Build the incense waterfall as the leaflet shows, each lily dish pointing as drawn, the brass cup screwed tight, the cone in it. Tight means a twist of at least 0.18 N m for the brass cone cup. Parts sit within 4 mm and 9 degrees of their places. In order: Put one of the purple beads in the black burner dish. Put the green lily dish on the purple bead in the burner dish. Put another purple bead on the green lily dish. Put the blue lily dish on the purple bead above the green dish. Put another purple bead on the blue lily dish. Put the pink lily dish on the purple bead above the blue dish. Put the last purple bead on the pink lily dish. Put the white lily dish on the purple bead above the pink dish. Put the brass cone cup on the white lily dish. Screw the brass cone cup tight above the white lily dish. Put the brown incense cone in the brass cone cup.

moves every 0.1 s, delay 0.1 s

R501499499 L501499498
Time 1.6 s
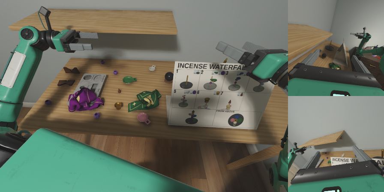C550 R563543333460507592590520538110e621622258 L450560370599507509510489401110e365606293 E519550

R495497501499501500500 L500492498
R486493504496502499500 L499480499
R476487508494505498500 L494468501
R470482511493509498500 L487460504
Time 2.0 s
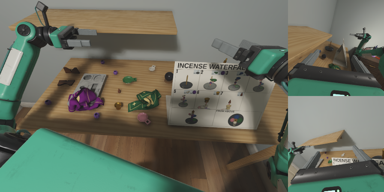C550 R559542335462510592591520535110e620619263 L450555370599507509510489401110e364604294 E519550

R471480511494513498500 L475461507
R478480508496516498500e482456547 L464470510
R487480504500517498500e493455533 L464481511
R494480502503517499500e501455523 L471490509
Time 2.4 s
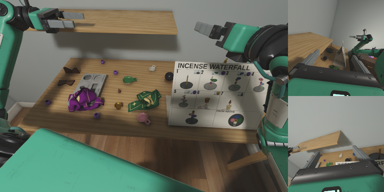C550 R548534339481518597597519515110e612603284 L438542374599507509510489401110e362594298 E519550

R500480501505516500500e505457516 L482496505
R502480499506515500500e513451510
R503482498506513500500e521445503
R504485497506510501500e524447496 L501499498
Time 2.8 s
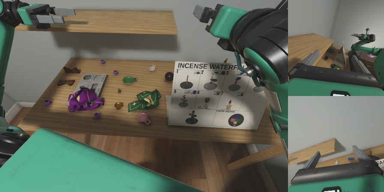C550 R547526340504511599598518494110e615583292 L432540376599507509510489401110e361592299 E519550

R504491498504506501500e516465495
R502496498e507485497
hold
hold
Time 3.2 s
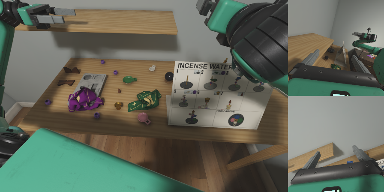C550 R548523340512506599597520488110e621568291 L431540376599507509510489401110e361592299 E519550

hold
hold
R501499498 L501498498
R501498497 L501497497
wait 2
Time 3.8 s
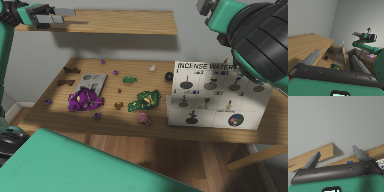C550 R548523340511506599597520488110e621568291 L432540376599507509510489401110e361592299 E519550

R501499498 L501499498
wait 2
R501496498e500497500 L501495499e501496501
R501489499e500490500 L501488499e501489501
R501480498e500482500 L501480498e500481501
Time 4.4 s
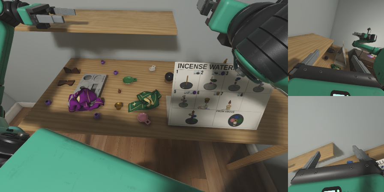C550 R548523339511506599597520488110e621568291 L432540376599507509510489401110e361592298 E519550

R501474498e499477501 L500474497e500476502
R501471498e499474502 L500471498e500473503
R500475499e499477501 L501474499e500476502
R500479499e500480500 L501478499e501479501
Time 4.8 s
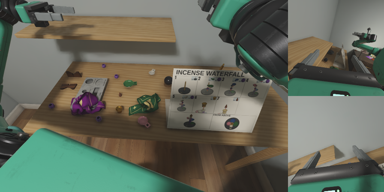C550 R549521339511506599597520488110e621567291 L432538376599507509510489401110e361592299 E519550

R501478499e500480500 L501478498e501478501
R501477498e500479500 L501478498e501478500
R501477498e500479500 L501477498e500477501
R501480498e500481499 L501479498e501480501
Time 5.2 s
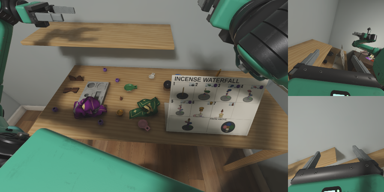C550 R548521339511506599597520488110e621568291 L432539376599507509510489401110e361592299 E519550

R501486498e501486498 L500486498e502485500
hold
L501498498
hold
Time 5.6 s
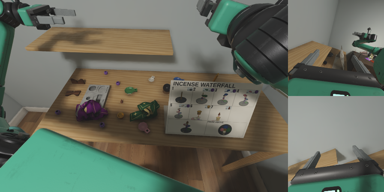C550 R548523339511506599597520488110e621568291 L432541376599507509510489401110e361592299 E519550

hold
hold
B500501501
B500507506
L500499499 B501517514
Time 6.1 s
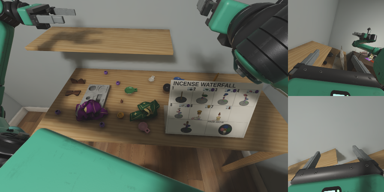C550 R548523339511506599597520488110e621568291 L432540376599507509510489401110e361592299 E519550

B501528522
B501539531
B500548538
B500555544
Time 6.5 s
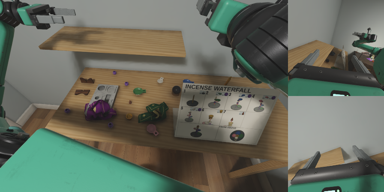C550 R548523339511506599597520488110e620568291 L431540376599507509510489401110e360592299 E519550

R499499498 B499561550
B499565553
B499569556
B500569556
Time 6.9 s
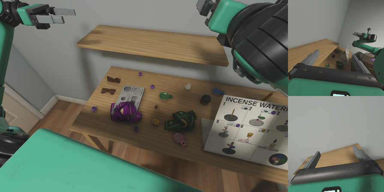C550 R548523339511506599597520488110e621568291 L431540376599507509510489401110e361592298 E519550

B500567555
B500563551
B500560548
B500552542
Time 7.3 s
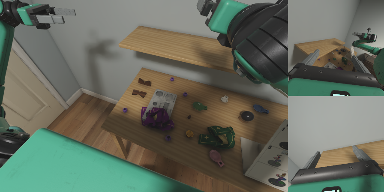C550 R549523339511506599597520488110e622568290 L432540376599507509510489401110e361592298 E519550

B500544536
B500534528
B501523519
B501512510
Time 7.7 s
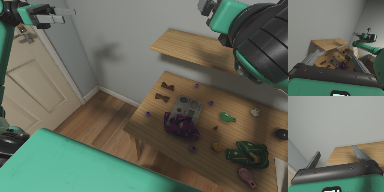C550 R549523339511506599597519488110e623568290 L432540376599507509509489401110e362592298 E519550

hold
hold
hold
hold
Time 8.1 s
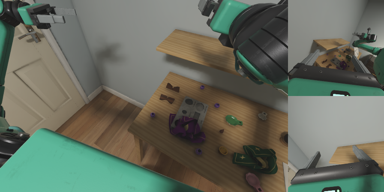C550 R549523339511506599597520488110e622568290 L432540376599507509510489401110e361592299 E519550

hold
hold
hold
R503501498500500500460
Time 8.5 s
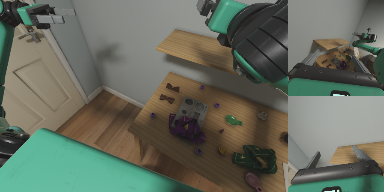C550 R548523339511506599597520488110e622568291 L432540376599507509510489401110e361592298 E519550

R509508499499499500460e515502488
R518518500498498499460
R530528501497497498480 L501499498
R537537502497496498500
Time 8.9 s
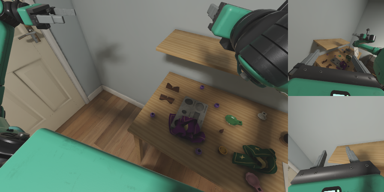C550 R552527340510507599598519489058e627569286 L432540376599507509510489401110e361592298 E519550

R539542501497496498500
R536545501496496498500e535529441
R531547501496496498500e530524441
R528549501496496498500e524522442
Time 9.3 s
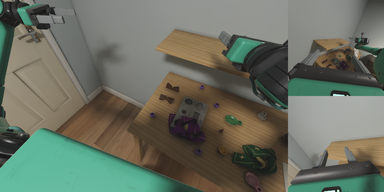C550 R565541341506511599598516493056e642583264 L432540376599507509510489401110e361592299 E519550

R525551500496495497500e519519444
R522551500497496498500e512519450
R515545500497496498500e497538463
R510537499497497498500e482555474
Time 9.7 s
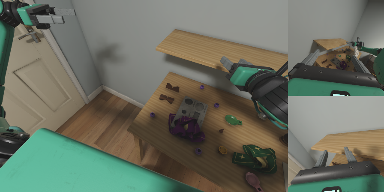C550 R577565342499517598599512499056e650591242 L432540376599507509510489401110e361592299 E519550

R508533499497498499500e476556479
R508539499497498499500e474553474
R508548498497497498500e472549468
R507555498497496498500e475540464
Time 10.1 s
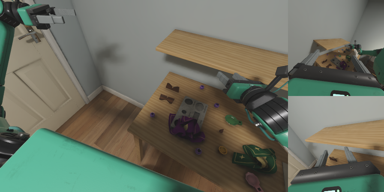C550 R581581343495522597600509503056e642612231 L432540376599507509510489401110e361592299 E519550

R507558498496496498500e482527465
R506557498496496498500e489516469
R506557498496496498500e491511473
R507557499495496498500e485516476
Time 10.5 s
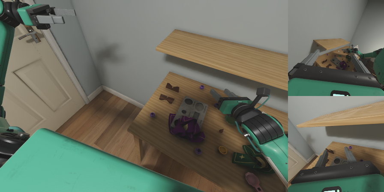C550 R583605343490528596599507508056e634625216 L432540376599507509510489401110e361592299 E519550

R508557500495496498500e477522479
R509556503495495498500e475523485
R510555507495495497500e484514494
R513549517495496497500e499501509
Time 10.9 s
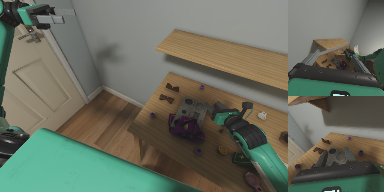C550 R586626343486534593599504513056e626633207 L432540376599507509510489401110e361592299 E519550

R517541528495496498500e511491525
R520528538495496498500e516485539
R520513546495496498500e517481550
R517501551495496498500
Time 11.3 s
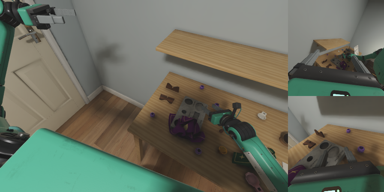C550 R593647355481542589598502520056e628631216 L432540376599507509510489401110e361592299 E519550

R513497553495496498500
R510497554496497498500
R508497555497499499500
R506497555
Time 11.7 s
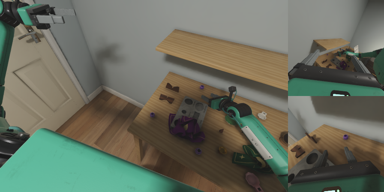C550 R598647374478547585597501525056e631623239 L432540376599507509510489401110e361592299 E519550

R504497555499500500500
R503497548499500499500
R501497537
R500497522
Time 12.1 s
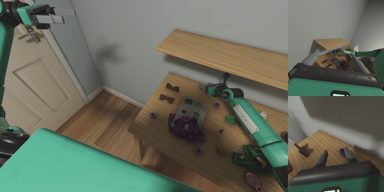C550 R601647399478550584597500526056e623618260 L432540376599507509510489401110e361592298 E519550

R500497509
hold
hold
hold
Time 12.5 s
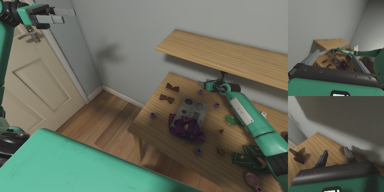C550 R601646406478550584597500525056e620616266 L432540376599507509510489401110e361592298 E519550

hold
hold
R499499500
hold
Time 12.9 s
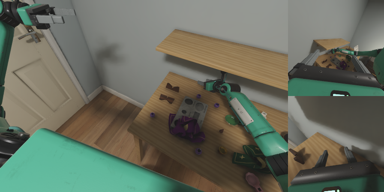C550 R601646406478550584597500525056e620616266 L432540376599507509510489401110e361592298 E519550

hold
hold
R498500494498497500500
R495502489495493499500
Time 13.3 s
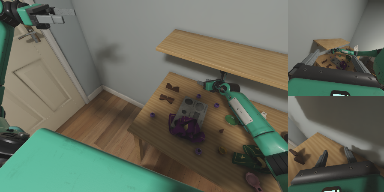C550 R600646406478550584597500525056e620616266 L432540376599507509510489401110e361592298 E519550

R491504484493489497500
R489506480492487497500
R489507478491486496500
R489507478490485496500
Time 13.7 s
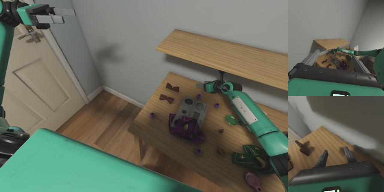C550 R597648400469558575593500538056e623614265 L432540376599507509510489401110e361592298 E519550

R488506479490485495500
R489506479491486495500
R490507478491486494500
R491506479492486494500
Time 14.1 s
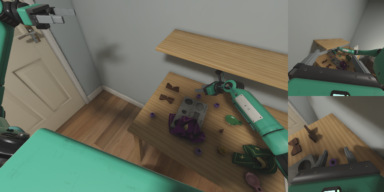C550 R592652392460570559583500556056e625610266 L432540376599507509510489401110e361592298 E519550

R493505482494488495500
R495503487495491496500
R497501493
hold
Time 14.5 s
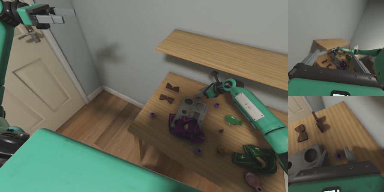C550 R589654385457578545572500569056e626608267 L432540376599507509510489401110e361592298 E519550

R500500498
hold
R502499499
R507499500
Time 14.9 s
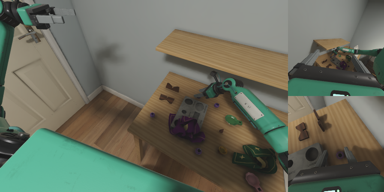C550 R589654384457579544571500570056e626608267 L432540376599507509510489401110e361592298 E519550

R511500500
R509508500
R504516499
R500517499
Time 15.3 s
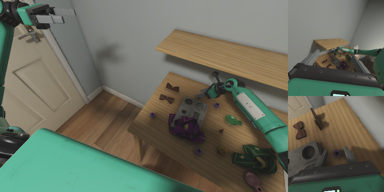C550 R592657385457579544571500570056e626608268 L432540376599507509510489401110e361592298 E519550

R500512499
R500506499
hold
hold
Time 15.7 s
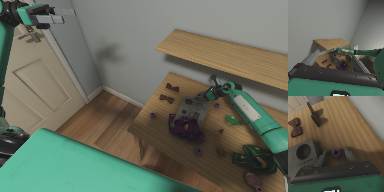C550 R592661385457579544571500570056e625610268 L432540376599507509510489401110e361592298 E519550

R500499498500500500462
hold
hold
R501499499
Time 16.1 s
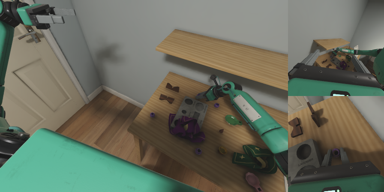C550 R592661385457579544571500570027e625610267 L432540376599507509510489401110e361592298 E519550

hold
Re493506502
Re488513501
Re485516501
Re485516501
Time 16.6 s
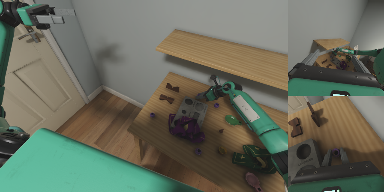C550 R592662385457579544571500570027e622612267 L432540376599507509510489401110e361592298 E519550

R500497499e485514501
R500491500e492506502
R500483502501502501500e499499502
R498478506503508502500e501499500
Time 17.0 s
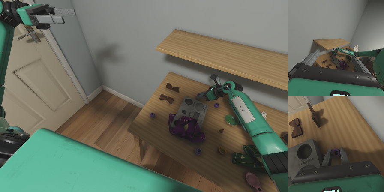C550 R592660385457579544571500570027e618618267 L432540376599507509510489401110e361592298 E519550

R493478510504513503500
R484485513503516502500
R473493515502518501500
R461499516501516501500
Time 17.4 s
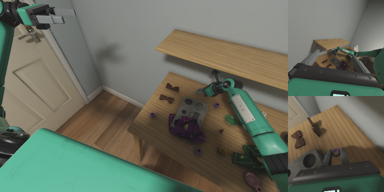C550 R589653389462576553582500558027e617618267 L432540376599507509510489401110e361592298 E519550

R456501515501512501500
R463498513504502502500
R477492509508493505500
R495487504511489508500
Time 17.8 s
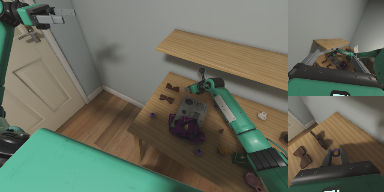C550 R572653395470574560590500545027e609621271 L432540376599507509510489401110e361592298 E519550

R508485500512489509500
R515483497513489510500
R516482494514489510500
R520482488514490510500e503511485
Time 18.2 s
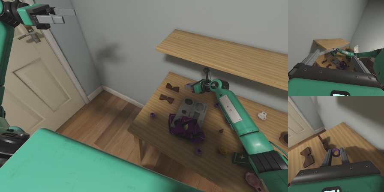C550 R573647397452559565581502558027e611622268 L432540376599507509510489401110e361592298 E519550

R524484480514492510500
R527487468512497509500
R530490457509502506500
R528491451505506503500
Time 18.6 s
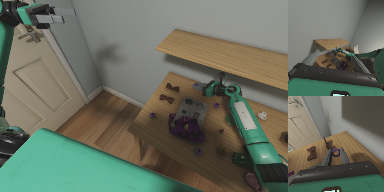C550 R582641389438539568575501567027e614628257 L432540376599507509510489401110e361592298 E519550

R526491449501508501500
R524490449499511500500
R523490448497512499500e521497442
R522490448497512498500
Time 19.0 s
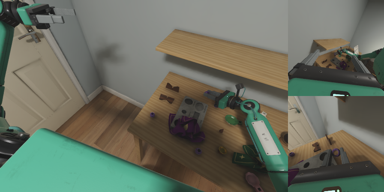C550 R594637369446535577582500557027e624631234 L431540376599507509510489401110e361592299 E519550

R522490448497512498500
R522490448497512498500
R521489447496512498500
R520490447496510497500
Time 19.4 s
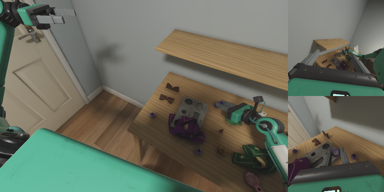C550 R603633347462540583591500542027e632627209 L432540376599507509510489401110e361592299 E519550

R519490446495507496500
R517491446494504496500
R516491445493501495500e515458452
R514490445492499495500e512455453
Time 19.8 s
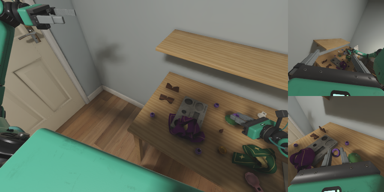C550 R610630328472546584595498532027e638615187 L432540376599507509510489401110e361592299 E519550

R513490444491498495500e500466454
R512490443491497494500e489476454
R513491443492497494500e481484454
R514490443492497494500e476490457
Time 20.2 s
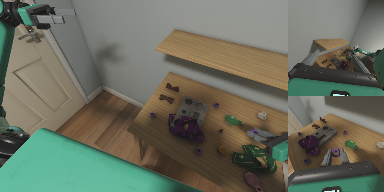C550 R616625302475558577594494534027e638600167 L432540376599507509510489401110e361592299 E519550

R514491443491497495500
R515490443491497494500
R517488445491498495500e466508470
R523483450490501496500e472511480
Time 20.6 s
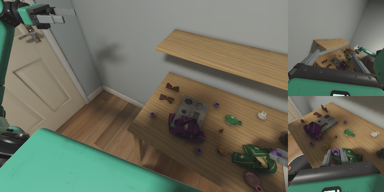C550 R622621279478569569592490539027e627598149 L432540376599507509510489401110e361592299 E519550

R530478458490504497500e483513494
R537471474491508499500e503506507
R542467488491511501500e522493515
R545464497492513502500
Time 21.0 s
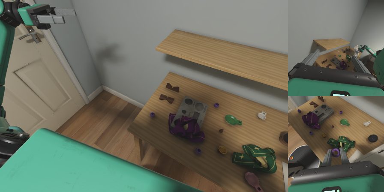C550 R633612263484578561593491535027e620602146 L432540377599507509510489401110e361592300 E519550

R545463501493515502500
R542461502493516502500
R536462503493517502500
R522466505494518502500
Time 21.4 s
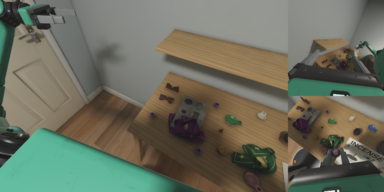C550 R651597263493584554599498517027e633593153 L432540377599507509510489401110e361592299 E519550

R505472507495519501500
R488477507495519501500
R479481506496518500500
R479486505497514500500
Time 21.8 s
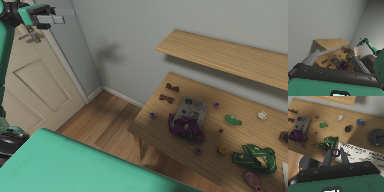C550 R654584266504588547599501490027e642583160 L432540376599507509510489401110e361592299 E519550

R484491504498510500500
R492495502499506501500
hold
hold
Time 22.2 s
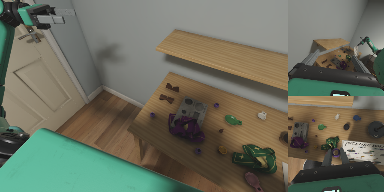C550 R648580268512590543597500474027e646578164 L432540376599507509510489401110e361592299 E519550

hold
hold
B500495499
B500487497
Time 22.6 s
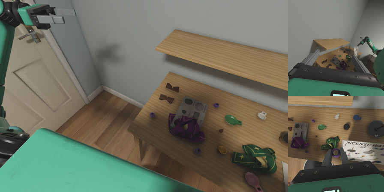C550 R648580268511590543596501474027e646578164 L432540376599507509510489401110e361592299 E519550

B500477494
B499469492
B499460490
B499452488
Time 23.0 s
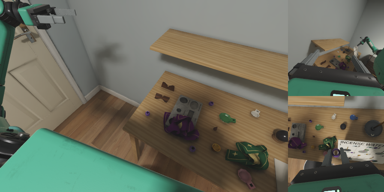C550 R648580268511590543596500474027e646578164 L432540376599507509509489401110e362592299 E519550

B499446486
B499440485
B499436484
B499431482
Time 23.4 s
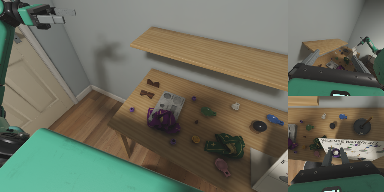C550 R648580268511590543597501474027e646578164 L432540376599507509510489401110e361592299 E519550

B498428481
B498426481
B498427482
B498428482
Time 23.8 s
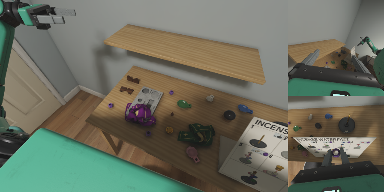C550 R648580268511590543597501474027e646578164 L432540376599507509510489401110e361592299 E519550

R499499499 B498431482
B499434483
B499438484
B499443485
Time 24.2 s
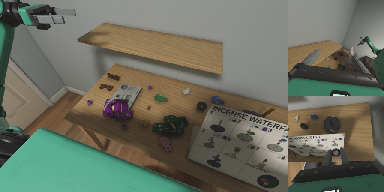C550 R648580268511590543597501474027e645578164 L432540376599507509510489401110e360592299 E519550

B499450487
B499456489
B499465491
B500473493
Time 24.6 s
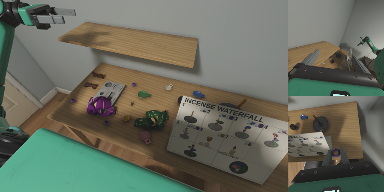C550 R648580268511590543597501474027e645578164 L431540376599507509510489401110e360592299 E519550

B500483495
B500492498
hold
hold
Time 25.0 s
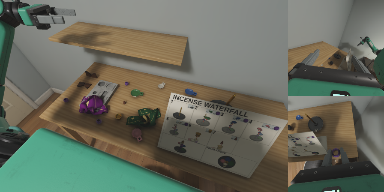C550 R647581268511590543597501474027e645578165 L431540377599507509510489401110e360592299 E519550

hold
hold
hold
hold
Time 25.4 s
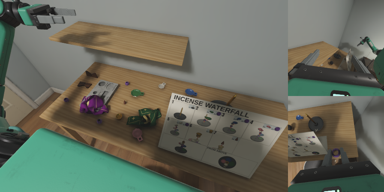C550 R648580268511590543597501474027e646578164 L432540376599507509510489401110e361592299 E519550

hold
hold
R500496499 L500496499
R500491499e500491500 L500491499e500491500
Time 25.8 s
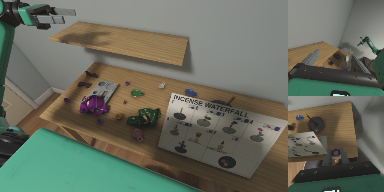C550 R648580268511590543597501474027e646578164 L432540376599507509510489401110e361592299 E519550

R500484499e500483500 L500483498e500484500
R500477499e501478501 L499477498e500478501
R499472498e502476503 L499473498e499475502
R500474499e502476502 L500474499e500475502
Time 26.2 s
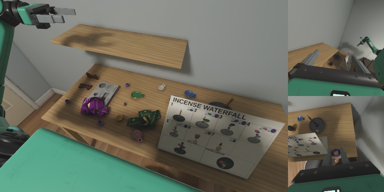C550 R648579268511590543597501474027e646578165 L432539376599507509510489401110e361592299 E519550

R500478499e500478500 L500477499e500478501
R500480499e500479500 L500479499e501479500
R500477498e500477500 L500477499e500478500
R500477498e500477500 L500477498e500478501
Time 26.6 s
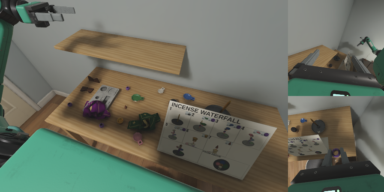C550 R648579268511590543597501474027e646578165 L432538376599507509510489401110e360591300 E519550

R499479499e501478501 L499478498e500479500
R499479499e501479501 L499479499e500480500
R500480499e500480500 L500481499e501481500
R500479499e500478500 L500479499e501479500
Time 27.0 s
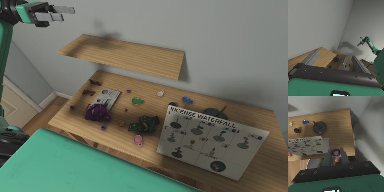C550 R648578268511590543597501474027e646578165 L432538376599507509510489401110e360591300 E519550

R500480499e499478499 L500480498e501479500
R500484498e499480498 L500483498e501483499
R500492498e499489498 Le501491499
L499497499
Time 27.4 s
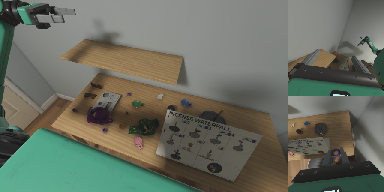C550 R648580268511590543597501474027e646578164 L432540376599507509510489401110e361592299 E519550

hold
hold
hold
hold
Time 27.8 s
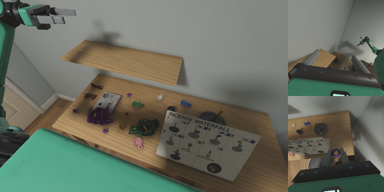C550 R648580268511590543597501474027e645579164 L432540376599507509510489401110e361592299 E519550

B500501505
B501504517
B502508532
B502511546
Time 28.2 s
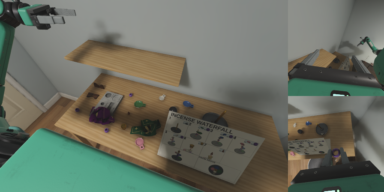C550 R648581268511590543597501474027e644579163 L431540376599507509510489401110e361592301 E519550

B503514558
L497500499 B503516567
R498498499 B503517572
B503518575
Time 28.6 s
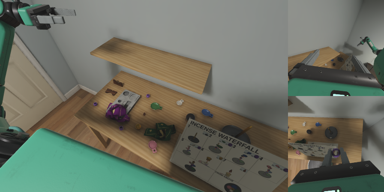C550 R648580268511590543597501474027e645579159 L432540376599507509510489401110e364592302 E519550

B504517573
B503516568
B503514560
B502511548
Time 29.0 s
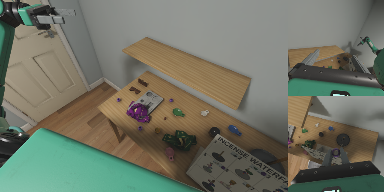C550 R648580268511590543597500474027e645578160 L432540376599507509510489401110e363592301 E519550

B502508534
B501504518
hold
hold
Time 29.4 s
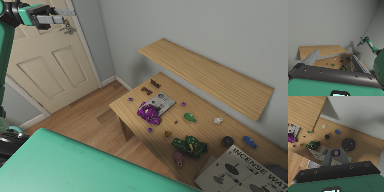C550 R648580267511590543597500474027e646578164 L432541376599507509510489401110e362592299 E519550

hold
hold
hold
E497501
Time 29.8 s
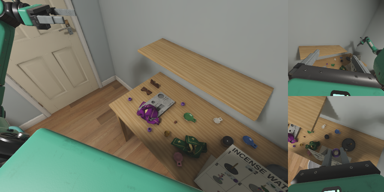C550 R648580268511590543597501474027e645578164 L432540376599507509510489401110e361592299 E519550

E480506
E453515
E431522
E426523
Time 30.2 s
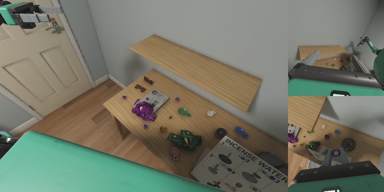C551 R645580278508590543598501480027e649578174 L422540372599507515516489402110e356592290 E516551

E444517
hold
hold
hold
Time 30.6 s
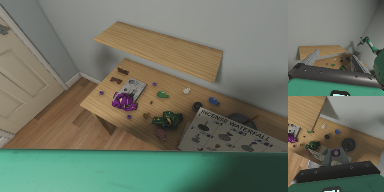C556 R627578315497590544600501507027e659576216 L387538348591507541541489410110e345590252 E500556

hold
hold
hold
R501503500500504500500
R502508501501509500500
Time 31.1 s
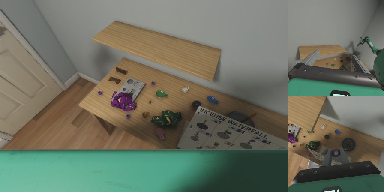C556 R627578316496590544600501507027e659576218 L386538347591507541542489410110e345590250 E500556

R504512502502514500500
R505515502502517500500
R505516503501519500500
R506517503501519499500
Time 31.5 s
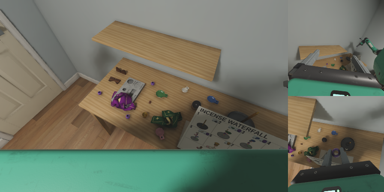C556 R628584318506589545599501486027e658577217 L386538347591507541542489410110e345590250 E500556

R506517503502519499500
R506517502502519499500
R507516502502519499500
R507516502502519499500
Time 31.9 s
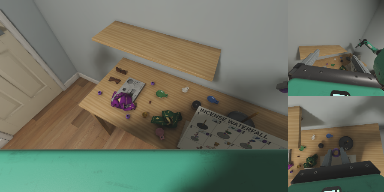C556 R631591319519588544591500459027e659576217 L386538347591507541542489410110e345590250 E500556

R507516502501519499500
R507516501501519499500
R507516501501519499500
R507516501501519499500
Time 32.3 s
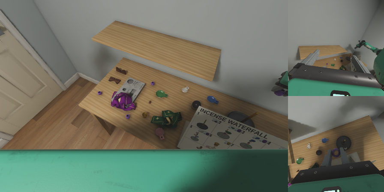C556 R633598321530587539579500439027e660573220 L386538347591507541542489410110e345590250 E500556

R508516501501519498500
R508516501501519498500
R507516501501519499500
R507516500501519499500
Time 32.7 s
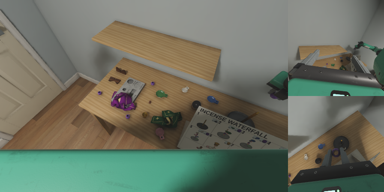C556 R637606322543586529556500417027e661568225 L386538347591507541542489410110e345590250 E500556

R508516500501519498500
R507516500501519498500
R507515500501519499500
R507515499500519499500
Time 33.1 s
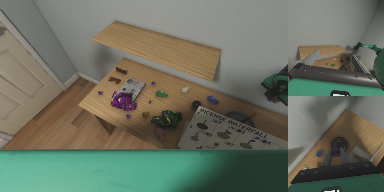C556 R640613322551584517531500405027e662561234 L386538347591507541542489410110e345590250 E500556

R507516499500519498500
R507516499500519498500e497476529
R507515500500519499500e496472529
R507514500500519499500
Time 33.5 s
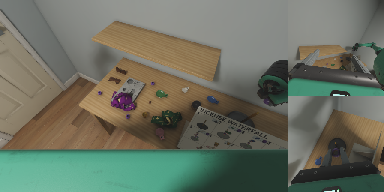C556 R643620322556583502504500400027e662553244 L386538347591507541542489410110e345590250 E500556

R506514499500519499500
R505516498500519499500e491476532
R506516499500518498500
R506515500500518498500
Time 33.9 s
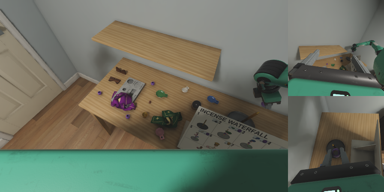C556 R645626322556582487476500403027e659542256 L386538347591507541542489410110e345590250 E500556

R506516499499519499500e489489530
R505515499499519499500e487486531
R505515499499519499500e486487531
R505515500500519499500e485490531
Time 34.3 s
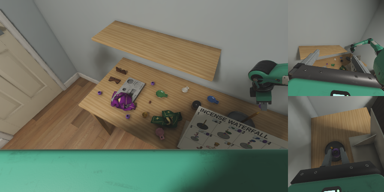C556 R648633322552581471451500413027e655536269 L386538347591507541542489410110e345590250 E500556

R505515500500519499500e485492529
R505515500499519499500e485495528
R505515499499519499500e485499527
R504514500499518499500e485500526
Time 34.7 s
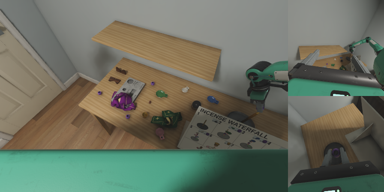C556 R650640323543579457429500430027e649533281 L386538346591507541542489410110e345590250 E500556

R504512500500515499500e488502521
R503508500500511500500e491502515
R501504498500506500500
hold
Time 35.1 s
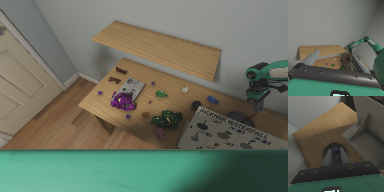C556 R651645323534579448416500445027e644533289 L386538346591507541542489410110e345590250 E500556

R500499499
hold
R502500499
R508500500e496498505
R515499500e494495507
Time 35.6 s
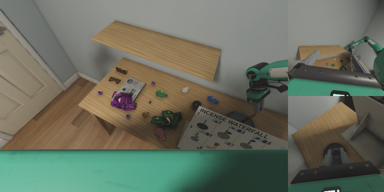C556 R651645323534579448416500446027e644533289 L386538346591507541542489410110e345590250 E500556

R512498500e495496506
R505499499
hold
hold
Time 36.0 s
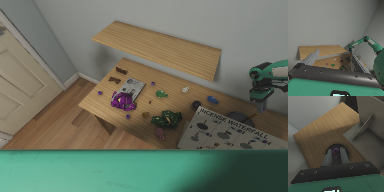C556 R655645323534579448416500446027e642532290 L386538346591507541542489410110e345590250 E500556

R501498499
hold
R501498499
hold
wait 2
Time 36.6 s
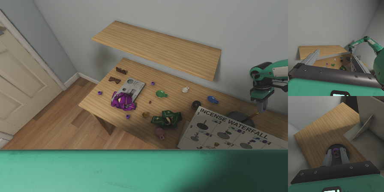C556 R656644323534579448416500446027e642532290 L386538346591507541542489410110e345590250 E500556

R504501499
R507502499
R507504499
R505506499
R503509499
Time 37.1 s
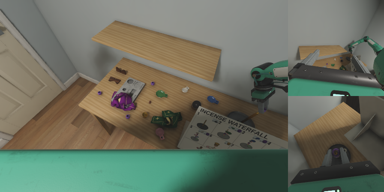C556 R658646324534579448416500446027e643533290 L386538346591507541542489410110e345590250 E500556

R501510499
R499511499e486500519
R499510499e474491530
R499506499e468488534
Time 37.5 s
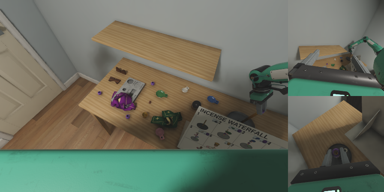C556 R658649324534579448416500446027e640534294 L386538346591507541542489410110e345590250 E500556

R500502499e470490529
Re481495518
R501499499
hold
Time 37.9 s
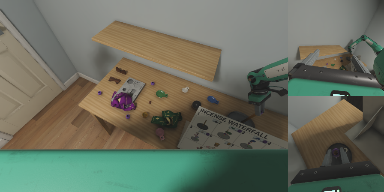C556 R659652323534579448416500445027e630529304 L386538346591507541542489410110e346590249 E500556

hold
hold
hold
R501499500e496501504
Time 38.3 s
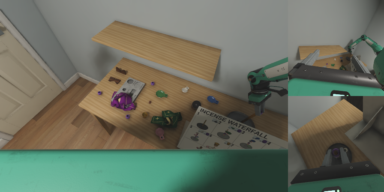C556 R658652324534579448416500445027e629529305 L386538346591507541542489410110e345590250 E500556

R501499500e495501505
Re496501504
R500499499
hold
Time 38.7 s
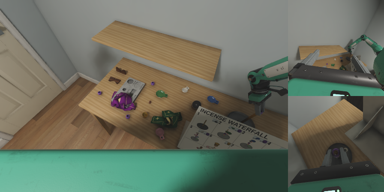C556 R659652324534579448416500445027e628529306 L386538346591507541542489410110e345590250 E500556

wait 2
R500500499 L501500498
R500501499 L501501498
R501502499 L500502499
R501503499e500505501 L500502499e500503502
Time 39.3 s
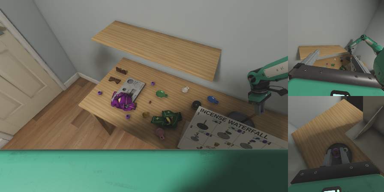C556 R659652324534579448416500445027e628529306 L386538346591507541542489410110e345590249 E500556

R500503499e500506500 L500503498e499504502
R500504499 L501504498
R500503499e499506501 L501503498e500504501
R500505499e499506501 L501504499e500504502
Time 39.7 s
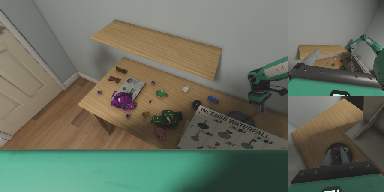C556 R659652324534578448416500445027e628529306 L386538346591507541542489410110e345590250 E500556

R500505500e500508501 L500504499
R500504500 L500503499
R500503500 L500503498
R500503499e499504501 L501503498e500503501
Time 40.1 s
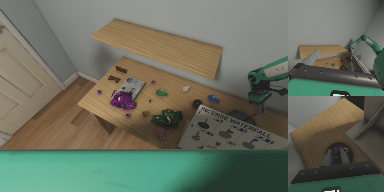C556 R659652324534578448416500446027e628529306 L386538346591507541542489410110e345590250 E500556

R500502500e499504501
Re499502500 L500500499
hold
hold
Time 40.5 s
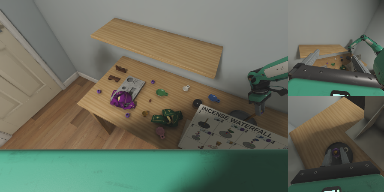C556 R659652324534579448416500446027e628529306 L386538346591507541542489410110e345590250 E500556

hold
hold
R500501500 L501502498
R500506500e499509501 L501507498e500507501
R499514500e500516501 L500514499e500514501
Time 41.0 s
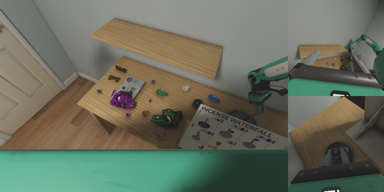C556 R659652324534579448416500445027e628529306 L386538346591507541542489410110e345590250 E500556

R499521500e500523501 L500520500e500520501
R500526500e501527501 L500525499e501524501
R500528500e503528499 L501528498e501527500
R500525500e502526499 L500525498e501525501
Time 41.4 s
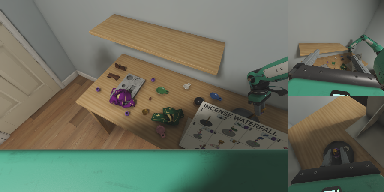C556 R659653324534578448416500445027e628530306 L386539346591507541542489410110e345591250 E500556

R499522500e499523501 L500521498e500522502
R499522500e498523502 L500521499e500521502
R500523500e499524501 L501523499e500522501
R500523500e499524501 L501523499e500523501
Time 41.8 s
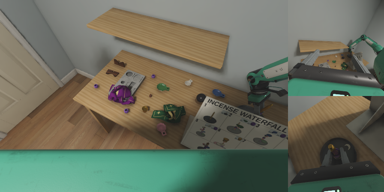C556 R659653324534579448416500445027e628530306 L386539346591507541542489410110e346591250 E500556

R500522500e499524501 L500522499e500522501
R499519500e497521502 L500519499e499520502
R499513500e498516501 L500513498e499515502
hold
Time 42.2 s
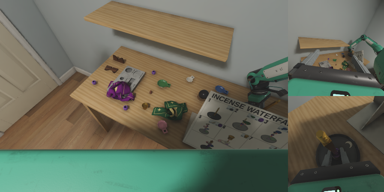C556 R659653324534579448416500445027e628530306 L386539347591507541542489410110e345591250 E500556

R500501500
hold
hold
hold
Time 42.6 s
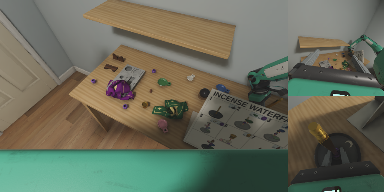C556 R659652324534579448416500445027e628529306 L386538346591507541542489410110e345590250 E500556

R500500500500500500540
R500500500500500500540
R500500499500500500540
R500500498500500500540
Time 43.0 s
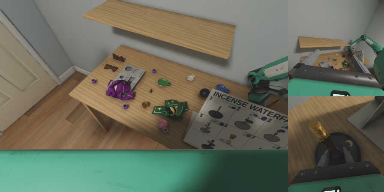C556 R659652324534578448416500445057e628529306 L386538346591507541542489410110e345590250 E500556

R500499498501500500540
hold
R501500499500500500500
R501500499
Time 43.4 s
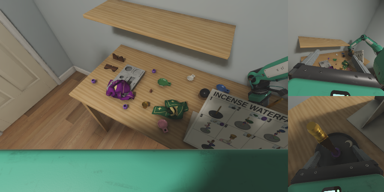C556 R659652324534579449416501445110e628529306 L386538346591507541542489410110e345590250 E500556

R499498501
R495487507e504497495
R490476514500499500500e504491492
R488468517501493500500e502483491
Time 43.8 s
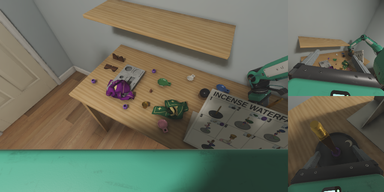C556 R658650325534578448416500445110e629528305 L386538346591507541542489410110e345590250 E500556

R487464516501486501500e502478488
R487461512501482501500e505475483
R488461508501481501500e508477478
R489461506500481501500e506476478
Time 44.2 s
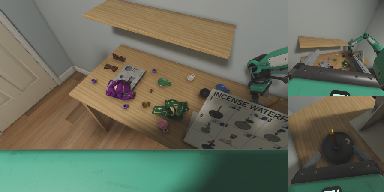C556 R652636332541580456426501432110e631519298 L386538346591507541542489410110e345590250 E500556

R488462505500481501500e507479477
R487461505500481501500e509481474
R487462505500481501500e506481475
R488462505501481501500
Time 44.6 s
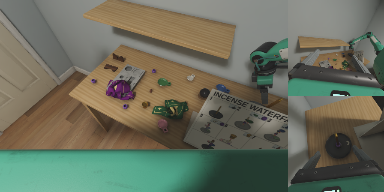C556 R647620334551580469448500414110e634509287 L386538346591507541542489410110e345590250 E500556

R488463505501481501500
R490469504500485501500
R492477503500489500500
R496488501500494500500
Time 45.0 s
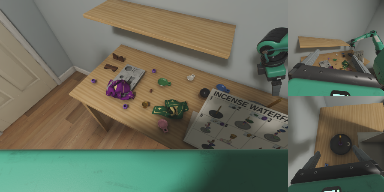C556 R642604337556581484472501404110e635500278 L386538346591507541542489410110e345590250 E500556

hold
R501500499 L501499499
hold
hold
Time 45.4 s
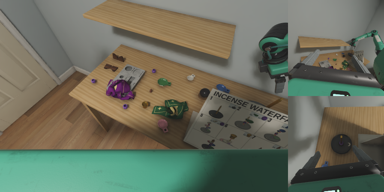C556 R641601337557581487477501403110e634499276 L386538346591507541542489410110e345590250 E500556

hold
R500498499 L501497499
R501492499e499493503 L501491499e500491501
R501483499e500484502 L501483498e500483501
R501475499e500478501 L500475498e500476501
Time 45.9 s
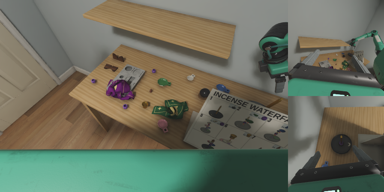C556 R641601337557581487477500403110e634498276 L386538347591507541542489410110e345589250 E500556

R500472498e499476500 L501472498e499474502
R500474498e499477501 L501473499e499475502
R500477499e499479502 L501477499e500477501
R501478499e499480503 L500478499e500478501
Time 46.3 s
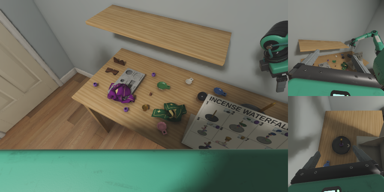C556 R641600337557581487477501403110e634497275 L386536346591507541542489410110e345588250 E500556

R501481499e499480504 L500480498e501480500
R501487499e499484506 L501486498e502485500
hold
R500499499
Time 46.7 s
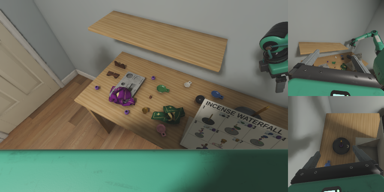C556 R641601337557581487477501403110e634498276 L386538346591507541542489410110e345590250 E500556

hold
hold
hold
B500501499
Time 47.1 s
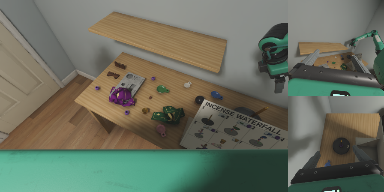C556 R641602337557581487477501403110e634499276 L386538346591507541542489410110e345590250 E500556

B499505491
B497511479
B495518465
B494524453
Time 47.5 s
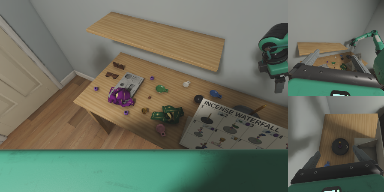C556 R641602337557581487477500403110e634498276 L386538346591507541542489410110e345590249 E500556

B493530443
B492534434
B492538427
B492540423
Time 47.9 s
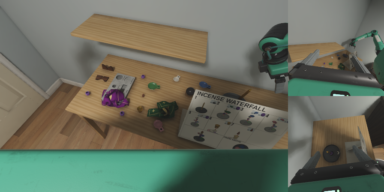C556 R641602337557581487477501403110e634499276 L386538346591507541542489410110e345590250 E500556

B491542420
B491541420
B491539424
B492537428
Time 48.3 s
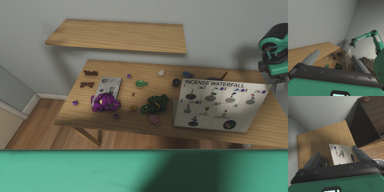C556 R641602337557581487477501403110e634499276 L386538347591507541542489410110e345590250 E500556

B493533436
B494529444
B494522456
B496516467
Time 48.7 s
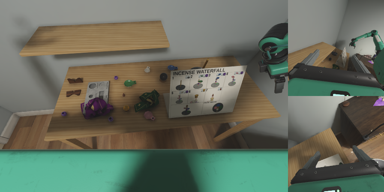C556 R641601338557581487477501403110e635499276 L387538347591507541542489410110e346590250 E500556

B497510481
hold
hold
hold
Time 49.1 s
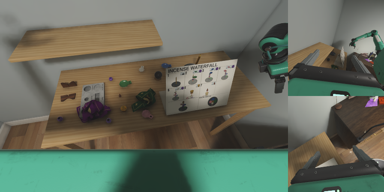C556 R641602337557581487477501403110e635499276 L387538347591507541542489410110e346590250 E500556

hold
hold
R507499492500496499500
R514499484501491498500
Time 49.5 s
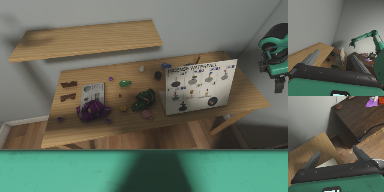C556 R641602337557581487477501403110e634498276 L386538346591507541542489410110e345590250 E500556

R522498476501486498500
R527498471501483497500
R529498469501481496500
R529498469501481496500e509494453
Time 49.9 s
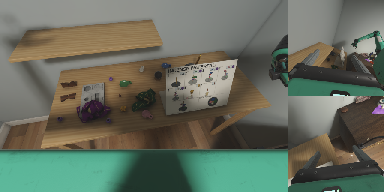C556 R647601330560580497492502400110e640498262 L386538346591507541542489410110e345590250 E500556

R528498470501481496500e502490455
R528498470501481496500e497488457
R527498469500481496500e493487459
R527498469500481496500e491487460
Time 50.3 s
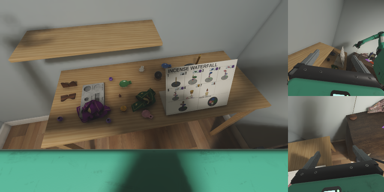C556 R661601317563576518523503403110e642494243 L386538347591507541542489410110e345590250 E500556

R526498469501481496500e490490461
R525498471501482496500e494498455
R519500475501482496500e500510450
R509503483500481497500e505519451
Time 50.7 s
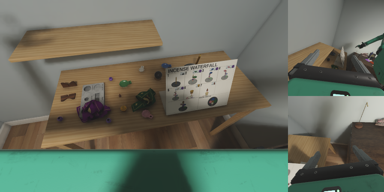C556 R672600305560572536550502413110e639490224 L386538347591507541542489410110e345590250 E500556

R492507496500481498500e509525461
R476510509500481499500e513529473
R462514521499481500500e518533488
R455515527498481500500e521534498
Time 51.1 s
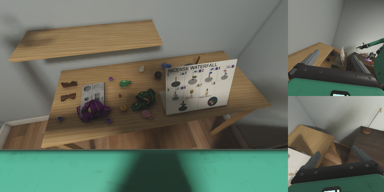C556 R669603303550570551572500430110e642500208 L386538347591507541542489410110e345590251 E500556

R451516530499481501500
R450515530499482501500
R450515529499482501500
R450515528499482501500
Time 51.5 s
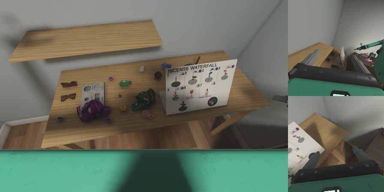C556 R649610315534571561588499452110e650513211 L386538347591507541542489410110e345590251 E500556

R450515529499481501500e517529530
R450515529499481501500e516532532
R450516528499482501500e515538533
R450515528499482501500
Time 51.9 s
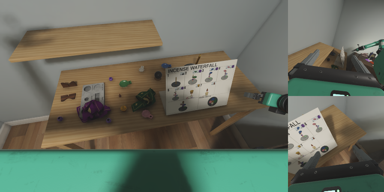C556 R628616327517573567597499477110e658525223 L386538347591507541542489410110e345590250 E500556

R451515527499482501500
R449515527499482501500
R449515524499485501500
R448515520498488501500
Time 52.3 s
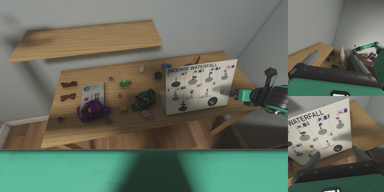C556 R607623339499574567600499503110e662546236 L386538347591507541542489410110e345590250 E500556

R447514512497494501500
R445515504495501501500
R446514496494508501500
R447513491494513501500e468570543
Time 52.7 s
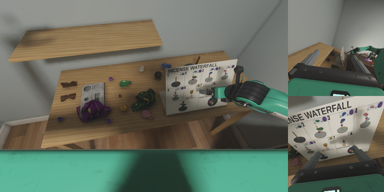C556 R585630345492577563599501512110e659577249 L386538347591507541542489410110e345590250 E500556

R447512487494515501500
R447512487494515501500
R447513486493515501500
R501502497499500500500
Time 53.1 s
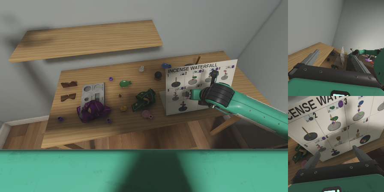C556 R566634342501581558600502495110e646601264 L386538347591507541542489410110e346590250 E500556

hold
hold
hold
hold
R501499499500500500500
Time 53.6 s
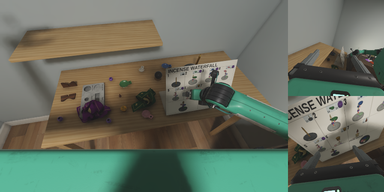C556 R567634341502582557600502495110e647600264 L386538346591507541542489410110e346590250 E500556

Re502495503
Re503491505
hold
hold
R501500499
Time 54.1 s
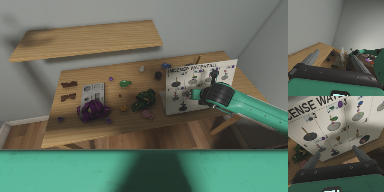C556 R567634341502582557600501495110e647598266 L386538347591507541542489410110e345590250 E500556

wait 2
R501499499 L501498499
R501494499e499495501 L501493499e500494501
R501485499e499486501 L501485498e500485501
R500477499e499479501 L501477498e500478501
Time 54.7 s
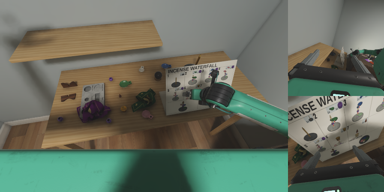C556 R567634341502582557600501495110e647599265 L386538347591507541542489410110e345591250 E500556

R500473499e499477501 L501473498e499474501
R501474499e500477501 L501474498e499475501
R501477499e500478501 L501477499e500477501
R501484499e499481500 L501484499e501483500
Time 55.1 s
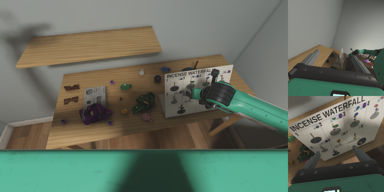C556 R567633341502582557600501495110e647599266 L386537346591507541542489410110e345590250 E500556

L501492499
hold
hold
hold
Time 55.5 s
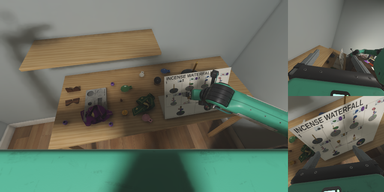C556 R567634341502582557600501495110e647598265 L386538347591507541542489410110e345590250 E500556

hold
R500496501501504500460
R499495502502509500460
R498500497503514499460
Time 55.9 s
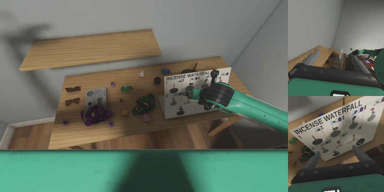C556 R567633342504581558600502491098e647598266 L386538347591507541542489410110e345590250 E500556

R499507490503518499463
R500511485502520499500 L501499498
R500512483502520499500e486512512
R500513483502520499500e493495523
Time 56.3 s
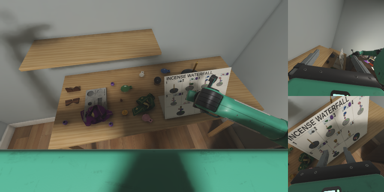C556 R566636339518580558595501469050e641607269 L386538347591507541542489410110e345590250 E500556

R502512484501520499500e494487529
R502513483501520499500e491492527
R501514481501519498500e489497524
R499521474502513498500e492488525
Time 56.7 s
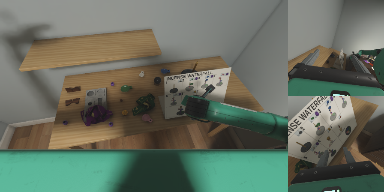C556 R567642332535578552582501443050e637605279 L387538347591507541542489410110e346590250 E500556

R497528467502506498500e494476531
R498528467502503498500e492474533
R499523474e489481529
R500513484500501499500e491489519
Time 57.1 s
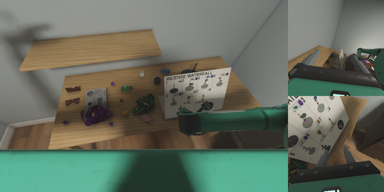C556 R565653319544575550575501433050e634598290 L387538346591507541542489410110e346590250 E500556

R501505493e496496508
hold
hold
hold
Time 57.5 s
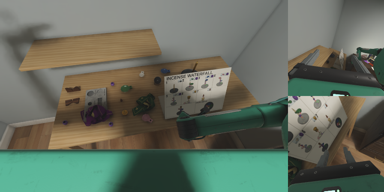C556 R565656317545574550574501433050e631595295 L387538346591507541542489410110e346590250 E500556

hold
hold
R501500498
hold
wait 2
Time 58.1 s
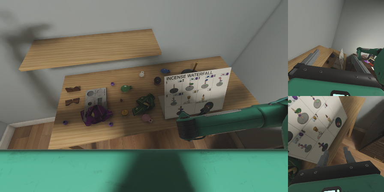C556 R565656316545574550574500433050e632595295 L387538346591507541542489410110e346590250 E500556

B500502501
B500509505
B500519510
B500531517
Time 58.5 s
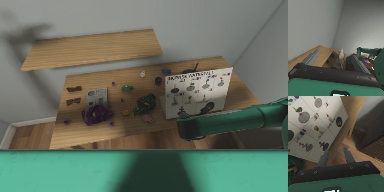C556 R565656316544575550574501433050e631595294 L386538346591507541542489410110e345590250 E500556

B500542523
B500551528
B500558532
B499563535
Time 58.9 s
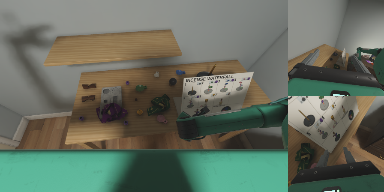C556 R565656316544575550574501433050e635595293 L386538346591507541542489410110e348590251 E500556

B499567537
B499569538
B499568538
B499565536
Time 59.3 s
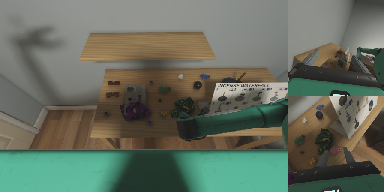C556 R565656316545574550574500433050e636595293 L387538346591507541542489410110e350590252 E500556

B499560533
B499553529
B500544525
B500534519
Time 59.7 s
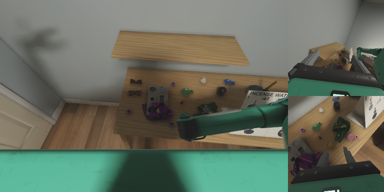C556 R566656316545574550574500433050e636595293 L387538346591507541542489410110e349590251 E500556

B500522513
B500511506
hold
hold
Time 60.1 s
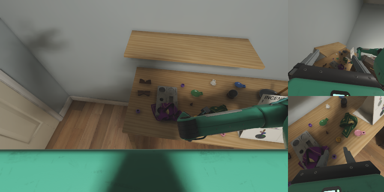C556 R567656316545574550574500433050e633595295 L387538346591507541542489410110e347590250 E500556

hold
hold
hold
hold
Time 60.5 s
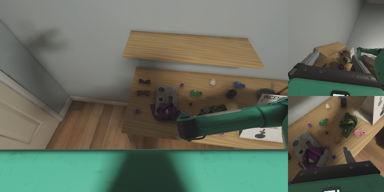C556 R565656316545574550574500433050e631595295 L386538346591507541542489410110e345590250 E500556

hold
hold
R504512497e498496505
R506524492500501500500e495495509
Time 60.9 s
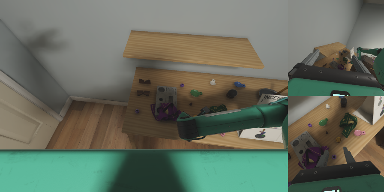C556 R565656316544574550574501433050e631595295 L387538346591507541542489410110e345590250 E500556

R507529481499507501500e494505504
R507525470498514503500e496516493
R514519470498518503500
R521511478499519501500
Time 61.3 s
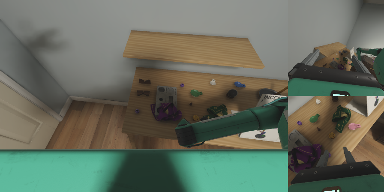C556 R568667308549576542565501424050e630597295 L387538346591507541542489410110e346590250 E500556

R526507486499520501500
R528507490499520501500 L501499499
R529507493499520500500
R529507494500519500500
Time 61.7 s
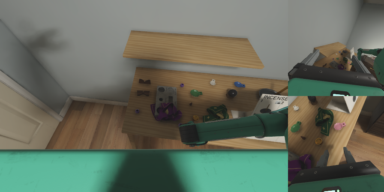C556 R579671303558577526540500409050e635599288 L386538347591507541542489410110e345590250 E500556

R530508495500519500500e514492486
R530508496500520501500e514490487
R530507498500520500500
R531508499500519500500
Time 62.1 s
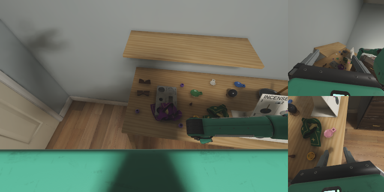C556 R591674301562578508513500401050e641596282 L386538347591507541542489410110e345590250 E500556

R532508502500519500500
R532508506500520499500
R530507513500520499500
R527507520500519499500
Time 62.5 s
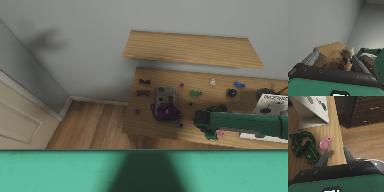C556 R604678303563577490484500401050e645593276 L386538347591507541542489410110e345590250 E500556

R522506529499518498500
R517504537499517498500e489502519
R510501547500510498500
R505500553500501499500
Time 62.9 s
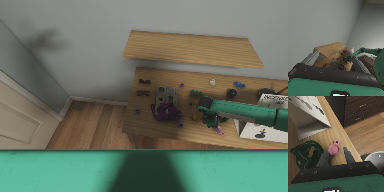C556 R613680317560576473460500408050e644593279 L386538347591507541542489410110e345590250 E500556

R500499556500494498500
R498497558500491498500
R497497559500489497500
R497497559499486496500
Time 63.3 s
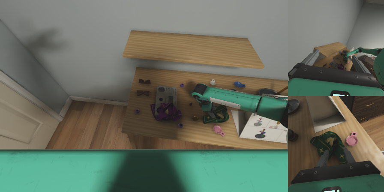C556 R613679340563574477466500406050e635595291 L386538346591507541542489410110e345590250 E500556

R497497560499484495500e468499534
R497497560500482495500e468497532
R497496560501481494500
R497497557500481494500
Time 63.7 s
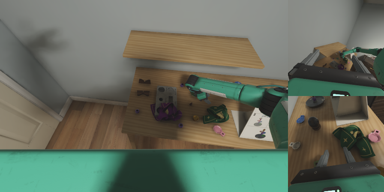C556 R612678365572569491488500401050e623595304 L386538346591507541542489410110e345590249 E500556

R498497547500485496500
R498498533501490498500
R499498518
hold
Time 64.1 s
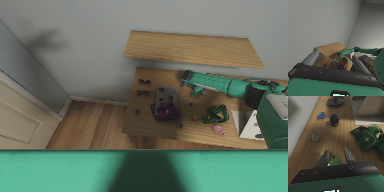C556 R611677383576565504505500400050e612595311 L386538346591507541542489410110e346590249 E500556

hold
hold
R503511503
R504521507
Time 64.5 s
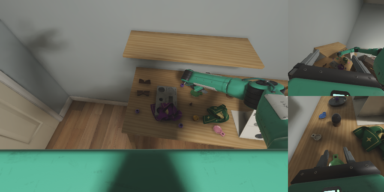C556 R610678384576565505506500400050e611595312 L386538346591507541542489410110e345590249 E500556

R503528506
R502529503500500500500
R501524500
R501515499
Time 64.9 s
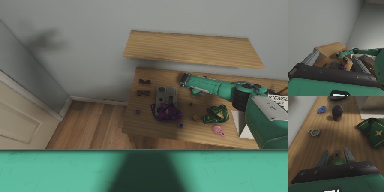C556 R612689386576564504506500400050e603601313 L386538346591507541542489410110e346590249 E500556

R501507499
hold
hold
R500499499
hold
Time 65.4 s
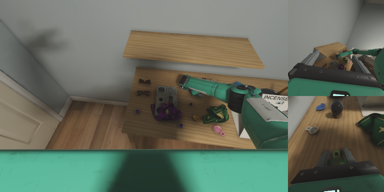C556 R612692386576565504506500400050e600603313 L386538346591507541542489410110e346590249 E500556

hold
R501499499500500500464
hold
hold
hold
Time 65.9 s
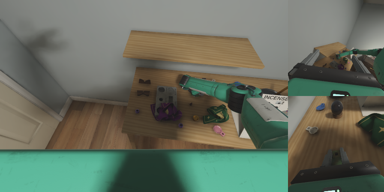C556 R612692386576564504506500400024e600603313 L386538346591507541542489410110e346590249 E500556

hold
hold
R500492498
R500478496
R499466490500498500500
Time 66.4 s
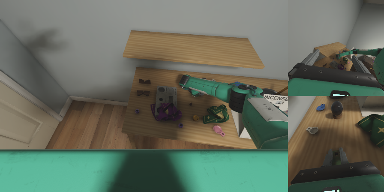C556 R611690386576564505506500400023e601603313 L386538346591507541542489410110e346590249 E500556

R496461481500493500500
R494461476500488500500
R494462474500484500500
R493464474500482500500
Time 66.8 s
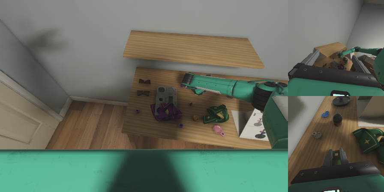C556 R609675379575565515519501402023e616593309 L386538346591507541542489410110e345590249 E500556

R493465475500481500500e534473482
R493465475499481500500
R492464475499481500500
R492465475500481500500
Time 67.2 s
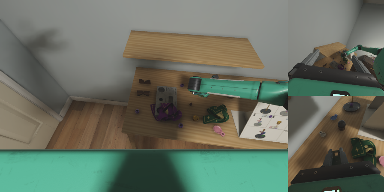C556 R605660369568565534545500411023e632582301 L386538346591507541542489410110e345590249 E500556

R491465475500481500500
R491464475500481500500
R490464476500481500500e522477475
R490463477500481500500
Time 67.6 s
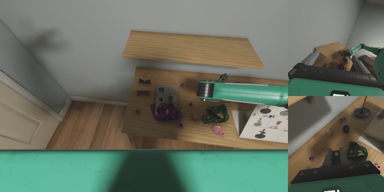C556 R601645359556565552567500426023e643574290 L386538346591507541542489410110e345590250 E500556

R489462479500481500500
R489460483500481500500
R487459488501481500500
R486459497501481500500
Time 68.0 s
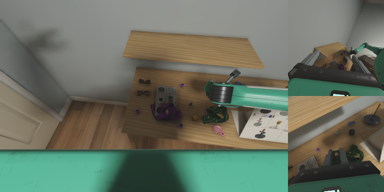C556 R596629351540565565585500447023e652565278 L386538346591507541542489410110e345590250 E500556

R485461508500481500500
R486463520500481500500e505482490
R488467528500481500500
R496468528500481501500
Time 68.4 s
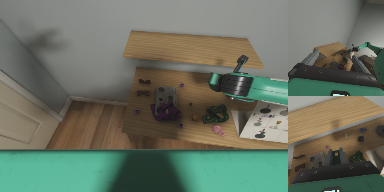C556 R590614356521564574596500473023e656558270 L386538347591507541542489410110e345590250 E500556

R506468520500481501500
R515469518500480501500
R518475524500480500500
R516482533501481500500
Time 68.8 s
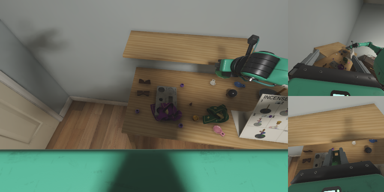C556 R592601366500565576600500500023e659554261 L386538346591507541542489410110e345590250 E500556

R510488539501481501500
R505492542500481501500
R503494542500481500500e492492525
R502494537501483500500
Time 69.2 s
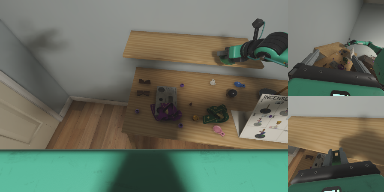C556 R596597382479565573596501527023e659553262 L386538347591507541542489410110e345590250 E500556

R502494528501486500500
R501497517501491500500
hold
R500499500
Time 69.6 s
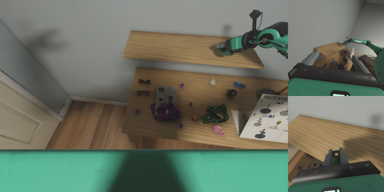C556 R597595393467564569590500543023e656550271 L386538346591507541542489410110e345590249 E500556

hold
R500499498
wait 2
R500500498
hold
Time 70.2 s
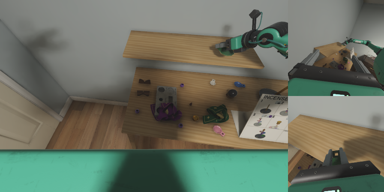C556 R597595393467564569590500543023e656551271 L386538346591507541542489410110e345590250 E500556

hold
R500499499
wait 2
B500497500
B500490499
B501482498
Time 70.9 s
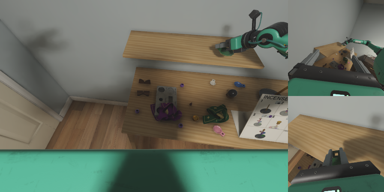C556 R597595393467564569590500543023e656551271 L386538346591507541542489410110e346590250 E500556

B501474497
B502467496
B502461496
B502455495
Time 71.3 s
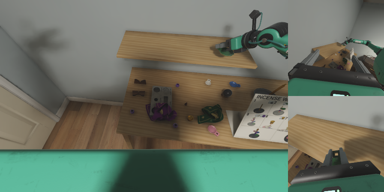C556 R597595393467564569590500543023e656551271 L387538346591507541542489410110e346590250 E500556

B502449494
B502443494
B503438494
R502500499499500500500 B503434493
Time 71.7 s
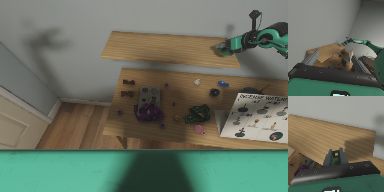C556 R597595393467564569590500543023e656551271 L387538346591507541542489410110e346590250 E500556

B503431492
R500499499 B502428491
B503426491
B503425492
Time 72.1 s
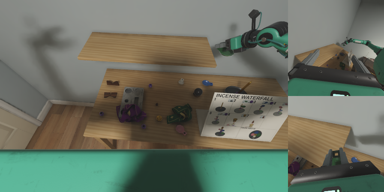C556 R596595393467565569590500543023e655550271 L386538346591507541542489410110e345590249 E500556

B503424492
B503425492
B503426491
B503428492
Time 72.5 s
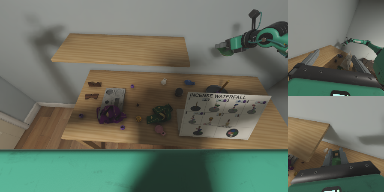C556 R596595393467564569590500543023e655550272 L386538346591507541542489410110e345590250 E500556

B503431492
B503435493
B502439493
B502443494
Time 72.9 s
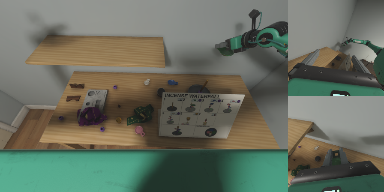C556 R596595393467564569590501543023e655550272 L386538346591507541542489410110e345590250 E500556

B502449494
B502455495
B502462496
B502468496
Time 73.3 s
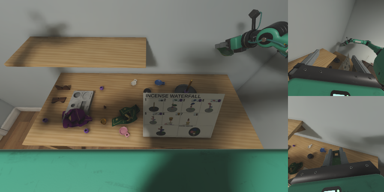C556 R596595393466564569590501543023e654550272 L386538346591507541542489410110e344590250 E500556

B501475497
B500483498
B500490499
hold
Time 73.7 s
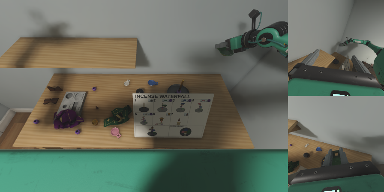C556 R596596393466564569590501543023e654550271 L386538346591507541542489410110e344590249 E500556

hold
hold
hold
hold
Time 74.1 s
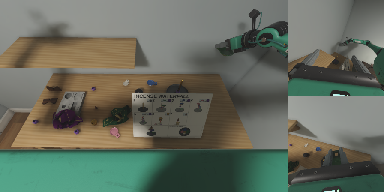C556 R596595393467564569590500543023e655550272 L386538346591507541542489410110e345590250 E500556

hold
R493500498500496500500
R484501498500492500500
R476505498500487500500
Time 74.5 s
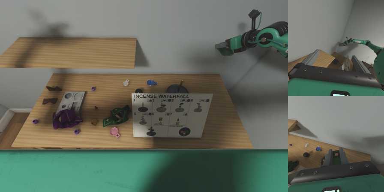C556 R595595393465564568589500545023e655551272 L386538346591507541542489410110e345590250 E500556

R473511497500484500500
R473517496500482501500
R477522495500482501500
R482525496500482501500
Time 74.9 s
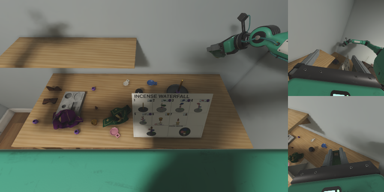C556 R585600392452565559578500563023e653553277 L386538346591507541542489410110e345590250 E500556

R485527495500482500500
R487527495501482500500
R489528496501482500500
R491529496500482501500
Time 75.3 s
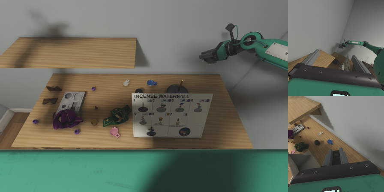C556 R578611391438565545559500581023e650560282 L386538346591507541542489410110e345590250 E500556

R493529496500482500500
R495529495500482500500
R495530495500482500500e484517519
R496530495500483500500e483516519
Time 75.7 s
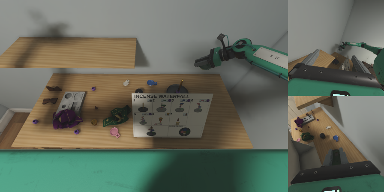C556 R575624390429564527536501593023e645569289 L386538346591507541542489410110e345590249 E500556

R496530495501482500500e480518522
R496530495501482500500e478518523
R496529495500483500500
R497523496500486500500
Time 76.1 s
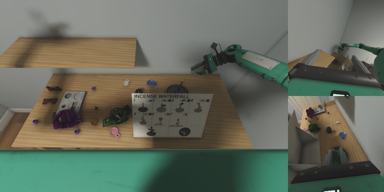C556 R573637388424564508511500599023e638576297 L386538346591507541542489410110e345590249 E500556

R498516497500490500500
R500508498
R501502498500498499500
hold
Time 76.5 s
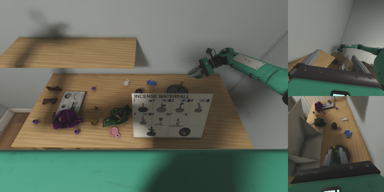C556 R572645387423564497496501600023e632580302 L386538346591507541542489410110e345590249 E500556

hold
hold
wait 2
R501498500
hold
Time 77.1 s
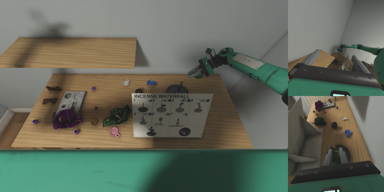C556 R572645387424565496495501600023e632580302 L386538346591507541542489410110e345590249 E500556

hold
hold
R492500496500501500500
R484500494
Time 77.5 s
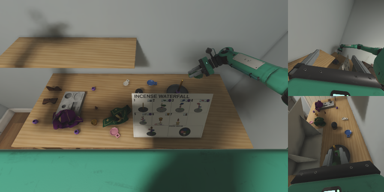C556 R572645388424565496496501600023e631580302 L386538346591507541542489410110e345590249 E500556

R479501493500502500500
R480502494
R484504495
R489505497
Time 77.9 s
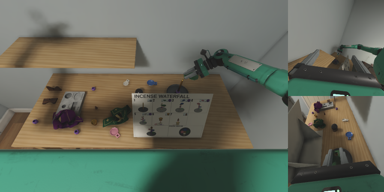C556 R564646385424565498498501600023e632580302 L386538346591507541542489410110e345590249 E500556

R495507498
R499509498
R501509498501501500500
R501509499
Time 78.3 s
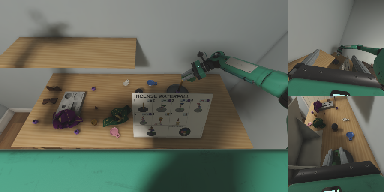C556 R561649385424565498498501600023e631582302 L386538346591507541542489410110e345590249 E500556

R501510499
R501512499
R501513499
R502514499
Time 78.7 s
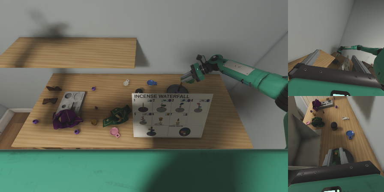C556 R561654385423564498498500600023e630585302 L386538346591507541542489410110e345590249 E500556

R502519499500500500500
R502524499
R502532499
R502537499
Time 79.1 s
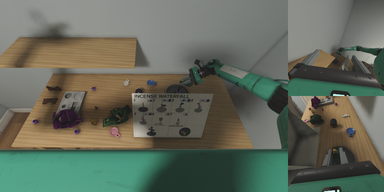C556 R561661385423564498498500600023e627589303 L386538346591507541542489410110e346590250 E500556

R502536499e481517506
R502530499
R502522499
R502516499
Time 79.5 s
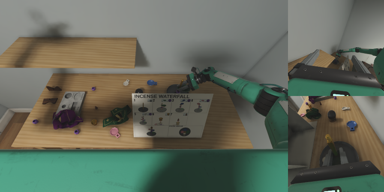C556 R561677385423564498498500600023e620596305 L386538346591507541542489410110e346590249 E500556

R502510499
R502506499
hold
hold
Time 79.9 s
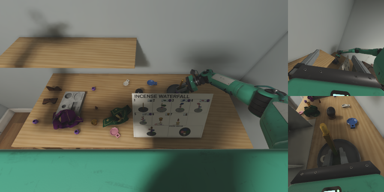C556 R561681385423564498498500600023e617600306 L386538346591507541542489410110e346590250 E500556

hold
R501499499500500500500
hold
hold
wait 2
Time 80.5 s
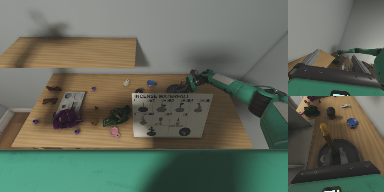C556 R561681385423564499498500600023e617600305 L386538346591507541542489410110e346590250 E500556

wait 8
R501499499500500500522
hold
hold
hold
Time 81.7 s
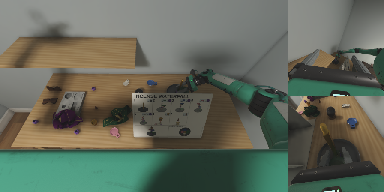C556 R561681385423564498498500600045e617599305 L386538346591507541542489410110e345590249 E500556

R505495499
R517487499
R525476496500499499500
R525466488500497498500
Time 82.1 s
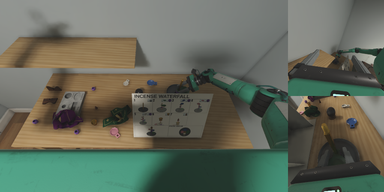C556 R564679385423564498498500600045e619598305 L386538346591507541542489410110e346590249 E500556

R516458478500496497500
R504456470500496497500
R493456466500496497500
R486457467500496497500
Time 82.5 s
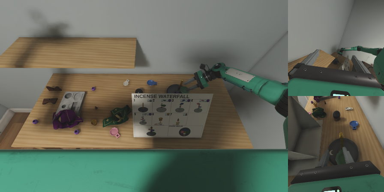C556 R570663377426567495494500600045e633587298 L386538346591507541542489410110e345590249 E500556

R481457470500497497500e519472488
R475458475500497497500
R469459478500498497500
R465461482500499497500
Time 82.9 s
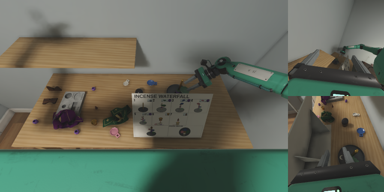C556 R563646365430571493490500599045e642575291 L386538346591507541542489410110e345590250 E500556

R462462485500500497500
R461463487500500498500
R459465489500501498500
R458465490500503498500e490481517
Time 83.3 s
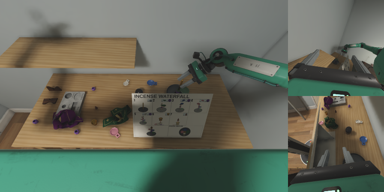C556 R549632360433574493489500599045e643569293 L386538346591507541542489410110e345590250 E500556

R457465491500504498500
R459465491500505498500
R458466490500506499500
R457468490501507499500
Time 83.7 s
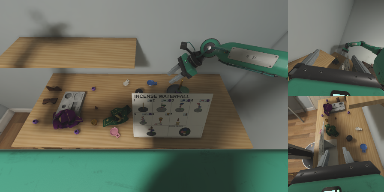C556 R529616355435576496495501600045e638561300 L386538346591507541542489410110e345590250 E500556

R456470490500509499500
R454474489500510499500e474475524
R453481488500511499500
R451492485500512499500
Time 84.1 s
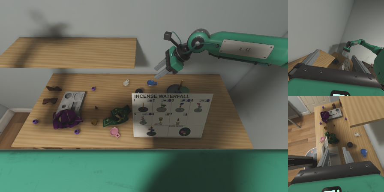C556 R513605352436577503505501600045e629552309 L386538346591507541542489410110e345590250 E500556

R453505483500513500500
R458520482500515500500
R463530481500516500500
R466535480500517500500e462527523
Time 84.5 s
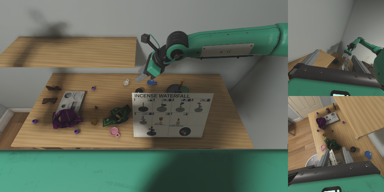C556 R493603346439578514523500597045e614544320 L386537346591507541542489410110e346589250 E500556

R467536479501518500500e459540521 Le501498501
R468535479501519501500e457545518
R469534479501519501500e454550513
R471534479501519501500e453549509
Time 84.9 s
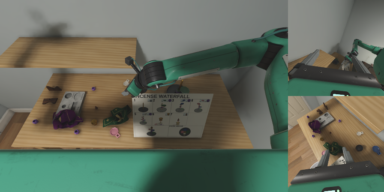C556 R476620337445578530548500588045e597558328 L387538346591507541542489410110e346590250 E500556

R472533479501520501500
R474534479501520501500
R475532481501519501500
R476531481501519500500e449540492
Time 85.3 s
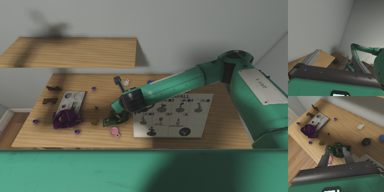C556 R464635328455577545571500571045e577579330 L387538346591507541542489410110e346590250 E500556

R476531481501519500500e447537488
R476531480501519500500e447534484
R478528481501517500500e451520487
R483522484501513500500e459508491
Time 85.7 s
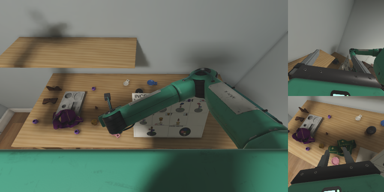C556 R454649321468577556587500549045e556595325 L387538346591507541542489410110e346590250 E500556

R489514490501507500500e474505493
R496506495500503500500e489504496
hold
R502499499
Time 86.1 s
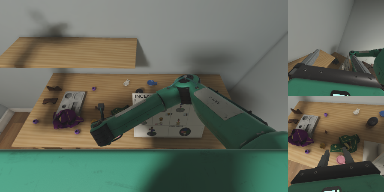C556 R448656316476576560593500538045e545599322 L387538346591507541542489410110e346590250 E500556

hold
R500497499 L501497498
R500492499e499492500 L501491498e500492501
R501485499e500484500 L501484499e500485501
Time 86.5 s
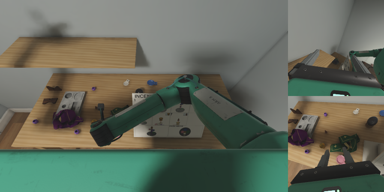C556 R448656316476576560593500537045e544598322 L387538346591507541542489410110e346590250 E500556

R502481499e500481500 L502481498e501482501
R502486499e500486500 L502486498e501487501
R501493499
hold
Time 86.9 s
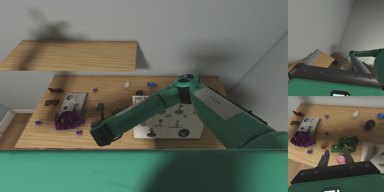C556 R448656317476576560593500538045e544598323 L387538346591507541542489410110e346590250 E500556

L501499499
hold
hold
B500500501
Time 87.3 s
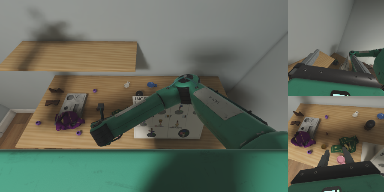C556 R448656316476576560593500538045e544598322 L387538346591507541542489410110e346590250 E500556

B501502509
B502506523
B503511539
B504514553
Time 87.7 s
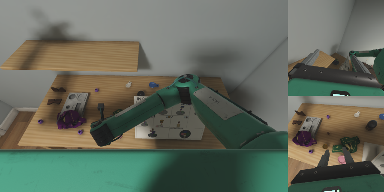C556 R448656316476576560593500538045e543598322 L387538346591507541542489410110e345590250 E500556

B505517564
B505519571
B505519574
B505519573
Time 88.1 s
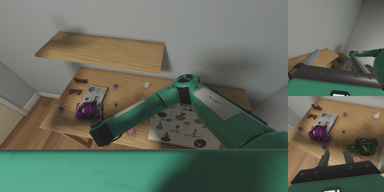C556 R448656316476576560593500538045e544598322 L387538346591507541542489410110e346590249 E500556

B505518569
B504516561
B503513549
B503509535
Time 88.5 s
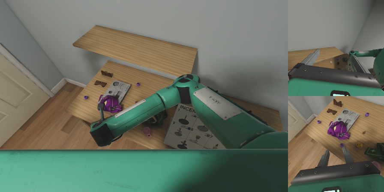C556 R448656316476576560593500537045e542598323 L387538346591507541542489410110e345590247 E500556

B502505519
hold
hold
hold
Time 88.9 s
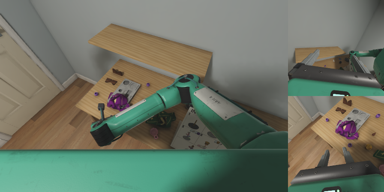C556 R449656317476576560593500537045e545598323 L388538346591507541542489410110e347590250 E500556

hold
R500500500
R505507505500503500500
R510515511500505500500e502497502
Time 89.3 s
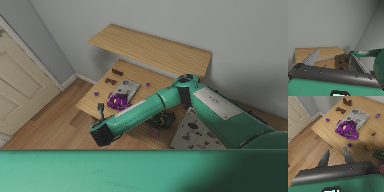C556 R448656316476576560593500538045e544598322 L387538346591507541542489410110e346590250 E500556

R514524518499508500500e501494503
R516528524499510500500e504500501
R518533525498511499500
R519533525498511499500e504506498
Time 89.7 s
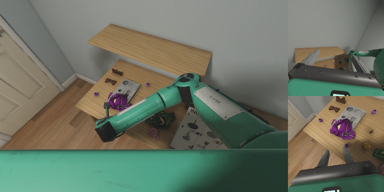C556 R453665324483577562596500527045e546598323 L387538346591507541542489410110e346590250 E500556

R519533525499511500500e500500500 L502498498
R518530524499511500500e501503498
R515526519499509500500e502509495
R511518514499506500500
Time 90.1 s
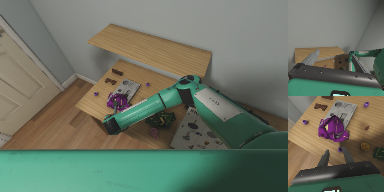C556 R459677334492578562599500514045e547600322 L387538346591507541542489410110e346590250 E500556

R506509507
R503502502500501500500
hold
hold
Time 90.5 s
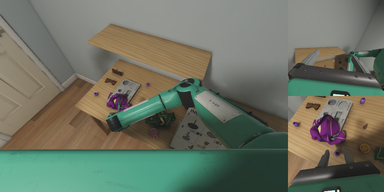C556 R463685339497579561600500506045e548603321 L387538346591507541542489410110e346590250 E500556

hold
hold
R500510500
R500522502
R500529501
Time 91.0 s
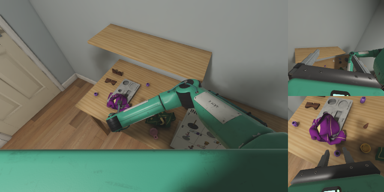C556 R463687339497579562600500506045e548603320 L387538346591507541542489410110e346590250 E500556

R501528501
R501522499
R501515499
R500507498
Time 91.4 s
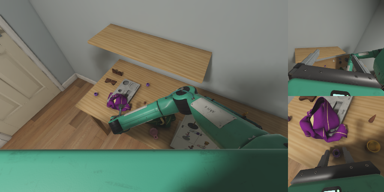C556 R463698340497579561600500506045e546610316 L387538346591507541542489410110e346590250 E500556

hold
R501499499
hold
R501499499500500500473
hold
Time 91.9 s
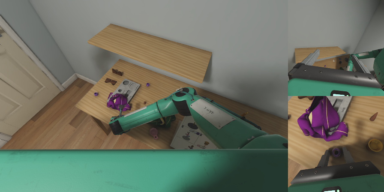C556 R463700340497579562600500506045e545611315 L387538346591507541542489410110e346590250 E500556

hold
hold
R501496500
R501484500e501490507
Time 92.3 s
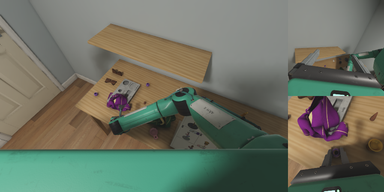C556 R463700340497579561600499506027e545611315 L387538346591507541542489410110e346590250 E500556

R502468500e504483513
R504454499500501500500e509477516
R509447499500503500500e513474517
R517446499500507500500e516476515
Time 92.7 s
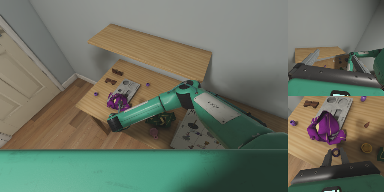C556 R464685340497579561600500505027e548604320 L387538346591507541542489410110e346590250 E500556

R525449498500512500500e518480512
R534455498500516500500e516475513
R540459497501519499500e514469514
R543462497501520499500e513463515
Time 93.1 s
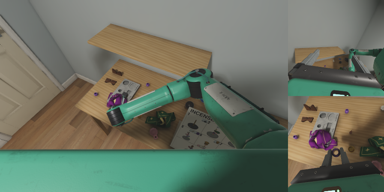C556 R475665339507579561599501488027e556594326 L387538346591507541542489410110e346590250 E500556

R546463496500520499500e515460514
R547464496500520499500e518463511
R548464495500521499500e523471507
R548463495500521499500e524467506
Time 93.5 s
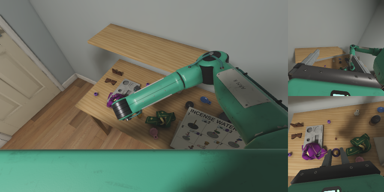C556 R493650338524579557592500461027e563579331 L387538346591507541542489410110e346590250 E500556

R547463495500521500500e525467504
R547463495500520499500e524456504
R548464494499520499500e523450501 Le500501502
R548463494499520499500e526446498
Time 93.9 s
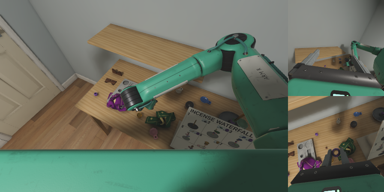C556 R512635336539579548577501437027e573563333 L387538346591507541542489410110e346589250 E500556

R549463494500521500500e529453493
R551467495500521500500e533456489
R554471495500521499500e537462486
R556475496500521499500e544471483
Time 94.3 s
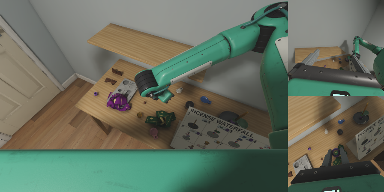C556 R532620334551579535556501417027e586543331 L387537346591507541542489410110e346590250 E500556

R557482496500520500500e550485479
R559489497500519500500e551494476
R559495498500519499500e549499475
R559503499500519499500e546504474
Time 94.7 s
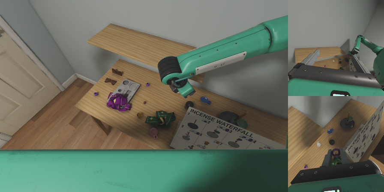C556 R555614333558579519531501405027e607535322 L387538346591507541542489410110e346590250 E500556

R557509499500519500500e542508473
R556513499500519500500e540510472
R556515498500518500500e537511471
R556517496500518500500e534512470
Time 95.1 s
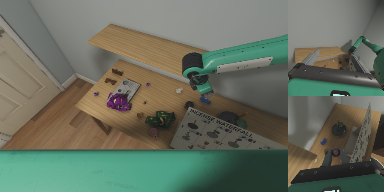C556 R579619333561579502504500400027e625538311 L387538346591507541542489410110e346590250 E500556

R555517495500518500500e534518468
R554518494500517499500e532518468
R553519493500517499500e527513470
R553521492501517500500
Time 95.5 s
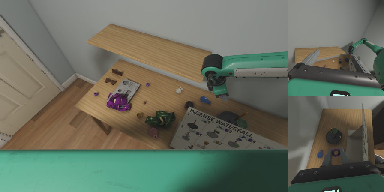C556 R602627332560579486478500402027e640544297 L386538346591507541542489410110e345590250 E500556

R552522491501518500500
R551524491500518500500
R550526493500517500500
R547530496500517499500
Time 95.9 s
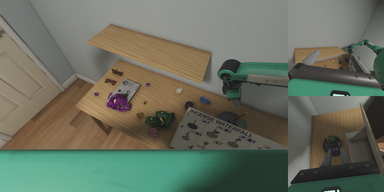C556 R620636329555579473457500410027e649550285 L387538346591507541542489410110e346590250 E500556

R542532499500516499500
R532529502501513500500e500517499
R521522503501510500500
R510512501
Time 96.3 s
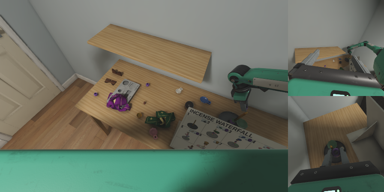C556 R639649329547579460436500423027e651555281 L387538346591507541542489410110e345590250 E500556

hold
hold
R500499499
R502500499
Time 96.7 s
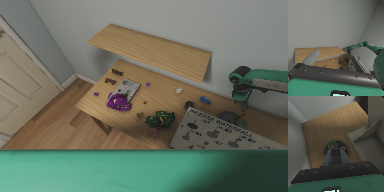C556 R641651329546579459434500425027e651557282 L387538346591507541542489410110e345590250 E500556

R511501497
R519502495500501500500
R521505494
R516508495
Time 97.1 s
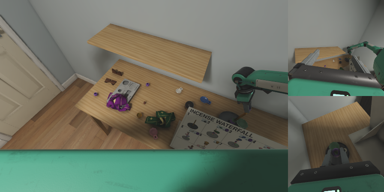C556 R646652328546579459433500426027e652558280 L387538346591507541542489410110e345590250 E500556

R509510497
R503510499
R500509499e498509503
R500509499e499509501
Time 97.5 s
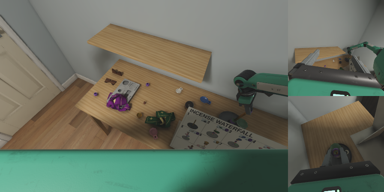C556 R649656328546579459433500426027e652559279 L387538346591507541542489410110e345590250 E500556

R500511498e498507503
R500511499e497505505
R500512499
R500513499
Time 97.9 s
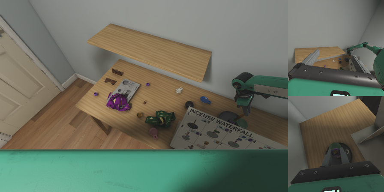C556 R649661328546579459433500426027e651562280 L386537346591507541542489410110e345590250 E500556

R500516499
R500521499
R500528499
R499533499
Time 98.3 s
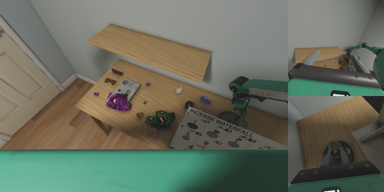C556 R649669328546579459433500426027e650565283 L387537346591507541542489410110e345590250 E500556

R500531499
R500526499
R500519499
R499514499
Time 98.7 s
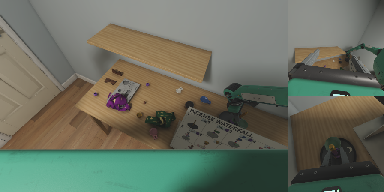C556 R649681327546579459433500426027e646572287 L387537346591507541542489410110e345590250 E500556

R500509499
R500505500
R500502500
hold
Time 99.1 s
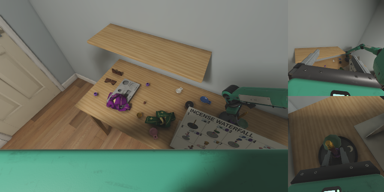C556 R649685328546578459433500426027e644574289 L387537346591507541542489410110e345590250 E500556

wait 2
R501500499
hold
R501500499500500500500
hold
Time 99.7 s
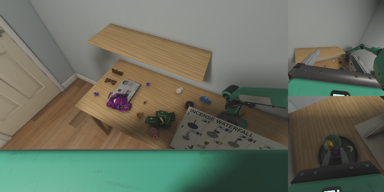C556 R649685328546579459433500426027e644574289 L387537346591507541542489410110e345590250 E500556

hold
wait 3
R500500499500500500540
R500500499500500500540
R500500499500500500540
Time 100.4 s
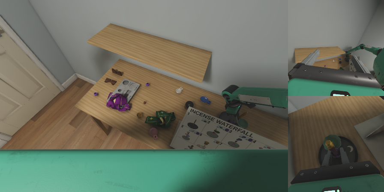C556 R649685328546578458433500426030e644574289 L387537346591507541542489410110e345590250 E500556

R501499499500500500540
R501499499501500500539
hold
R500499499
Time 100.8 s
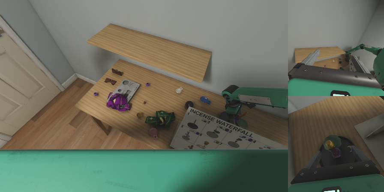C556 R649685328546578459433500426110e644574289 L387537346591507541542489410110e345590250 E500556

hold
R498497501
R492488506500500501500
R486480511500498501500
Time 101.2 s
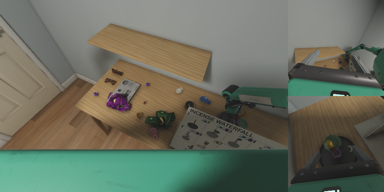C556 R649684328546579459433501426109e644574289 L387537346591507541542489410110e345590250 E500556

R486478514500492500500
R488483514500486500500
R491489515500482500500
R492495515500482500500
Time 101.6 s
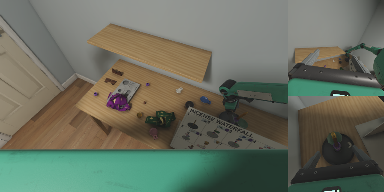C556 R643676334551579466444500417109e644571290 L387537346591507541542489410110e345590250 E500556

R492499516500482500500
R491501516500481500500e496506504
R492502516500481500500e497507502
R492503515500481500500e497504503
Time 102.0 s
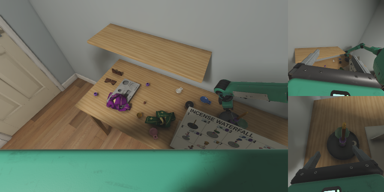C556 R639676341559579480468500405109e643571291 L387538346591507541542489410110e345590250 E500556

R492504516501481500500e495501507
R491504516501482500500
R491503517500482500500
R491504516500481500500
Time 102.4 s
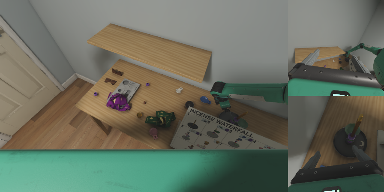C556 R636677348562579497495500400109e642571293 L387537346591507541542489410110e345590250 E500556

R491504516500481501500
R491504516500482501500
R491503516501482500500
R490503516501481500500
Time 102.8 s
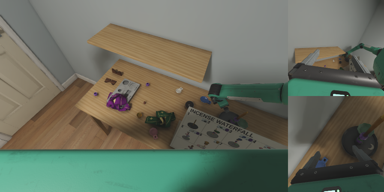C556 R632679355560579513522500402109e641572295 L387537346591507541542489410110e345590250 E500556

R490503516500481500500e497498504
R489503517500481501500e495498507
R489503517500482501500
R490504516500482500500
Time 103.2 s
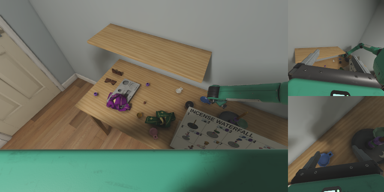C556 R627681363554579529547500412109e639571296 L387537346591507541542489410110e345590250 E500556

R490504515501481500500
R489504515501481501500
R489503515500481501500
R490503515500482500500e500507498
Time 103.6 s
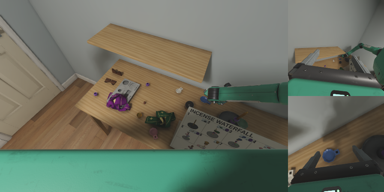C556 R623683369546579541567500426109e639572297 L387537346591507541542489410110e345590250 E500556

R491502512500486500500e500507498
R494502507500490500500
R497500504
R500500500501498500500
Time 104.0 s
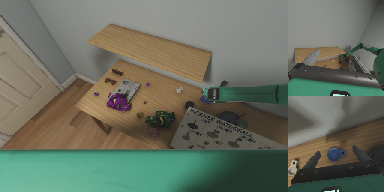C556 R619684374536579550582499442109e639573296 L387537346591507541542489410110e345590250 E500556

R500499499
hold
R500502500
R499512500
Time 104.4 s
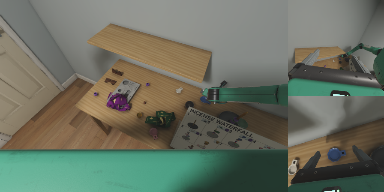C556 R619684374536578551582500443109e639573296 L387537346591507541542489410110e345590250 E500556

R497522500500499501500
R497528500
R499528500500499500500e486518509
R499523500e487514509
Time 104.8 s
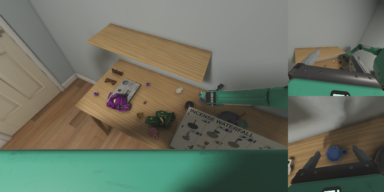C556 R618694375535579551582500443109e636579297 L387537346591507541542489410110e345590250 E500556

R500514499
R501506498
R501501498
hold
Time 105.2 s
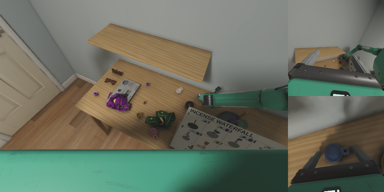C556 R618699375535579551583500444109e633583299 L387537346591507541542489410110e345590250 E500556

hold
R500500500500500500465
hold
R501499499
hold
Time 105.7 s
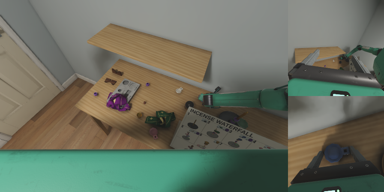C556 R618699375535579551583500444082e633583300 L387537346591507541542489410110e345590250 E500556

R501496499500501500500
R501486499500503500500
R502476498500507500500
R504472496500513500500
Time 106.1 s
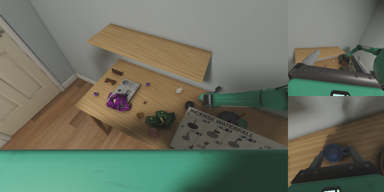C556 R618697375536579550582500442082e634582299 L387537346591507541542489410110e345590250 E500556

R505472494500517500500e503488501
R508474492500518500500e502488502
R510475490500518500500e504489499
R511476488500518500500e504490499
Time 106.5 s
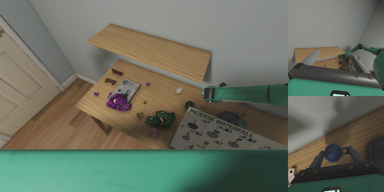C556 R620686373545579542567500426082e636576298 L387537346591507541542489410110e345590250 E500556

R512477486500519499500
R514477485500519499500
R514478485500519500500
R514478485500518500500
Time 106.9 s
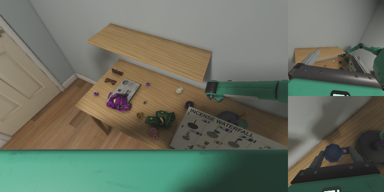C556 R625676367555579528545500411082e639572297 L387537346591507541542489410110e345590250 E500556

R513478485500518500500
R512479485500519500500
R513479484499519500500
R514479484499518499500
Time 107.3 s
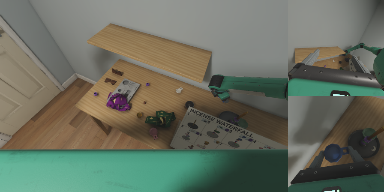C556 R630667362560579513520501402082e642569293 L387537346591507541542489410110e345590250 E500556

R514479484500518499500e504492496
R514481483500519500500e504491496
R514482482500519500500
R515482481500519500500
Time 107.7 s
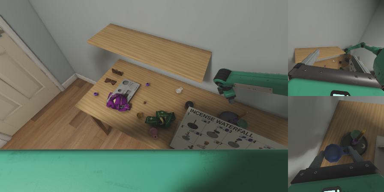C556 R636659355561579496494500400082e645566291 L387537346591507541542489410110e345590250 E500556

R516484480500519500500
R516487480500518500500
R516490480500517499500
R514493483500514499500
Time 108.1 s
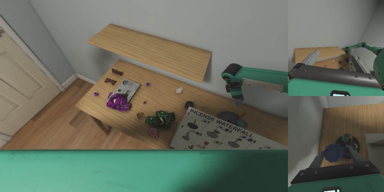C556 R642653347558579480467500406082e648564286 L387538346591507541542489410110e345590250 E500556

R510497487499510500500
R505498493499506500500
R502499498500502500500
hold
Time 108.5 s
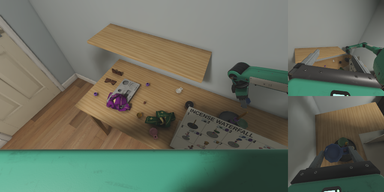C556 R646651342554579471452500412082e649564283 L387537346591507541542489410110e345590250 E500556

hold
R507501489
R514502480500501500500
R516505478
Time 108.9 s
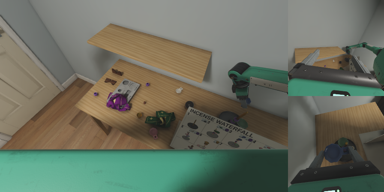C556 R647652341554579471452500412082e650563282 L387538346591507541542489410110e345590250 E500556

R511507484
R506509491
R502509497
R500510500
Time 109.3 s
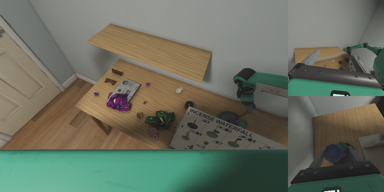C556 R652655335554579470452500412082e653564277 L387537346591507541542489410110e345590250 E500556

R500510499
R500510499
R500511499
R500513499
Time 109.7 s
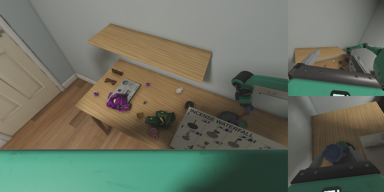C556 R652659335554579470452500413082e652566278 L387537346591507541542489410110e345590250 E500556

R500515499e495504509
R500519499
R499522499
R499526499
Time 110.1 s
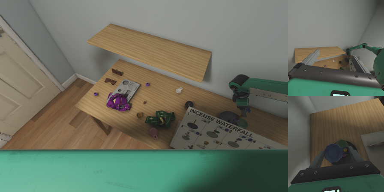C556 R652666335554579470452500412082e650568281 L387537346591507541542489410110e345590250 E500556

R500526499
R499522499
R499516499
R499510499
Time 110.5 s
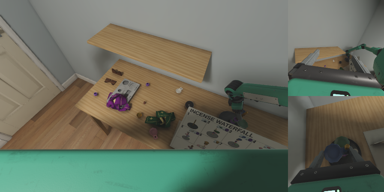C556 R652676334554579470452500412082e647573284 L386537346591507541542489410110e345590250 E500556

R500506499
hold
hold
hold
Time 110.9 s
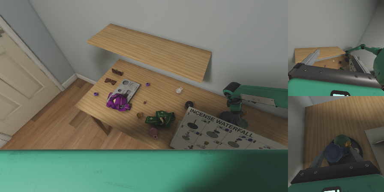C556 R653680335554579470452500412082e647575285 L387537346591507541542489410110e345590250 E500556

R500500499
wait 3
R500500499500500500518
hold
R501499499
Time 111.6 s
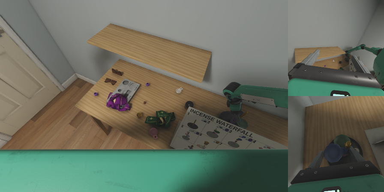C556 R652680335554579470452500412096e646575285 L387537346591507541542489410110e345590250 E500556

hold
hold
R497495501
R492489504
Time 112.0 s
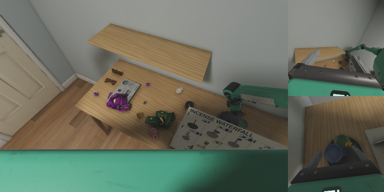C556 R653679335554578470452500412100e646575285 L387537346591507541542489410110e345590250 E500556

R486481507
R483475510501499501500
R480472514501494502500
R479472518501489503500
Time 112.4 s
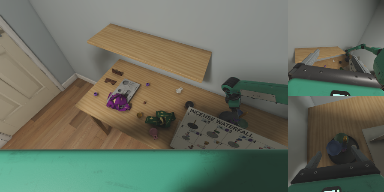C556 R647671338554579472453500412100e647572286 L387537346591507541542489410110e345590250 E500556

R478473521501485504500
R478475523501482504500
R479477523500481504500
R479477523501481505500
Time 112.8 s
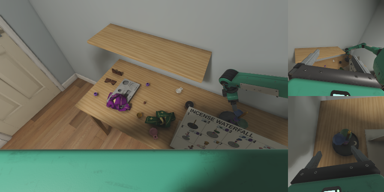C556 R637661347555582485475499403100e647568286 L387537346591507541542489410110e345590250 E500556

R479478523501481505500e499488504
R479478523501481505500e497488507
R482481519501484504500
R487485514501488503500
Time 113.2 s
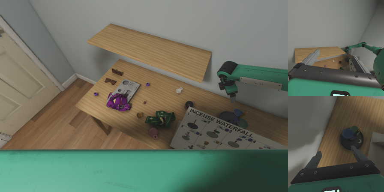C556 R628651357551586500502499400100e647563288 L387537346591507541542489410110e345590250 E500556

R493491507501493502500
hold
R500500499
hold
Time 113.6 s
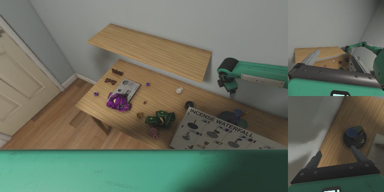C556 R626649360549587505510500401100e647561288 L387537346591507541542489410110e345590250 E500556

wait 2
R501499499 B501502498
B503510488
B507523472
B512537456
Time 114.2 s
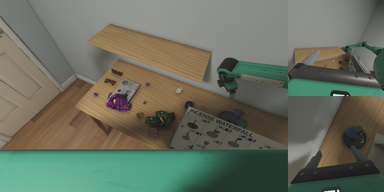C556 R625649361549587505510501401100e646561288 L386537346591507541542489410110e344590250 E500556

B516547444
B519555434
B521559428
B521559427
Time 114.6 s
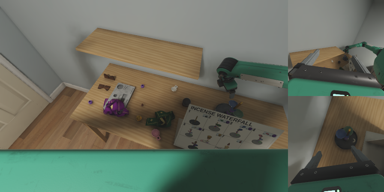C556 R625649361549587505510500401100e647561289 L386538347591507542542489410110e345590250 E500556

B519556432
B517550440
B514540451
B510528464
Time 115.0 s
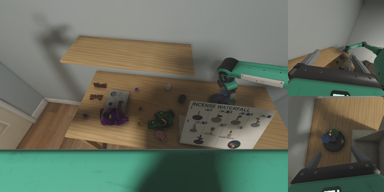C556 R626649360549587505510500401100e647561285 L387538346591507541542489410110e344590253 E500556

B504515482
hold
hold
hold
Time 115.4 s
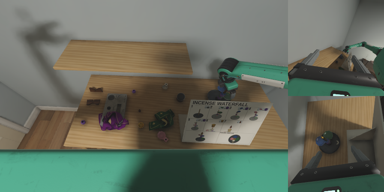C556 R626649360549587505510500401100e648561287 L387538346591507541542489410110e346590249 E500556

hold
hold
hold
hold
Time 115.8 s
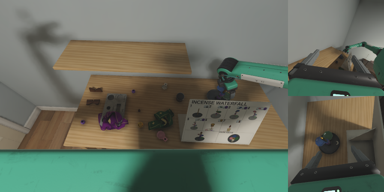C556 R625649360549587505510500401100e647561288 L386538346591507541542489410110e345590250 E500556

hold
hold
hold
R500487499
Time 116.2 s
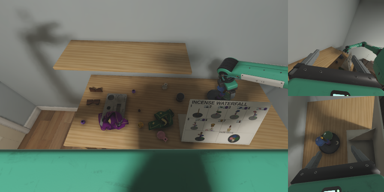C556 R626649360549587505510500401100e647561288 L387537346591507541542489410110e345590250 E500556

R498473498500501500500
R488463491500506503500
R475463483500512506500
R463469477500512507500
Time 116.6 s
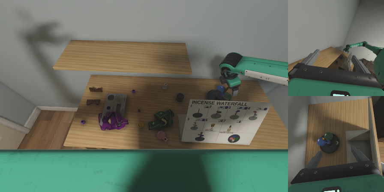C556 R624640359548588504507501400100e648559286 L387537346591507541542489410110e345590250 E500556

R456477473500509506500e498493504
R451482471500506506500e496493507
R450485472500504506500
R448490474500502506500
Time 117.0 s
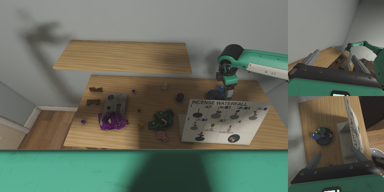C556 R606629349540592498493501400100e649555286 L387537346591507541542489410110e345590250 E500556

R447497476499501505500
R446505480499500505500
R446512484500499504500e478508530
R447518488500498504500e473510533
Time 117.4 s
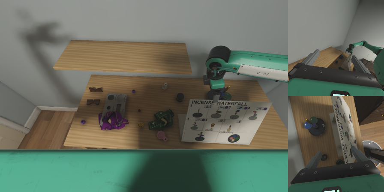C556 R584627339533594498491500400100e644557293 L387537346591507541542489410110e345590250 E500556

R447523490500497504500e471514533
R450528493500495503500e467518533
R452531495500494502500
R453532497500493501500
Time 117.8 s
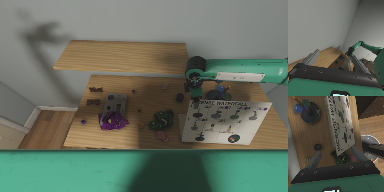C556 R562637335529596499496500400100e632562306 L387538346591507541542489410110e345590250 E500556

R453532498500491501500
R453532498500489501500
R454532497500488500500e456521523
R454532497501486499500e451519522
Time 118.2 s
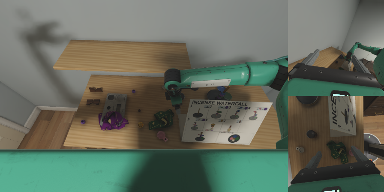C556 R542650335528596502508500400100e615572318 L387537346591507541542489410110e346590250 E500556

R455531499501485499500
R455532499501483498500
R455531501502482497500
R456530504502481497500
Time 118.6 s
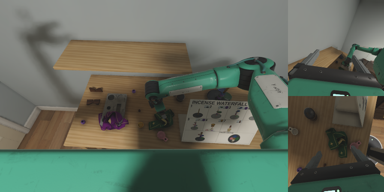C556 R523664334530595509530500404100e594581326 L387538346591507541542489410110e346590250 E500556

R459528508502481497500
R463526514503481497500e451510504
R466523519503481497500
R470520525504481497500
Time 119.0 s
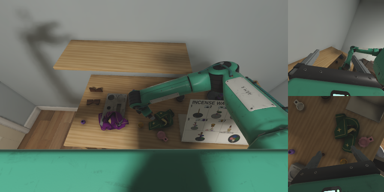C556 R505677338531593520554500416100e573587328 L387538346591507541542489410110e346590250 E500556

R475518529504481497500
R480514534504481497500
R484510537504481497500
R487508538505481497500
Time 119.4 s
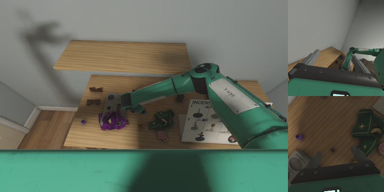C556 R494685350529590532575500434100e559589328 L387538346591507541542489410110e346590250 E500556

R489506539506481498500e484496500
R490504539506481498500
R491503539505482498500
R490502538505481499500
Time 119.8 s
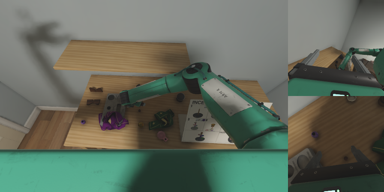C556 R488688366522586546590500457100e552588328 L387538346591507541542489410110e346590250 E500556

R490501538506481499500
R489499539506481500500
R489497538506482500500
R491496535505487500500e488500498
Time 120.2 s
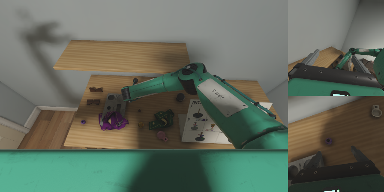C556 R483689382510582556599500483100e548589327 L387538346591507541542489410110e346590250 E500556

R493495529504492500500
R496495517
hold
hold
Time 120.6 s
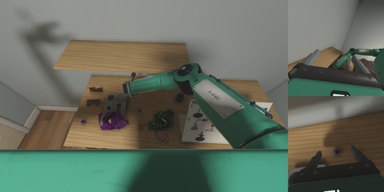C556 R479688394503579561600499496100e545588326 L387538346591507541542489410110e346590249 E500556

hold
hold
R501499499
R501504500500500500460
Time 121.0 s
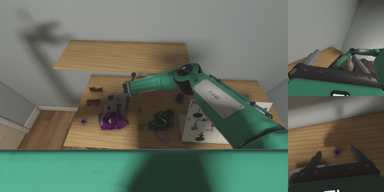C556 R479688394503579562600500496100e545588326 L387538346591507541542489410110e346590250 E500556

R501511502500500500460
R500517503500500501460
R500520502500500501479e491525487
R501519500e492525487
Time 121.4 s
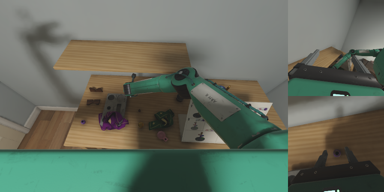C556 R479693396502579561600500496056e543592325 L387538346591507541542489410110e346590250 E500556

R502515499e493519489
R501507499
hold
hold
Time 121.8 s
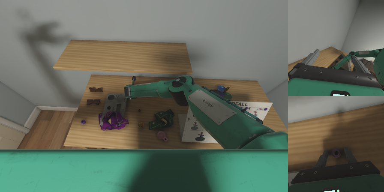C556 R479699396502579561600500496056e541599321 L387538346591507541542489410110e346590250 E500556

R501499499
hold
hold
R501498498500500500463
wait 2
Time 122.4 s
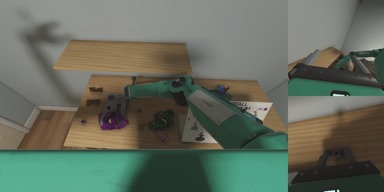C556 R479699396502579561600500496046e541600321 L387538346591507541542489410110e346590250 E500556

R501499499
hold
hold
R503492496500501500500
R508481492500503500500
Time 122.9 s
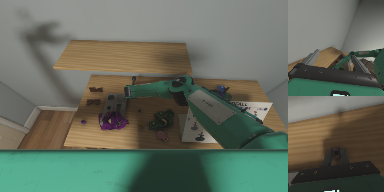C556 R479699396502579561600500496027e541600321 L387538346591507541542489410110e346590250 E500556

R518475483500507500500
R529479470500513500500
R537483461500517500500
R540484458500518499500
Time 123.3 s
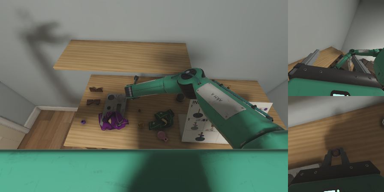C556 R486691389508579561599501486027e551593326 L387538346591507541542489410110e346590250 E500556

R541483458500518499500e530491505
R541482458500518499500e528490504
R541480460500519499500e528490503
R541476463500519499500
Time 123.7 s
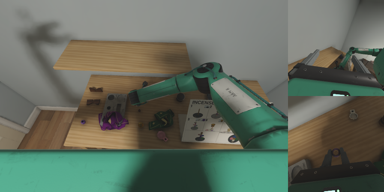C556 R502685372523579557592501462027e565588328 L387538346591507541542489410110e346590250 E500556

R541472467499518499500
R541467472499518499500
R541462476500518500500
R539459481500518500500e531480499
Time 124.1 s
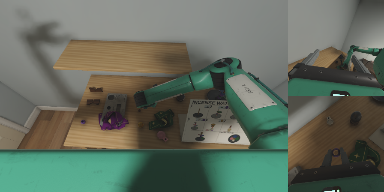C556 R518673358537579549580500440027e578583329 L387537346591507541542489410110e346590250 E500556

R537456486500518499500e529476499
R536454490499518499500
R535453493499517499500
R534452496500517499500
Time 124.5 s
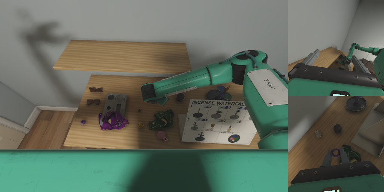C556 R533656352548579539562501422027e592574328 L387537346591507541542489410110e346590250 E500556

R534453497500517499500
R535454497500517499500e524466494
R538457499500516500500e523457493
R542461502500516500500e524454490 Le500500502
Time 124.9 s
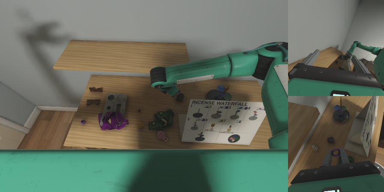C556 R547636351556579526542500409027e604564325 L387538346591507541542489410110e346590250 E500556

R548468504499517500500e529464484
R552476507499516500500
R554487509500516499500
R554495513500515499500
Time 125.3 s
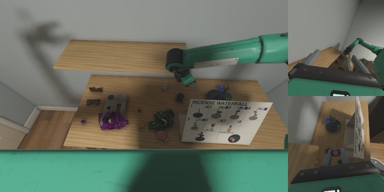C556 R565623353560579512521500402027e616548319 L387537346591507541542489410110e346590250 E500556

R553503514500515500500
R553510515500515500500
R551514515500514500500e515506488
R550518515500514499500e510508492
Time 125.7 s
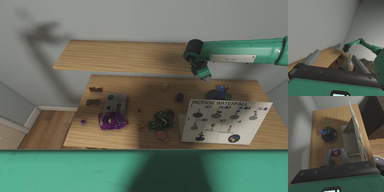C556 R587623359561579499498500400027e627550311 L387537346591507541542489410110e345590250 E500556

R548520516501514499500e506510495
R547524516501514500500e503513498
R545525517501512500500e499514501
R544527516501509500500
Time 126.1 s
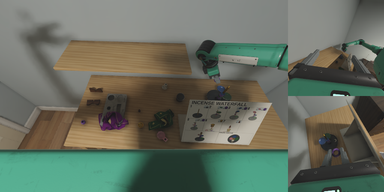C556 R607633367560579486478500403027e630554308 L387538346591507541542489410110e346590250 E500556

R543529517501505500500
R542532517501501500500
R536530515
R527524512500498500500
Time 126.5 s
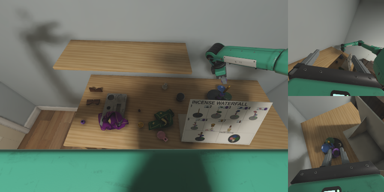C556 R626644374558579480468500405027e630560308 L387537346591507541542489410110e345590250 E500556

R516515508
R507506503
R501501500501499500500
R499499499
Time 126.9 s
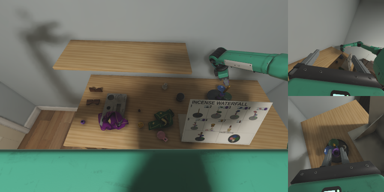C556 R634652377558579481470499405027e628565309 L387537346591507541542489410110e345590250 E500556

hold
hold
R512500498
R524502496
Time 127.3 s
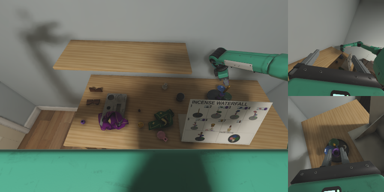C556 R633652378559579482470500405027e628565309 L387537346591507541542489410110e345590250 E500556

R527504495
R520506496
R511508497
R504509498
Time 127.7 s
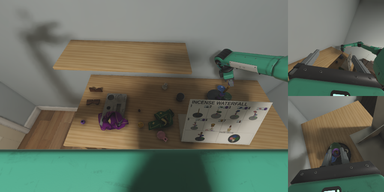C556 R642654377558579482470500405027e630566307 L386537346591507541542489410110e345590250 E500556

R500509499
R500510499
R500511499
R500511499
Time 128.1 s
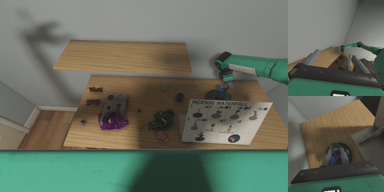C556 R643658376559579482470500405027e630568307 L387537346591507541542489410110e345590250 E500556

R500511499
R500512499
R500516499
R500519499
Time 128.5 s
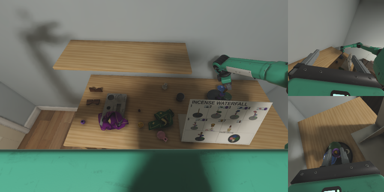C556 R643663376559579482470500405027e628571308 L387537346591507541542489410110e345590250 E500556

R500521499
R500521499
R500518499
R500514499
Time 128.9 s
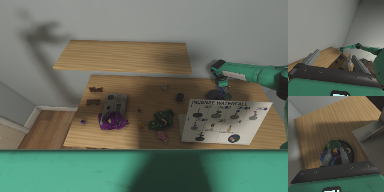C556 R643672376559579481470500405027e625577310 L387537346591507541542489410110e345590250 E500556

R500509499
R500506499
hold
hold
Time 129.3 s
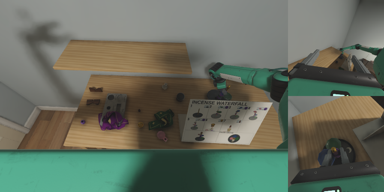C556 R644676377559579482470500405027e623580311 L387537346591507541542489410110e346590250 E500556

hold
hold
R501500499500500500500
hold
hold
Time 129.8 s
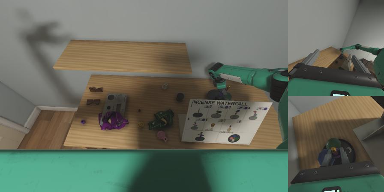C556 R644676377559579482470500405027e623580311 L387537346591507541542489410110e346590250 E500556

hold
R501499499
hold
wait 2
R500499499500500500517
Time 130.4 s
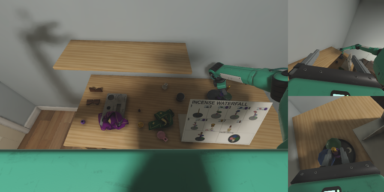C556 R643676376559579482470500405027e623579310 L387537346591507541542489410110e345590250 E500556

hold
hold
R495493500
R485483503
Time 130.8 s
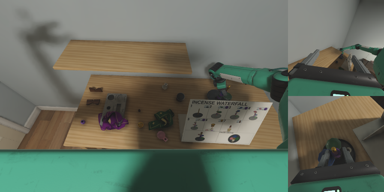C556 R643676376559578481470500405044e623579310 L387537346591507541542489410110e345590250 E500556

R476471507501497501500
R469461509501492503500
R467456503500488504500
R465457495500486504500
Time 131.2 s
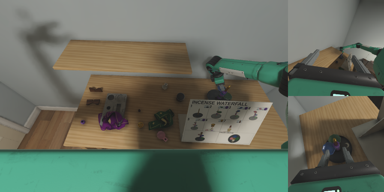C556 R632663380558580487478500403044e625572310 L387537346591507541542489410110e345590250 E500556

R465461484500485504500
R465464475500484504500
R465467469500484504500
R465468467500484503500e517480483
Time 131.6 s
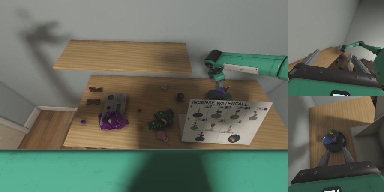C556 R619648374556583498497500400044e634561304 L387537346591507541542489410110e345590250 E500556

R465469467499483503500e514482485
R465469468499482504500e513484484
R465469468498481504500e512485485
R466469468498481504500
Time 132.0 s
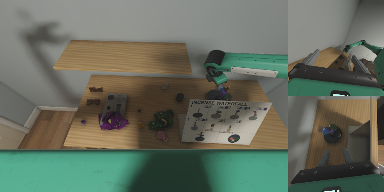C556 R602634360549586514525501403044e641554297 L387538346591507541542489410110e346590250 E500556

R467472468498481503500
R466474469498481503500
R465478470498481503500
R465482471498481503500e499491500
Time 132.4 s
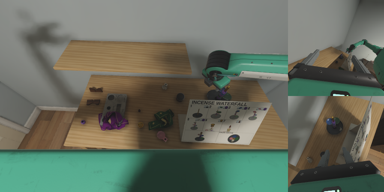C556 R588622347541588525551501414044e645550292 L387538346591507541542489410110e346590250 E500556

R464490471497481503500e496492505
R463497473497480503500
R464506476497480502500
R466516478498481502500
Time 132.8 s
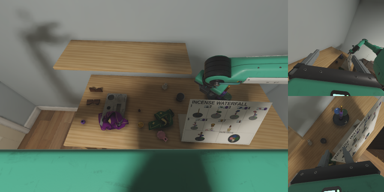C556 R572619336529590532573500432044e644546293 L387537346591507541542489410110e345590250 E500556

R470524482498481502500
R473528485497481502500e487512516
R475530487497480502500e489513514
R478531487498480502500e489514512
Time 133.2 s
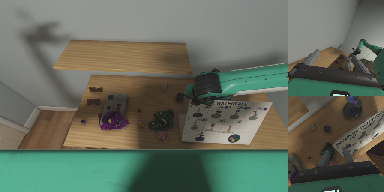C556 R559629329518592535589499455044e639550300 L387537346591507541542489410110e345590250 E500556

R480531487498481502500
R481531486498481501500
R483531485498480501500
R484531484498480501500
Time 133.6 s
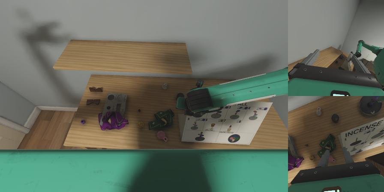C556 R551642324507593536598499482044e634557305 L387537346591507541542489410110e345590250 E500556

R486530485498481501500e491514507
R486530484497481501500e490512508
R487529483497480500500e492519504
R488529483498480500500e498526498
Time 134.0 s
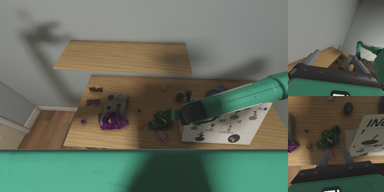C556 R544655317497594533599500510044e630564308 L387537346591507541542489410110e346590250 E500556

R488529483498480500500e499530495
R489529482498481500500e499528495
R490529482498481500500e495523498
R491528483498480500500e496522496
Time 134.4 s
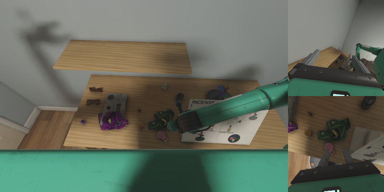C556 R539668310489595528593500538044e629575307 L387537346591507541542489410110e345590250 E500556

R491528483498480500500e495523495
R491528482498481499500e495525494
R492525483499483499500e494522496
R494521486499487500500e495518496
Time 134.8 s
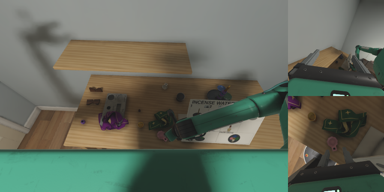C556 R535678304484596522580500560044e627585305 L387537346591507541542489410110e346590250 E500556

R496513491499492500500e498512496
R499505496
hold
hold
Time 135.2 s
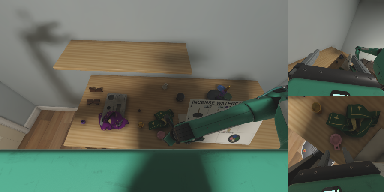C556 R533685301482597518572500570044e626591303 L387537346591507541542489410110e346590250 E500556

R501501500500500500496
R501510500
R502521499
R502528499500501500500e494515497
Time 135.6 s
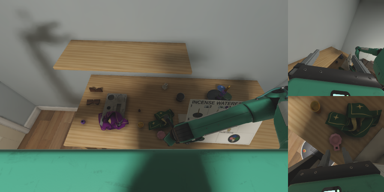C556 R534688301482597518572500570040e625592303 L387537346591507541542489410110e346590250 E500556

R501529499e493515498
R501523499e494512499
R501515499e496508499
R501507499e498503500
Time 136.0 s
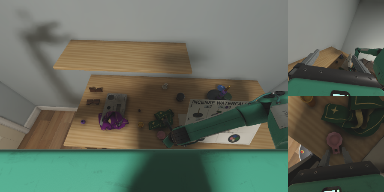C556 R534698301482597518572500569040e623598302 L387537346591507541542489410110e346589250 E500556

Re499501500
hold
hold
R500499500500500501474
hold
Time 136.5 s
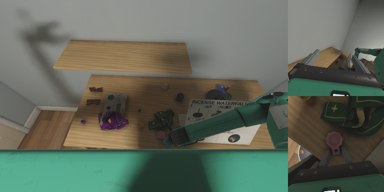C556 R534700301482597518572500569040e622599302 L387537346591507541542489410110e345590250 E500556

R501500499
hold
R501491499
R501477499500499500500e504486505
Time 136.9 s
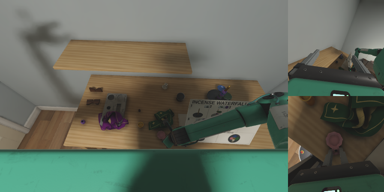C556 R534700301482597518572501569023e623599301 L387537346591507541542489410110e346590250 E500556

R503461501501497500500e510476505
R506451504500494500500e519473497
R511446508500493500500
R518447512500492500500
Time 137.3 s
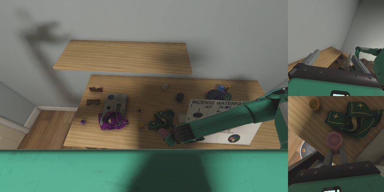C556 R534688301481597518570500571023e628591302 L387537346591507541542489410110e346590250 E500556

R522449515500492500500
R523450517500493500500e525451488
R524451518500493500500e522451485
R525452518500492500500e522455479
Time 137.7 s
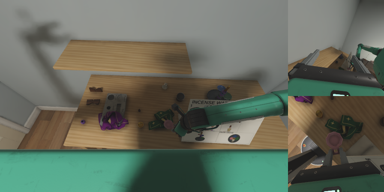C556 R543664308479596516561500579023e639573297 L387537346591507541542489410110e345590250 E500556

R525451518500492500500e521458475
R525451518500493500500
R526452519500493500500
R528454520499493500500
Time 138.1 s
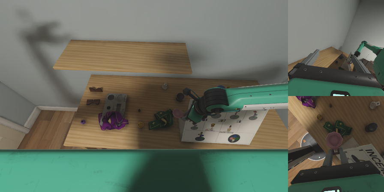C556 R553643316478596514552500586023e648555286 L387537346591507541542489410110e345590250 E500556

R532458522499492500500
R536465524500492500500
R541474526500493500500
R545485528500493500500
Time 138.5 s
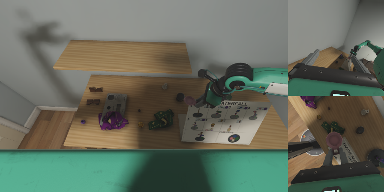C556 R566626325476596511542500591023e655548272 L387537346591507541542489410110e345590250 E500556

R548496528500493500500e504500486
R549507527500493500500
R549514527501492499500
R547520525501492499500
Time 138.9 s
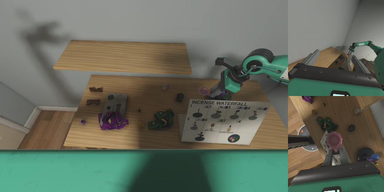C556 R585623337475596508533501594023e658549264 L387538347591507541542489410110e345590250 E500556

R546523525501493500500
R546524524500493500500
R545523524500493500500e495503515
R545523524501493500500e494501517
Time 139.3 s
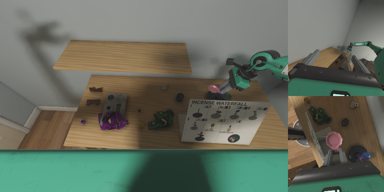C556 R604633348474596505522501597023e658551265 L387538346591507541542489410110e345590250 E500556

R546523524501493499500
R546523524501493499500
R546523525500493500500
R546523524500493500500
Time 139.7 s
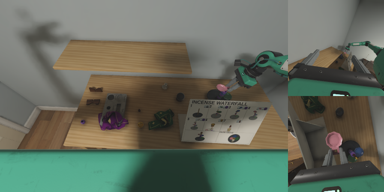C556 R623642359474596503512500599023e655553273 L387537346591507541542489410110e345590250 E500556

R541521521501495499500
R531516517
R519509510
R508503504500500500500
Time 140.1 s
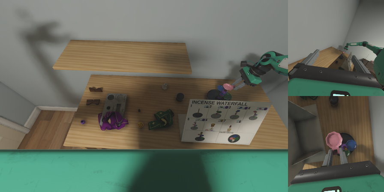C556 R640651368474597501505500600023e650558282 L386537346591507541542489410110e345590250 E500556

hold
hold
hold
hold
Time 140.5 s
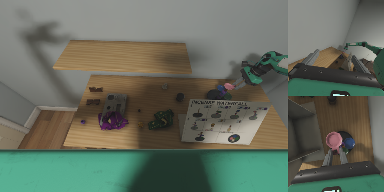C556 R642652370474597501505500600023e649559284 L387537346591507541542489410110e345590250 E500556

R500500508
R499501516
R498502518
R498503514
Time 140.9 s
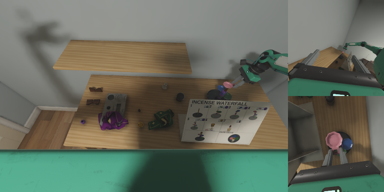C556 R642653374474596501505500600023e647561288 L387537346591507541542489410110e345590250 E500556

R499505507
R501508501
R501509498
R500510498e495504506
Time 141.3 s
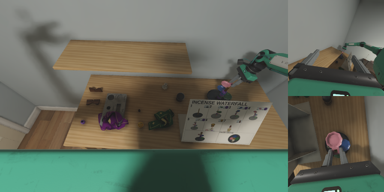C556 R642656377474597501505500600023e644563292 L387537346591507541542489410110e345590250 E500556

R499511499
R500511500
R500511499
R500511499
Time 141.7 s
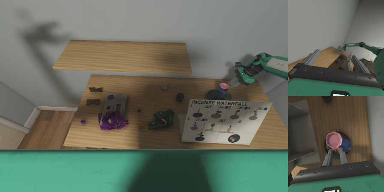C556 R642661377474597501505500600023e642565294 L387537346591507541542489410110e345590250 E500556

R500514499
R500517499
R500516499
R500513499
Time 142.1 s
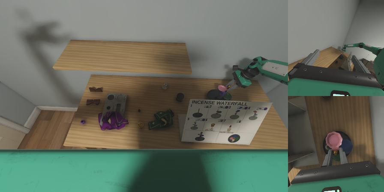C556 R642666377474597501505500600023e640569295 L387537346591507541542489410110e345590250 E500556

R500508499
R500505499
hold
hold
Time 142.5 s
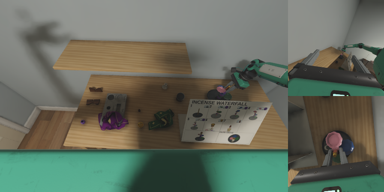C556 R642670377474597501505500600023e639572297 L387537346591507541542489410110e345590250 E500556

hold
hold
R500499499
hold
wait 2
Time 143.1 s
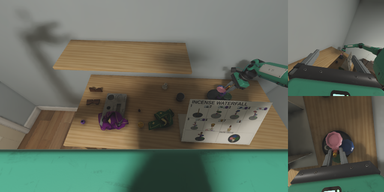C556 R642670377474597501505500600023e639572297 L387537346591507541542489410110e345590250 E500556

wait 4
R500499499500500500533
hold
hold
hold
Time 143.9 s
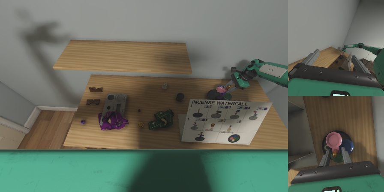C556 R642670377474597501505500600048e639572297 L387537346591507541542489410110e345590250 E500556

R501496498
R504484498
R505471498501501500500
R494463495501504500500
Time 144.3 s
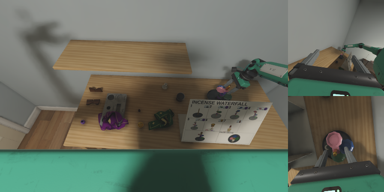C556 R642668377474597501505500600056e640570295 L387537346591507541542489410110e345590250 E500556

R479461490500507501500
R463467486500509502500
R453474484500510502500
R449479484500510502500e510482485
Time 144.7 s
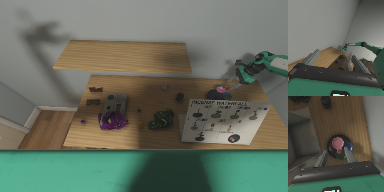C556 R635653374473596504514500599056e647560287 L387537346591507541542489410110e345590250 E500556

R449479484500510502500
R448479484500509502500
R448480483500509501500
R448482483500510502500
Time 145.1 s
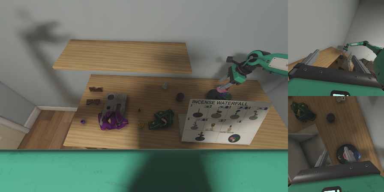C556 R614645367472596509528500596056e651553280 L387537346591507541542489410110e345589250 E500556

R448484483500510502500e498490503
R448487484500510502500
R447489484501509502500
R447493483501510502500
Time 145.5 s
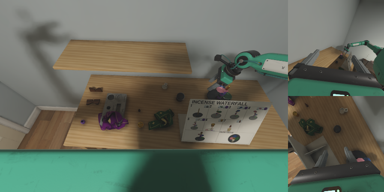C556 R592638361471595513541500591056e652549280 L387537346591507541542489410110e345589250 E500556

R447495483501510501500
R446498482500510501500e486492524
R446501482500510502500
R447504483501510502500
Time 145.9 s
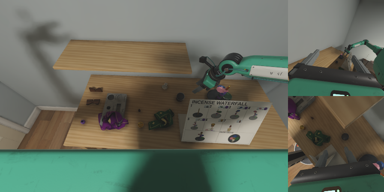C556 R569636354472594518554500584056e648547287 L387537346591507541542489410110e345589250 E500556

R447507483501510501500
R447507483501510501500e472506536
R447507483501510502500e469510536
R448507483501510502500e465514536
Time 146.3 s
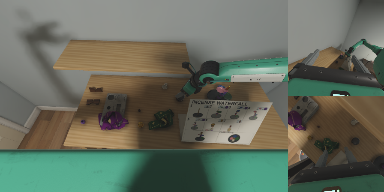C556 R547639347473594523565500576056e638548300 L387537346591507541542489410110e345589250 E500556

R450507484501509502500e465516534
R459506486501507501500e469515529
R472504490501506501500e475512519
R487502495e486506510
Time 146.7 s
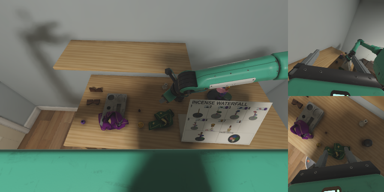C556 R526643341475593527574500568056e625554313 L387537346591507541542489410110e346590250 E500556

R497500498e495503503
hold
hold
R501499499
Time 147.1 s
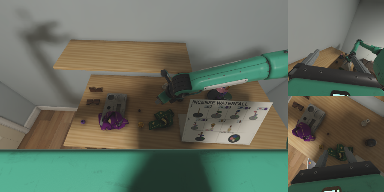C556 R522643340475593529576500565056e621556316 L387537346591507541542489410110e345589250 E500556

hold
B498504502
B492514505
B485528510
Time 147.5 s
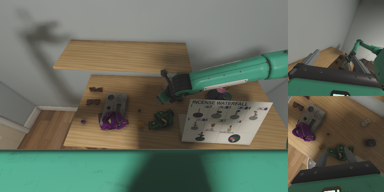C556 R522643340475593528576501565056e621555315 L387537346591507541542489410110e345589250 E500556

B478540515
B474548518
B472551519
B473549519
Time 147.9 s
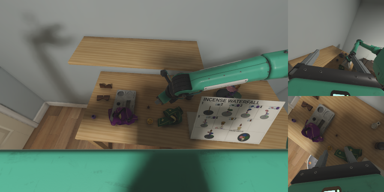C556 R522643339475592528576501565056e621555315 L386537346591507541542489410110e345590249 E500556

B477541516
B483530512
B491517507
hold
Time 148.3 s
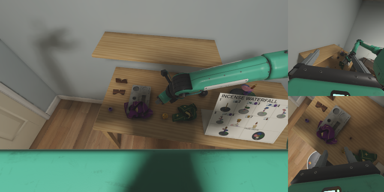C556 R524643340475593529576500565056e624556316 L387537347591507541542489410110e347589251 E500556

hold
hold
hold
hold
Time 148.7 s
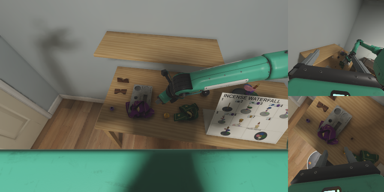C556 R523643340475593528576501565056e621555315 L387537346591507541542489410110e345589250 E500556

hold
hold
hold
hold
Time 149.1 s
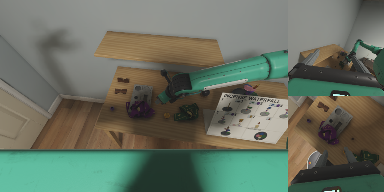C556 R523643340475593529576500565056e622555316 L387537346591507541542489410110e346590250 E500556

hold
R491499492500502500500
R480499484501504500500
R469499476501506501500
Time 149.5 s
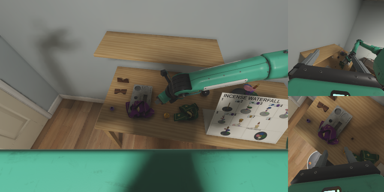C556 R521643339475593529576500564056e620556316 L387537346591507541542489410110e345589250 E500556

R463499472501507501500e462517521
R459501471501508501500e453519523
R456503474502508501500e448519523
R454507479501508501500
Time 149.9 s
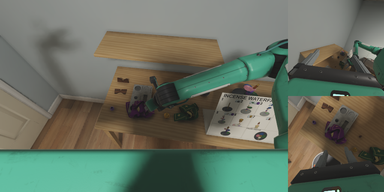C556 R506643328477592532582500557056e606563324 L387537346591507541542489410110e345589250 E500556

R453510485501508500500
R453516493501508500500
R455520502502508501500e448523506
R458523511502507501500
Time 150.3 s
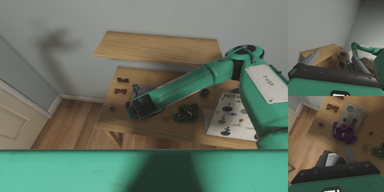C556 R487647322481591536588500547056e582573331 L387537346591507541542489410110e346589250 E500556

R461525518502507501500
R465527524501508501500
R468528527501508501500
R470528529502508501500
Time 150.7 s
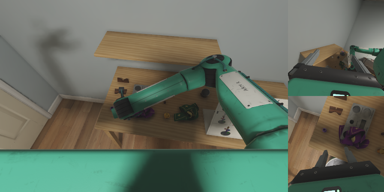C556 R470658329485591540593500536056e565583330 L387537346591507541542489410110e346589250 E500556

R471528530502508501500e465516492
R470528530502507501500
R470528531502507500500
R471528530502508500500
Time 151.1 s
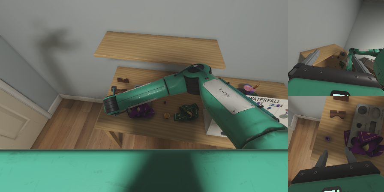C556 R456671342489590543597500525056e550590327 L387537346591507541542489410110e346589250 E500556

R472527529502508501500
R477522524501506501500
R484516518501504501500
R493508510
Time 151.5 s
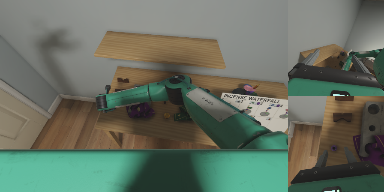C556 R446681352493589545599500515056e534598320 L387537346591507541542489410110e346589250 E500556

hold
R502499500501500500500
hold
hold
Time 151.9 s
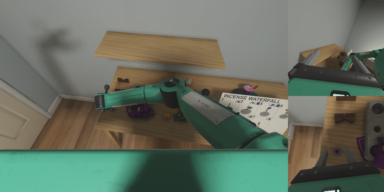C556 R442684356494589546599500512056e531599318 L387537346591507541542489410110e346589250 E500556

R500510500
R499521500
R499528499
R500527498
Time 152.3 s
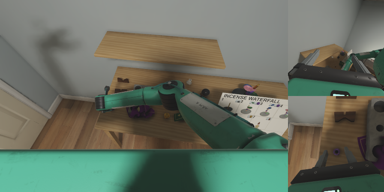C556 R442689356495589546599500513056e529601316 L387537346591507541542489410110e346589250 E500556

R501522498
R502514499
R502507499
R501501499
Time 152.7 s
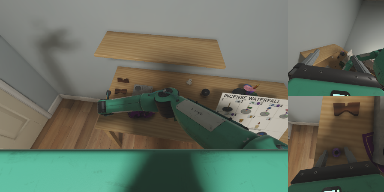C556 R442699356495589546599500513056e525607311 L387537346591507541542489410110e346589250 E500556

hold
hold
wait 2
R501498499500500500463
hold
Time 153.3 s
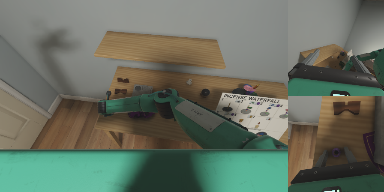C556 R442699356494589546599500513056e525607311 L387537346591507541542489410110e346589250 E500556

hold
hold
hold
R501499499
R501491499
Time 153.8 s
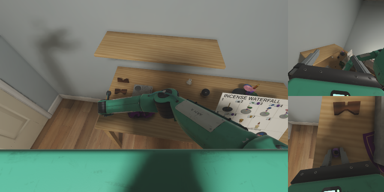C556 R442699356495589546599500513026e525607311 L387537346591507541542489410110e346589250 E500556

R502477499500501500490
R510467494500503500500
R522467483500504500500
R533477474500505500500e534489519
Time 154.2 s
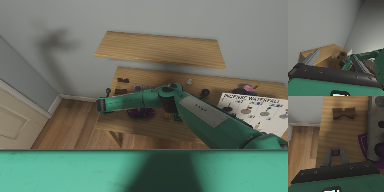C556 R444690354495589546599500510026e529603315 L387537346591507541542489410110e346589250 E500556

R541493468500505500500
R545505465500505500500
R545509463500506499500
R546508464499506499500
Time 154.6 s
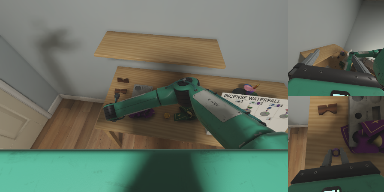C556 R460687341498588547600500503026e545601321 L387537346591507541542489410110e346589250 E500556

R547508465499506499500
R549506469500505500500e536505499
R552502472500505500500e538501500
R554497479500506500500e542498500
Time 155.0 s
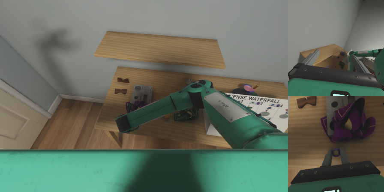C556 R480690328502589547600500496026e560605321 L387537346591507541542489410110e346590250 E500556

R556493486500506499500e545496499
R557489494500506499500e547489500
R555484502500506500500e548483500
R553480508500506500500e548478499
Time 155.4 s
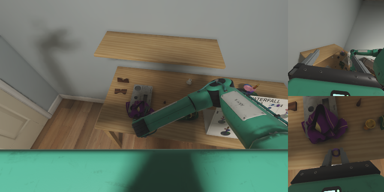C556 R502687324506589546599500487026e579602321 L387537346591507541542489410110e346589250 E500556

R551478513500505499500e547476497
R549476517500505499500e545473496
R548475519500506500500e544472493
R547474520500506500500e543470491
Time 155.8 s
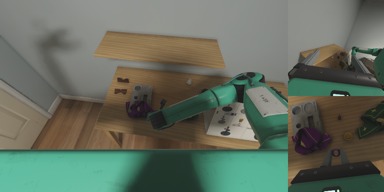C556 R523677330510589545598500480026e599593320 L387537346591507541542489410110e346589250 E500556

R548475520500506500500e542469488
R547475520500506500500
R548475520500506500500
R548474520500506500500
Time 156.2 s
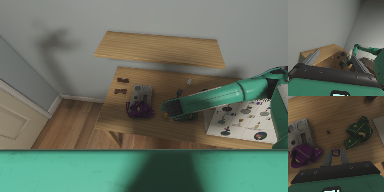C556 R542667339513589544596500471026e617580315 L387537346591507541542489410110e346590250 E500556

R548474519500506500500e534472478
R547475519500506499500e531473478
R547475519500506499500e529475476
R548476519500506500500e528478473
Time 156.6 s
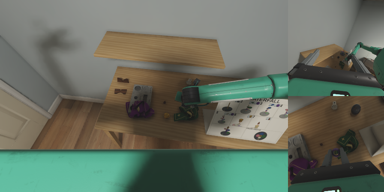C556 R562656347517589543593500463026e632569305 L387537346591507541542489410110e345590250 E500556

R549476519501507500500e527479472
R550477518501507500500
R550479517500506500500
R551481516500506500500
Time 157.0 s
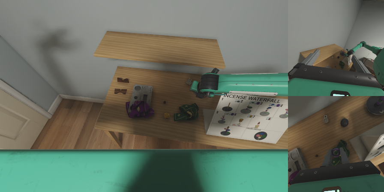C556 R582646355521589541589500454026e644560293 L387537346591507541542489410110e345589250 E500556

R553483515500507499500e516489475
R554486514500507499500e513489478
R554489513500507500500
R555492511500506500500
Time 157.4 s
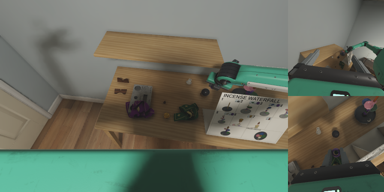C556 R604640362525589539584500446026e651556282 L386537346591507541542489410110e345589250 E500556

R556495509501506500500
R557498508501507500500
R556501508500507500500e505498489
R556503509500507499500e503497493
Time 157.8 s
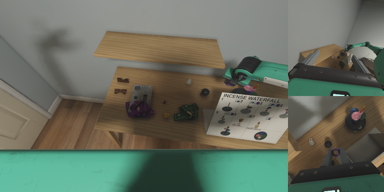C556 R627639366528589537579500438026e655556272 L386537346591507541542489410110e345589250 E500556

R555505509500507499500
R555507509500507500500
R555508509501507500500
R554510509501507500500
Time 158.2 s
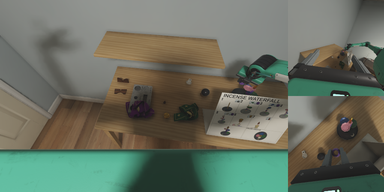C556 R650642371532589533572500431026e656556270 L387537346591507541542489410110e345590250 E500556

R554512509500507499500e495503512
R553513510500507499500e493505516
R553514510501507499500e491506520
R547513508500506500500e491510518
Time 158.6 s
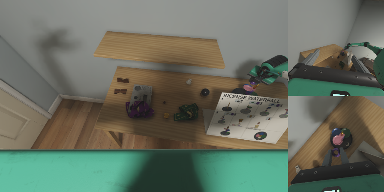C556 R673647375535589530565500424026e655557273 L387537346591507541542489410110e345589250 E500556

R537509506500504500500e491508517
R522506503500503500500
R509500502501501499500
R501500499
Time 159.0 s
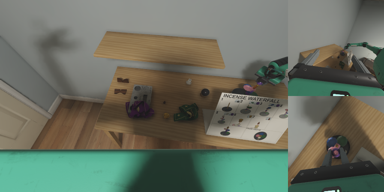C556 R686651378536589528560500420026e651561279 L386537346591507541542489410110e345590250 E500556

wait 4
R499499499
hold
R499499499
hold
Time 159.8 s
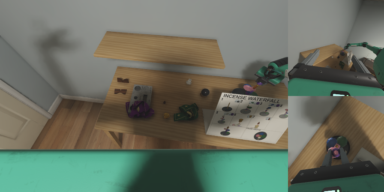C556 R686651378537588528561500421026e651561280 L386537346591507541542489410110e345590250 E500556

hold
R506500502
R512501506
R513503506
R510505505500500500500
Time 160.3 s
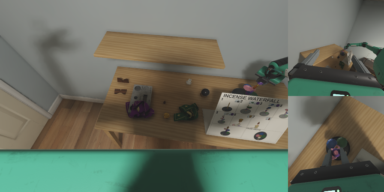C556 R689652379537589528561500420026e650562282 L387537346591507541542489410110e345590250 E500556

R506507501
R502508500
R500509498
R499509499
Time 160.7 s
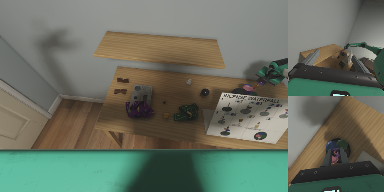C556 R692655381537589528561500420026e648565284 L386537346591507541542489410110e345590250 E500556

R500510499
R500511499
R499512499
R499513498
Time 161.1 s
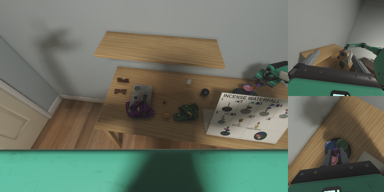C556 R692660381537589528561500420026e647567286 L387537346591507541542489410110e345590250 E500556

R500514498
R500513499
R500510499
R500505499
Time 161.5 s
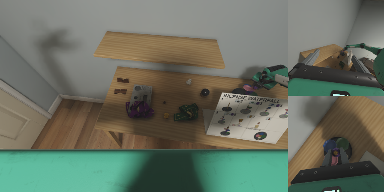C556 R692666381537589528561500420026e645571288 L386537346591507541542489410110e345590250 E500556

R500502498
hold
hold
hold
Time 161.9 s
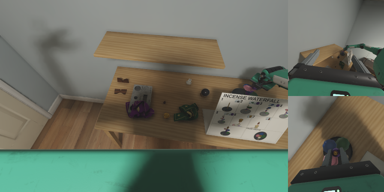C556 R692667381537588528561500420026e645572289 L387537346591507541542489410110e345590250 E500556

R500500499500500501540
R500500499500500501540
R500500499500500500531
hold
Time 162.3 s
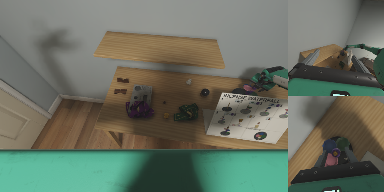C556 R692668381537589528561500420066e644572289 L386537346591507541542489410110e345590250 E500556

R499498499
hold
R497491496
R491479492
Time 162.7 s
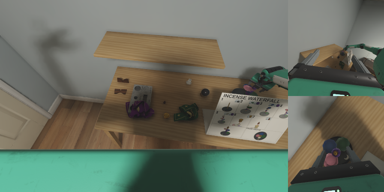C556 R692667381537589528561500421070e645572289 L387537346591507541542489410110e345590250 E500556

R486465488500499500500
R481455486500497500500
R477451484501495499500
R471453484501494499500
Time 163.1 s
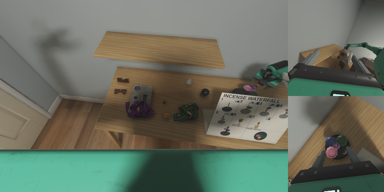C556 R685653376536588529563500422070e651563279 L387537346591507541542489410110e345590250 E500556

R465458485500494500500
R459464486500494500500e509486476 Le500500501
R454469487501493499500
R450473487501493499500
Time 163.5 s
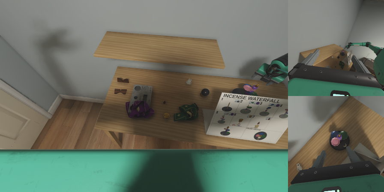C556 R670636370535587534569500428070e657556266 L386537346591507541542489410110e345590250 E500556

R449476487500494500500
R448476487500494500500
R449476487501494499500
R449477486501494499500
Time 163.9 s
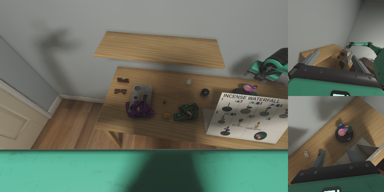C556 R652627366533587537575500434070e659554259 L387537346591507541542489410110e345590250 E500556

R448479485501494500500
R448482483501493500500e499494504 Le500500501
R448486480501493499500
R449490477501494499500
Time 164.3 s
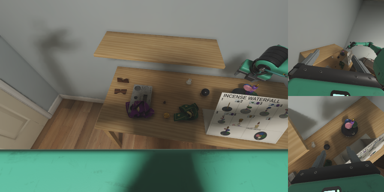C556 R628618359530585542581500442070e660553258 L387537346591507541542489410110e345590250 E500556

R451497473501494500500
R453503469501494500500
R460507470500494500500
R471508475500496500500
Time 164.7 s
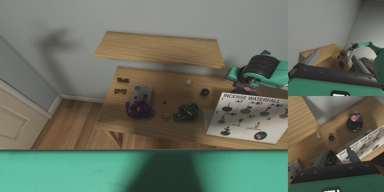C556 R608617347527584546586500449070e660553259 L387537346591507541542489410110e345590250 E500556

R482507483500497500500
hold
hold
hold
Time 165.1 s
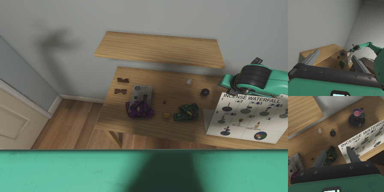C556 R601620342526584547588500452070e659553261 L387537347591507541542489410110e345590250 E500556

hold
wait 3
B500504500
B502513499
R500499498 B504527497
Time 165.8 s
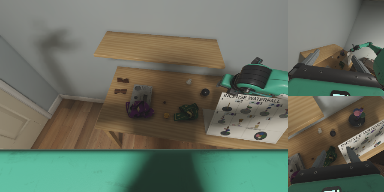C556 R601620342526584547588500452070e659553260 L386537347591507541542489410110e345590250 E500556

B505541496
B506552496
B508559496
B508562495
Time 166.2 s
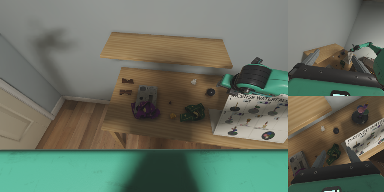C556 R600620342525584547588500452070e658553261 L386537347591507542542489410110e344590250 E500556

B508561494
B507556495
B507548496
B505537497
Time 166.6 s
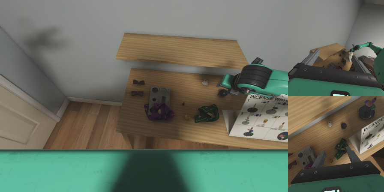C556 R602620342526584547588500452070e660553260 L387537347591507541542489410110e346590250 E500556

B503523498
hold
hold
hold
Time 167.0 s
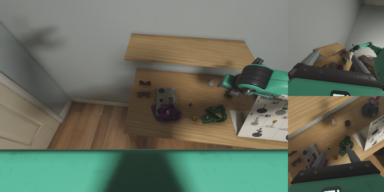C556 R603620341526584547588500452070e662554259 L387537346591507541542489410110e347589250 E500556

hold
hold
hold
hold
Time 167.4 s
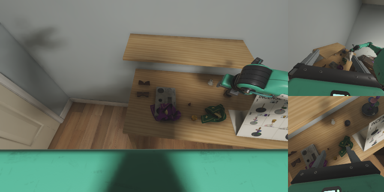C556 R601620342526584547588500452070e659554260 L386537347591507541542489410110e345590250 E500556

hold
hold
hold
hold
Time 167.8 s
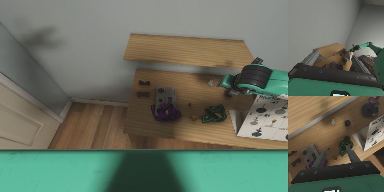C556 R601620342526584547588500452070e659554260 L386537346591507541542489410110e345590250 E500556

R500501499 L500501499
R500505499e500505502 L500504498e500505501
R500510499e500511502 L501509498e500510501
R501515499e500517501 L501515498e500516501
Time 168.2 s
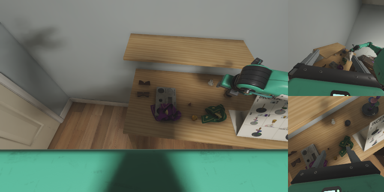C556 R601620342526584547588500452070e659554260 L387537346591507541542489410110e345590250 E500556

R501519499e500519501 L501519499e500519501
R501523499e500522502 L500524499e500523500
R500527499e499524503 L500527499e501525500
R500525499e499523502 L500524498e501524500
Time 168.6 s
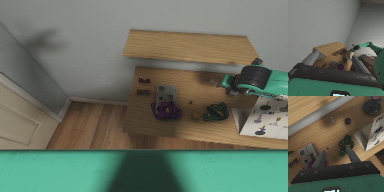C556 R601621342526584547588500452070e659554260 L387538347591507541542489410110e345590250 E500556

R500522498e500521502 L501521498e500521501
R501520499e500521501 L501519498e500520501
R500519499e500520501 L501519498e500519501
R500518499e500519501 L500518498e500519501
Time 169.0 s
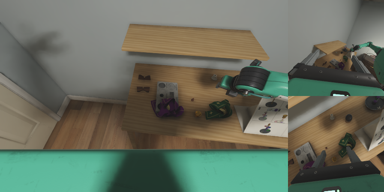C556 R601622342526584547588500452070e659555261 L387539346591507541542489410110e346592250 E500556

R500519499e500520502 L500520499e500520501
R501520499e500521501 L500520499e500520501
R501519499e500520501 L501519499e500519501
R501519499e500519501 L501518498e500519501
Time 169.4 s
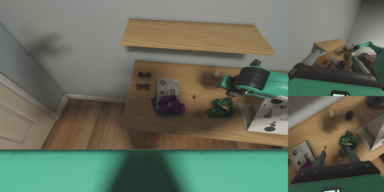C556 R601622342526584547588500452070e659554261 L386539347591507541542489410110e346591250 E500556

R500519499e500520502 L501518498e500519501
R500518499e500519502 L500518499e500519501
R500518499e500519501 L500518499e500518501
R500518499e500519501 L501518499e500518501
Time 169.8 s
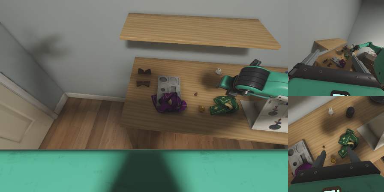C556 R601622342526584547588500452070e659554261 L386539347591507541542489410110e346591250 E500556

R501518499e500518501 L501517498e500518501
R501517499e500518501 L501516498e499518501
R500519499e500521501 L500519498e499520501
R500523499e500524501 L500522499e500523501
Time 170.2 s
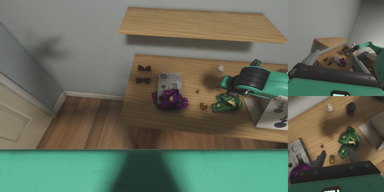C556 R601622342526584547588500452070e659554261 L387539346591507541542489410110e346591250 E500556

R500523499e500523502 L500523499e500523501
R501522499e500522501 L501522499e500522501
R500521499e500522501 L501521498e500521501
R500518499e500521501 L501518498e500519501
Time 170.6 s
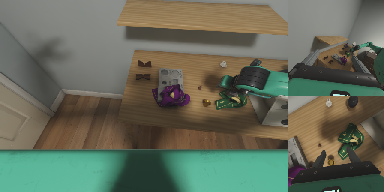C556 R601621342526584547588500452070e659554261 L386539347591507541542489410110e346591250 E500556

R500514499e500518500 L500514499e499516502
R501509499e500514500 L500509499e498511502
R501504499
hold
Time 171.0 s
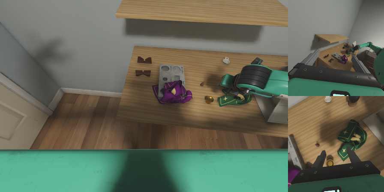C556 R601620342526584547588500452070e659554260 L386538347591507541542489410110e345590251 E500556

hold
hold
hold
R504500511
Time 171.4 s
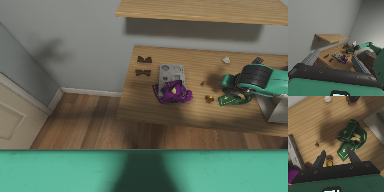C556 R601620342526584547588500452070e659553260 L386537347591507541542489410110e345589251 E500556

R509501525
R515503539
R520505547500499500500
R523506550
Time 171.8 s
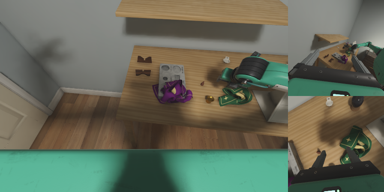C556 R606621354526585547588500452070e658553265 L386537347591507541542489410110e345589251 E500556

R525508549e491498524
R526509549501499500500e490498525
R527509549e490499524
R528511548e488502526
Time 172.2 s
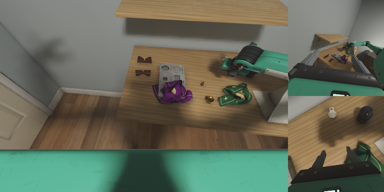C556 R616625375525584547588500453070e655553274 L386537346591507541542489410110e345590250 E500556

R528511548e486503528
R528511547501499500500e484504529
R528511548e482505532
R528511548
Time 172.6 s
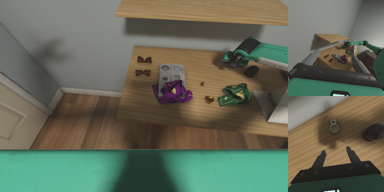C556 R628629395525584547589500454070e649554285 L386537346591507541542489410110e345589250 E500556

R527510546
R522509538501499500500
R516506527
R509502514
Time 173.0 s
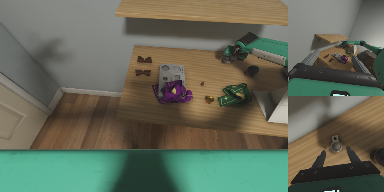C556 R638634412524584548589500455070e640557297 L386537346591507541542489410110e345589250 E500556

hold
hold
hold
R502499501500501500500
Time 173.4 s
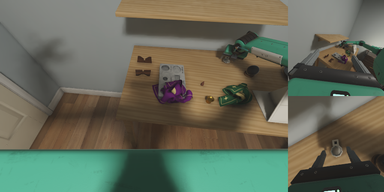C556 R639634415524584548589500455070e638559300 L386537346591507541542489410110e345589250 E500556

R502500503500502500500
R501505502
R501510500
R501511499
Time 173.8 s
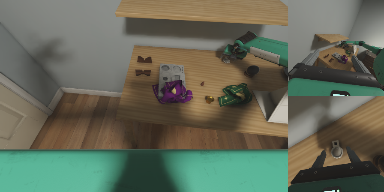C556 R639636416525584548588500453070e637559301 L386537346591507541542489410110e345589250 E500556

R500509499
hold
hold
R500499499500501500500
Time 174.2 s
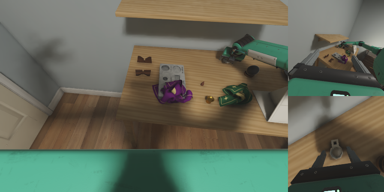C556 R640639416525584548588500453070e636561302 L386537346591507541542489410110e345589250 E500556

hold
hold
R501499499500500500462
hold
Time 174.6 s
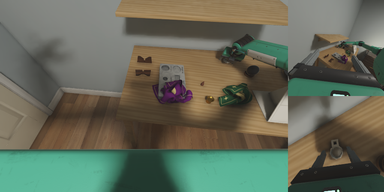C556 R640639416526584548588500452070e636561302 L386537346591507541542489410110e345589250 E500556

hold
hold
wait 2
R499497498
R495489493
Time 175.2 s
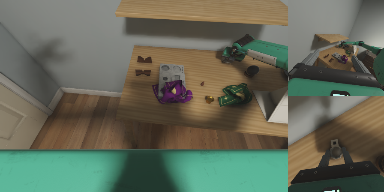C556 R640639416526584547588500452041e636561302 L386537346591507541542489410110e345589250 E500556

R489482486
R479485473
R470493462e517489479
R466498456500500500500e516490480
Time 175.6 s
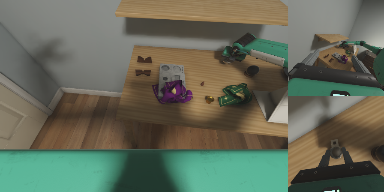C556 R633634408526584548588500452041e640558297 L386537346591507541542489410110e345589250 E500556

R465499456
R464499456500500500500
R464497456
R465494455500497500500
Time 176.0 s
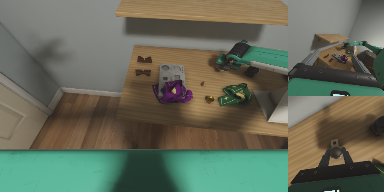C556 R618633390526584548588500453041e647555288 L386537346591507541542489410110e345589250 E500556

R465491456499493500500
R466484458499491500500e510495481
R469476461499490501500e509492481
R475465466500489501500e509489479
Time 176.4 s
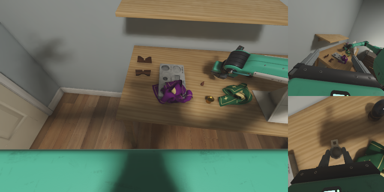C556 R604628373521584550592500461041e652554280 L386537346591507541542489410110e345590250 E500556

R481457472500488500500
R489450483500489500500
R496450494499489500500
R504463507499491500500
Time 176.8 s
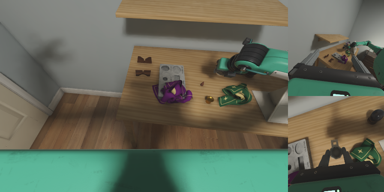C556 R597611363513583553597500476041e656550271 L386538346591507541542489410110e345590250 E500556

R510480515500493500500
R508493512
hold
hold
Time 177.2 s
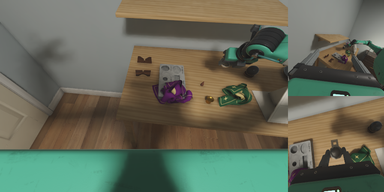C556 R600603367509584554599500484041e657549268 L386538347591507541542489410110e345590250 E500556

hold
hold
R501496500e499496502 L501497499
R501492499e499490501 L501492499e500493502
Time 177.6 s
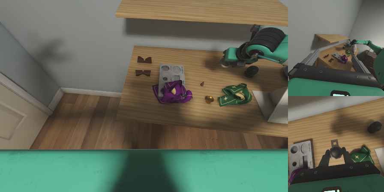C556 R600603367509584554599500484041e657549268 L386538346591507541542489410110e345590250 E500556

R500487499e499486501 L500486498e500488501
R500482499e499482502 L500482498e500483501
R500478499e499479502 L501478499e500478501
R500474499e500477501 L501474499e499475501
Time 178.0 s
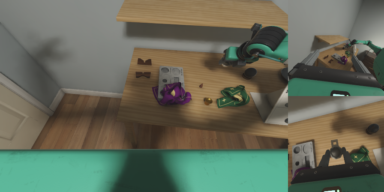C556 R600602367509584554599500484041e657548268 L386537346591507541542489410110e345589250 E500556

R501472499e500477501 L500471499e499473502
R501473499e500477501 L500473498e499475502
R500477499e500478501 L501477498e500478501
R500479499e499479502 L501480499e500480501
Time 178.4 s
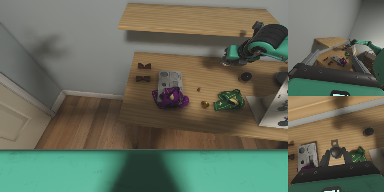C556 R600601367509584554599500484041e657548268 L386535346591507541542489410110e345589251 E500556

R500479499e500480501 L500480499e500480501
R501480499e500480501 L500480499e500480501
R501480499e500480501 L501480498e500480501
R500480499e499481502 L501480498e500481501
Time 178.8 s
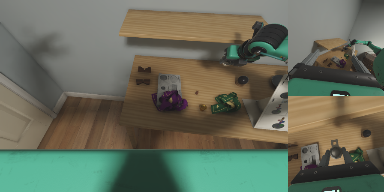C556 R600601367509584554599500484041e657547268 L386535346591507541542489410110e345588251 E500556

R500480499e499481502 L500480498e500480501
R500480499e500480502 L500480499e500480501
R501480499e500480501 L501480499e500480501
R501480499e500481501 L501480499e500481501
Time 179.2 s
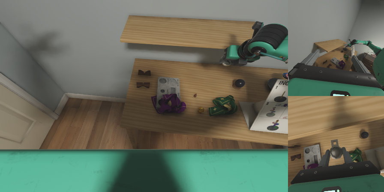C556 R600601367509584554599500484041e657548268 L386535346591507541542489410110e345589251 E500556

R500481499e500481501 L501480498e500481501
R500481499e499481502 L500480498e500481501
R500481499e500482502 L500482498e500482501
R501480499e500482501 L500481499e500481501
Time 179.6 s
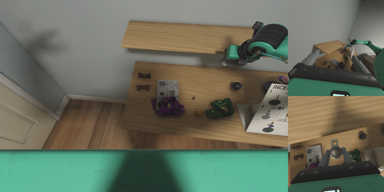C556 R600601367509584554599500484041e657548268 L386535346591507541542489410110e345589251 E500556

R501480498e500481501 L501480499e500480501
R500480498e500480501 L501479498e500480501
R500480499e499481502 L501480498e500481501
R500481499e499481502 L500481498e500481501
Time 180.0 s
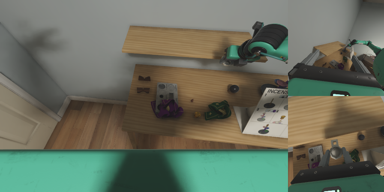C556 R600601367509584554599500484041e657547268 L387535346591507541542489410110e345588251 E500556

R500481499e499481502 L500481499e501481501
R500482499e499479502 L500482499e501481500
R501484499e499480502 L501484498e501482500
R501488499e499485502 L501488498e501487500
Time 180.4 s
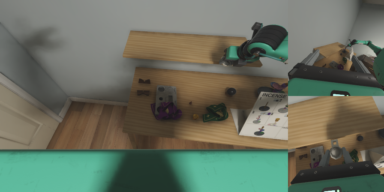C556 R600602367509584554599500484041e657548268 L386536346591507541542489410110e345590250 E500556

R501493498 L501493498
hold
R500499499
hold
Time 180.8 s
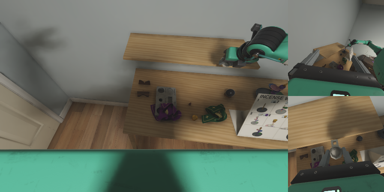C556 R600602367509584554599500484041e657548268 L387537346591507541542489410110e345590250 E500556

hold
hold
B501497499
B503489495
B506478490
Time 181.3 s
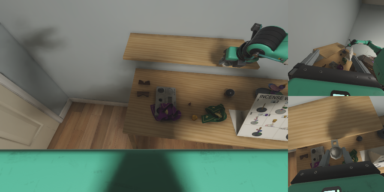C556 R600602367509584554599499484041e657547268 L387537346591507541542489410110e345589250 E500556

B509466485
B511456481
B513447477
R503500498500500501500 B515441473
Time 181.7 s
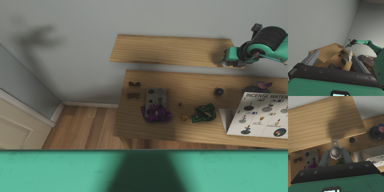C556 R601602367509584554599500484041e655548268 L387537347591507541542489410110e343589248 E500556

B516436471
B516434471
B516433471
B516434471
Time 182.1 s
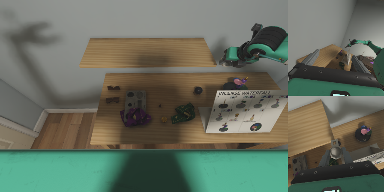C556 R600602367508584554599500484041e653548268 L387537346591507541542489410110e341589247 E500556

B515439472
B513446475
B511454479
R496497498 B509464484
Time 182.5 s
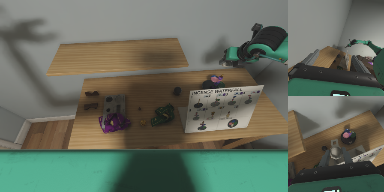C556 R599603367508584554599501484041e653547267 L386536346591507541542489410110e341589248 E500556

B507474488
B504486494
hold
hold
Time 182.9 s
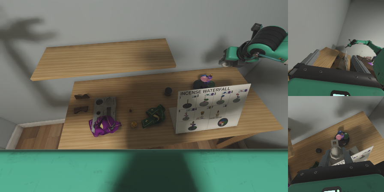C556 R599603367508584554599501484041e655547267 L386537346591507541542489410110e344589250 E500556

hold
hold
hold
hold
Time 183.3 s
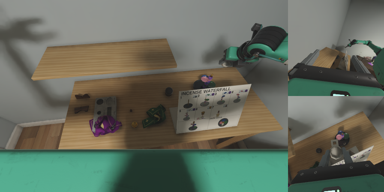C556 R600602367509584554599500484041e657547268 L387537346591507541542489410110e346589250 E500556

hold
hold
hold
hold
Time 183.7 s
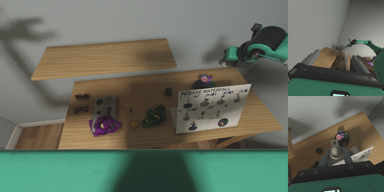C556 R600602367508584554599500484041e657547268 L387537346591507541542489410110e345589250 E500556

R507501510500498500500
R513505522500496500500
R519517532500494500500
R521528536500493500500
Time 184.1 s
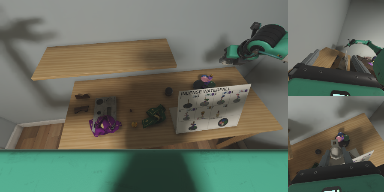C556 R603604374506584554599500488041e656548270 L387537346591507541542489410110e345589250 E500556

R519539533501493500500
R515546527501493500500e492508519
R512552520501492500500
R510553517501492500500
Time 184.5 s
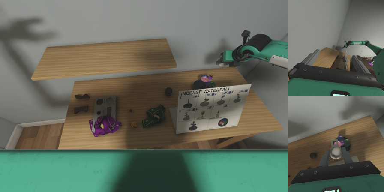C556 R610621387501584554600500498041e653551276 L387537346591507541542489410110e345589250 E500556

R509555514501492501500
R508553512500492501500
R506545509500494500500e489514518
R504532507501496500500e490510516
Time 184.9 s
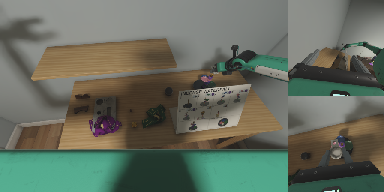C556 R614644393494584554600501510041e650558284 L387537346591507541542489410110e345589250 E500556

R502516503501497500500
hold
hold
hold
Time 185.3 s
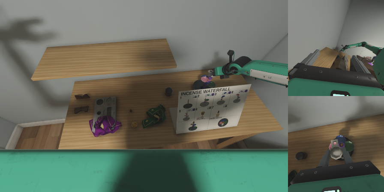C556 R615650395492584554599500513041e647561287 L387537346591507541542489410110e345590250 E500556

R507500500
R514502500500501500500
R516504500
R512506499
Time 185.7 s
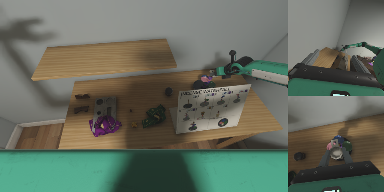C556 R618651395493584554599500512041e648561287 L387537346591507541542489410110e345590250 E500556

R507508499
R502509499
R500510499
R500510498
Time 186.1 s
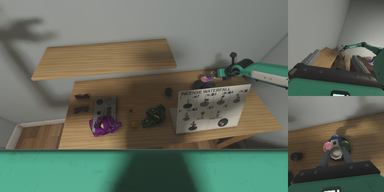C556 R620655395493584554599500512041e647563287 L387537346591507541542489410110e345590250 E500556

R500511498
R500510499
R500507499
R500505499
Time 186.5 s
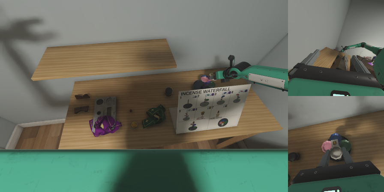C556 R621659395493584554599500512041e646565288 L387537346591507541542489410110e345590250 E500556

R500504499
R500503499
R500502499
hold
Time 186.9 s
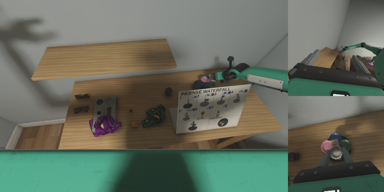C556 R621661395493584555599500512041e646566289 L387537346591507541542489410110e345590250 E500556

hold
R500500499500500500500
hold
hold
hold
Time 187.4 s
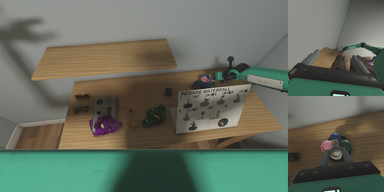C556 R621661395493583555599500512041e646566288 L387537346591507541542489410110e345590250 E500556

R500499499500500500500
hold
hold
hold
R500499499500500500517
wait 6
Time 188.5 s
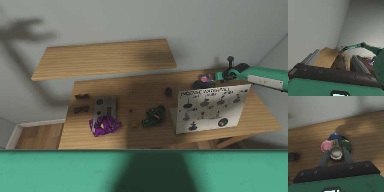C556 R621661395493584555599500512055e646566288 L387537346591507541542489410110e345590250 E500556

hold
R501497497
R501487490
R501474481499499500500
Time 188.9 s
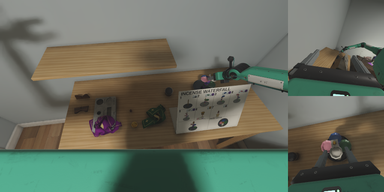C556 R621660394493584555599500512058e646566288 L387537346591507541542489410110e345590250 E500556

R498462472497495500500
R491459468496491500500
R473468471495488499500
R455482476494487499500e500491501
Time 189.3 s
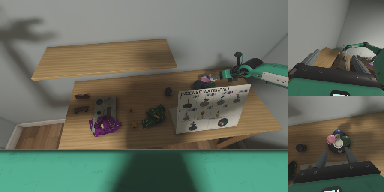C556 R618645384490586551598500520058e653560278 L387537346591507541542489410110e345590250 E500556

R444492481494486499500e494492514
R441497484494487498500
R441499484494487498500
R442498484495487498500
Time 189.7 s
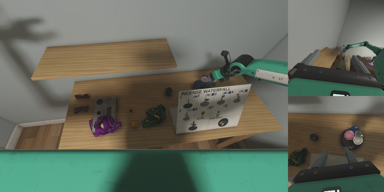C556 R596642376483590541592500538058e652556280 L387537346591507541542489410110e345589250 E500556

R443498484495487498500
R444498484495487498500e481498530
R443499484495487498500e478495533
R443499484496488497500
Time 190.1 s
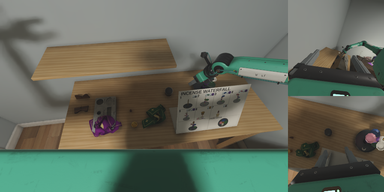C556 R572642370480593531584500555058e645556291 L387537346591507541542489410110e345590250 E500556

R443498484496488497500
R444497484496487497500
R445500483496487496500e466498535
R445502482496487496500e461498536
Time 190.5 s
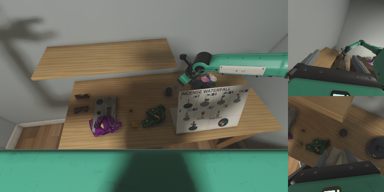C556 R548641363480596521572500569058e635555304 L387537346591507541542489410110e345589250 E500556

R446505481496487496500
R448510479496488496500
R450514477497488496500
R453518475497487496500e454512526
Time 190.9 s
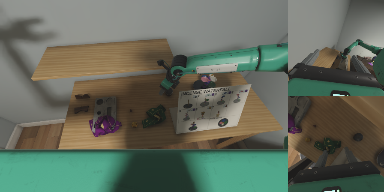C556 R525645355483598513559500581058e618556318 L387537346591507541542489410110e346590250 E500556

R456524472497487496500e454513523
R459528471497488496500e453516520
R463531470498488496500
R466534469498487496500
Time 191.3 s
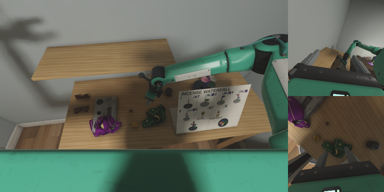C556 R507656344488599506543500590058e599561327 L387537346591507541542489410110e346589250 E500556

R468536468498487495500
R469536469499488495500
R469536470499488495500
R471535470499488495500
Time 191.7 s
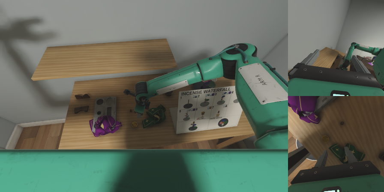C556 R493671332495600502526500597058e581571331 L387537346591507541542489410110e346589250 E500556

R476528476499490496500
R483519483500493498500
R492509491500496499500
hold
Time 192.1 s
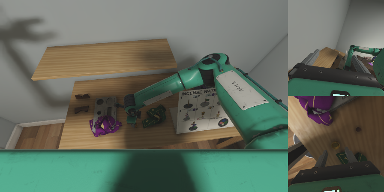C556 R484682323500600500513500599058e565581331 L387537346591507541542489410110e346589250 E500556

hold
hold
hold
R501501499500500500496
R501511499e496504499
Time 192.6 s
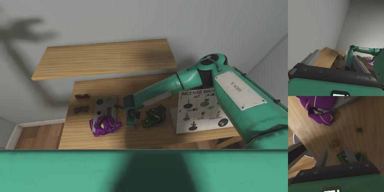C556 R484682323500600500512500599058e564581331 L387537346591507541542489410110e346589250 E500556

R502521499
R502528499
R501528500
R501523499
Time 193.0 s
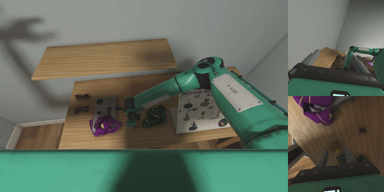C556 R484690323501600500512500599054e562585330 L387537346591507541542489410110e346589250 E500556

R501515499
R501507499
hold
hold
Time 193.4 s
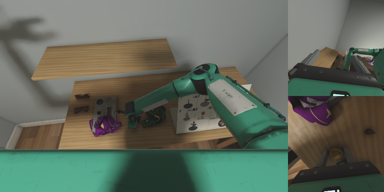C556 R484697323501600500512500599054e561590328 L387537346591507541542489410110e346589250 E500556

hold
R501499499500500501476
hold
hold
hold
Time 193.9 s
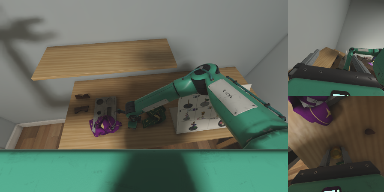C556 R484697323500600500512500599036e561590328 L387537346591507541542489410110e346589250 E500556

hold
R500499499500500500493
R500491499
R501476499501499500500
R502460501501496500500
R504449501500492500500
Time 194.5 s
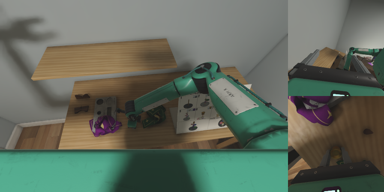C556 R484693323500600500512500599036e562588329 L387537346591507541542489410110e346589250 E500556

R509445504499491500500e513459510
R515445508499490500500
R523449512500490499500
R530454516500490500500
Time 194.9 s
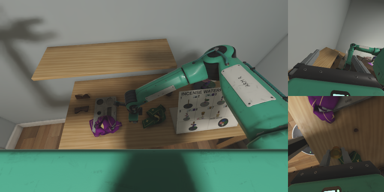C556 R486675324499600500502500600036e568572333 L387537346591507541542489410110e346590250 E500556

R536459520500490500500
R539463522499490500500
R540464522499490500500
R540465522500491500500
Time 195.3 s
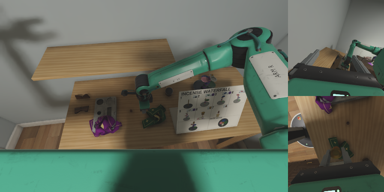C556 R501654333500600500485500599036e584558332 L387537346591507541542489410110e346590250 E500556

R541465523500491499500
R541465523500491499500e534474486
R540465523500491500500
R541465523500491500500
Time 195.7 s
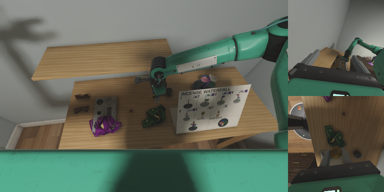C556 R517640343500600500472500596036e601547327 L387537346591507541542489410110e346590250 E500556

R542467523500491500500
R543469525500491500500
R545474526500491500500
R546480526500491500500
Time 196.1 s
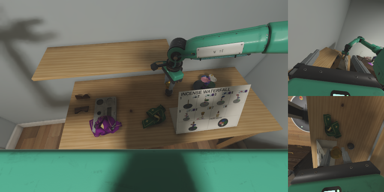C556 R534627353500600500459500591036e615540318 L387538346591507541542489410110e346590250 E500556

R548486527500492500500e522498483
R549494528500492500500e516500487
R550501529500492500500
R549508529501492500500
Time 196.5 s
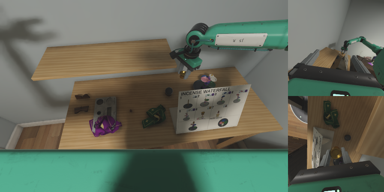C556 R554620365499600500448500586036e625538311 L387537346591507541542489410110e345590250 E500556

R548514527501492499500
R547519527500492499500
R547521527500493500500
R546523527501493500500e500515502
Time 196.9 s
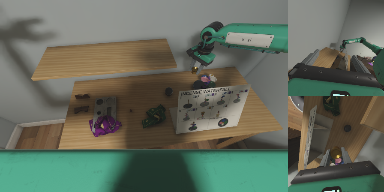C556 R573625377500600500439500579036e630543308 L387537346591507541542489410110e345590250 E500556

R545523526501493500500e497514504
R545523526501493500500
R545523526501493500500
R545522527501492500500
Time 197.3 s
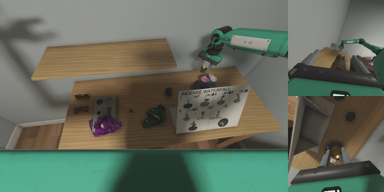C556 R592635389500600499431500572036e630550308 L387537346591507541542489410110e345589250 E500556

R545522527501493500500
R545523527501493500500
R540520524501494499500
R531516519501495499500
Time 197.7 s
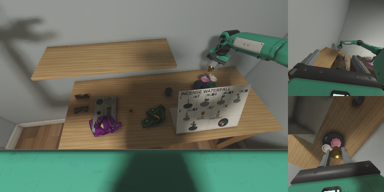C556 R609643399499600500425500566036e625559313 L387537346591507541542489410110e345589250 E500556

R519509511501497500500
R508503504
hold
hold
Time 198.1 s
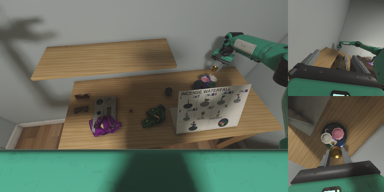C556 R621650406500600500421499561036e618566316 L387537346591507541542489410110e345589249 E500556

hold
hold
R499500493
R498501487499500499500
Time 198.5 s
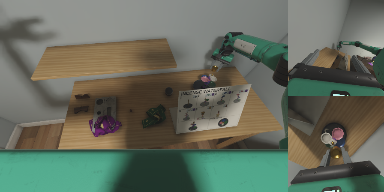C556 R621649406500600500421499561036e618566317 L387537346591507541542489410110e345589250 E500556

R499503486
R498505489
R499507494500500501500
R500507498
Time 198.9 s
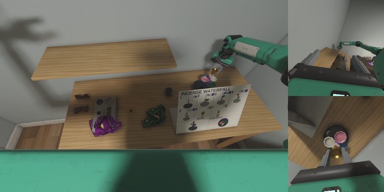C556 R620652401501600500421501561036e622564314 L387537346591507541542489410110e345589250 E500556

R500506499
R500506498
R500505498
R500506499
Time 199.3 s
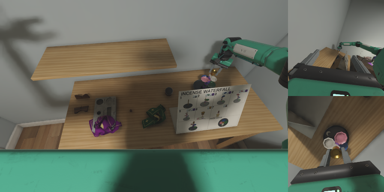C556 R620655401500600500421500561036e622566314 L387537346591507541542489410110e345589250 E500556

hold
hold
hold
R500501499500521500500
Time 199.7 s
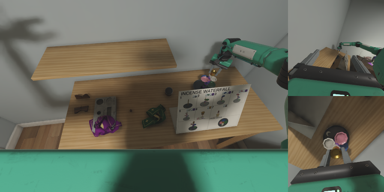C556 R620655402500600500421500561036e622567314 L387537346591507541542489410110e345589250 E500556

R500501499500543499500e495498503
R500501499500554499500
R500501499500556499500
R500501499500555499500
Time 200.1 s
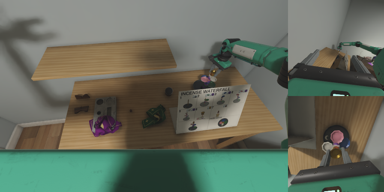C556 R620656402500600500468500595036e621566315 L387537346591507541542489410110e345590250 E500556

R500501499500555499500
R500501499500555500500
R500501499500555500500e494498505
R500501499500555499500
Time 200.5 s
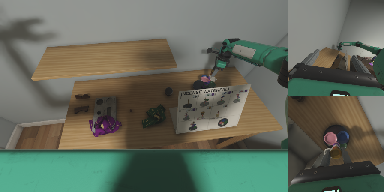C556 R620656402500600500544500590036e621566315 L387537346591507541542489410110e345590250 E500556

R500502499500556499500
R500502499500556499500
R500502499500556499500
R500502499500555499500
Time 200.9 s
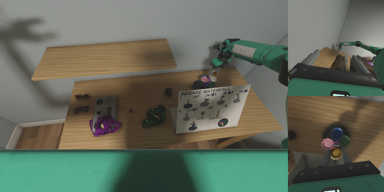C556 R620656402500600500595500532036e620564316 L387537346591507541542489410110e345590250 E500556

R500501498500555499500
R499501498500555499500
R499501498499555499500e493498505
R499501498499555499500
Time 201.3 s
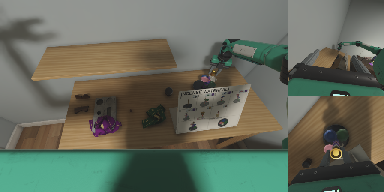C556 R620656402500600500589500454036e620563316 L387537346591507541542489410110e345590250 E500556

R499501498499555499500
R499501499499555499500
R499501499499556499500e496507501
R499501499500555499500
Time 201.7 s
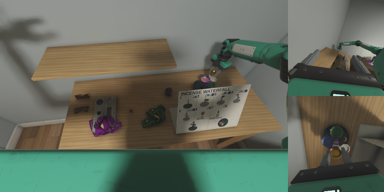C556 R620656402500600500531500405036e619562317 L387537346591507541542489410110e345590250 E500556

R499501498500555499500
R499501499500555499504
R499501499500555499500
R499501499500556500500
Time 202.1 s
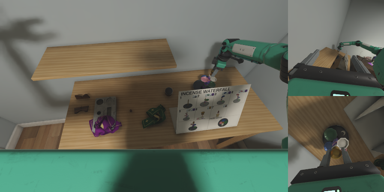C556 R620656402501600500454500411036e619562317 L387537346591507541542489410110e345590250 E500556

R499501499500552500500
R499501499500533500500
R499501499500513500500
hold
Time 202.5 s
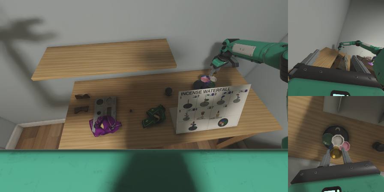C556 R620656402500600500413500451036e619561317 L387537346591507541542489410110e345590250 E500556

hold
R500499499
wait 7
R500499499500496500514
R500500499500477500512
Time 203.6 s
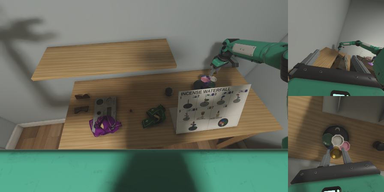C556 R620656401500600500412500452036e619561317 L387537346591507541542489410110e345590250 E500556

R499501499501456500500
R500501498501445501500
R501500498500443501500
R501499498500442501500
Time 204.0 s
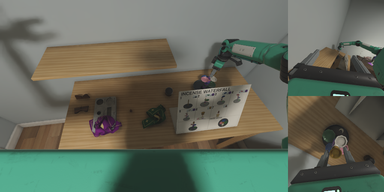C556 R620656401500600500448500415048e620562316 L387537346591507541542489410110e345590250 E500556

R500499499500441501500
R501499499500442500500
R500499499501442501500
R500499498501442501500
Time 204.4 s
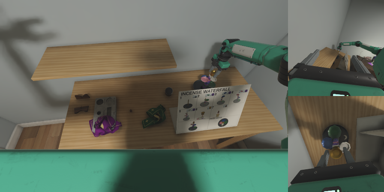C556 R620656401500600499529499404048e620565316 L387537346591507541542489410110e345590250 E500556

R501499498500442501500e497503501
R501499499500442501500
R500499500500442501500
R500500499501442501500
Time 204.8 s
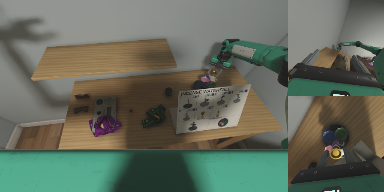C556 R620656401500600499590500457048e620565315 L387537346591507541542489410110e345590250 E500556

R501499498501442501500
R501499498500442501500
R501499498500442501500
R500500499500442501500
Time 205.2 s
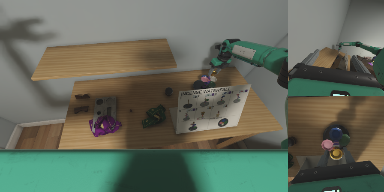C556 R620656401500600500592500538048e621567314 L387537346591507541542489410110e345590250 E500556

R501499499500442501500e496502501
R500499499500442501500
R500498499501442501500
R500499498501442501500
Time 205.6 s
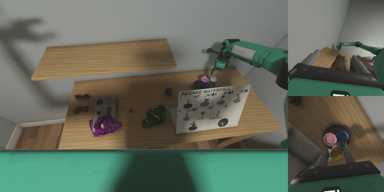C556 R620656401500600499533501594048e621568314 L387537346591507541542489410110e345590250 E500556

R501499498500442501500
R500500499500442501500
R500500499500442501500
R500499499500442500500e496502502
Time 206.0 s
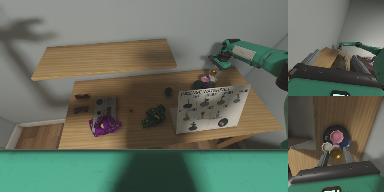C556 R620656401500600500462500592048e622569314 L387537346591507541542489410110e345590250 E500556

R501499499500446500500
R500499499500465501500
R500499498500486501500
hold
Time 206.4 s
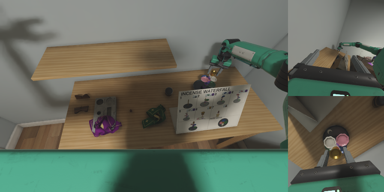C556 R620657401500600500407500536048e622569314 L387537346591507541542489410110e345590250 E500556

hold
R501499499500522499480
R500499499500544499500
R500499499500553499500
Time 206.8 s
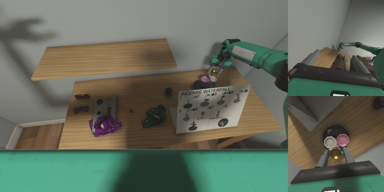C556 R620656401500600500407500536048e622569313 L387537346591507541542489410110e345590250 E500556

R499500499500554500500e494498505
R499500499500554499500
R499500499500554499500
R499500499500553499490
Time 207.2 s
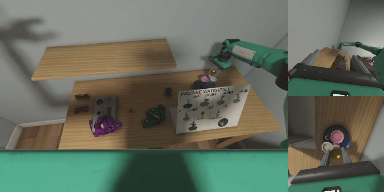C556 R620657402500600500467500594036e621568314 L387537346591507541542489410110e345590250 E500556

R499500499500554499500
R499500499500554499500
R499500499500554500500
R499500499500553500500
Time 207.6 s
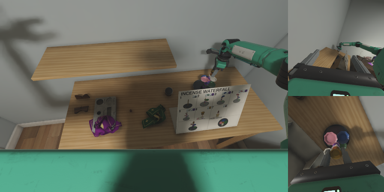C556 R620657402501600500542500591036e621568315 L387537346591507541542489410110e345590250 E500556

R499500499500554499500
R499500499500554499500
R499500499500554499500e495498504
R500500499500554499500
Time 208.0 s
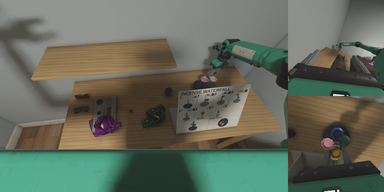C556 R620657401500600499594500535036e621567315 L387537346591507541542489410110e345590250 E500556

R500500499500554499500
R500500499500553498500
R500500499500553498500
R500500499500554498500
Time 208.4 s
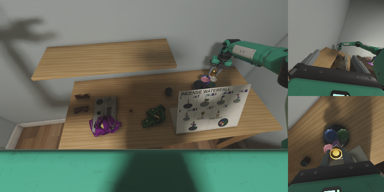C556 R620657401499600500591500459036e621566315 L387537346591507541542489410110e345590250 E500556

R500500499499554499500e493499504
R500500499499554499500
R500500499499554499500
R500500499499554499500
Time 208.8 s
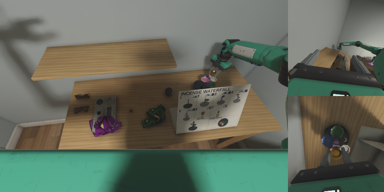C556 R620657402500600500537500407036e620565316 L387537346591507541542489410110e345590250 E500556

R500500499499554499500
R500500499499554499500
R500500499499554499500e492497504
R500500499499553499500
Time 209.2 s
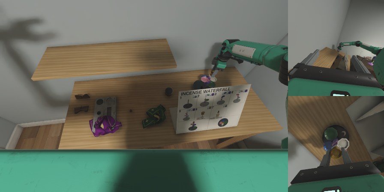C556 R620657402500600500460500408036e620564316 L387537346591507541542489410110e345590250 E500556

R500500498500550499500
R500500498500533500500
R500500499500513500500
hold
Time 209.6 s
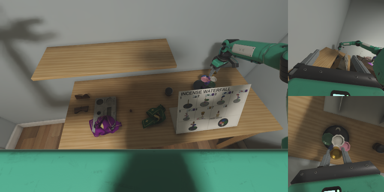C556 R620657401500600500413500451036e619562317 L387537346591507541542489410110e345590250 E500556

hold
R500500499500478500514
R500500499500457501512
R501499498500447501500
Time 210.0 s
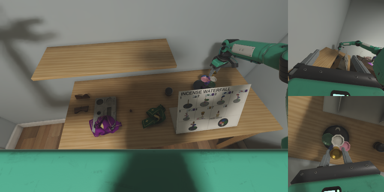C556 R620657402500600500417500444048e619562317 L387537346591507541542489410110e345590250 E500556

R501499498500446501500
R501499498501446501500
R501499499501446501500
R501499498501446500500
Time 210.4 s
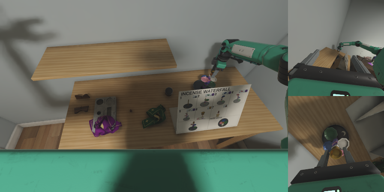C556 R620657401500600499480499402048e620564316 L387537346591507541542489410110e345590250 E500556

R500499499500446500500
R500499499500446501500e495502503
R500499499500446501500
R500499499501446501500
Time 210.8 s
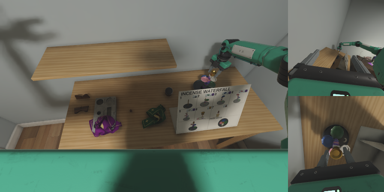C556 R620657401500600499555499416048e620565316 L387537346591507541542489410110e345590250 E500556

R500499498500446501500
R501499498500447501500
R501499499500447501500
R501500499501446501500
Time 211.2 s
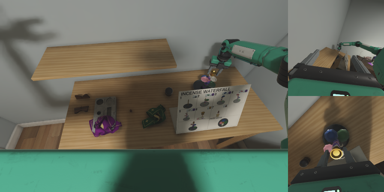C556 R620657401500600499598500478048e620566315 L387537346591507541542489410110e345590250 E500556

R500499499501446501500
R501499498500446500500
R500499498500446501500
R500499499500446501500
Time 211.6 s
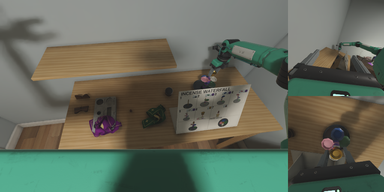C556 R620657401500600500585500553048e621567314 L387537346591507541542489410110e345590250 E500556

R501499499500446501500
R500499499500446501500e496502501
R501500498500446501500
R501499498500446501500
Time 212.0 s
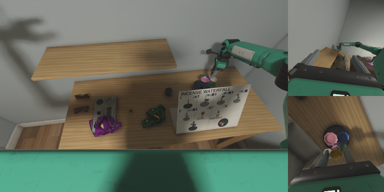C556 R620657401500600499522500597048e621568314 L387537346591507541542489410110e345590250 E500556

R501499498500446501500
R500499499501446501500
R500499499501446501500
R500499499500446501500
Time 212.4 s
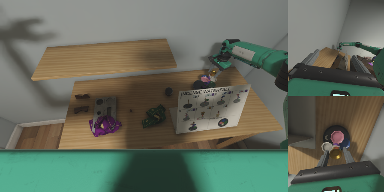C556 R620657401500600500448500585048e622569314 L387537346591507541542489410110e345590250 E500556

R500499499500450500500e495501504
R500499499500468500500
hold
hold
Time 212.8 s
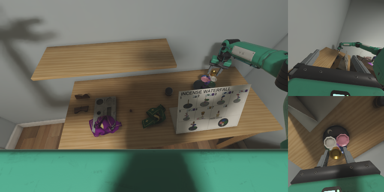C556 R620657401500600500406500535048e622569314 L387537346591507541542489410110e345589250 E500556

R500500498500500500500
R500500498500504500481
R500499499500522500500
R501499499500541500500
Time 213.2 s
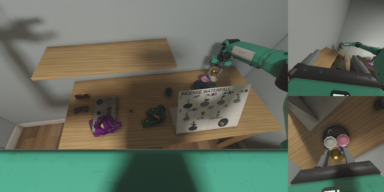C556 R620657401500600500406500535044e622569314 L387537346591507541542489410110e345589250 E500556

R500499499500552499500
R500499499500554499500
R500499499500554499500
R500499499500554499490
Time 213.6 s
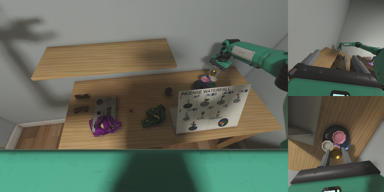C556 R620657401500600499440501580037e622569314 L387537346591507541542489410110e345589250 E500556

R500499499500554499500e495498503
R500499499500553499500
R500499499500554499500
R500499499500554499500
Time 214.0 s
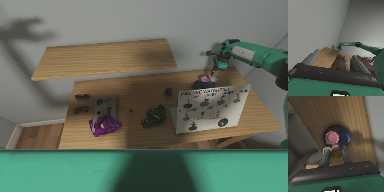C556 R620657401500600500523500597037e621568314 L387537346591507541542489410110e345590250 E500556

R500499499500554499500
R500499499500554499500
R500499499500554499500e494496504
R500499499500554499500
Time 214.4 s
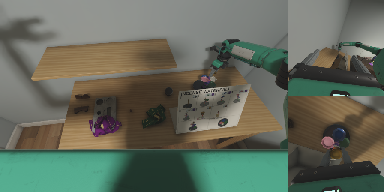C556 R620657401500600499585500553037e621568315 L387537346591507541542489410110e345590250 E500556

R500499499500554499500
R500499499500553499500
R500499499500553498500
R500499499500554498500
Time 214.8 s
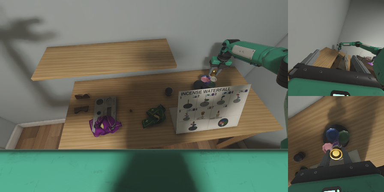C556 R620657401499600499598501478037e620566315 L387537346591507541542489410110e345590250 E500556

R500499499500554498500
R500499499500554499500
R500499499499554499500
R500499498499554499500
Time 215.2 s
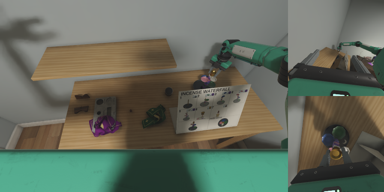C556 R620657401500600500554501416037e620565315 L387537346591507541542489410110e345590250 E500556

R499499499499554499500
R499499499499554499500e492497505
R499499498499554499500
R499499499499554499500
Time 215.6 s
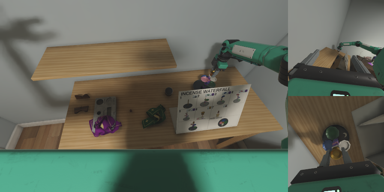C556 R620657402500600500489500401037e620564316 L387537346591507541542489410110e345590250 E500556

R499499499499554499500
R499499499500550500500
R499499499500532500500
R500499499500513500500
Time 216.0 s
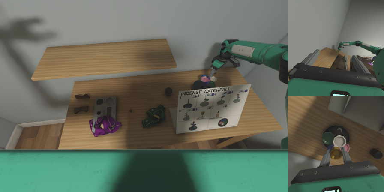C556 R620657401501600500418500443037e619562317 L387537346591507541542489410110e345590250 E500556

hold
hold
R499499499500478501514
R499499499500456501512
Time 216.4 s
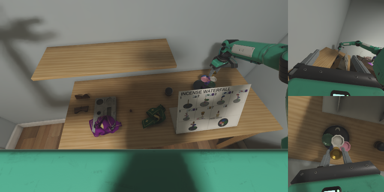C556 R620657401500600500412500453036e619562317 L387537346591507541542489410110e345590250 E500556

R500499499500446501500
R501499498500446501500
R502499498501446501500
R501499498501446501500
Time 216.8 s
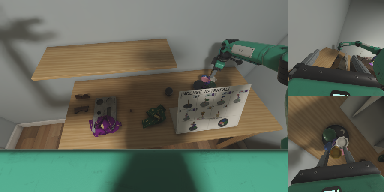C556 R620657401500600499461499408048e619564316 L387537346591507541542489410110e345590250 E500556

R501499499500446500500
R500500499500446500500e495503503
R500499499500446501500
R500498499500446501500
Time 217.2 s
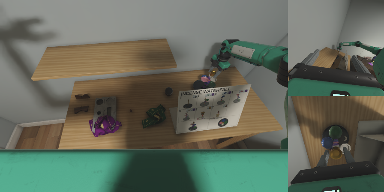C556 R620657401501600499537499407048e620565316 L387537346591507541542489410110e345590250 E500556

R501499498500446501500
R501500498501446501500
R500499498501446501500
R500499499500447501500
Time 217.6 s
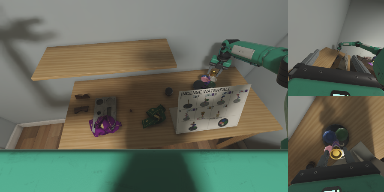C556 R620657401500600500592500461048e621566315 L387537346591507541542489410110e345590250 E500556

R500499499500446501500
R501500499500446501500
R501499499500446501500
R501499498500446501500e496501502
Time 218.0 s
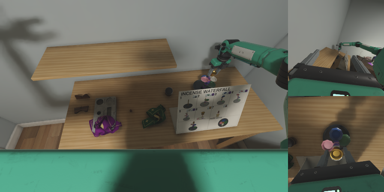C556 R620657401500600500593500537048e621568314 L387537346591507541542489410110e345590250 E500556

R500499498501446501500
R500499499501446501500
R501499499500446501500
R501499499500447501500
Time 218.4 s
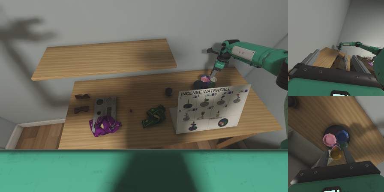C556 R620657401500600500540500591048e621568314 L387537346591507541542489410110e345590250 E500556

R500499498500446501500
R500499498500446500500
R500499499500446500500
R500499499500447501500
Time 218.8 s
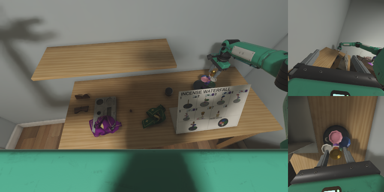C556 R620657401500600500464501593048e621569314 L387537346591507541542489410110e345590250 E500556

R500499499500446501500
R501499498500449501500
R501500498500468501500e496500502
R501499499500488500500
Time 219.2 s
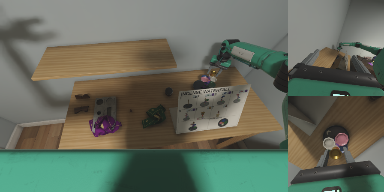C556 R620657401500600499410500543048e622570313 L387537346591507541542489410110e345590250 E500556

hold
R500499499
R500499498500504500481
R500499498500522500500
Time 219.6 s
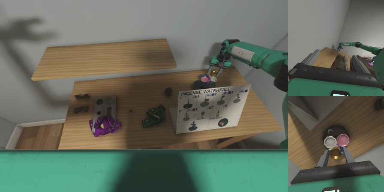C556 R620657401501600499406501533048e621569314 L387537346591507541542489410110e345590250 E500556

R501499499501541500500
R500499499501552499500
R500499499500554499500
R500499499500554500491
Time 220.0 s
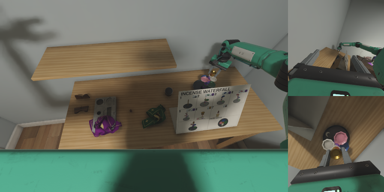C556 R620657401500600500432500574037e622569314 L387537346591507541542489410110e345590250 E500556

R500499499500554500500
R500499499500554499500
R500499499500554499500e495498504
R500499499500554499500
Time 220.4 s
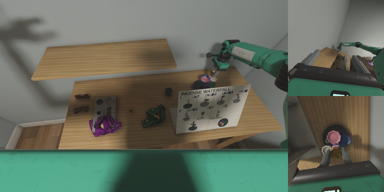C556 R620657401500600500503500600037e621569314 L387537346591507541542489410110e345590250 E500556

R500499499500554499500
R500499499500554500500
R500499499500554500500
R500499499500554499500
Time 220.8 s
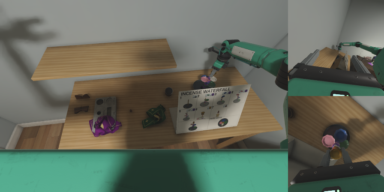C556 R620657401500600500573500569037e621568314 L387537346591507541542489410110e345590250 E500556

R500499499500554499500
R500499499500554499500e494497506
R500499499500554499500
R500499499500554498500
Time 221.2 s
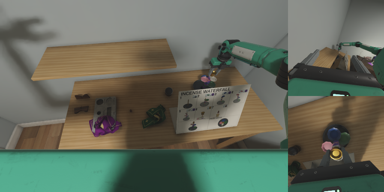C556 R620657401499600500600501497037e621567315 L387537346591507541542489410110e345590250 E500556

R500499499500554498500
R500499499499554498500
R500499499499554499500
R500499499499554499500
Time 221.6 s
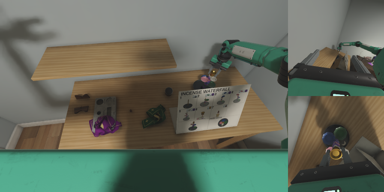C556 R620657401500600500569500428037e620566315 L387537346591507541542489410110e345590250 E500556

R500499499499553499500
R500499499499554499500
R500499499499554499500
R500499499499554499500e492497505
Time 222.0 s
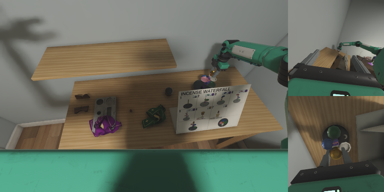C556 R620658402500600500499500400037e620565316 L387537346591507541542489410110e345590250 E500556

R500499499499554499500
R500499499499554499500
R500499499500551499500
R500499499500533500500
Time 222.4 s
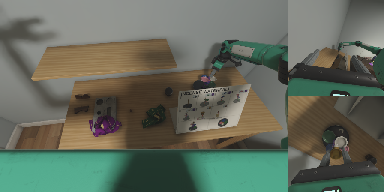C556 R620658402500600500429500430037e619563317 L387537346591507541542489410110e345590250 E500556

hold
hold
hold
R500499499500478500514
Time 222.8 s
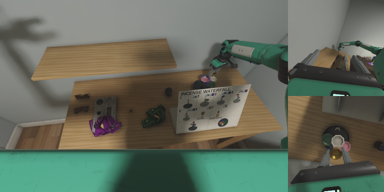C556 R620658401500600499412500453037e618563317 L387537346591507541542489410110e345590250 E500556

R500499499500457501511
R500499498500447501500
R501499498501446501500
R501500498501445501500
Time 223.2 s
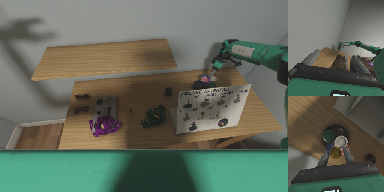C556 R620657401500600499444499417048e619564316 L387537346591507541542489410110e345590250 E500556

R501500498500446501500
R500499499500446500500
R500499499500446501500
R500499499500446501500e496502501
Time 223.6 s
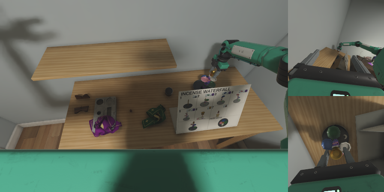C556 R620658401500600499518499402048e620566316 L387537346591507541542489410110e345590250 E500556

R500499498501446501500
R500499499501446501500
R501499498500446501500
R501499499500446501500
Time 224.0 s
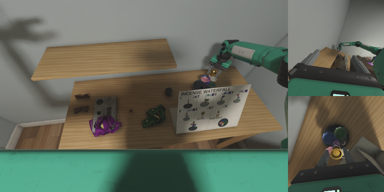C556 R620658401500600500582500443048e620566315 L387537346591507541542489410110e345590250 E500556

R501499499500447501500
R500500499501446501500
R500499498501445501500
R500499498500446501500
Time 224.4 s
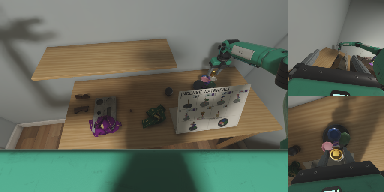C556 R620658401500600499598500518048e621568315 L387537346591507541542489410110e345590250 E500556

R501499499500447500500
R501499499500447501500e495501503
R501499498500446501500
R500499499501446501500
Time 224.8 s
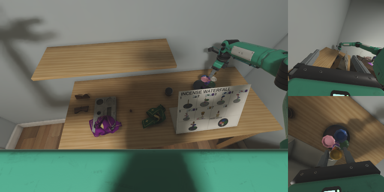C556 R620658401500600499558500582048e621568315 L387537346591507541542489410110e345590250 E500556

R500499498500446501500
R501499498500446501500
R501499499500447501500
R501499499500447501500
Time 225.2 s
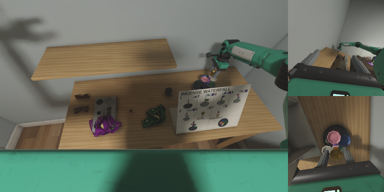C556 R620657401500600500493500600048e621569314 L387537346591507541542489410110e345590250 E500556

R500499499500446501500
R500499499501445501500
R500499499501450500500
R500499498500468500500
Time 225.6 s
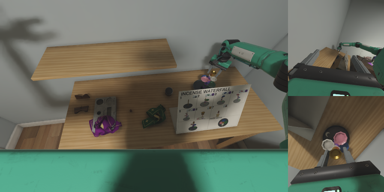C556 R620657401500600500419500559048e622570313 L387537346591507541542489410110e345590250 E500556

hold
R500500499500498500500
hold
hold
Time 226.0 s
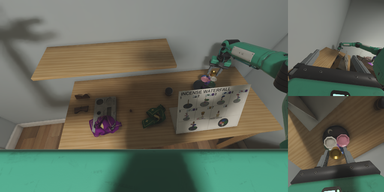C556 R620657401500600500406500534048e622570313 L387537346591507541542489410110e345590250 E500556

R501499498500522500482
R501499498500543500500e495497505
R501499499500554499500
R500499499500554499500
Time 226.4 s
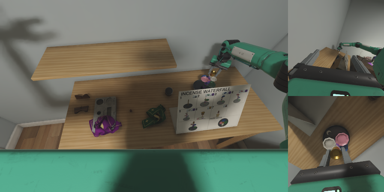C556 R620658401500600500414500552037e621570314 L387537346591507541542489410110e345590250 E500556

R500499499500554499500
R500499499500554499492
R500499499500554499500
R500499499500553500500
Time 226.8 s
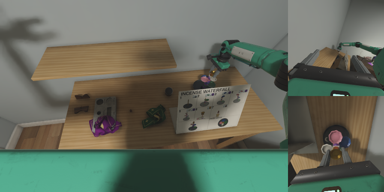C556 R620658401500600500485500599037e621569314 L387537346591507541542489410110e345590250 E500556

R500499499500554500500
R500499499500554499500
R500499499500554499500
R500499499500554499500
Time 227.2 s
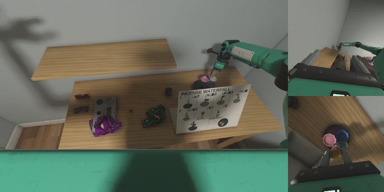C556 R620658401500600500558500581037e621569314 L387537346591507541542489410110e345590250 E500556

R500499499500554499500e495497503
R500499499500554499500
R500499499500553498500
R500499499500553498500
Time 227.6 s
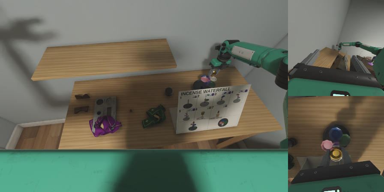C556 R620658401499600499597501526037e620567315 L387537346591507541542489410110e345590250 E500556

R500499499500554498500
R500499499500554499500
R500499499500554499500
R500499499499554498500
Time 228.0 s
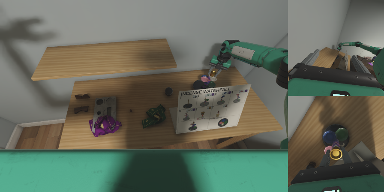C556 R620658401499600500582500443037e620567315 L387537346591507541542489410110e345590250 E500556

R500499499499554499500e492497506
R500499499499554499500
R500499499499553499500
R500499499499554499500
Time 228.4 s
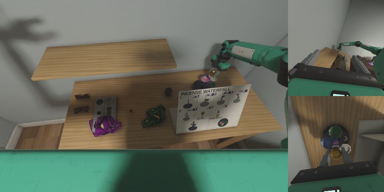C556 R620658401500600500518500402037e620565316 L387537346591507541542489410110e345590250 E500556

R500499499500554499500
R500499499500554499500
R500499499500554499500
R500499499500551500500
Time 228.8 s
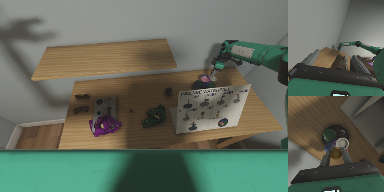C556 R620658401500600500452500412037e619564316 L387537346591507541542489410110e345590250 E500556

R500499499500533500500
hold
hold
hold
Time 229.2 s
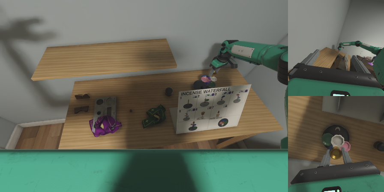C556 R620658401500600500412500452036e619563317 L387537346591507541542489410110e345590249 E500556

hold
R500499498500479500514
R500499498500458500512
R501499498500448501500
R501499498500446501500
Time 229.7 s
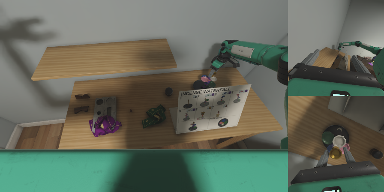C556 R619658401500600500429500429048e619564316 L387537346591507541542489410110e345590250 E500556

R501499498500447501500
R500499499500446501500e496504502
R500499499501446501500
R500499499501446501500
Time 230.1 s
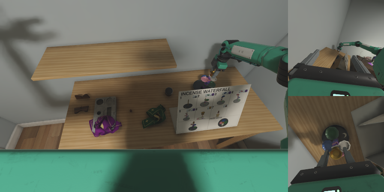C556 R620658401500600499498499400048e619565316 L387537346591507541542489410110e345590250 E500556

R501500498500446501500
R501499499500447501500
R500499499500447501500
R500499498501447500500
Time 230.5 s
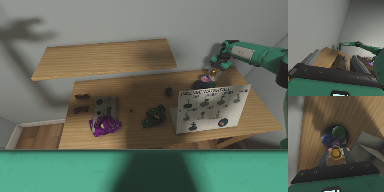C556 R620658401500600499569500428048e620567315 L387537346591507541542489410110e345590250 E500556

R500499498501446501500
R500499499500446501500e495502503
R501499499500447501500
R500499500501447501500
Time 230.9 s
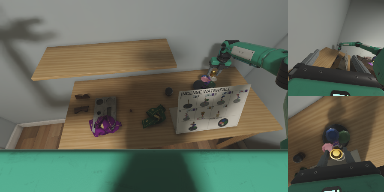C556 R620658401500600499600500496048e620567315 L387537346591507541542489410110e345590250 E500556

R501500498500447501500
R501499498500450500500
R501498499500467500500
hold
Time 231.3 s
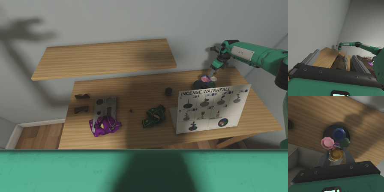C556 R620658401500600500575500566048e621568315 L387537346591507541542489410110e345590250 E500556

hold
hold
R500500498500522500479
R500500498500543500500
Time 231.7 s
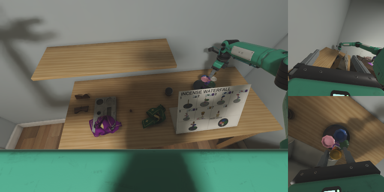C556 R620658401501600499567500574048e621568315 L387537346591507541542489410110e345590250 E500556

R500499499500553500500
R500499499500551499500
R500499498500540499500
R500499498500488501500
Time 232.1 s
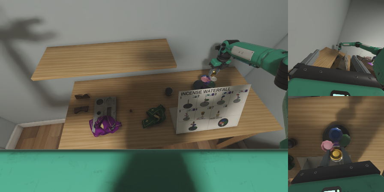C556 R620658401500600499599500517037e620568315 L387537346591507541542489410110e345590250 E500556

hold
R500499499
hold
hold
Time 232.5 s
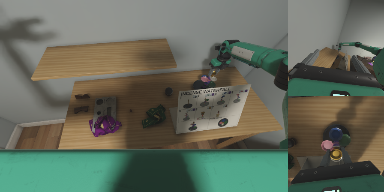C556 R620658401499600499596501526036e620568315 L387537346591507541542489410110e345590250 E500556

R500499499500503500500
R500499499500506499500
R500499499500508499500
R500499499500508500500
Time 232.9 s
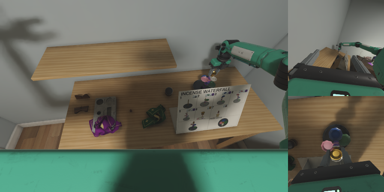C556 R620658401500600499598500522036e620568315 L387537346591507541542489410110e345590250 E500556

R500499498500509500500
R500499498500510500500
R500499498500510500500
R500499498500509500500
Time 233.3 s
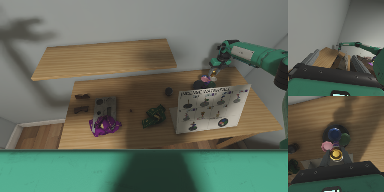C556 R620658401500600499599500511036e620568315 L387537346591507541542489410110e345590250 E500556

hold
R500499499
hold
hold
hold
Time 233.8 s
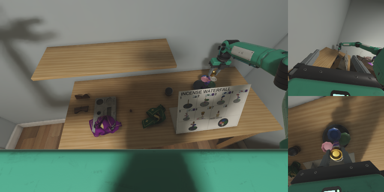C556 R620658401500600499600500506037e620568315 L387537346591507541542489410110e345590250 E500556

hold
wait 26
R500499499501501500517
hold
R500499499500501500500
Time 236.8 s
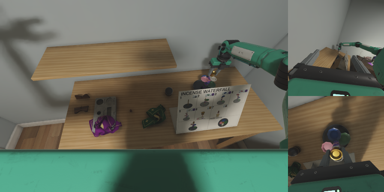C556 R620658401500600500600500506049e620568315 L387537346591507541542489410110e345590250 E500556

hold
R501497498
R501485498501500500500
R501470499
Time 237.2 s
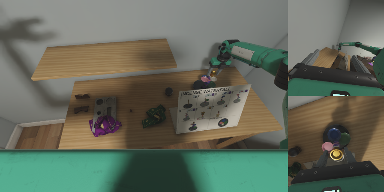C556 R620658401500600499600500505054e621568315 L387537346591507541542489410110e345590250 E500556

R499455498503501500500
R495449494504501500500
R484455483505502500500e524468480 Le500499502
R472467472505502500500e524471478
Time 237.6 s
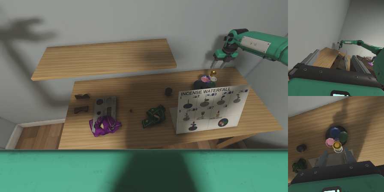C556 R618639400500600504600500504054e628558310 L387537346591507541542489410110e345590250 E500556

R461480468505502500500
R455488469504501501500
R451493471504501501500
R450494473504501500500
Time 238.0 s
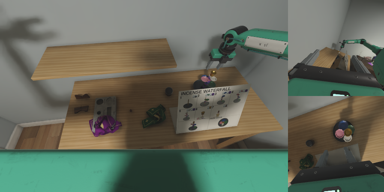C556 R601631388500599511600500502054e637548301 L387537346591507541542489410110e345589250 E500556

R448493474505501500500
R448493475505501501500
R448493476505501501500e491492509
R449494477505501500500
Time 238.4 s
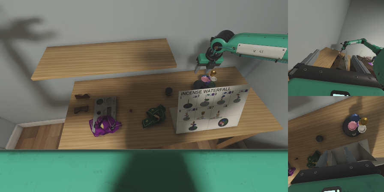C556 R580629377500598519600500500054e638545300 L387537346591507541542489410110e345589250 E500556

R449495478504500500500
R448498478504500500500
R448502479505499500500e477499522
R447507480505499500500e471501526
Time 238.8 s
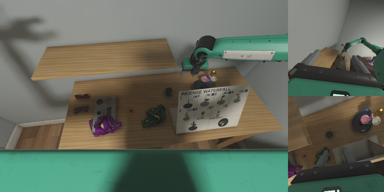C556 R561627370501597524600500499054e632543306 L387537346591507541542489410110e345589250 E500556

R448512482505499501500e468505527
R448517484505499501500e465510528
R451522487505498501500e463516527
R452526489505498500500e459519527
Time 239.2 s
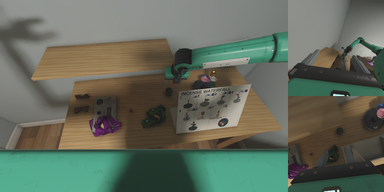C556 R536634362500595532600500501054e620545316 L387537346591507541542489410110e346590250 E500556

R454531491505498500500e457523525
R456533493505498500500
R457535494505498501500
R457536494505498501500
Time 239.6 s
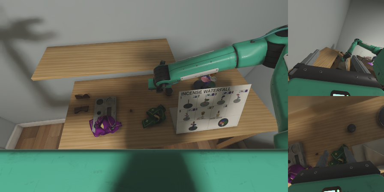C556 R516647359499592539600499504054e602554326 L387537346591507541542489410110e346589250 E500556

R458536494505497501500e454531512
R458536494505497501500
R457536494503497501500
R457537493501497500500
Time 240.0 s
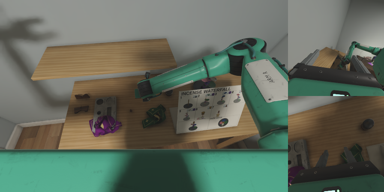C556 R500660357497590544600500507054e584567331 L387537346591507541542489410110e346589250 E500556

R458536494500497500500e453530499
R459535493500497500500
R466530494
R475522495
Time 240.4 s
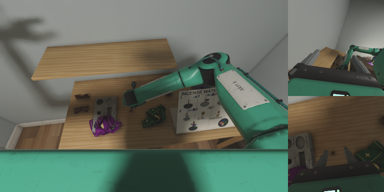C556 R482676355496590544599499511054e565580331 L387537346591507541542489410110e346589250 E500556

R487511498
hold
hold
hold
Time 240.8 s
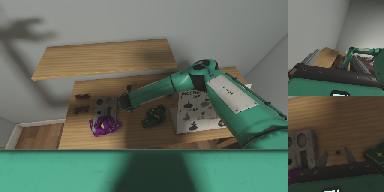C556 R475683354495590544599499511054e558586329 L387537346591507541542489410110e346589250 E500556

hold
hold
R511499497501500500480
R524499495
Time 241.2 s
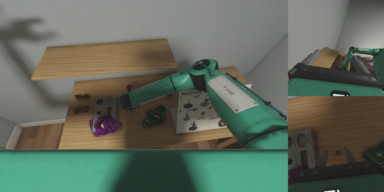C556 R475682354495590544599500511053e558586329 L387537346591507541542489410110e346589250 E500556

R537499494e530493502
R545499493e537491501
R549500492e541492499
R547500492e540493497
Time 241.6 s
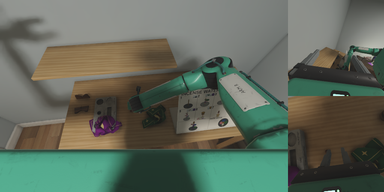C556 R491683351495589545599500512034e570584330 L387537346591507541542489410110e346589250 E500556

R538499494e532493497
R528499495e523495497
R515500496
hold
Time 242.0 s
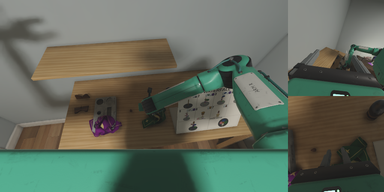C556 R505682349495589545599500512034e584581329 L387537346591507541542489410110e346589250 E500556

R501499499
hold
R501499499
hold
hold
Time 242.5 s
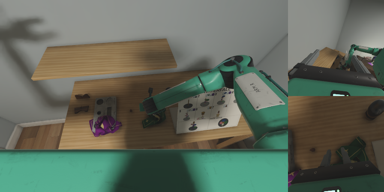C556 R506683349495589545599499511034e585581328 L387537346591507541542489410110e346589250 E500556

R502499499
hold
hold
hold
R509502498
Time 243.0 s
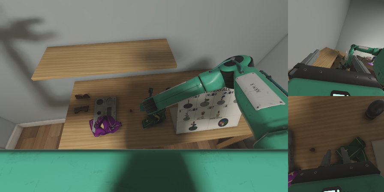C556 R506682349495589545599499511034e585581328 L387537346591507541542489410110e346589250 E500556

R517504498
R520502501503500501500
R517498505506500501500
R512497505503500501500e508495499
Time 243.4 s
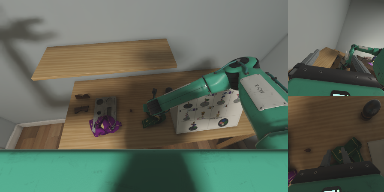C556 R512683349495588547599500511034e590581327 L387537346591507541542489410110e346589250 E500556

R509497504499500500500e504492501
R507497504496500500500
R507498503496500500500
R506497502
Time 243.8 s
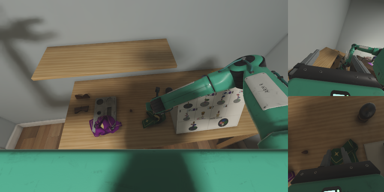C556 R515683351495588546599500512034e593579327 L387537346591507541542489410110e346589250 E500556

hold
hold
hold
R503499489500503499500
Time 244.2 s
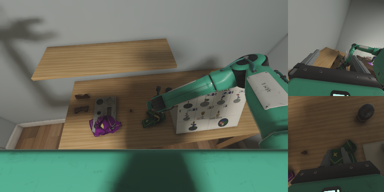C556 R516682352494589545599500512034e594578327 L387537346591507541542489410110e346589250 E500556

R506498479500507499500
R509496468500511500500e504509496
R510495461500514500500e504510496
R511495457500515500500e504515494
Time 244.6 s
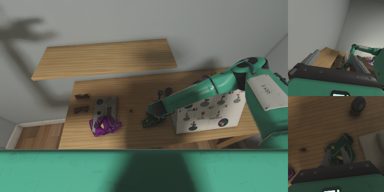C556 R519681342500589545600500500034e595580325 L387537346591507541542489410110e346590250 E500556

R511496456500515500500e503518493
R511496457500515500500e502518493
R511496458500514500500e501516494
R509496465500512500500
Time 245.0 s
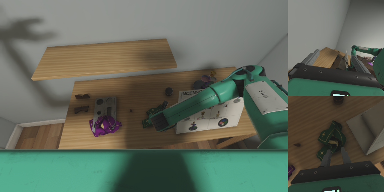C556 R523680325509590544598500478034e597587323 L387537346591507541542489410110e346589250 E500556

R507497474500509499500
R504498486500505499500
hold
hold
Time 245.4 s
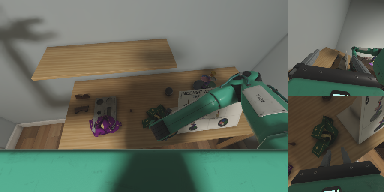C556 R525679316515589542595500468034e597592321 L387537346591507541542489410110e346589250 E500556

hold
hold
B499502506
B496505516
B493509528
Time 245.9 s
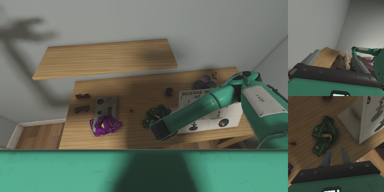C556 R525679316515589542595500468034e597592320 L387537346591507541542489410110e345589251 E500556

B491512540
B489515550
B486518559
R501500499 B484520567
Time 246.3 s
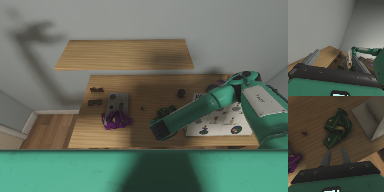C556 R525679316515589542595500468034e600592319 L387537346591507541542489410110e347590253 E500556

B482522574
B481523578
B480524581
B480524582
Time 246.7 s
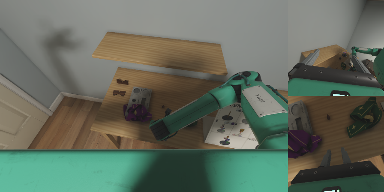C556 R525679315515589542595500468034e597592320 L387537346591507541542489410110e346590249 E500556

B480524582
B481523578
B482522573
B484520567
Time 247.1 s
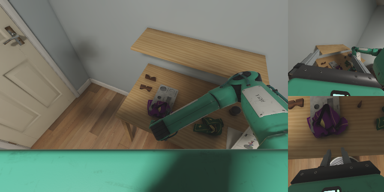C556 R525679316515589542595499468034e601592319 L387537346591507541542489410110e348589255 E500556

B486518559
B489515550
B491512540
B494508528
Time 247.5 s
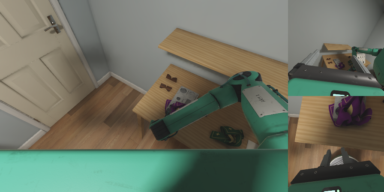C556 R526679316515589542595499468034e600592320 L387537346591507541542489410110e347589253 E500556

B496505516
hold
hold
hold
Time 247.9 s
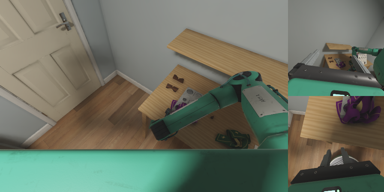C556 R526679316515589542595499468034e597592321 L387537346591507541542489410110e346589250 E500556

hold
hold
hold
hold
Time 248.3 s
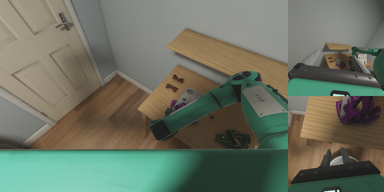C556 R525679316515589542595499468034e597592321 L387537346591507541542489410110e346589250 E500556

hold
E499500
E484500
E455500
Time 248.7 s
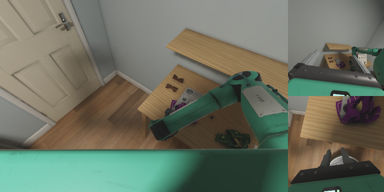C556 R525679316515589542595500468034e597592321 L386537346591507542542489410110e346589250 E500556

E422500
E399500
E396500
E414500
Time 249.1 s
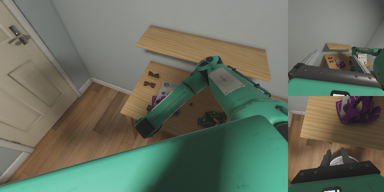C556 R497679319501589545600500499034e564592346 L356537306574507567568489427110e347589201 E482556

hold
hold
hold
hold
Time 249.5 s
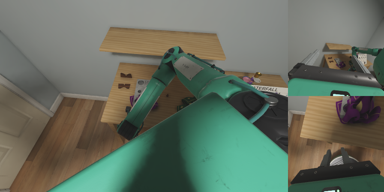C556 R477679316491589544598500522034e535592358 L343537270556507583583489445110e358590166 E468556

hold
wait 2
R512499505500502500500
R525500511500505500500
R540500518500510500500e536494506
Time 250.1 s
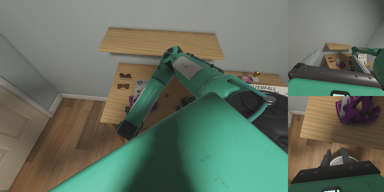C556 R478679317491589544598499522034e536592359 L343537269555507583583489446110e359590166 E468556

R549500522500515500500e545492506
R553500524500519500500e550491504
R553500524500520500500e552491501
R552500524500519500500e551489498
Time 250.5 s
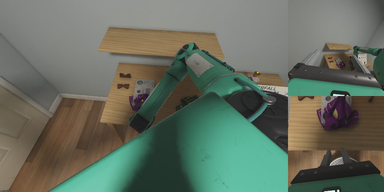C556 R496679326500590544600500502034e554589361 L343537269555507583583489445110e358590166 E468556

R552500524500519500500
R552500523500519500500e560493488
R553501523500519500500e559493484
R553502523500519500500e553488484
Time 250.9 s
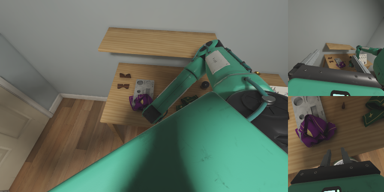C556 R517680336511590543597500474034e578585358 L342537269555507583583489446110e358590166 E468556

R553502523501520500500e545484485
R552502522501519500500e541483484
R552503522500519500500e539482483
R552503522500519500500
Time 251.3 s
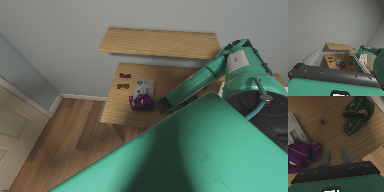C556 R536680344521590539587500451034e598579352 L342537269555507583583489445110e358590166 E468556

R552503522500519500500
R552504522500519499500
R551504522500519500500
R551504522500519500500e521487484
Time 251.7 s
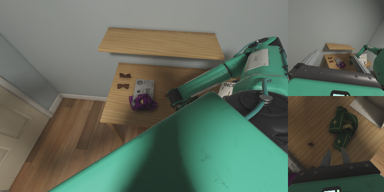C556 R560682355532590530569500427034e613573343 L342537269555507583583489445110e358589166 E468556

R551504522500519500500e517486487
R550504521500519500500
R551504521500519500500
R551504521500519500500
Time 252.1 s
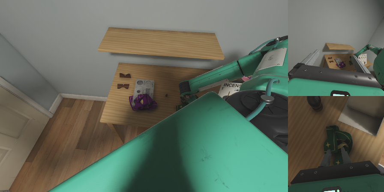C556 R578684363538590521549500413034e621567337 L342537269555507583583489446110e358590166 E468556

R549504520501519500500
R540503516501516500500
R529502512500511500500
R515500506500505500500
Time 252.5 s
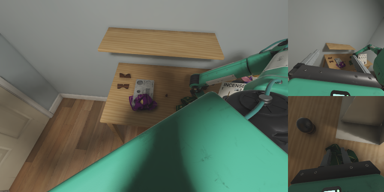C556 R600686373543590509521500402034e625565333 L342537269555507583583489446110e358589166 E468556

R506499502
hold
R500499499
hold
hold
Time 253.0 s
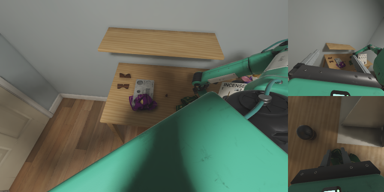C556 R604686375543590507517500401034e626565333 L342537269555507583583489446110e358589166 E468556

R500500499
R499500499
hold
R500499499
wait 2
R499507499
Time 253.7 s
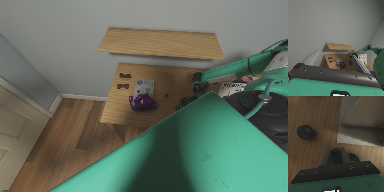C556 R604686375543590507517500401034e625565333 L342537269555507583583489446110e358589166 E468556

R498516500
R498521500
R499520500
R500517499e488507511
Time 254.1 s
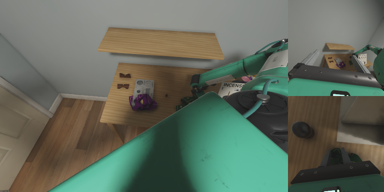C556 R603692375543590507517500401034e622568335 L342537269555507583583489446110e358589166 E468556

R501511499e490505509
R500505500e495503504
hold
hold
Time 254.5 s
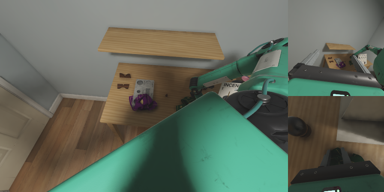C556 R603697375543590507517500401034e619570338 L342537269555507583583489446110e358589166 E468556

hold
R500487500
R500474500
R501469499
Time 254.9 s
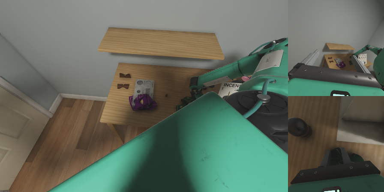C556 R603694375543590507517500401034e620569337 L342537269555507583583489446110e358590165 E468556

R501472498
R500482499
hold
hold
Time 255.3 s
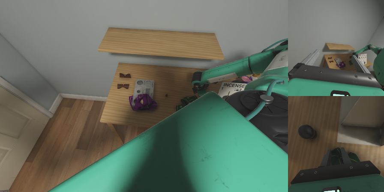C556 R603685375543590508517500401034e626564333 L342537269555507583583489445110e358590166 E468556

hold
R489499498
R474499495500501500500
R459500493500505501500
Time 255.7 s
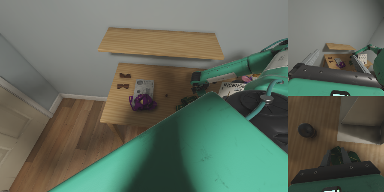C556 R600685374543590507517500401034e625565333 L342537269555507583583489446110e357590166 E468556

R449500491500510503500
R445500487499512504500e478509520
R448499484500512504500e477510519
R461499485500509503500e482508514
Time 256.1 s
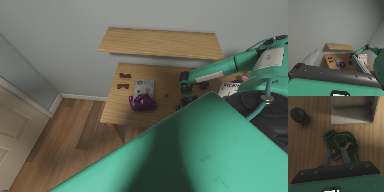C556 R579685370540592501503500400034e618568340 L342537269555507583583489446110e358589166 E468556

R476499488500505501500
R484499490500503501500
R485499490500503501500
R483500490500503502500e497511500
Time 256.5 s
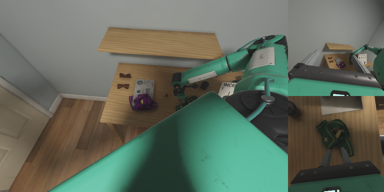C556 R568685365538593498495500400034e613571344 L342537269555507583583489446110e358590166 E468556

R483500489500503502500e504522491
R486499487500503501500e510530483
R490499486e510532480
R490499486500501501500e508531480
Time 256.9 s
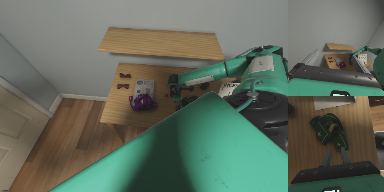C556 R562685361536593497491500400034e614579341 L342537269555507583583489445110e358589166 E468556

R489499486500502501500e506530481
R489499487e504530481
R489498485500502500500e503532479
R490498476e505535472
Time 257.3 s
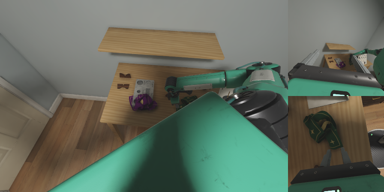C556 R557685355535593496489500401034e617591332 L342537269555507583583489445110e358590166 E468556

R491498466e506538465
R497496461501500500500e508533461
R511494460501499500500e516515463
R528494465500497499500e525492471
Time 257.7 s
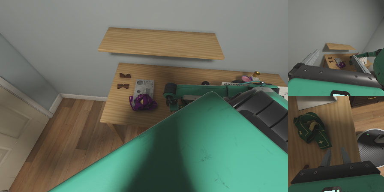C556 R554684343535594495488500401034e620605319 L342537269555507583583489445110e358590166 E468556

R543495481500494498500e529471482
R551496500500492497500e527456496
R552498517499491497500
R549500527499489497500
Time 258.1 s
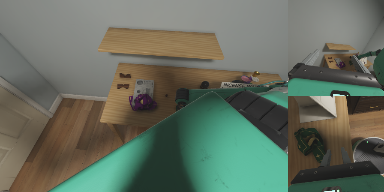C556 R572682336538592499497500400034e631595311 L342537269555507583583489445110e358590166 E468556

R546501534500488496500
R541501534501488496500
R531501529501491497500
R522501520500495499500
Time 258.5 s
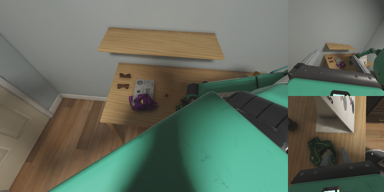C556 R590682350543590506513500401034e635578316 L342537269555507583583489446110e358589166 E468556

R511500510
hold
hold
hold
R494500503
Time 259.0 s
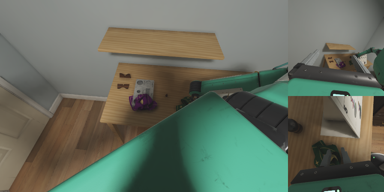C556 R594682354543590507516500401034e635574317 L342537269555507583583489446110e358589166 E468556

R489500506
R491500505
hold
R500500499
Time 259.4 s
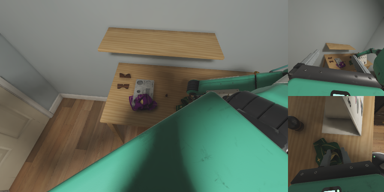C556 R591682356543590507516500401034e634579316 L342537269555507583583489446110e358589166 E468556

hold
R499499499500499500507
R491495499500496500500
R480490499500492500500
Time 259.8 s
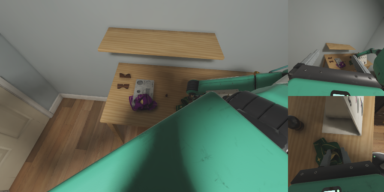C556 R591682356543590507516500401041e634579316 L342537269555507583583489446110e358589166 E468556

R468485500501487500500
R460482500501484500500
R456480500500483500500
R455480499500482500500
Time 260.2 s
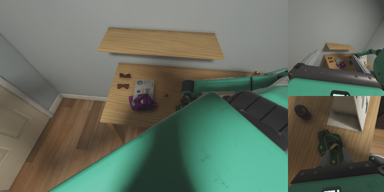C556 R578677356541590514533500405041e632585316 L342537269555507583583489446110e358589166 E468556

R456480499500482500500
R456480500500483500500
R456480500500483500500
R457481499500483500500
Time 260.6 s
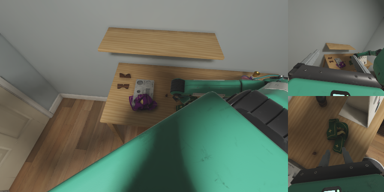C556 R559669356537590524555500417041e626596318 L342537269555507583583489446110e358589166 E468556

R465484500501486500500
R475489500501490500500e484509512
R487494499500495500500e491501510
hold
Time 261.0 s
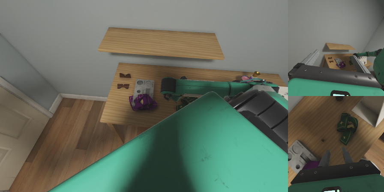C556 R544662355531589532571500430041e619604322 L342537269555507583583489446110e358589166 E468556

hold
hold
R501500500
hold
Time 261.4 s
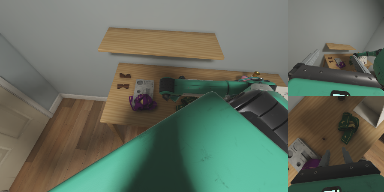C556 R543662355531590532572500431041e618604323 L342537269555507583583489445110e358590166 E468556

B500500497
B501498488
B502496474
B502493460
B502492448
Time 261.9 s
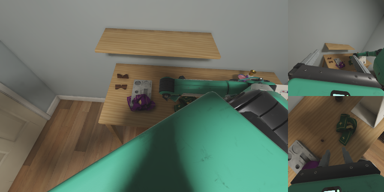C556 R543661356531589532572500431041e618604324 L342537269555507583583489446110e358590167 E468556

B503490437
B504489429
B504488425
B504488423
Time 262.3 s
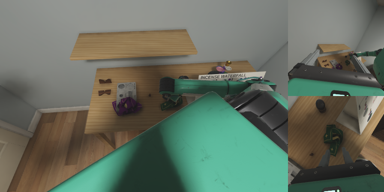C556 R543662356531590532572500431041e618604323 L342537269555507583583489445110e358590166 E468556

B504488423
B504488426
B503489433
B503491442
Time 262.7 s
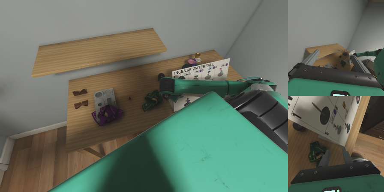C556 R543662355531590532572500431041e621604320 L342537269555507583583489445110e357590170 E468556

B503493453
B502495466
B501497481
hold
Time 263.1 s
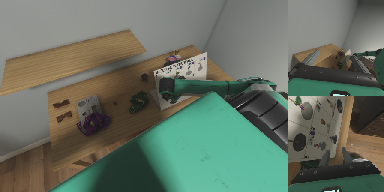C556 R543662355531590532572500431041e618603323 L342537269555507583583489445110e358590165 E468556

hold
hold
hold
hold
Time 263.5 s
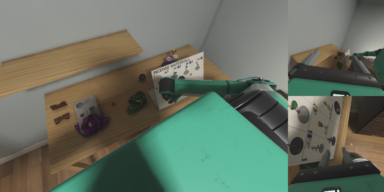C556 R543662355531590532572500431041e618604323 L342537269555507583583489445110e358590166 E468556

R489502501500496500500
R476505502500491500500e482512510
R461508504500486500500e472514518
R452509506500483500500e467511524
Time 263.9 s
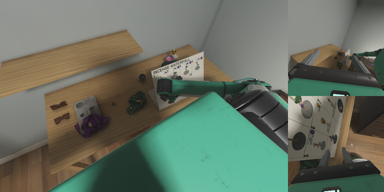C556 R540663356530590533575500433041e614606325 L342537269555507583583489446110e358590166 E468556

R448510506500481501500e463513522
R448510506500481501500e462509522
R448511505500481501500e462510519
R448510505501481501500e462512514
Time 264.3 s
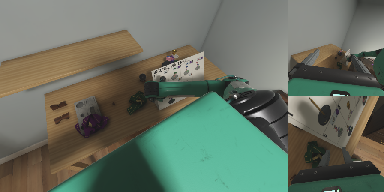C556 R517667358520590540590499457041e600611334 L342537269555507583583489446110e358590166 E468556

R447511504500481501500
R447510505500481501500
R448510505500481501500
R448510504500481501500
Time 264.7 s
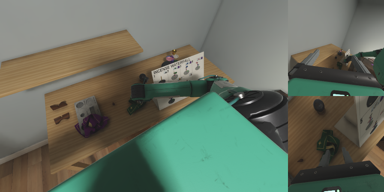C556 R495672361508589544598500483041e584617339 L342537269555507583583489446110e358590166 E468556

R448510504500481501500
R447510505500480501500
R447511504500480501500
R448510504500481501500
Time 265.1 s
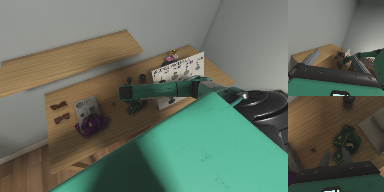C556 R472676363496589545599500511041e568620341 L342537269555507583583489446110e358590166 E468556

R448510503500481501500
R450510503500482501500e462497505
R459508503500485501500
R470505503500489501500
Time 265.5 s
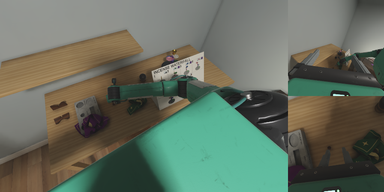C556 R450681364484589542593500537041e552620343 L343537269555507583583489446110e358590166 E468556

R485502501500494501500
hold
hold
hold
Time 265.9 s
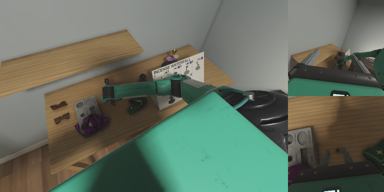C556 R442682365479589540589500546041e546619343 L343537269555507583583489446110e359590166 E468556

hold
hold
R502500500
R503500500
R503499500
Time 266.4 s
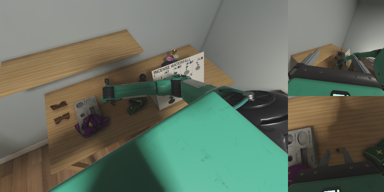C556 R442682365479589540589500546041e546619343 L343537269555507583583489446110e358590166 E468556

hold
hold
hold
R501510501
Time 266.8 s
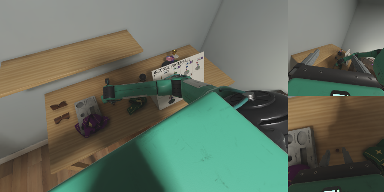C556 R442682365479589540589500546041e547619343 L343537269555507583583489445110e358590166 E468556

R501522502
R501529501
R501528501
R501522500
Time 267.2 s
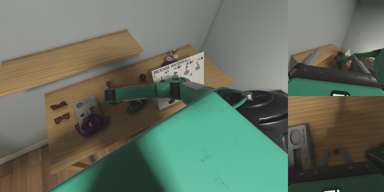C556 R442692366479589540589500546041e545621341 L343537269555507583583489446110e358590166 E468556

R502515500
R501507499
hold
hold
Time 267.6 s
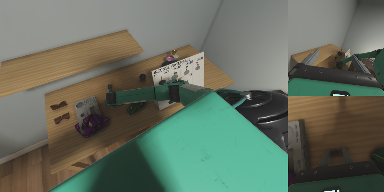C556 R442698366479589540589500546041e544624339 L343537269555507583583489446110e358590166 E468556

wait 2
R501499500500500500497
hold
R501499500500500500497
hold
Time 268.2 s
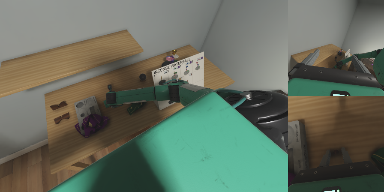C556 R442698366479589540589500546038e544624339 L343537269555507583583489446110e358590166 E468556

R501499500500500500497
hold
R501499499500500500497
hold
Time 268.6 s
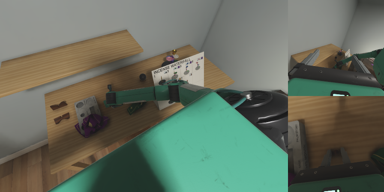C556 R442698366479589540589500546032e544624339 L343537269555507583583489446110e358590166 E468556

R501499500500500500497
R501499500
R501499500500500501497
hold
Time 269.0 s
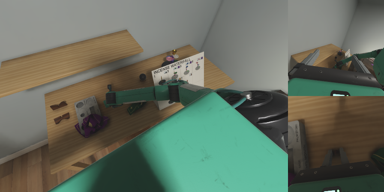C556 R442698366479589540589500546026e544624339 L343537269555507583583489445110e358590166 E468556

R502499500500500500497
hold
R501499499500500500497
hold
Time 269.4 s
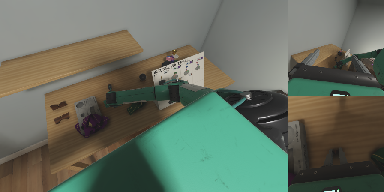C556 R442697366479589540589500546020e544624339 L343537269555507583583489445110e358590166 E468556

R501499500500500500497
R501499500
hold
R501499499500500500497
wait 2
R501499500
R501497500
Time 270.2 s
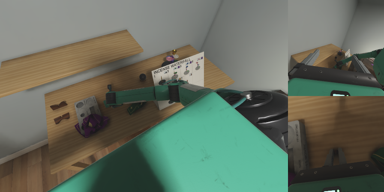C556 R442697366479589540589500546016e544624339 L343537269555507583583489445110e358590166 E468556

R501484500
R501469500
R501455501501501501500
R503449501500502500500
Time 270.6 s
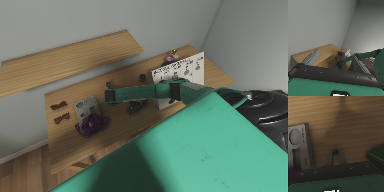C556 R442691366479589540589500546016e545622341 L343537269555507583583489445110e358590166 E468556

R505445502500502500500
R509445505500502500500e506479516
R518449510500503500500
R527454515
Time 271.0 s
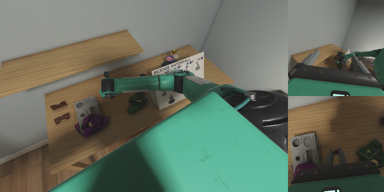C556 R445667367480589541590500544016e549616346 L343537269555507583583489445110e359590166 E468556

R537462520500502500500
R542469524500503500500
R546475525
R546477525500502500500
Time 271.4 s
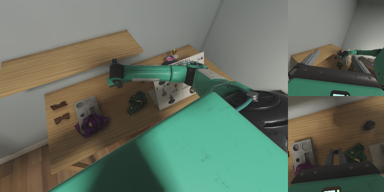C556 R459652376481589542592500540016e561607351 L343537269555507583583489445110e358590166 E468556

R546478525500502500500
R546478525500503499500
R547479527500503499500
R547481528500502500500e537476498
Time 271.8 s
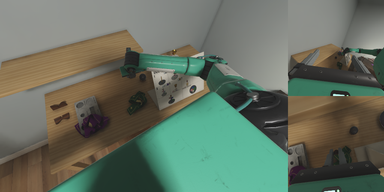C556 R478643386483589542593500537016e578599352 L342537269555507583583489446110e358590166 E468556

R548484529500502500500
R547486530500502500500
R546489532500503500500
R546493534500503500500
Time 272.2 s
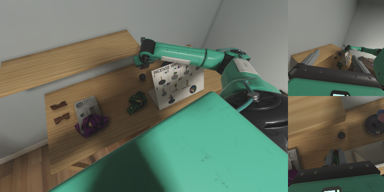C556 R497636399484589543594500534016e594590350 L342537269555507583583489446110e358590166 E468556

R544497535500502500500
R544500536500502500500
R543503537500502500500
R542506537500503500500
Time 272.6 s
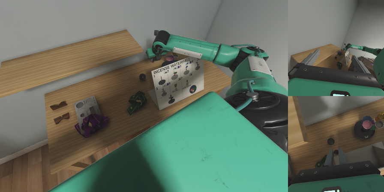C556 R516636414486589543595500531016e605583346 L342537269555507583583489446110e358590166 E468556

R540508538
R540508538500502500500e504494499
R540509538500503500500
R540508538501503500500
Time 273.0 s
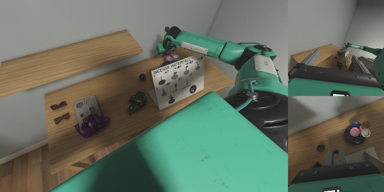C556 R532639430487589543596500528016e608581344 L342537269555507583583489446110e358590166 E468556

R539510537501502500500
R540509538501502500500
R540509538500502500500
R539509537500502500500
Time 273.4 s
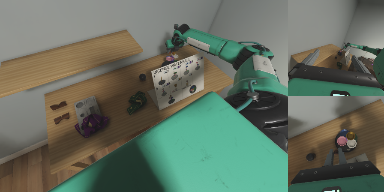C556 R549643447489589544597500525016e607581345 L342537269555507583583489446110e358590165 E468556

R531508530501502500500
R522505521501502500500
R512501511
hold
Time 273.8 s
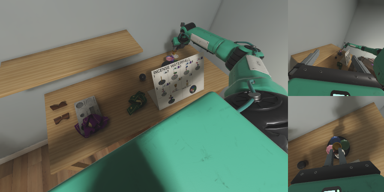C556 R561647458490589544598500522016e601583348 L342537269555507583583489446110e358590165 E468556

hold
hold
hold
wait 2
R499499498
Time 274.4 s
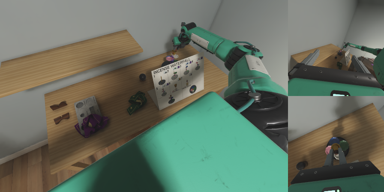C556 R561647459490589544598500522016e601583348 L342537269555507583583489446110e358590165 E468556

hold
hold
hold
R500499504
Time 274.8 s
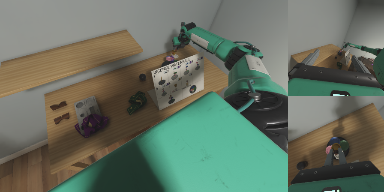C556 R561647459490589544598500522016e601583348 L342537269555507583583489446110e358590165 E468556

R498500508
R497502509
R498503507
R500506503
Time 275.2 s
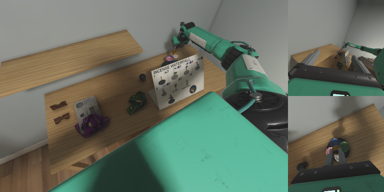C556 R560647461490589544598500522016e597584350 L342537269555507583583489446110e358590165 E468556

R501508500
R501507499
R500504499
R500502499
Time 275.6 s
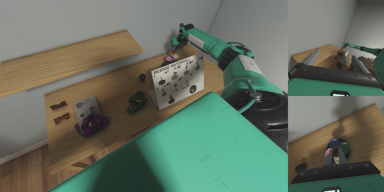C556 R560650463490589544598500522016e595586351 L342537269555507583583489446110e358590165 E468556

R501502499
hold
hold
hold
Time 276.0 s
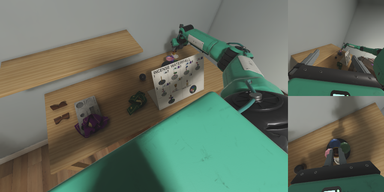C556 R560651463490589544598500522016e595586351 L342537269555507583583489446110e358590166 E468556

R500500499500500500524
hold
hold
hold
hold
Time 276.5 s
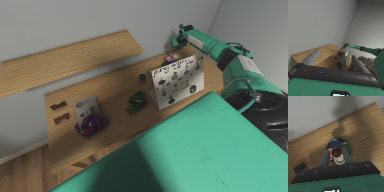C556 R560652463490589544598500522040e595586351 L342537269555507583583489446110e358590165 E468556

R502490496
R503477490
R504463487
R504453486
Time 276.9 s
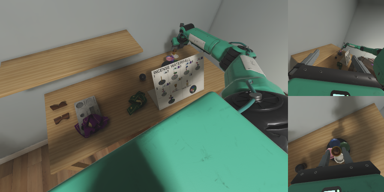C556 R560649462490589544598500522040e598584350 L342537269555507583583489446110e358590165 E468556

R502453489
R501462494
R500477498
R500490500
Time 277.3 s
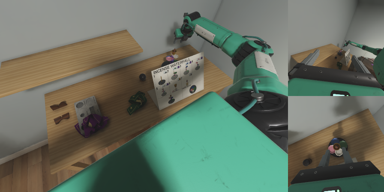C556 R561630457490589545598500522040e605577348 L342537269555507583583489445110e358590166 E468556

hold
hold
hold
hold
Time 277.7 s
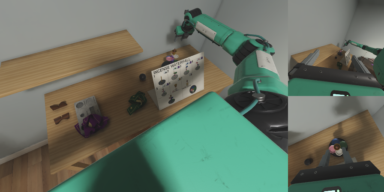C556 R561628457490589544598500522040e605577348 L342537269555507583583489446110e358590165 E468556

hold
hold
hold
hold
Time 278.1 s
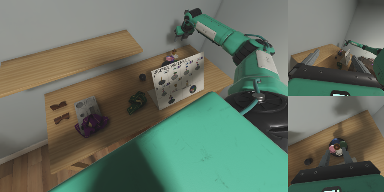C556 R561628457490589544598500522040e605577348 L342537269555507583583489446110e358590165 E468556

hold
hold
hold
hold
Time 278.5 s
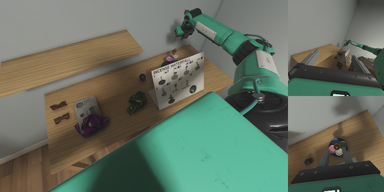C556 R561628457490589544598500522040e605577348 L342537269555507583583489446110e358590165 E468556

done
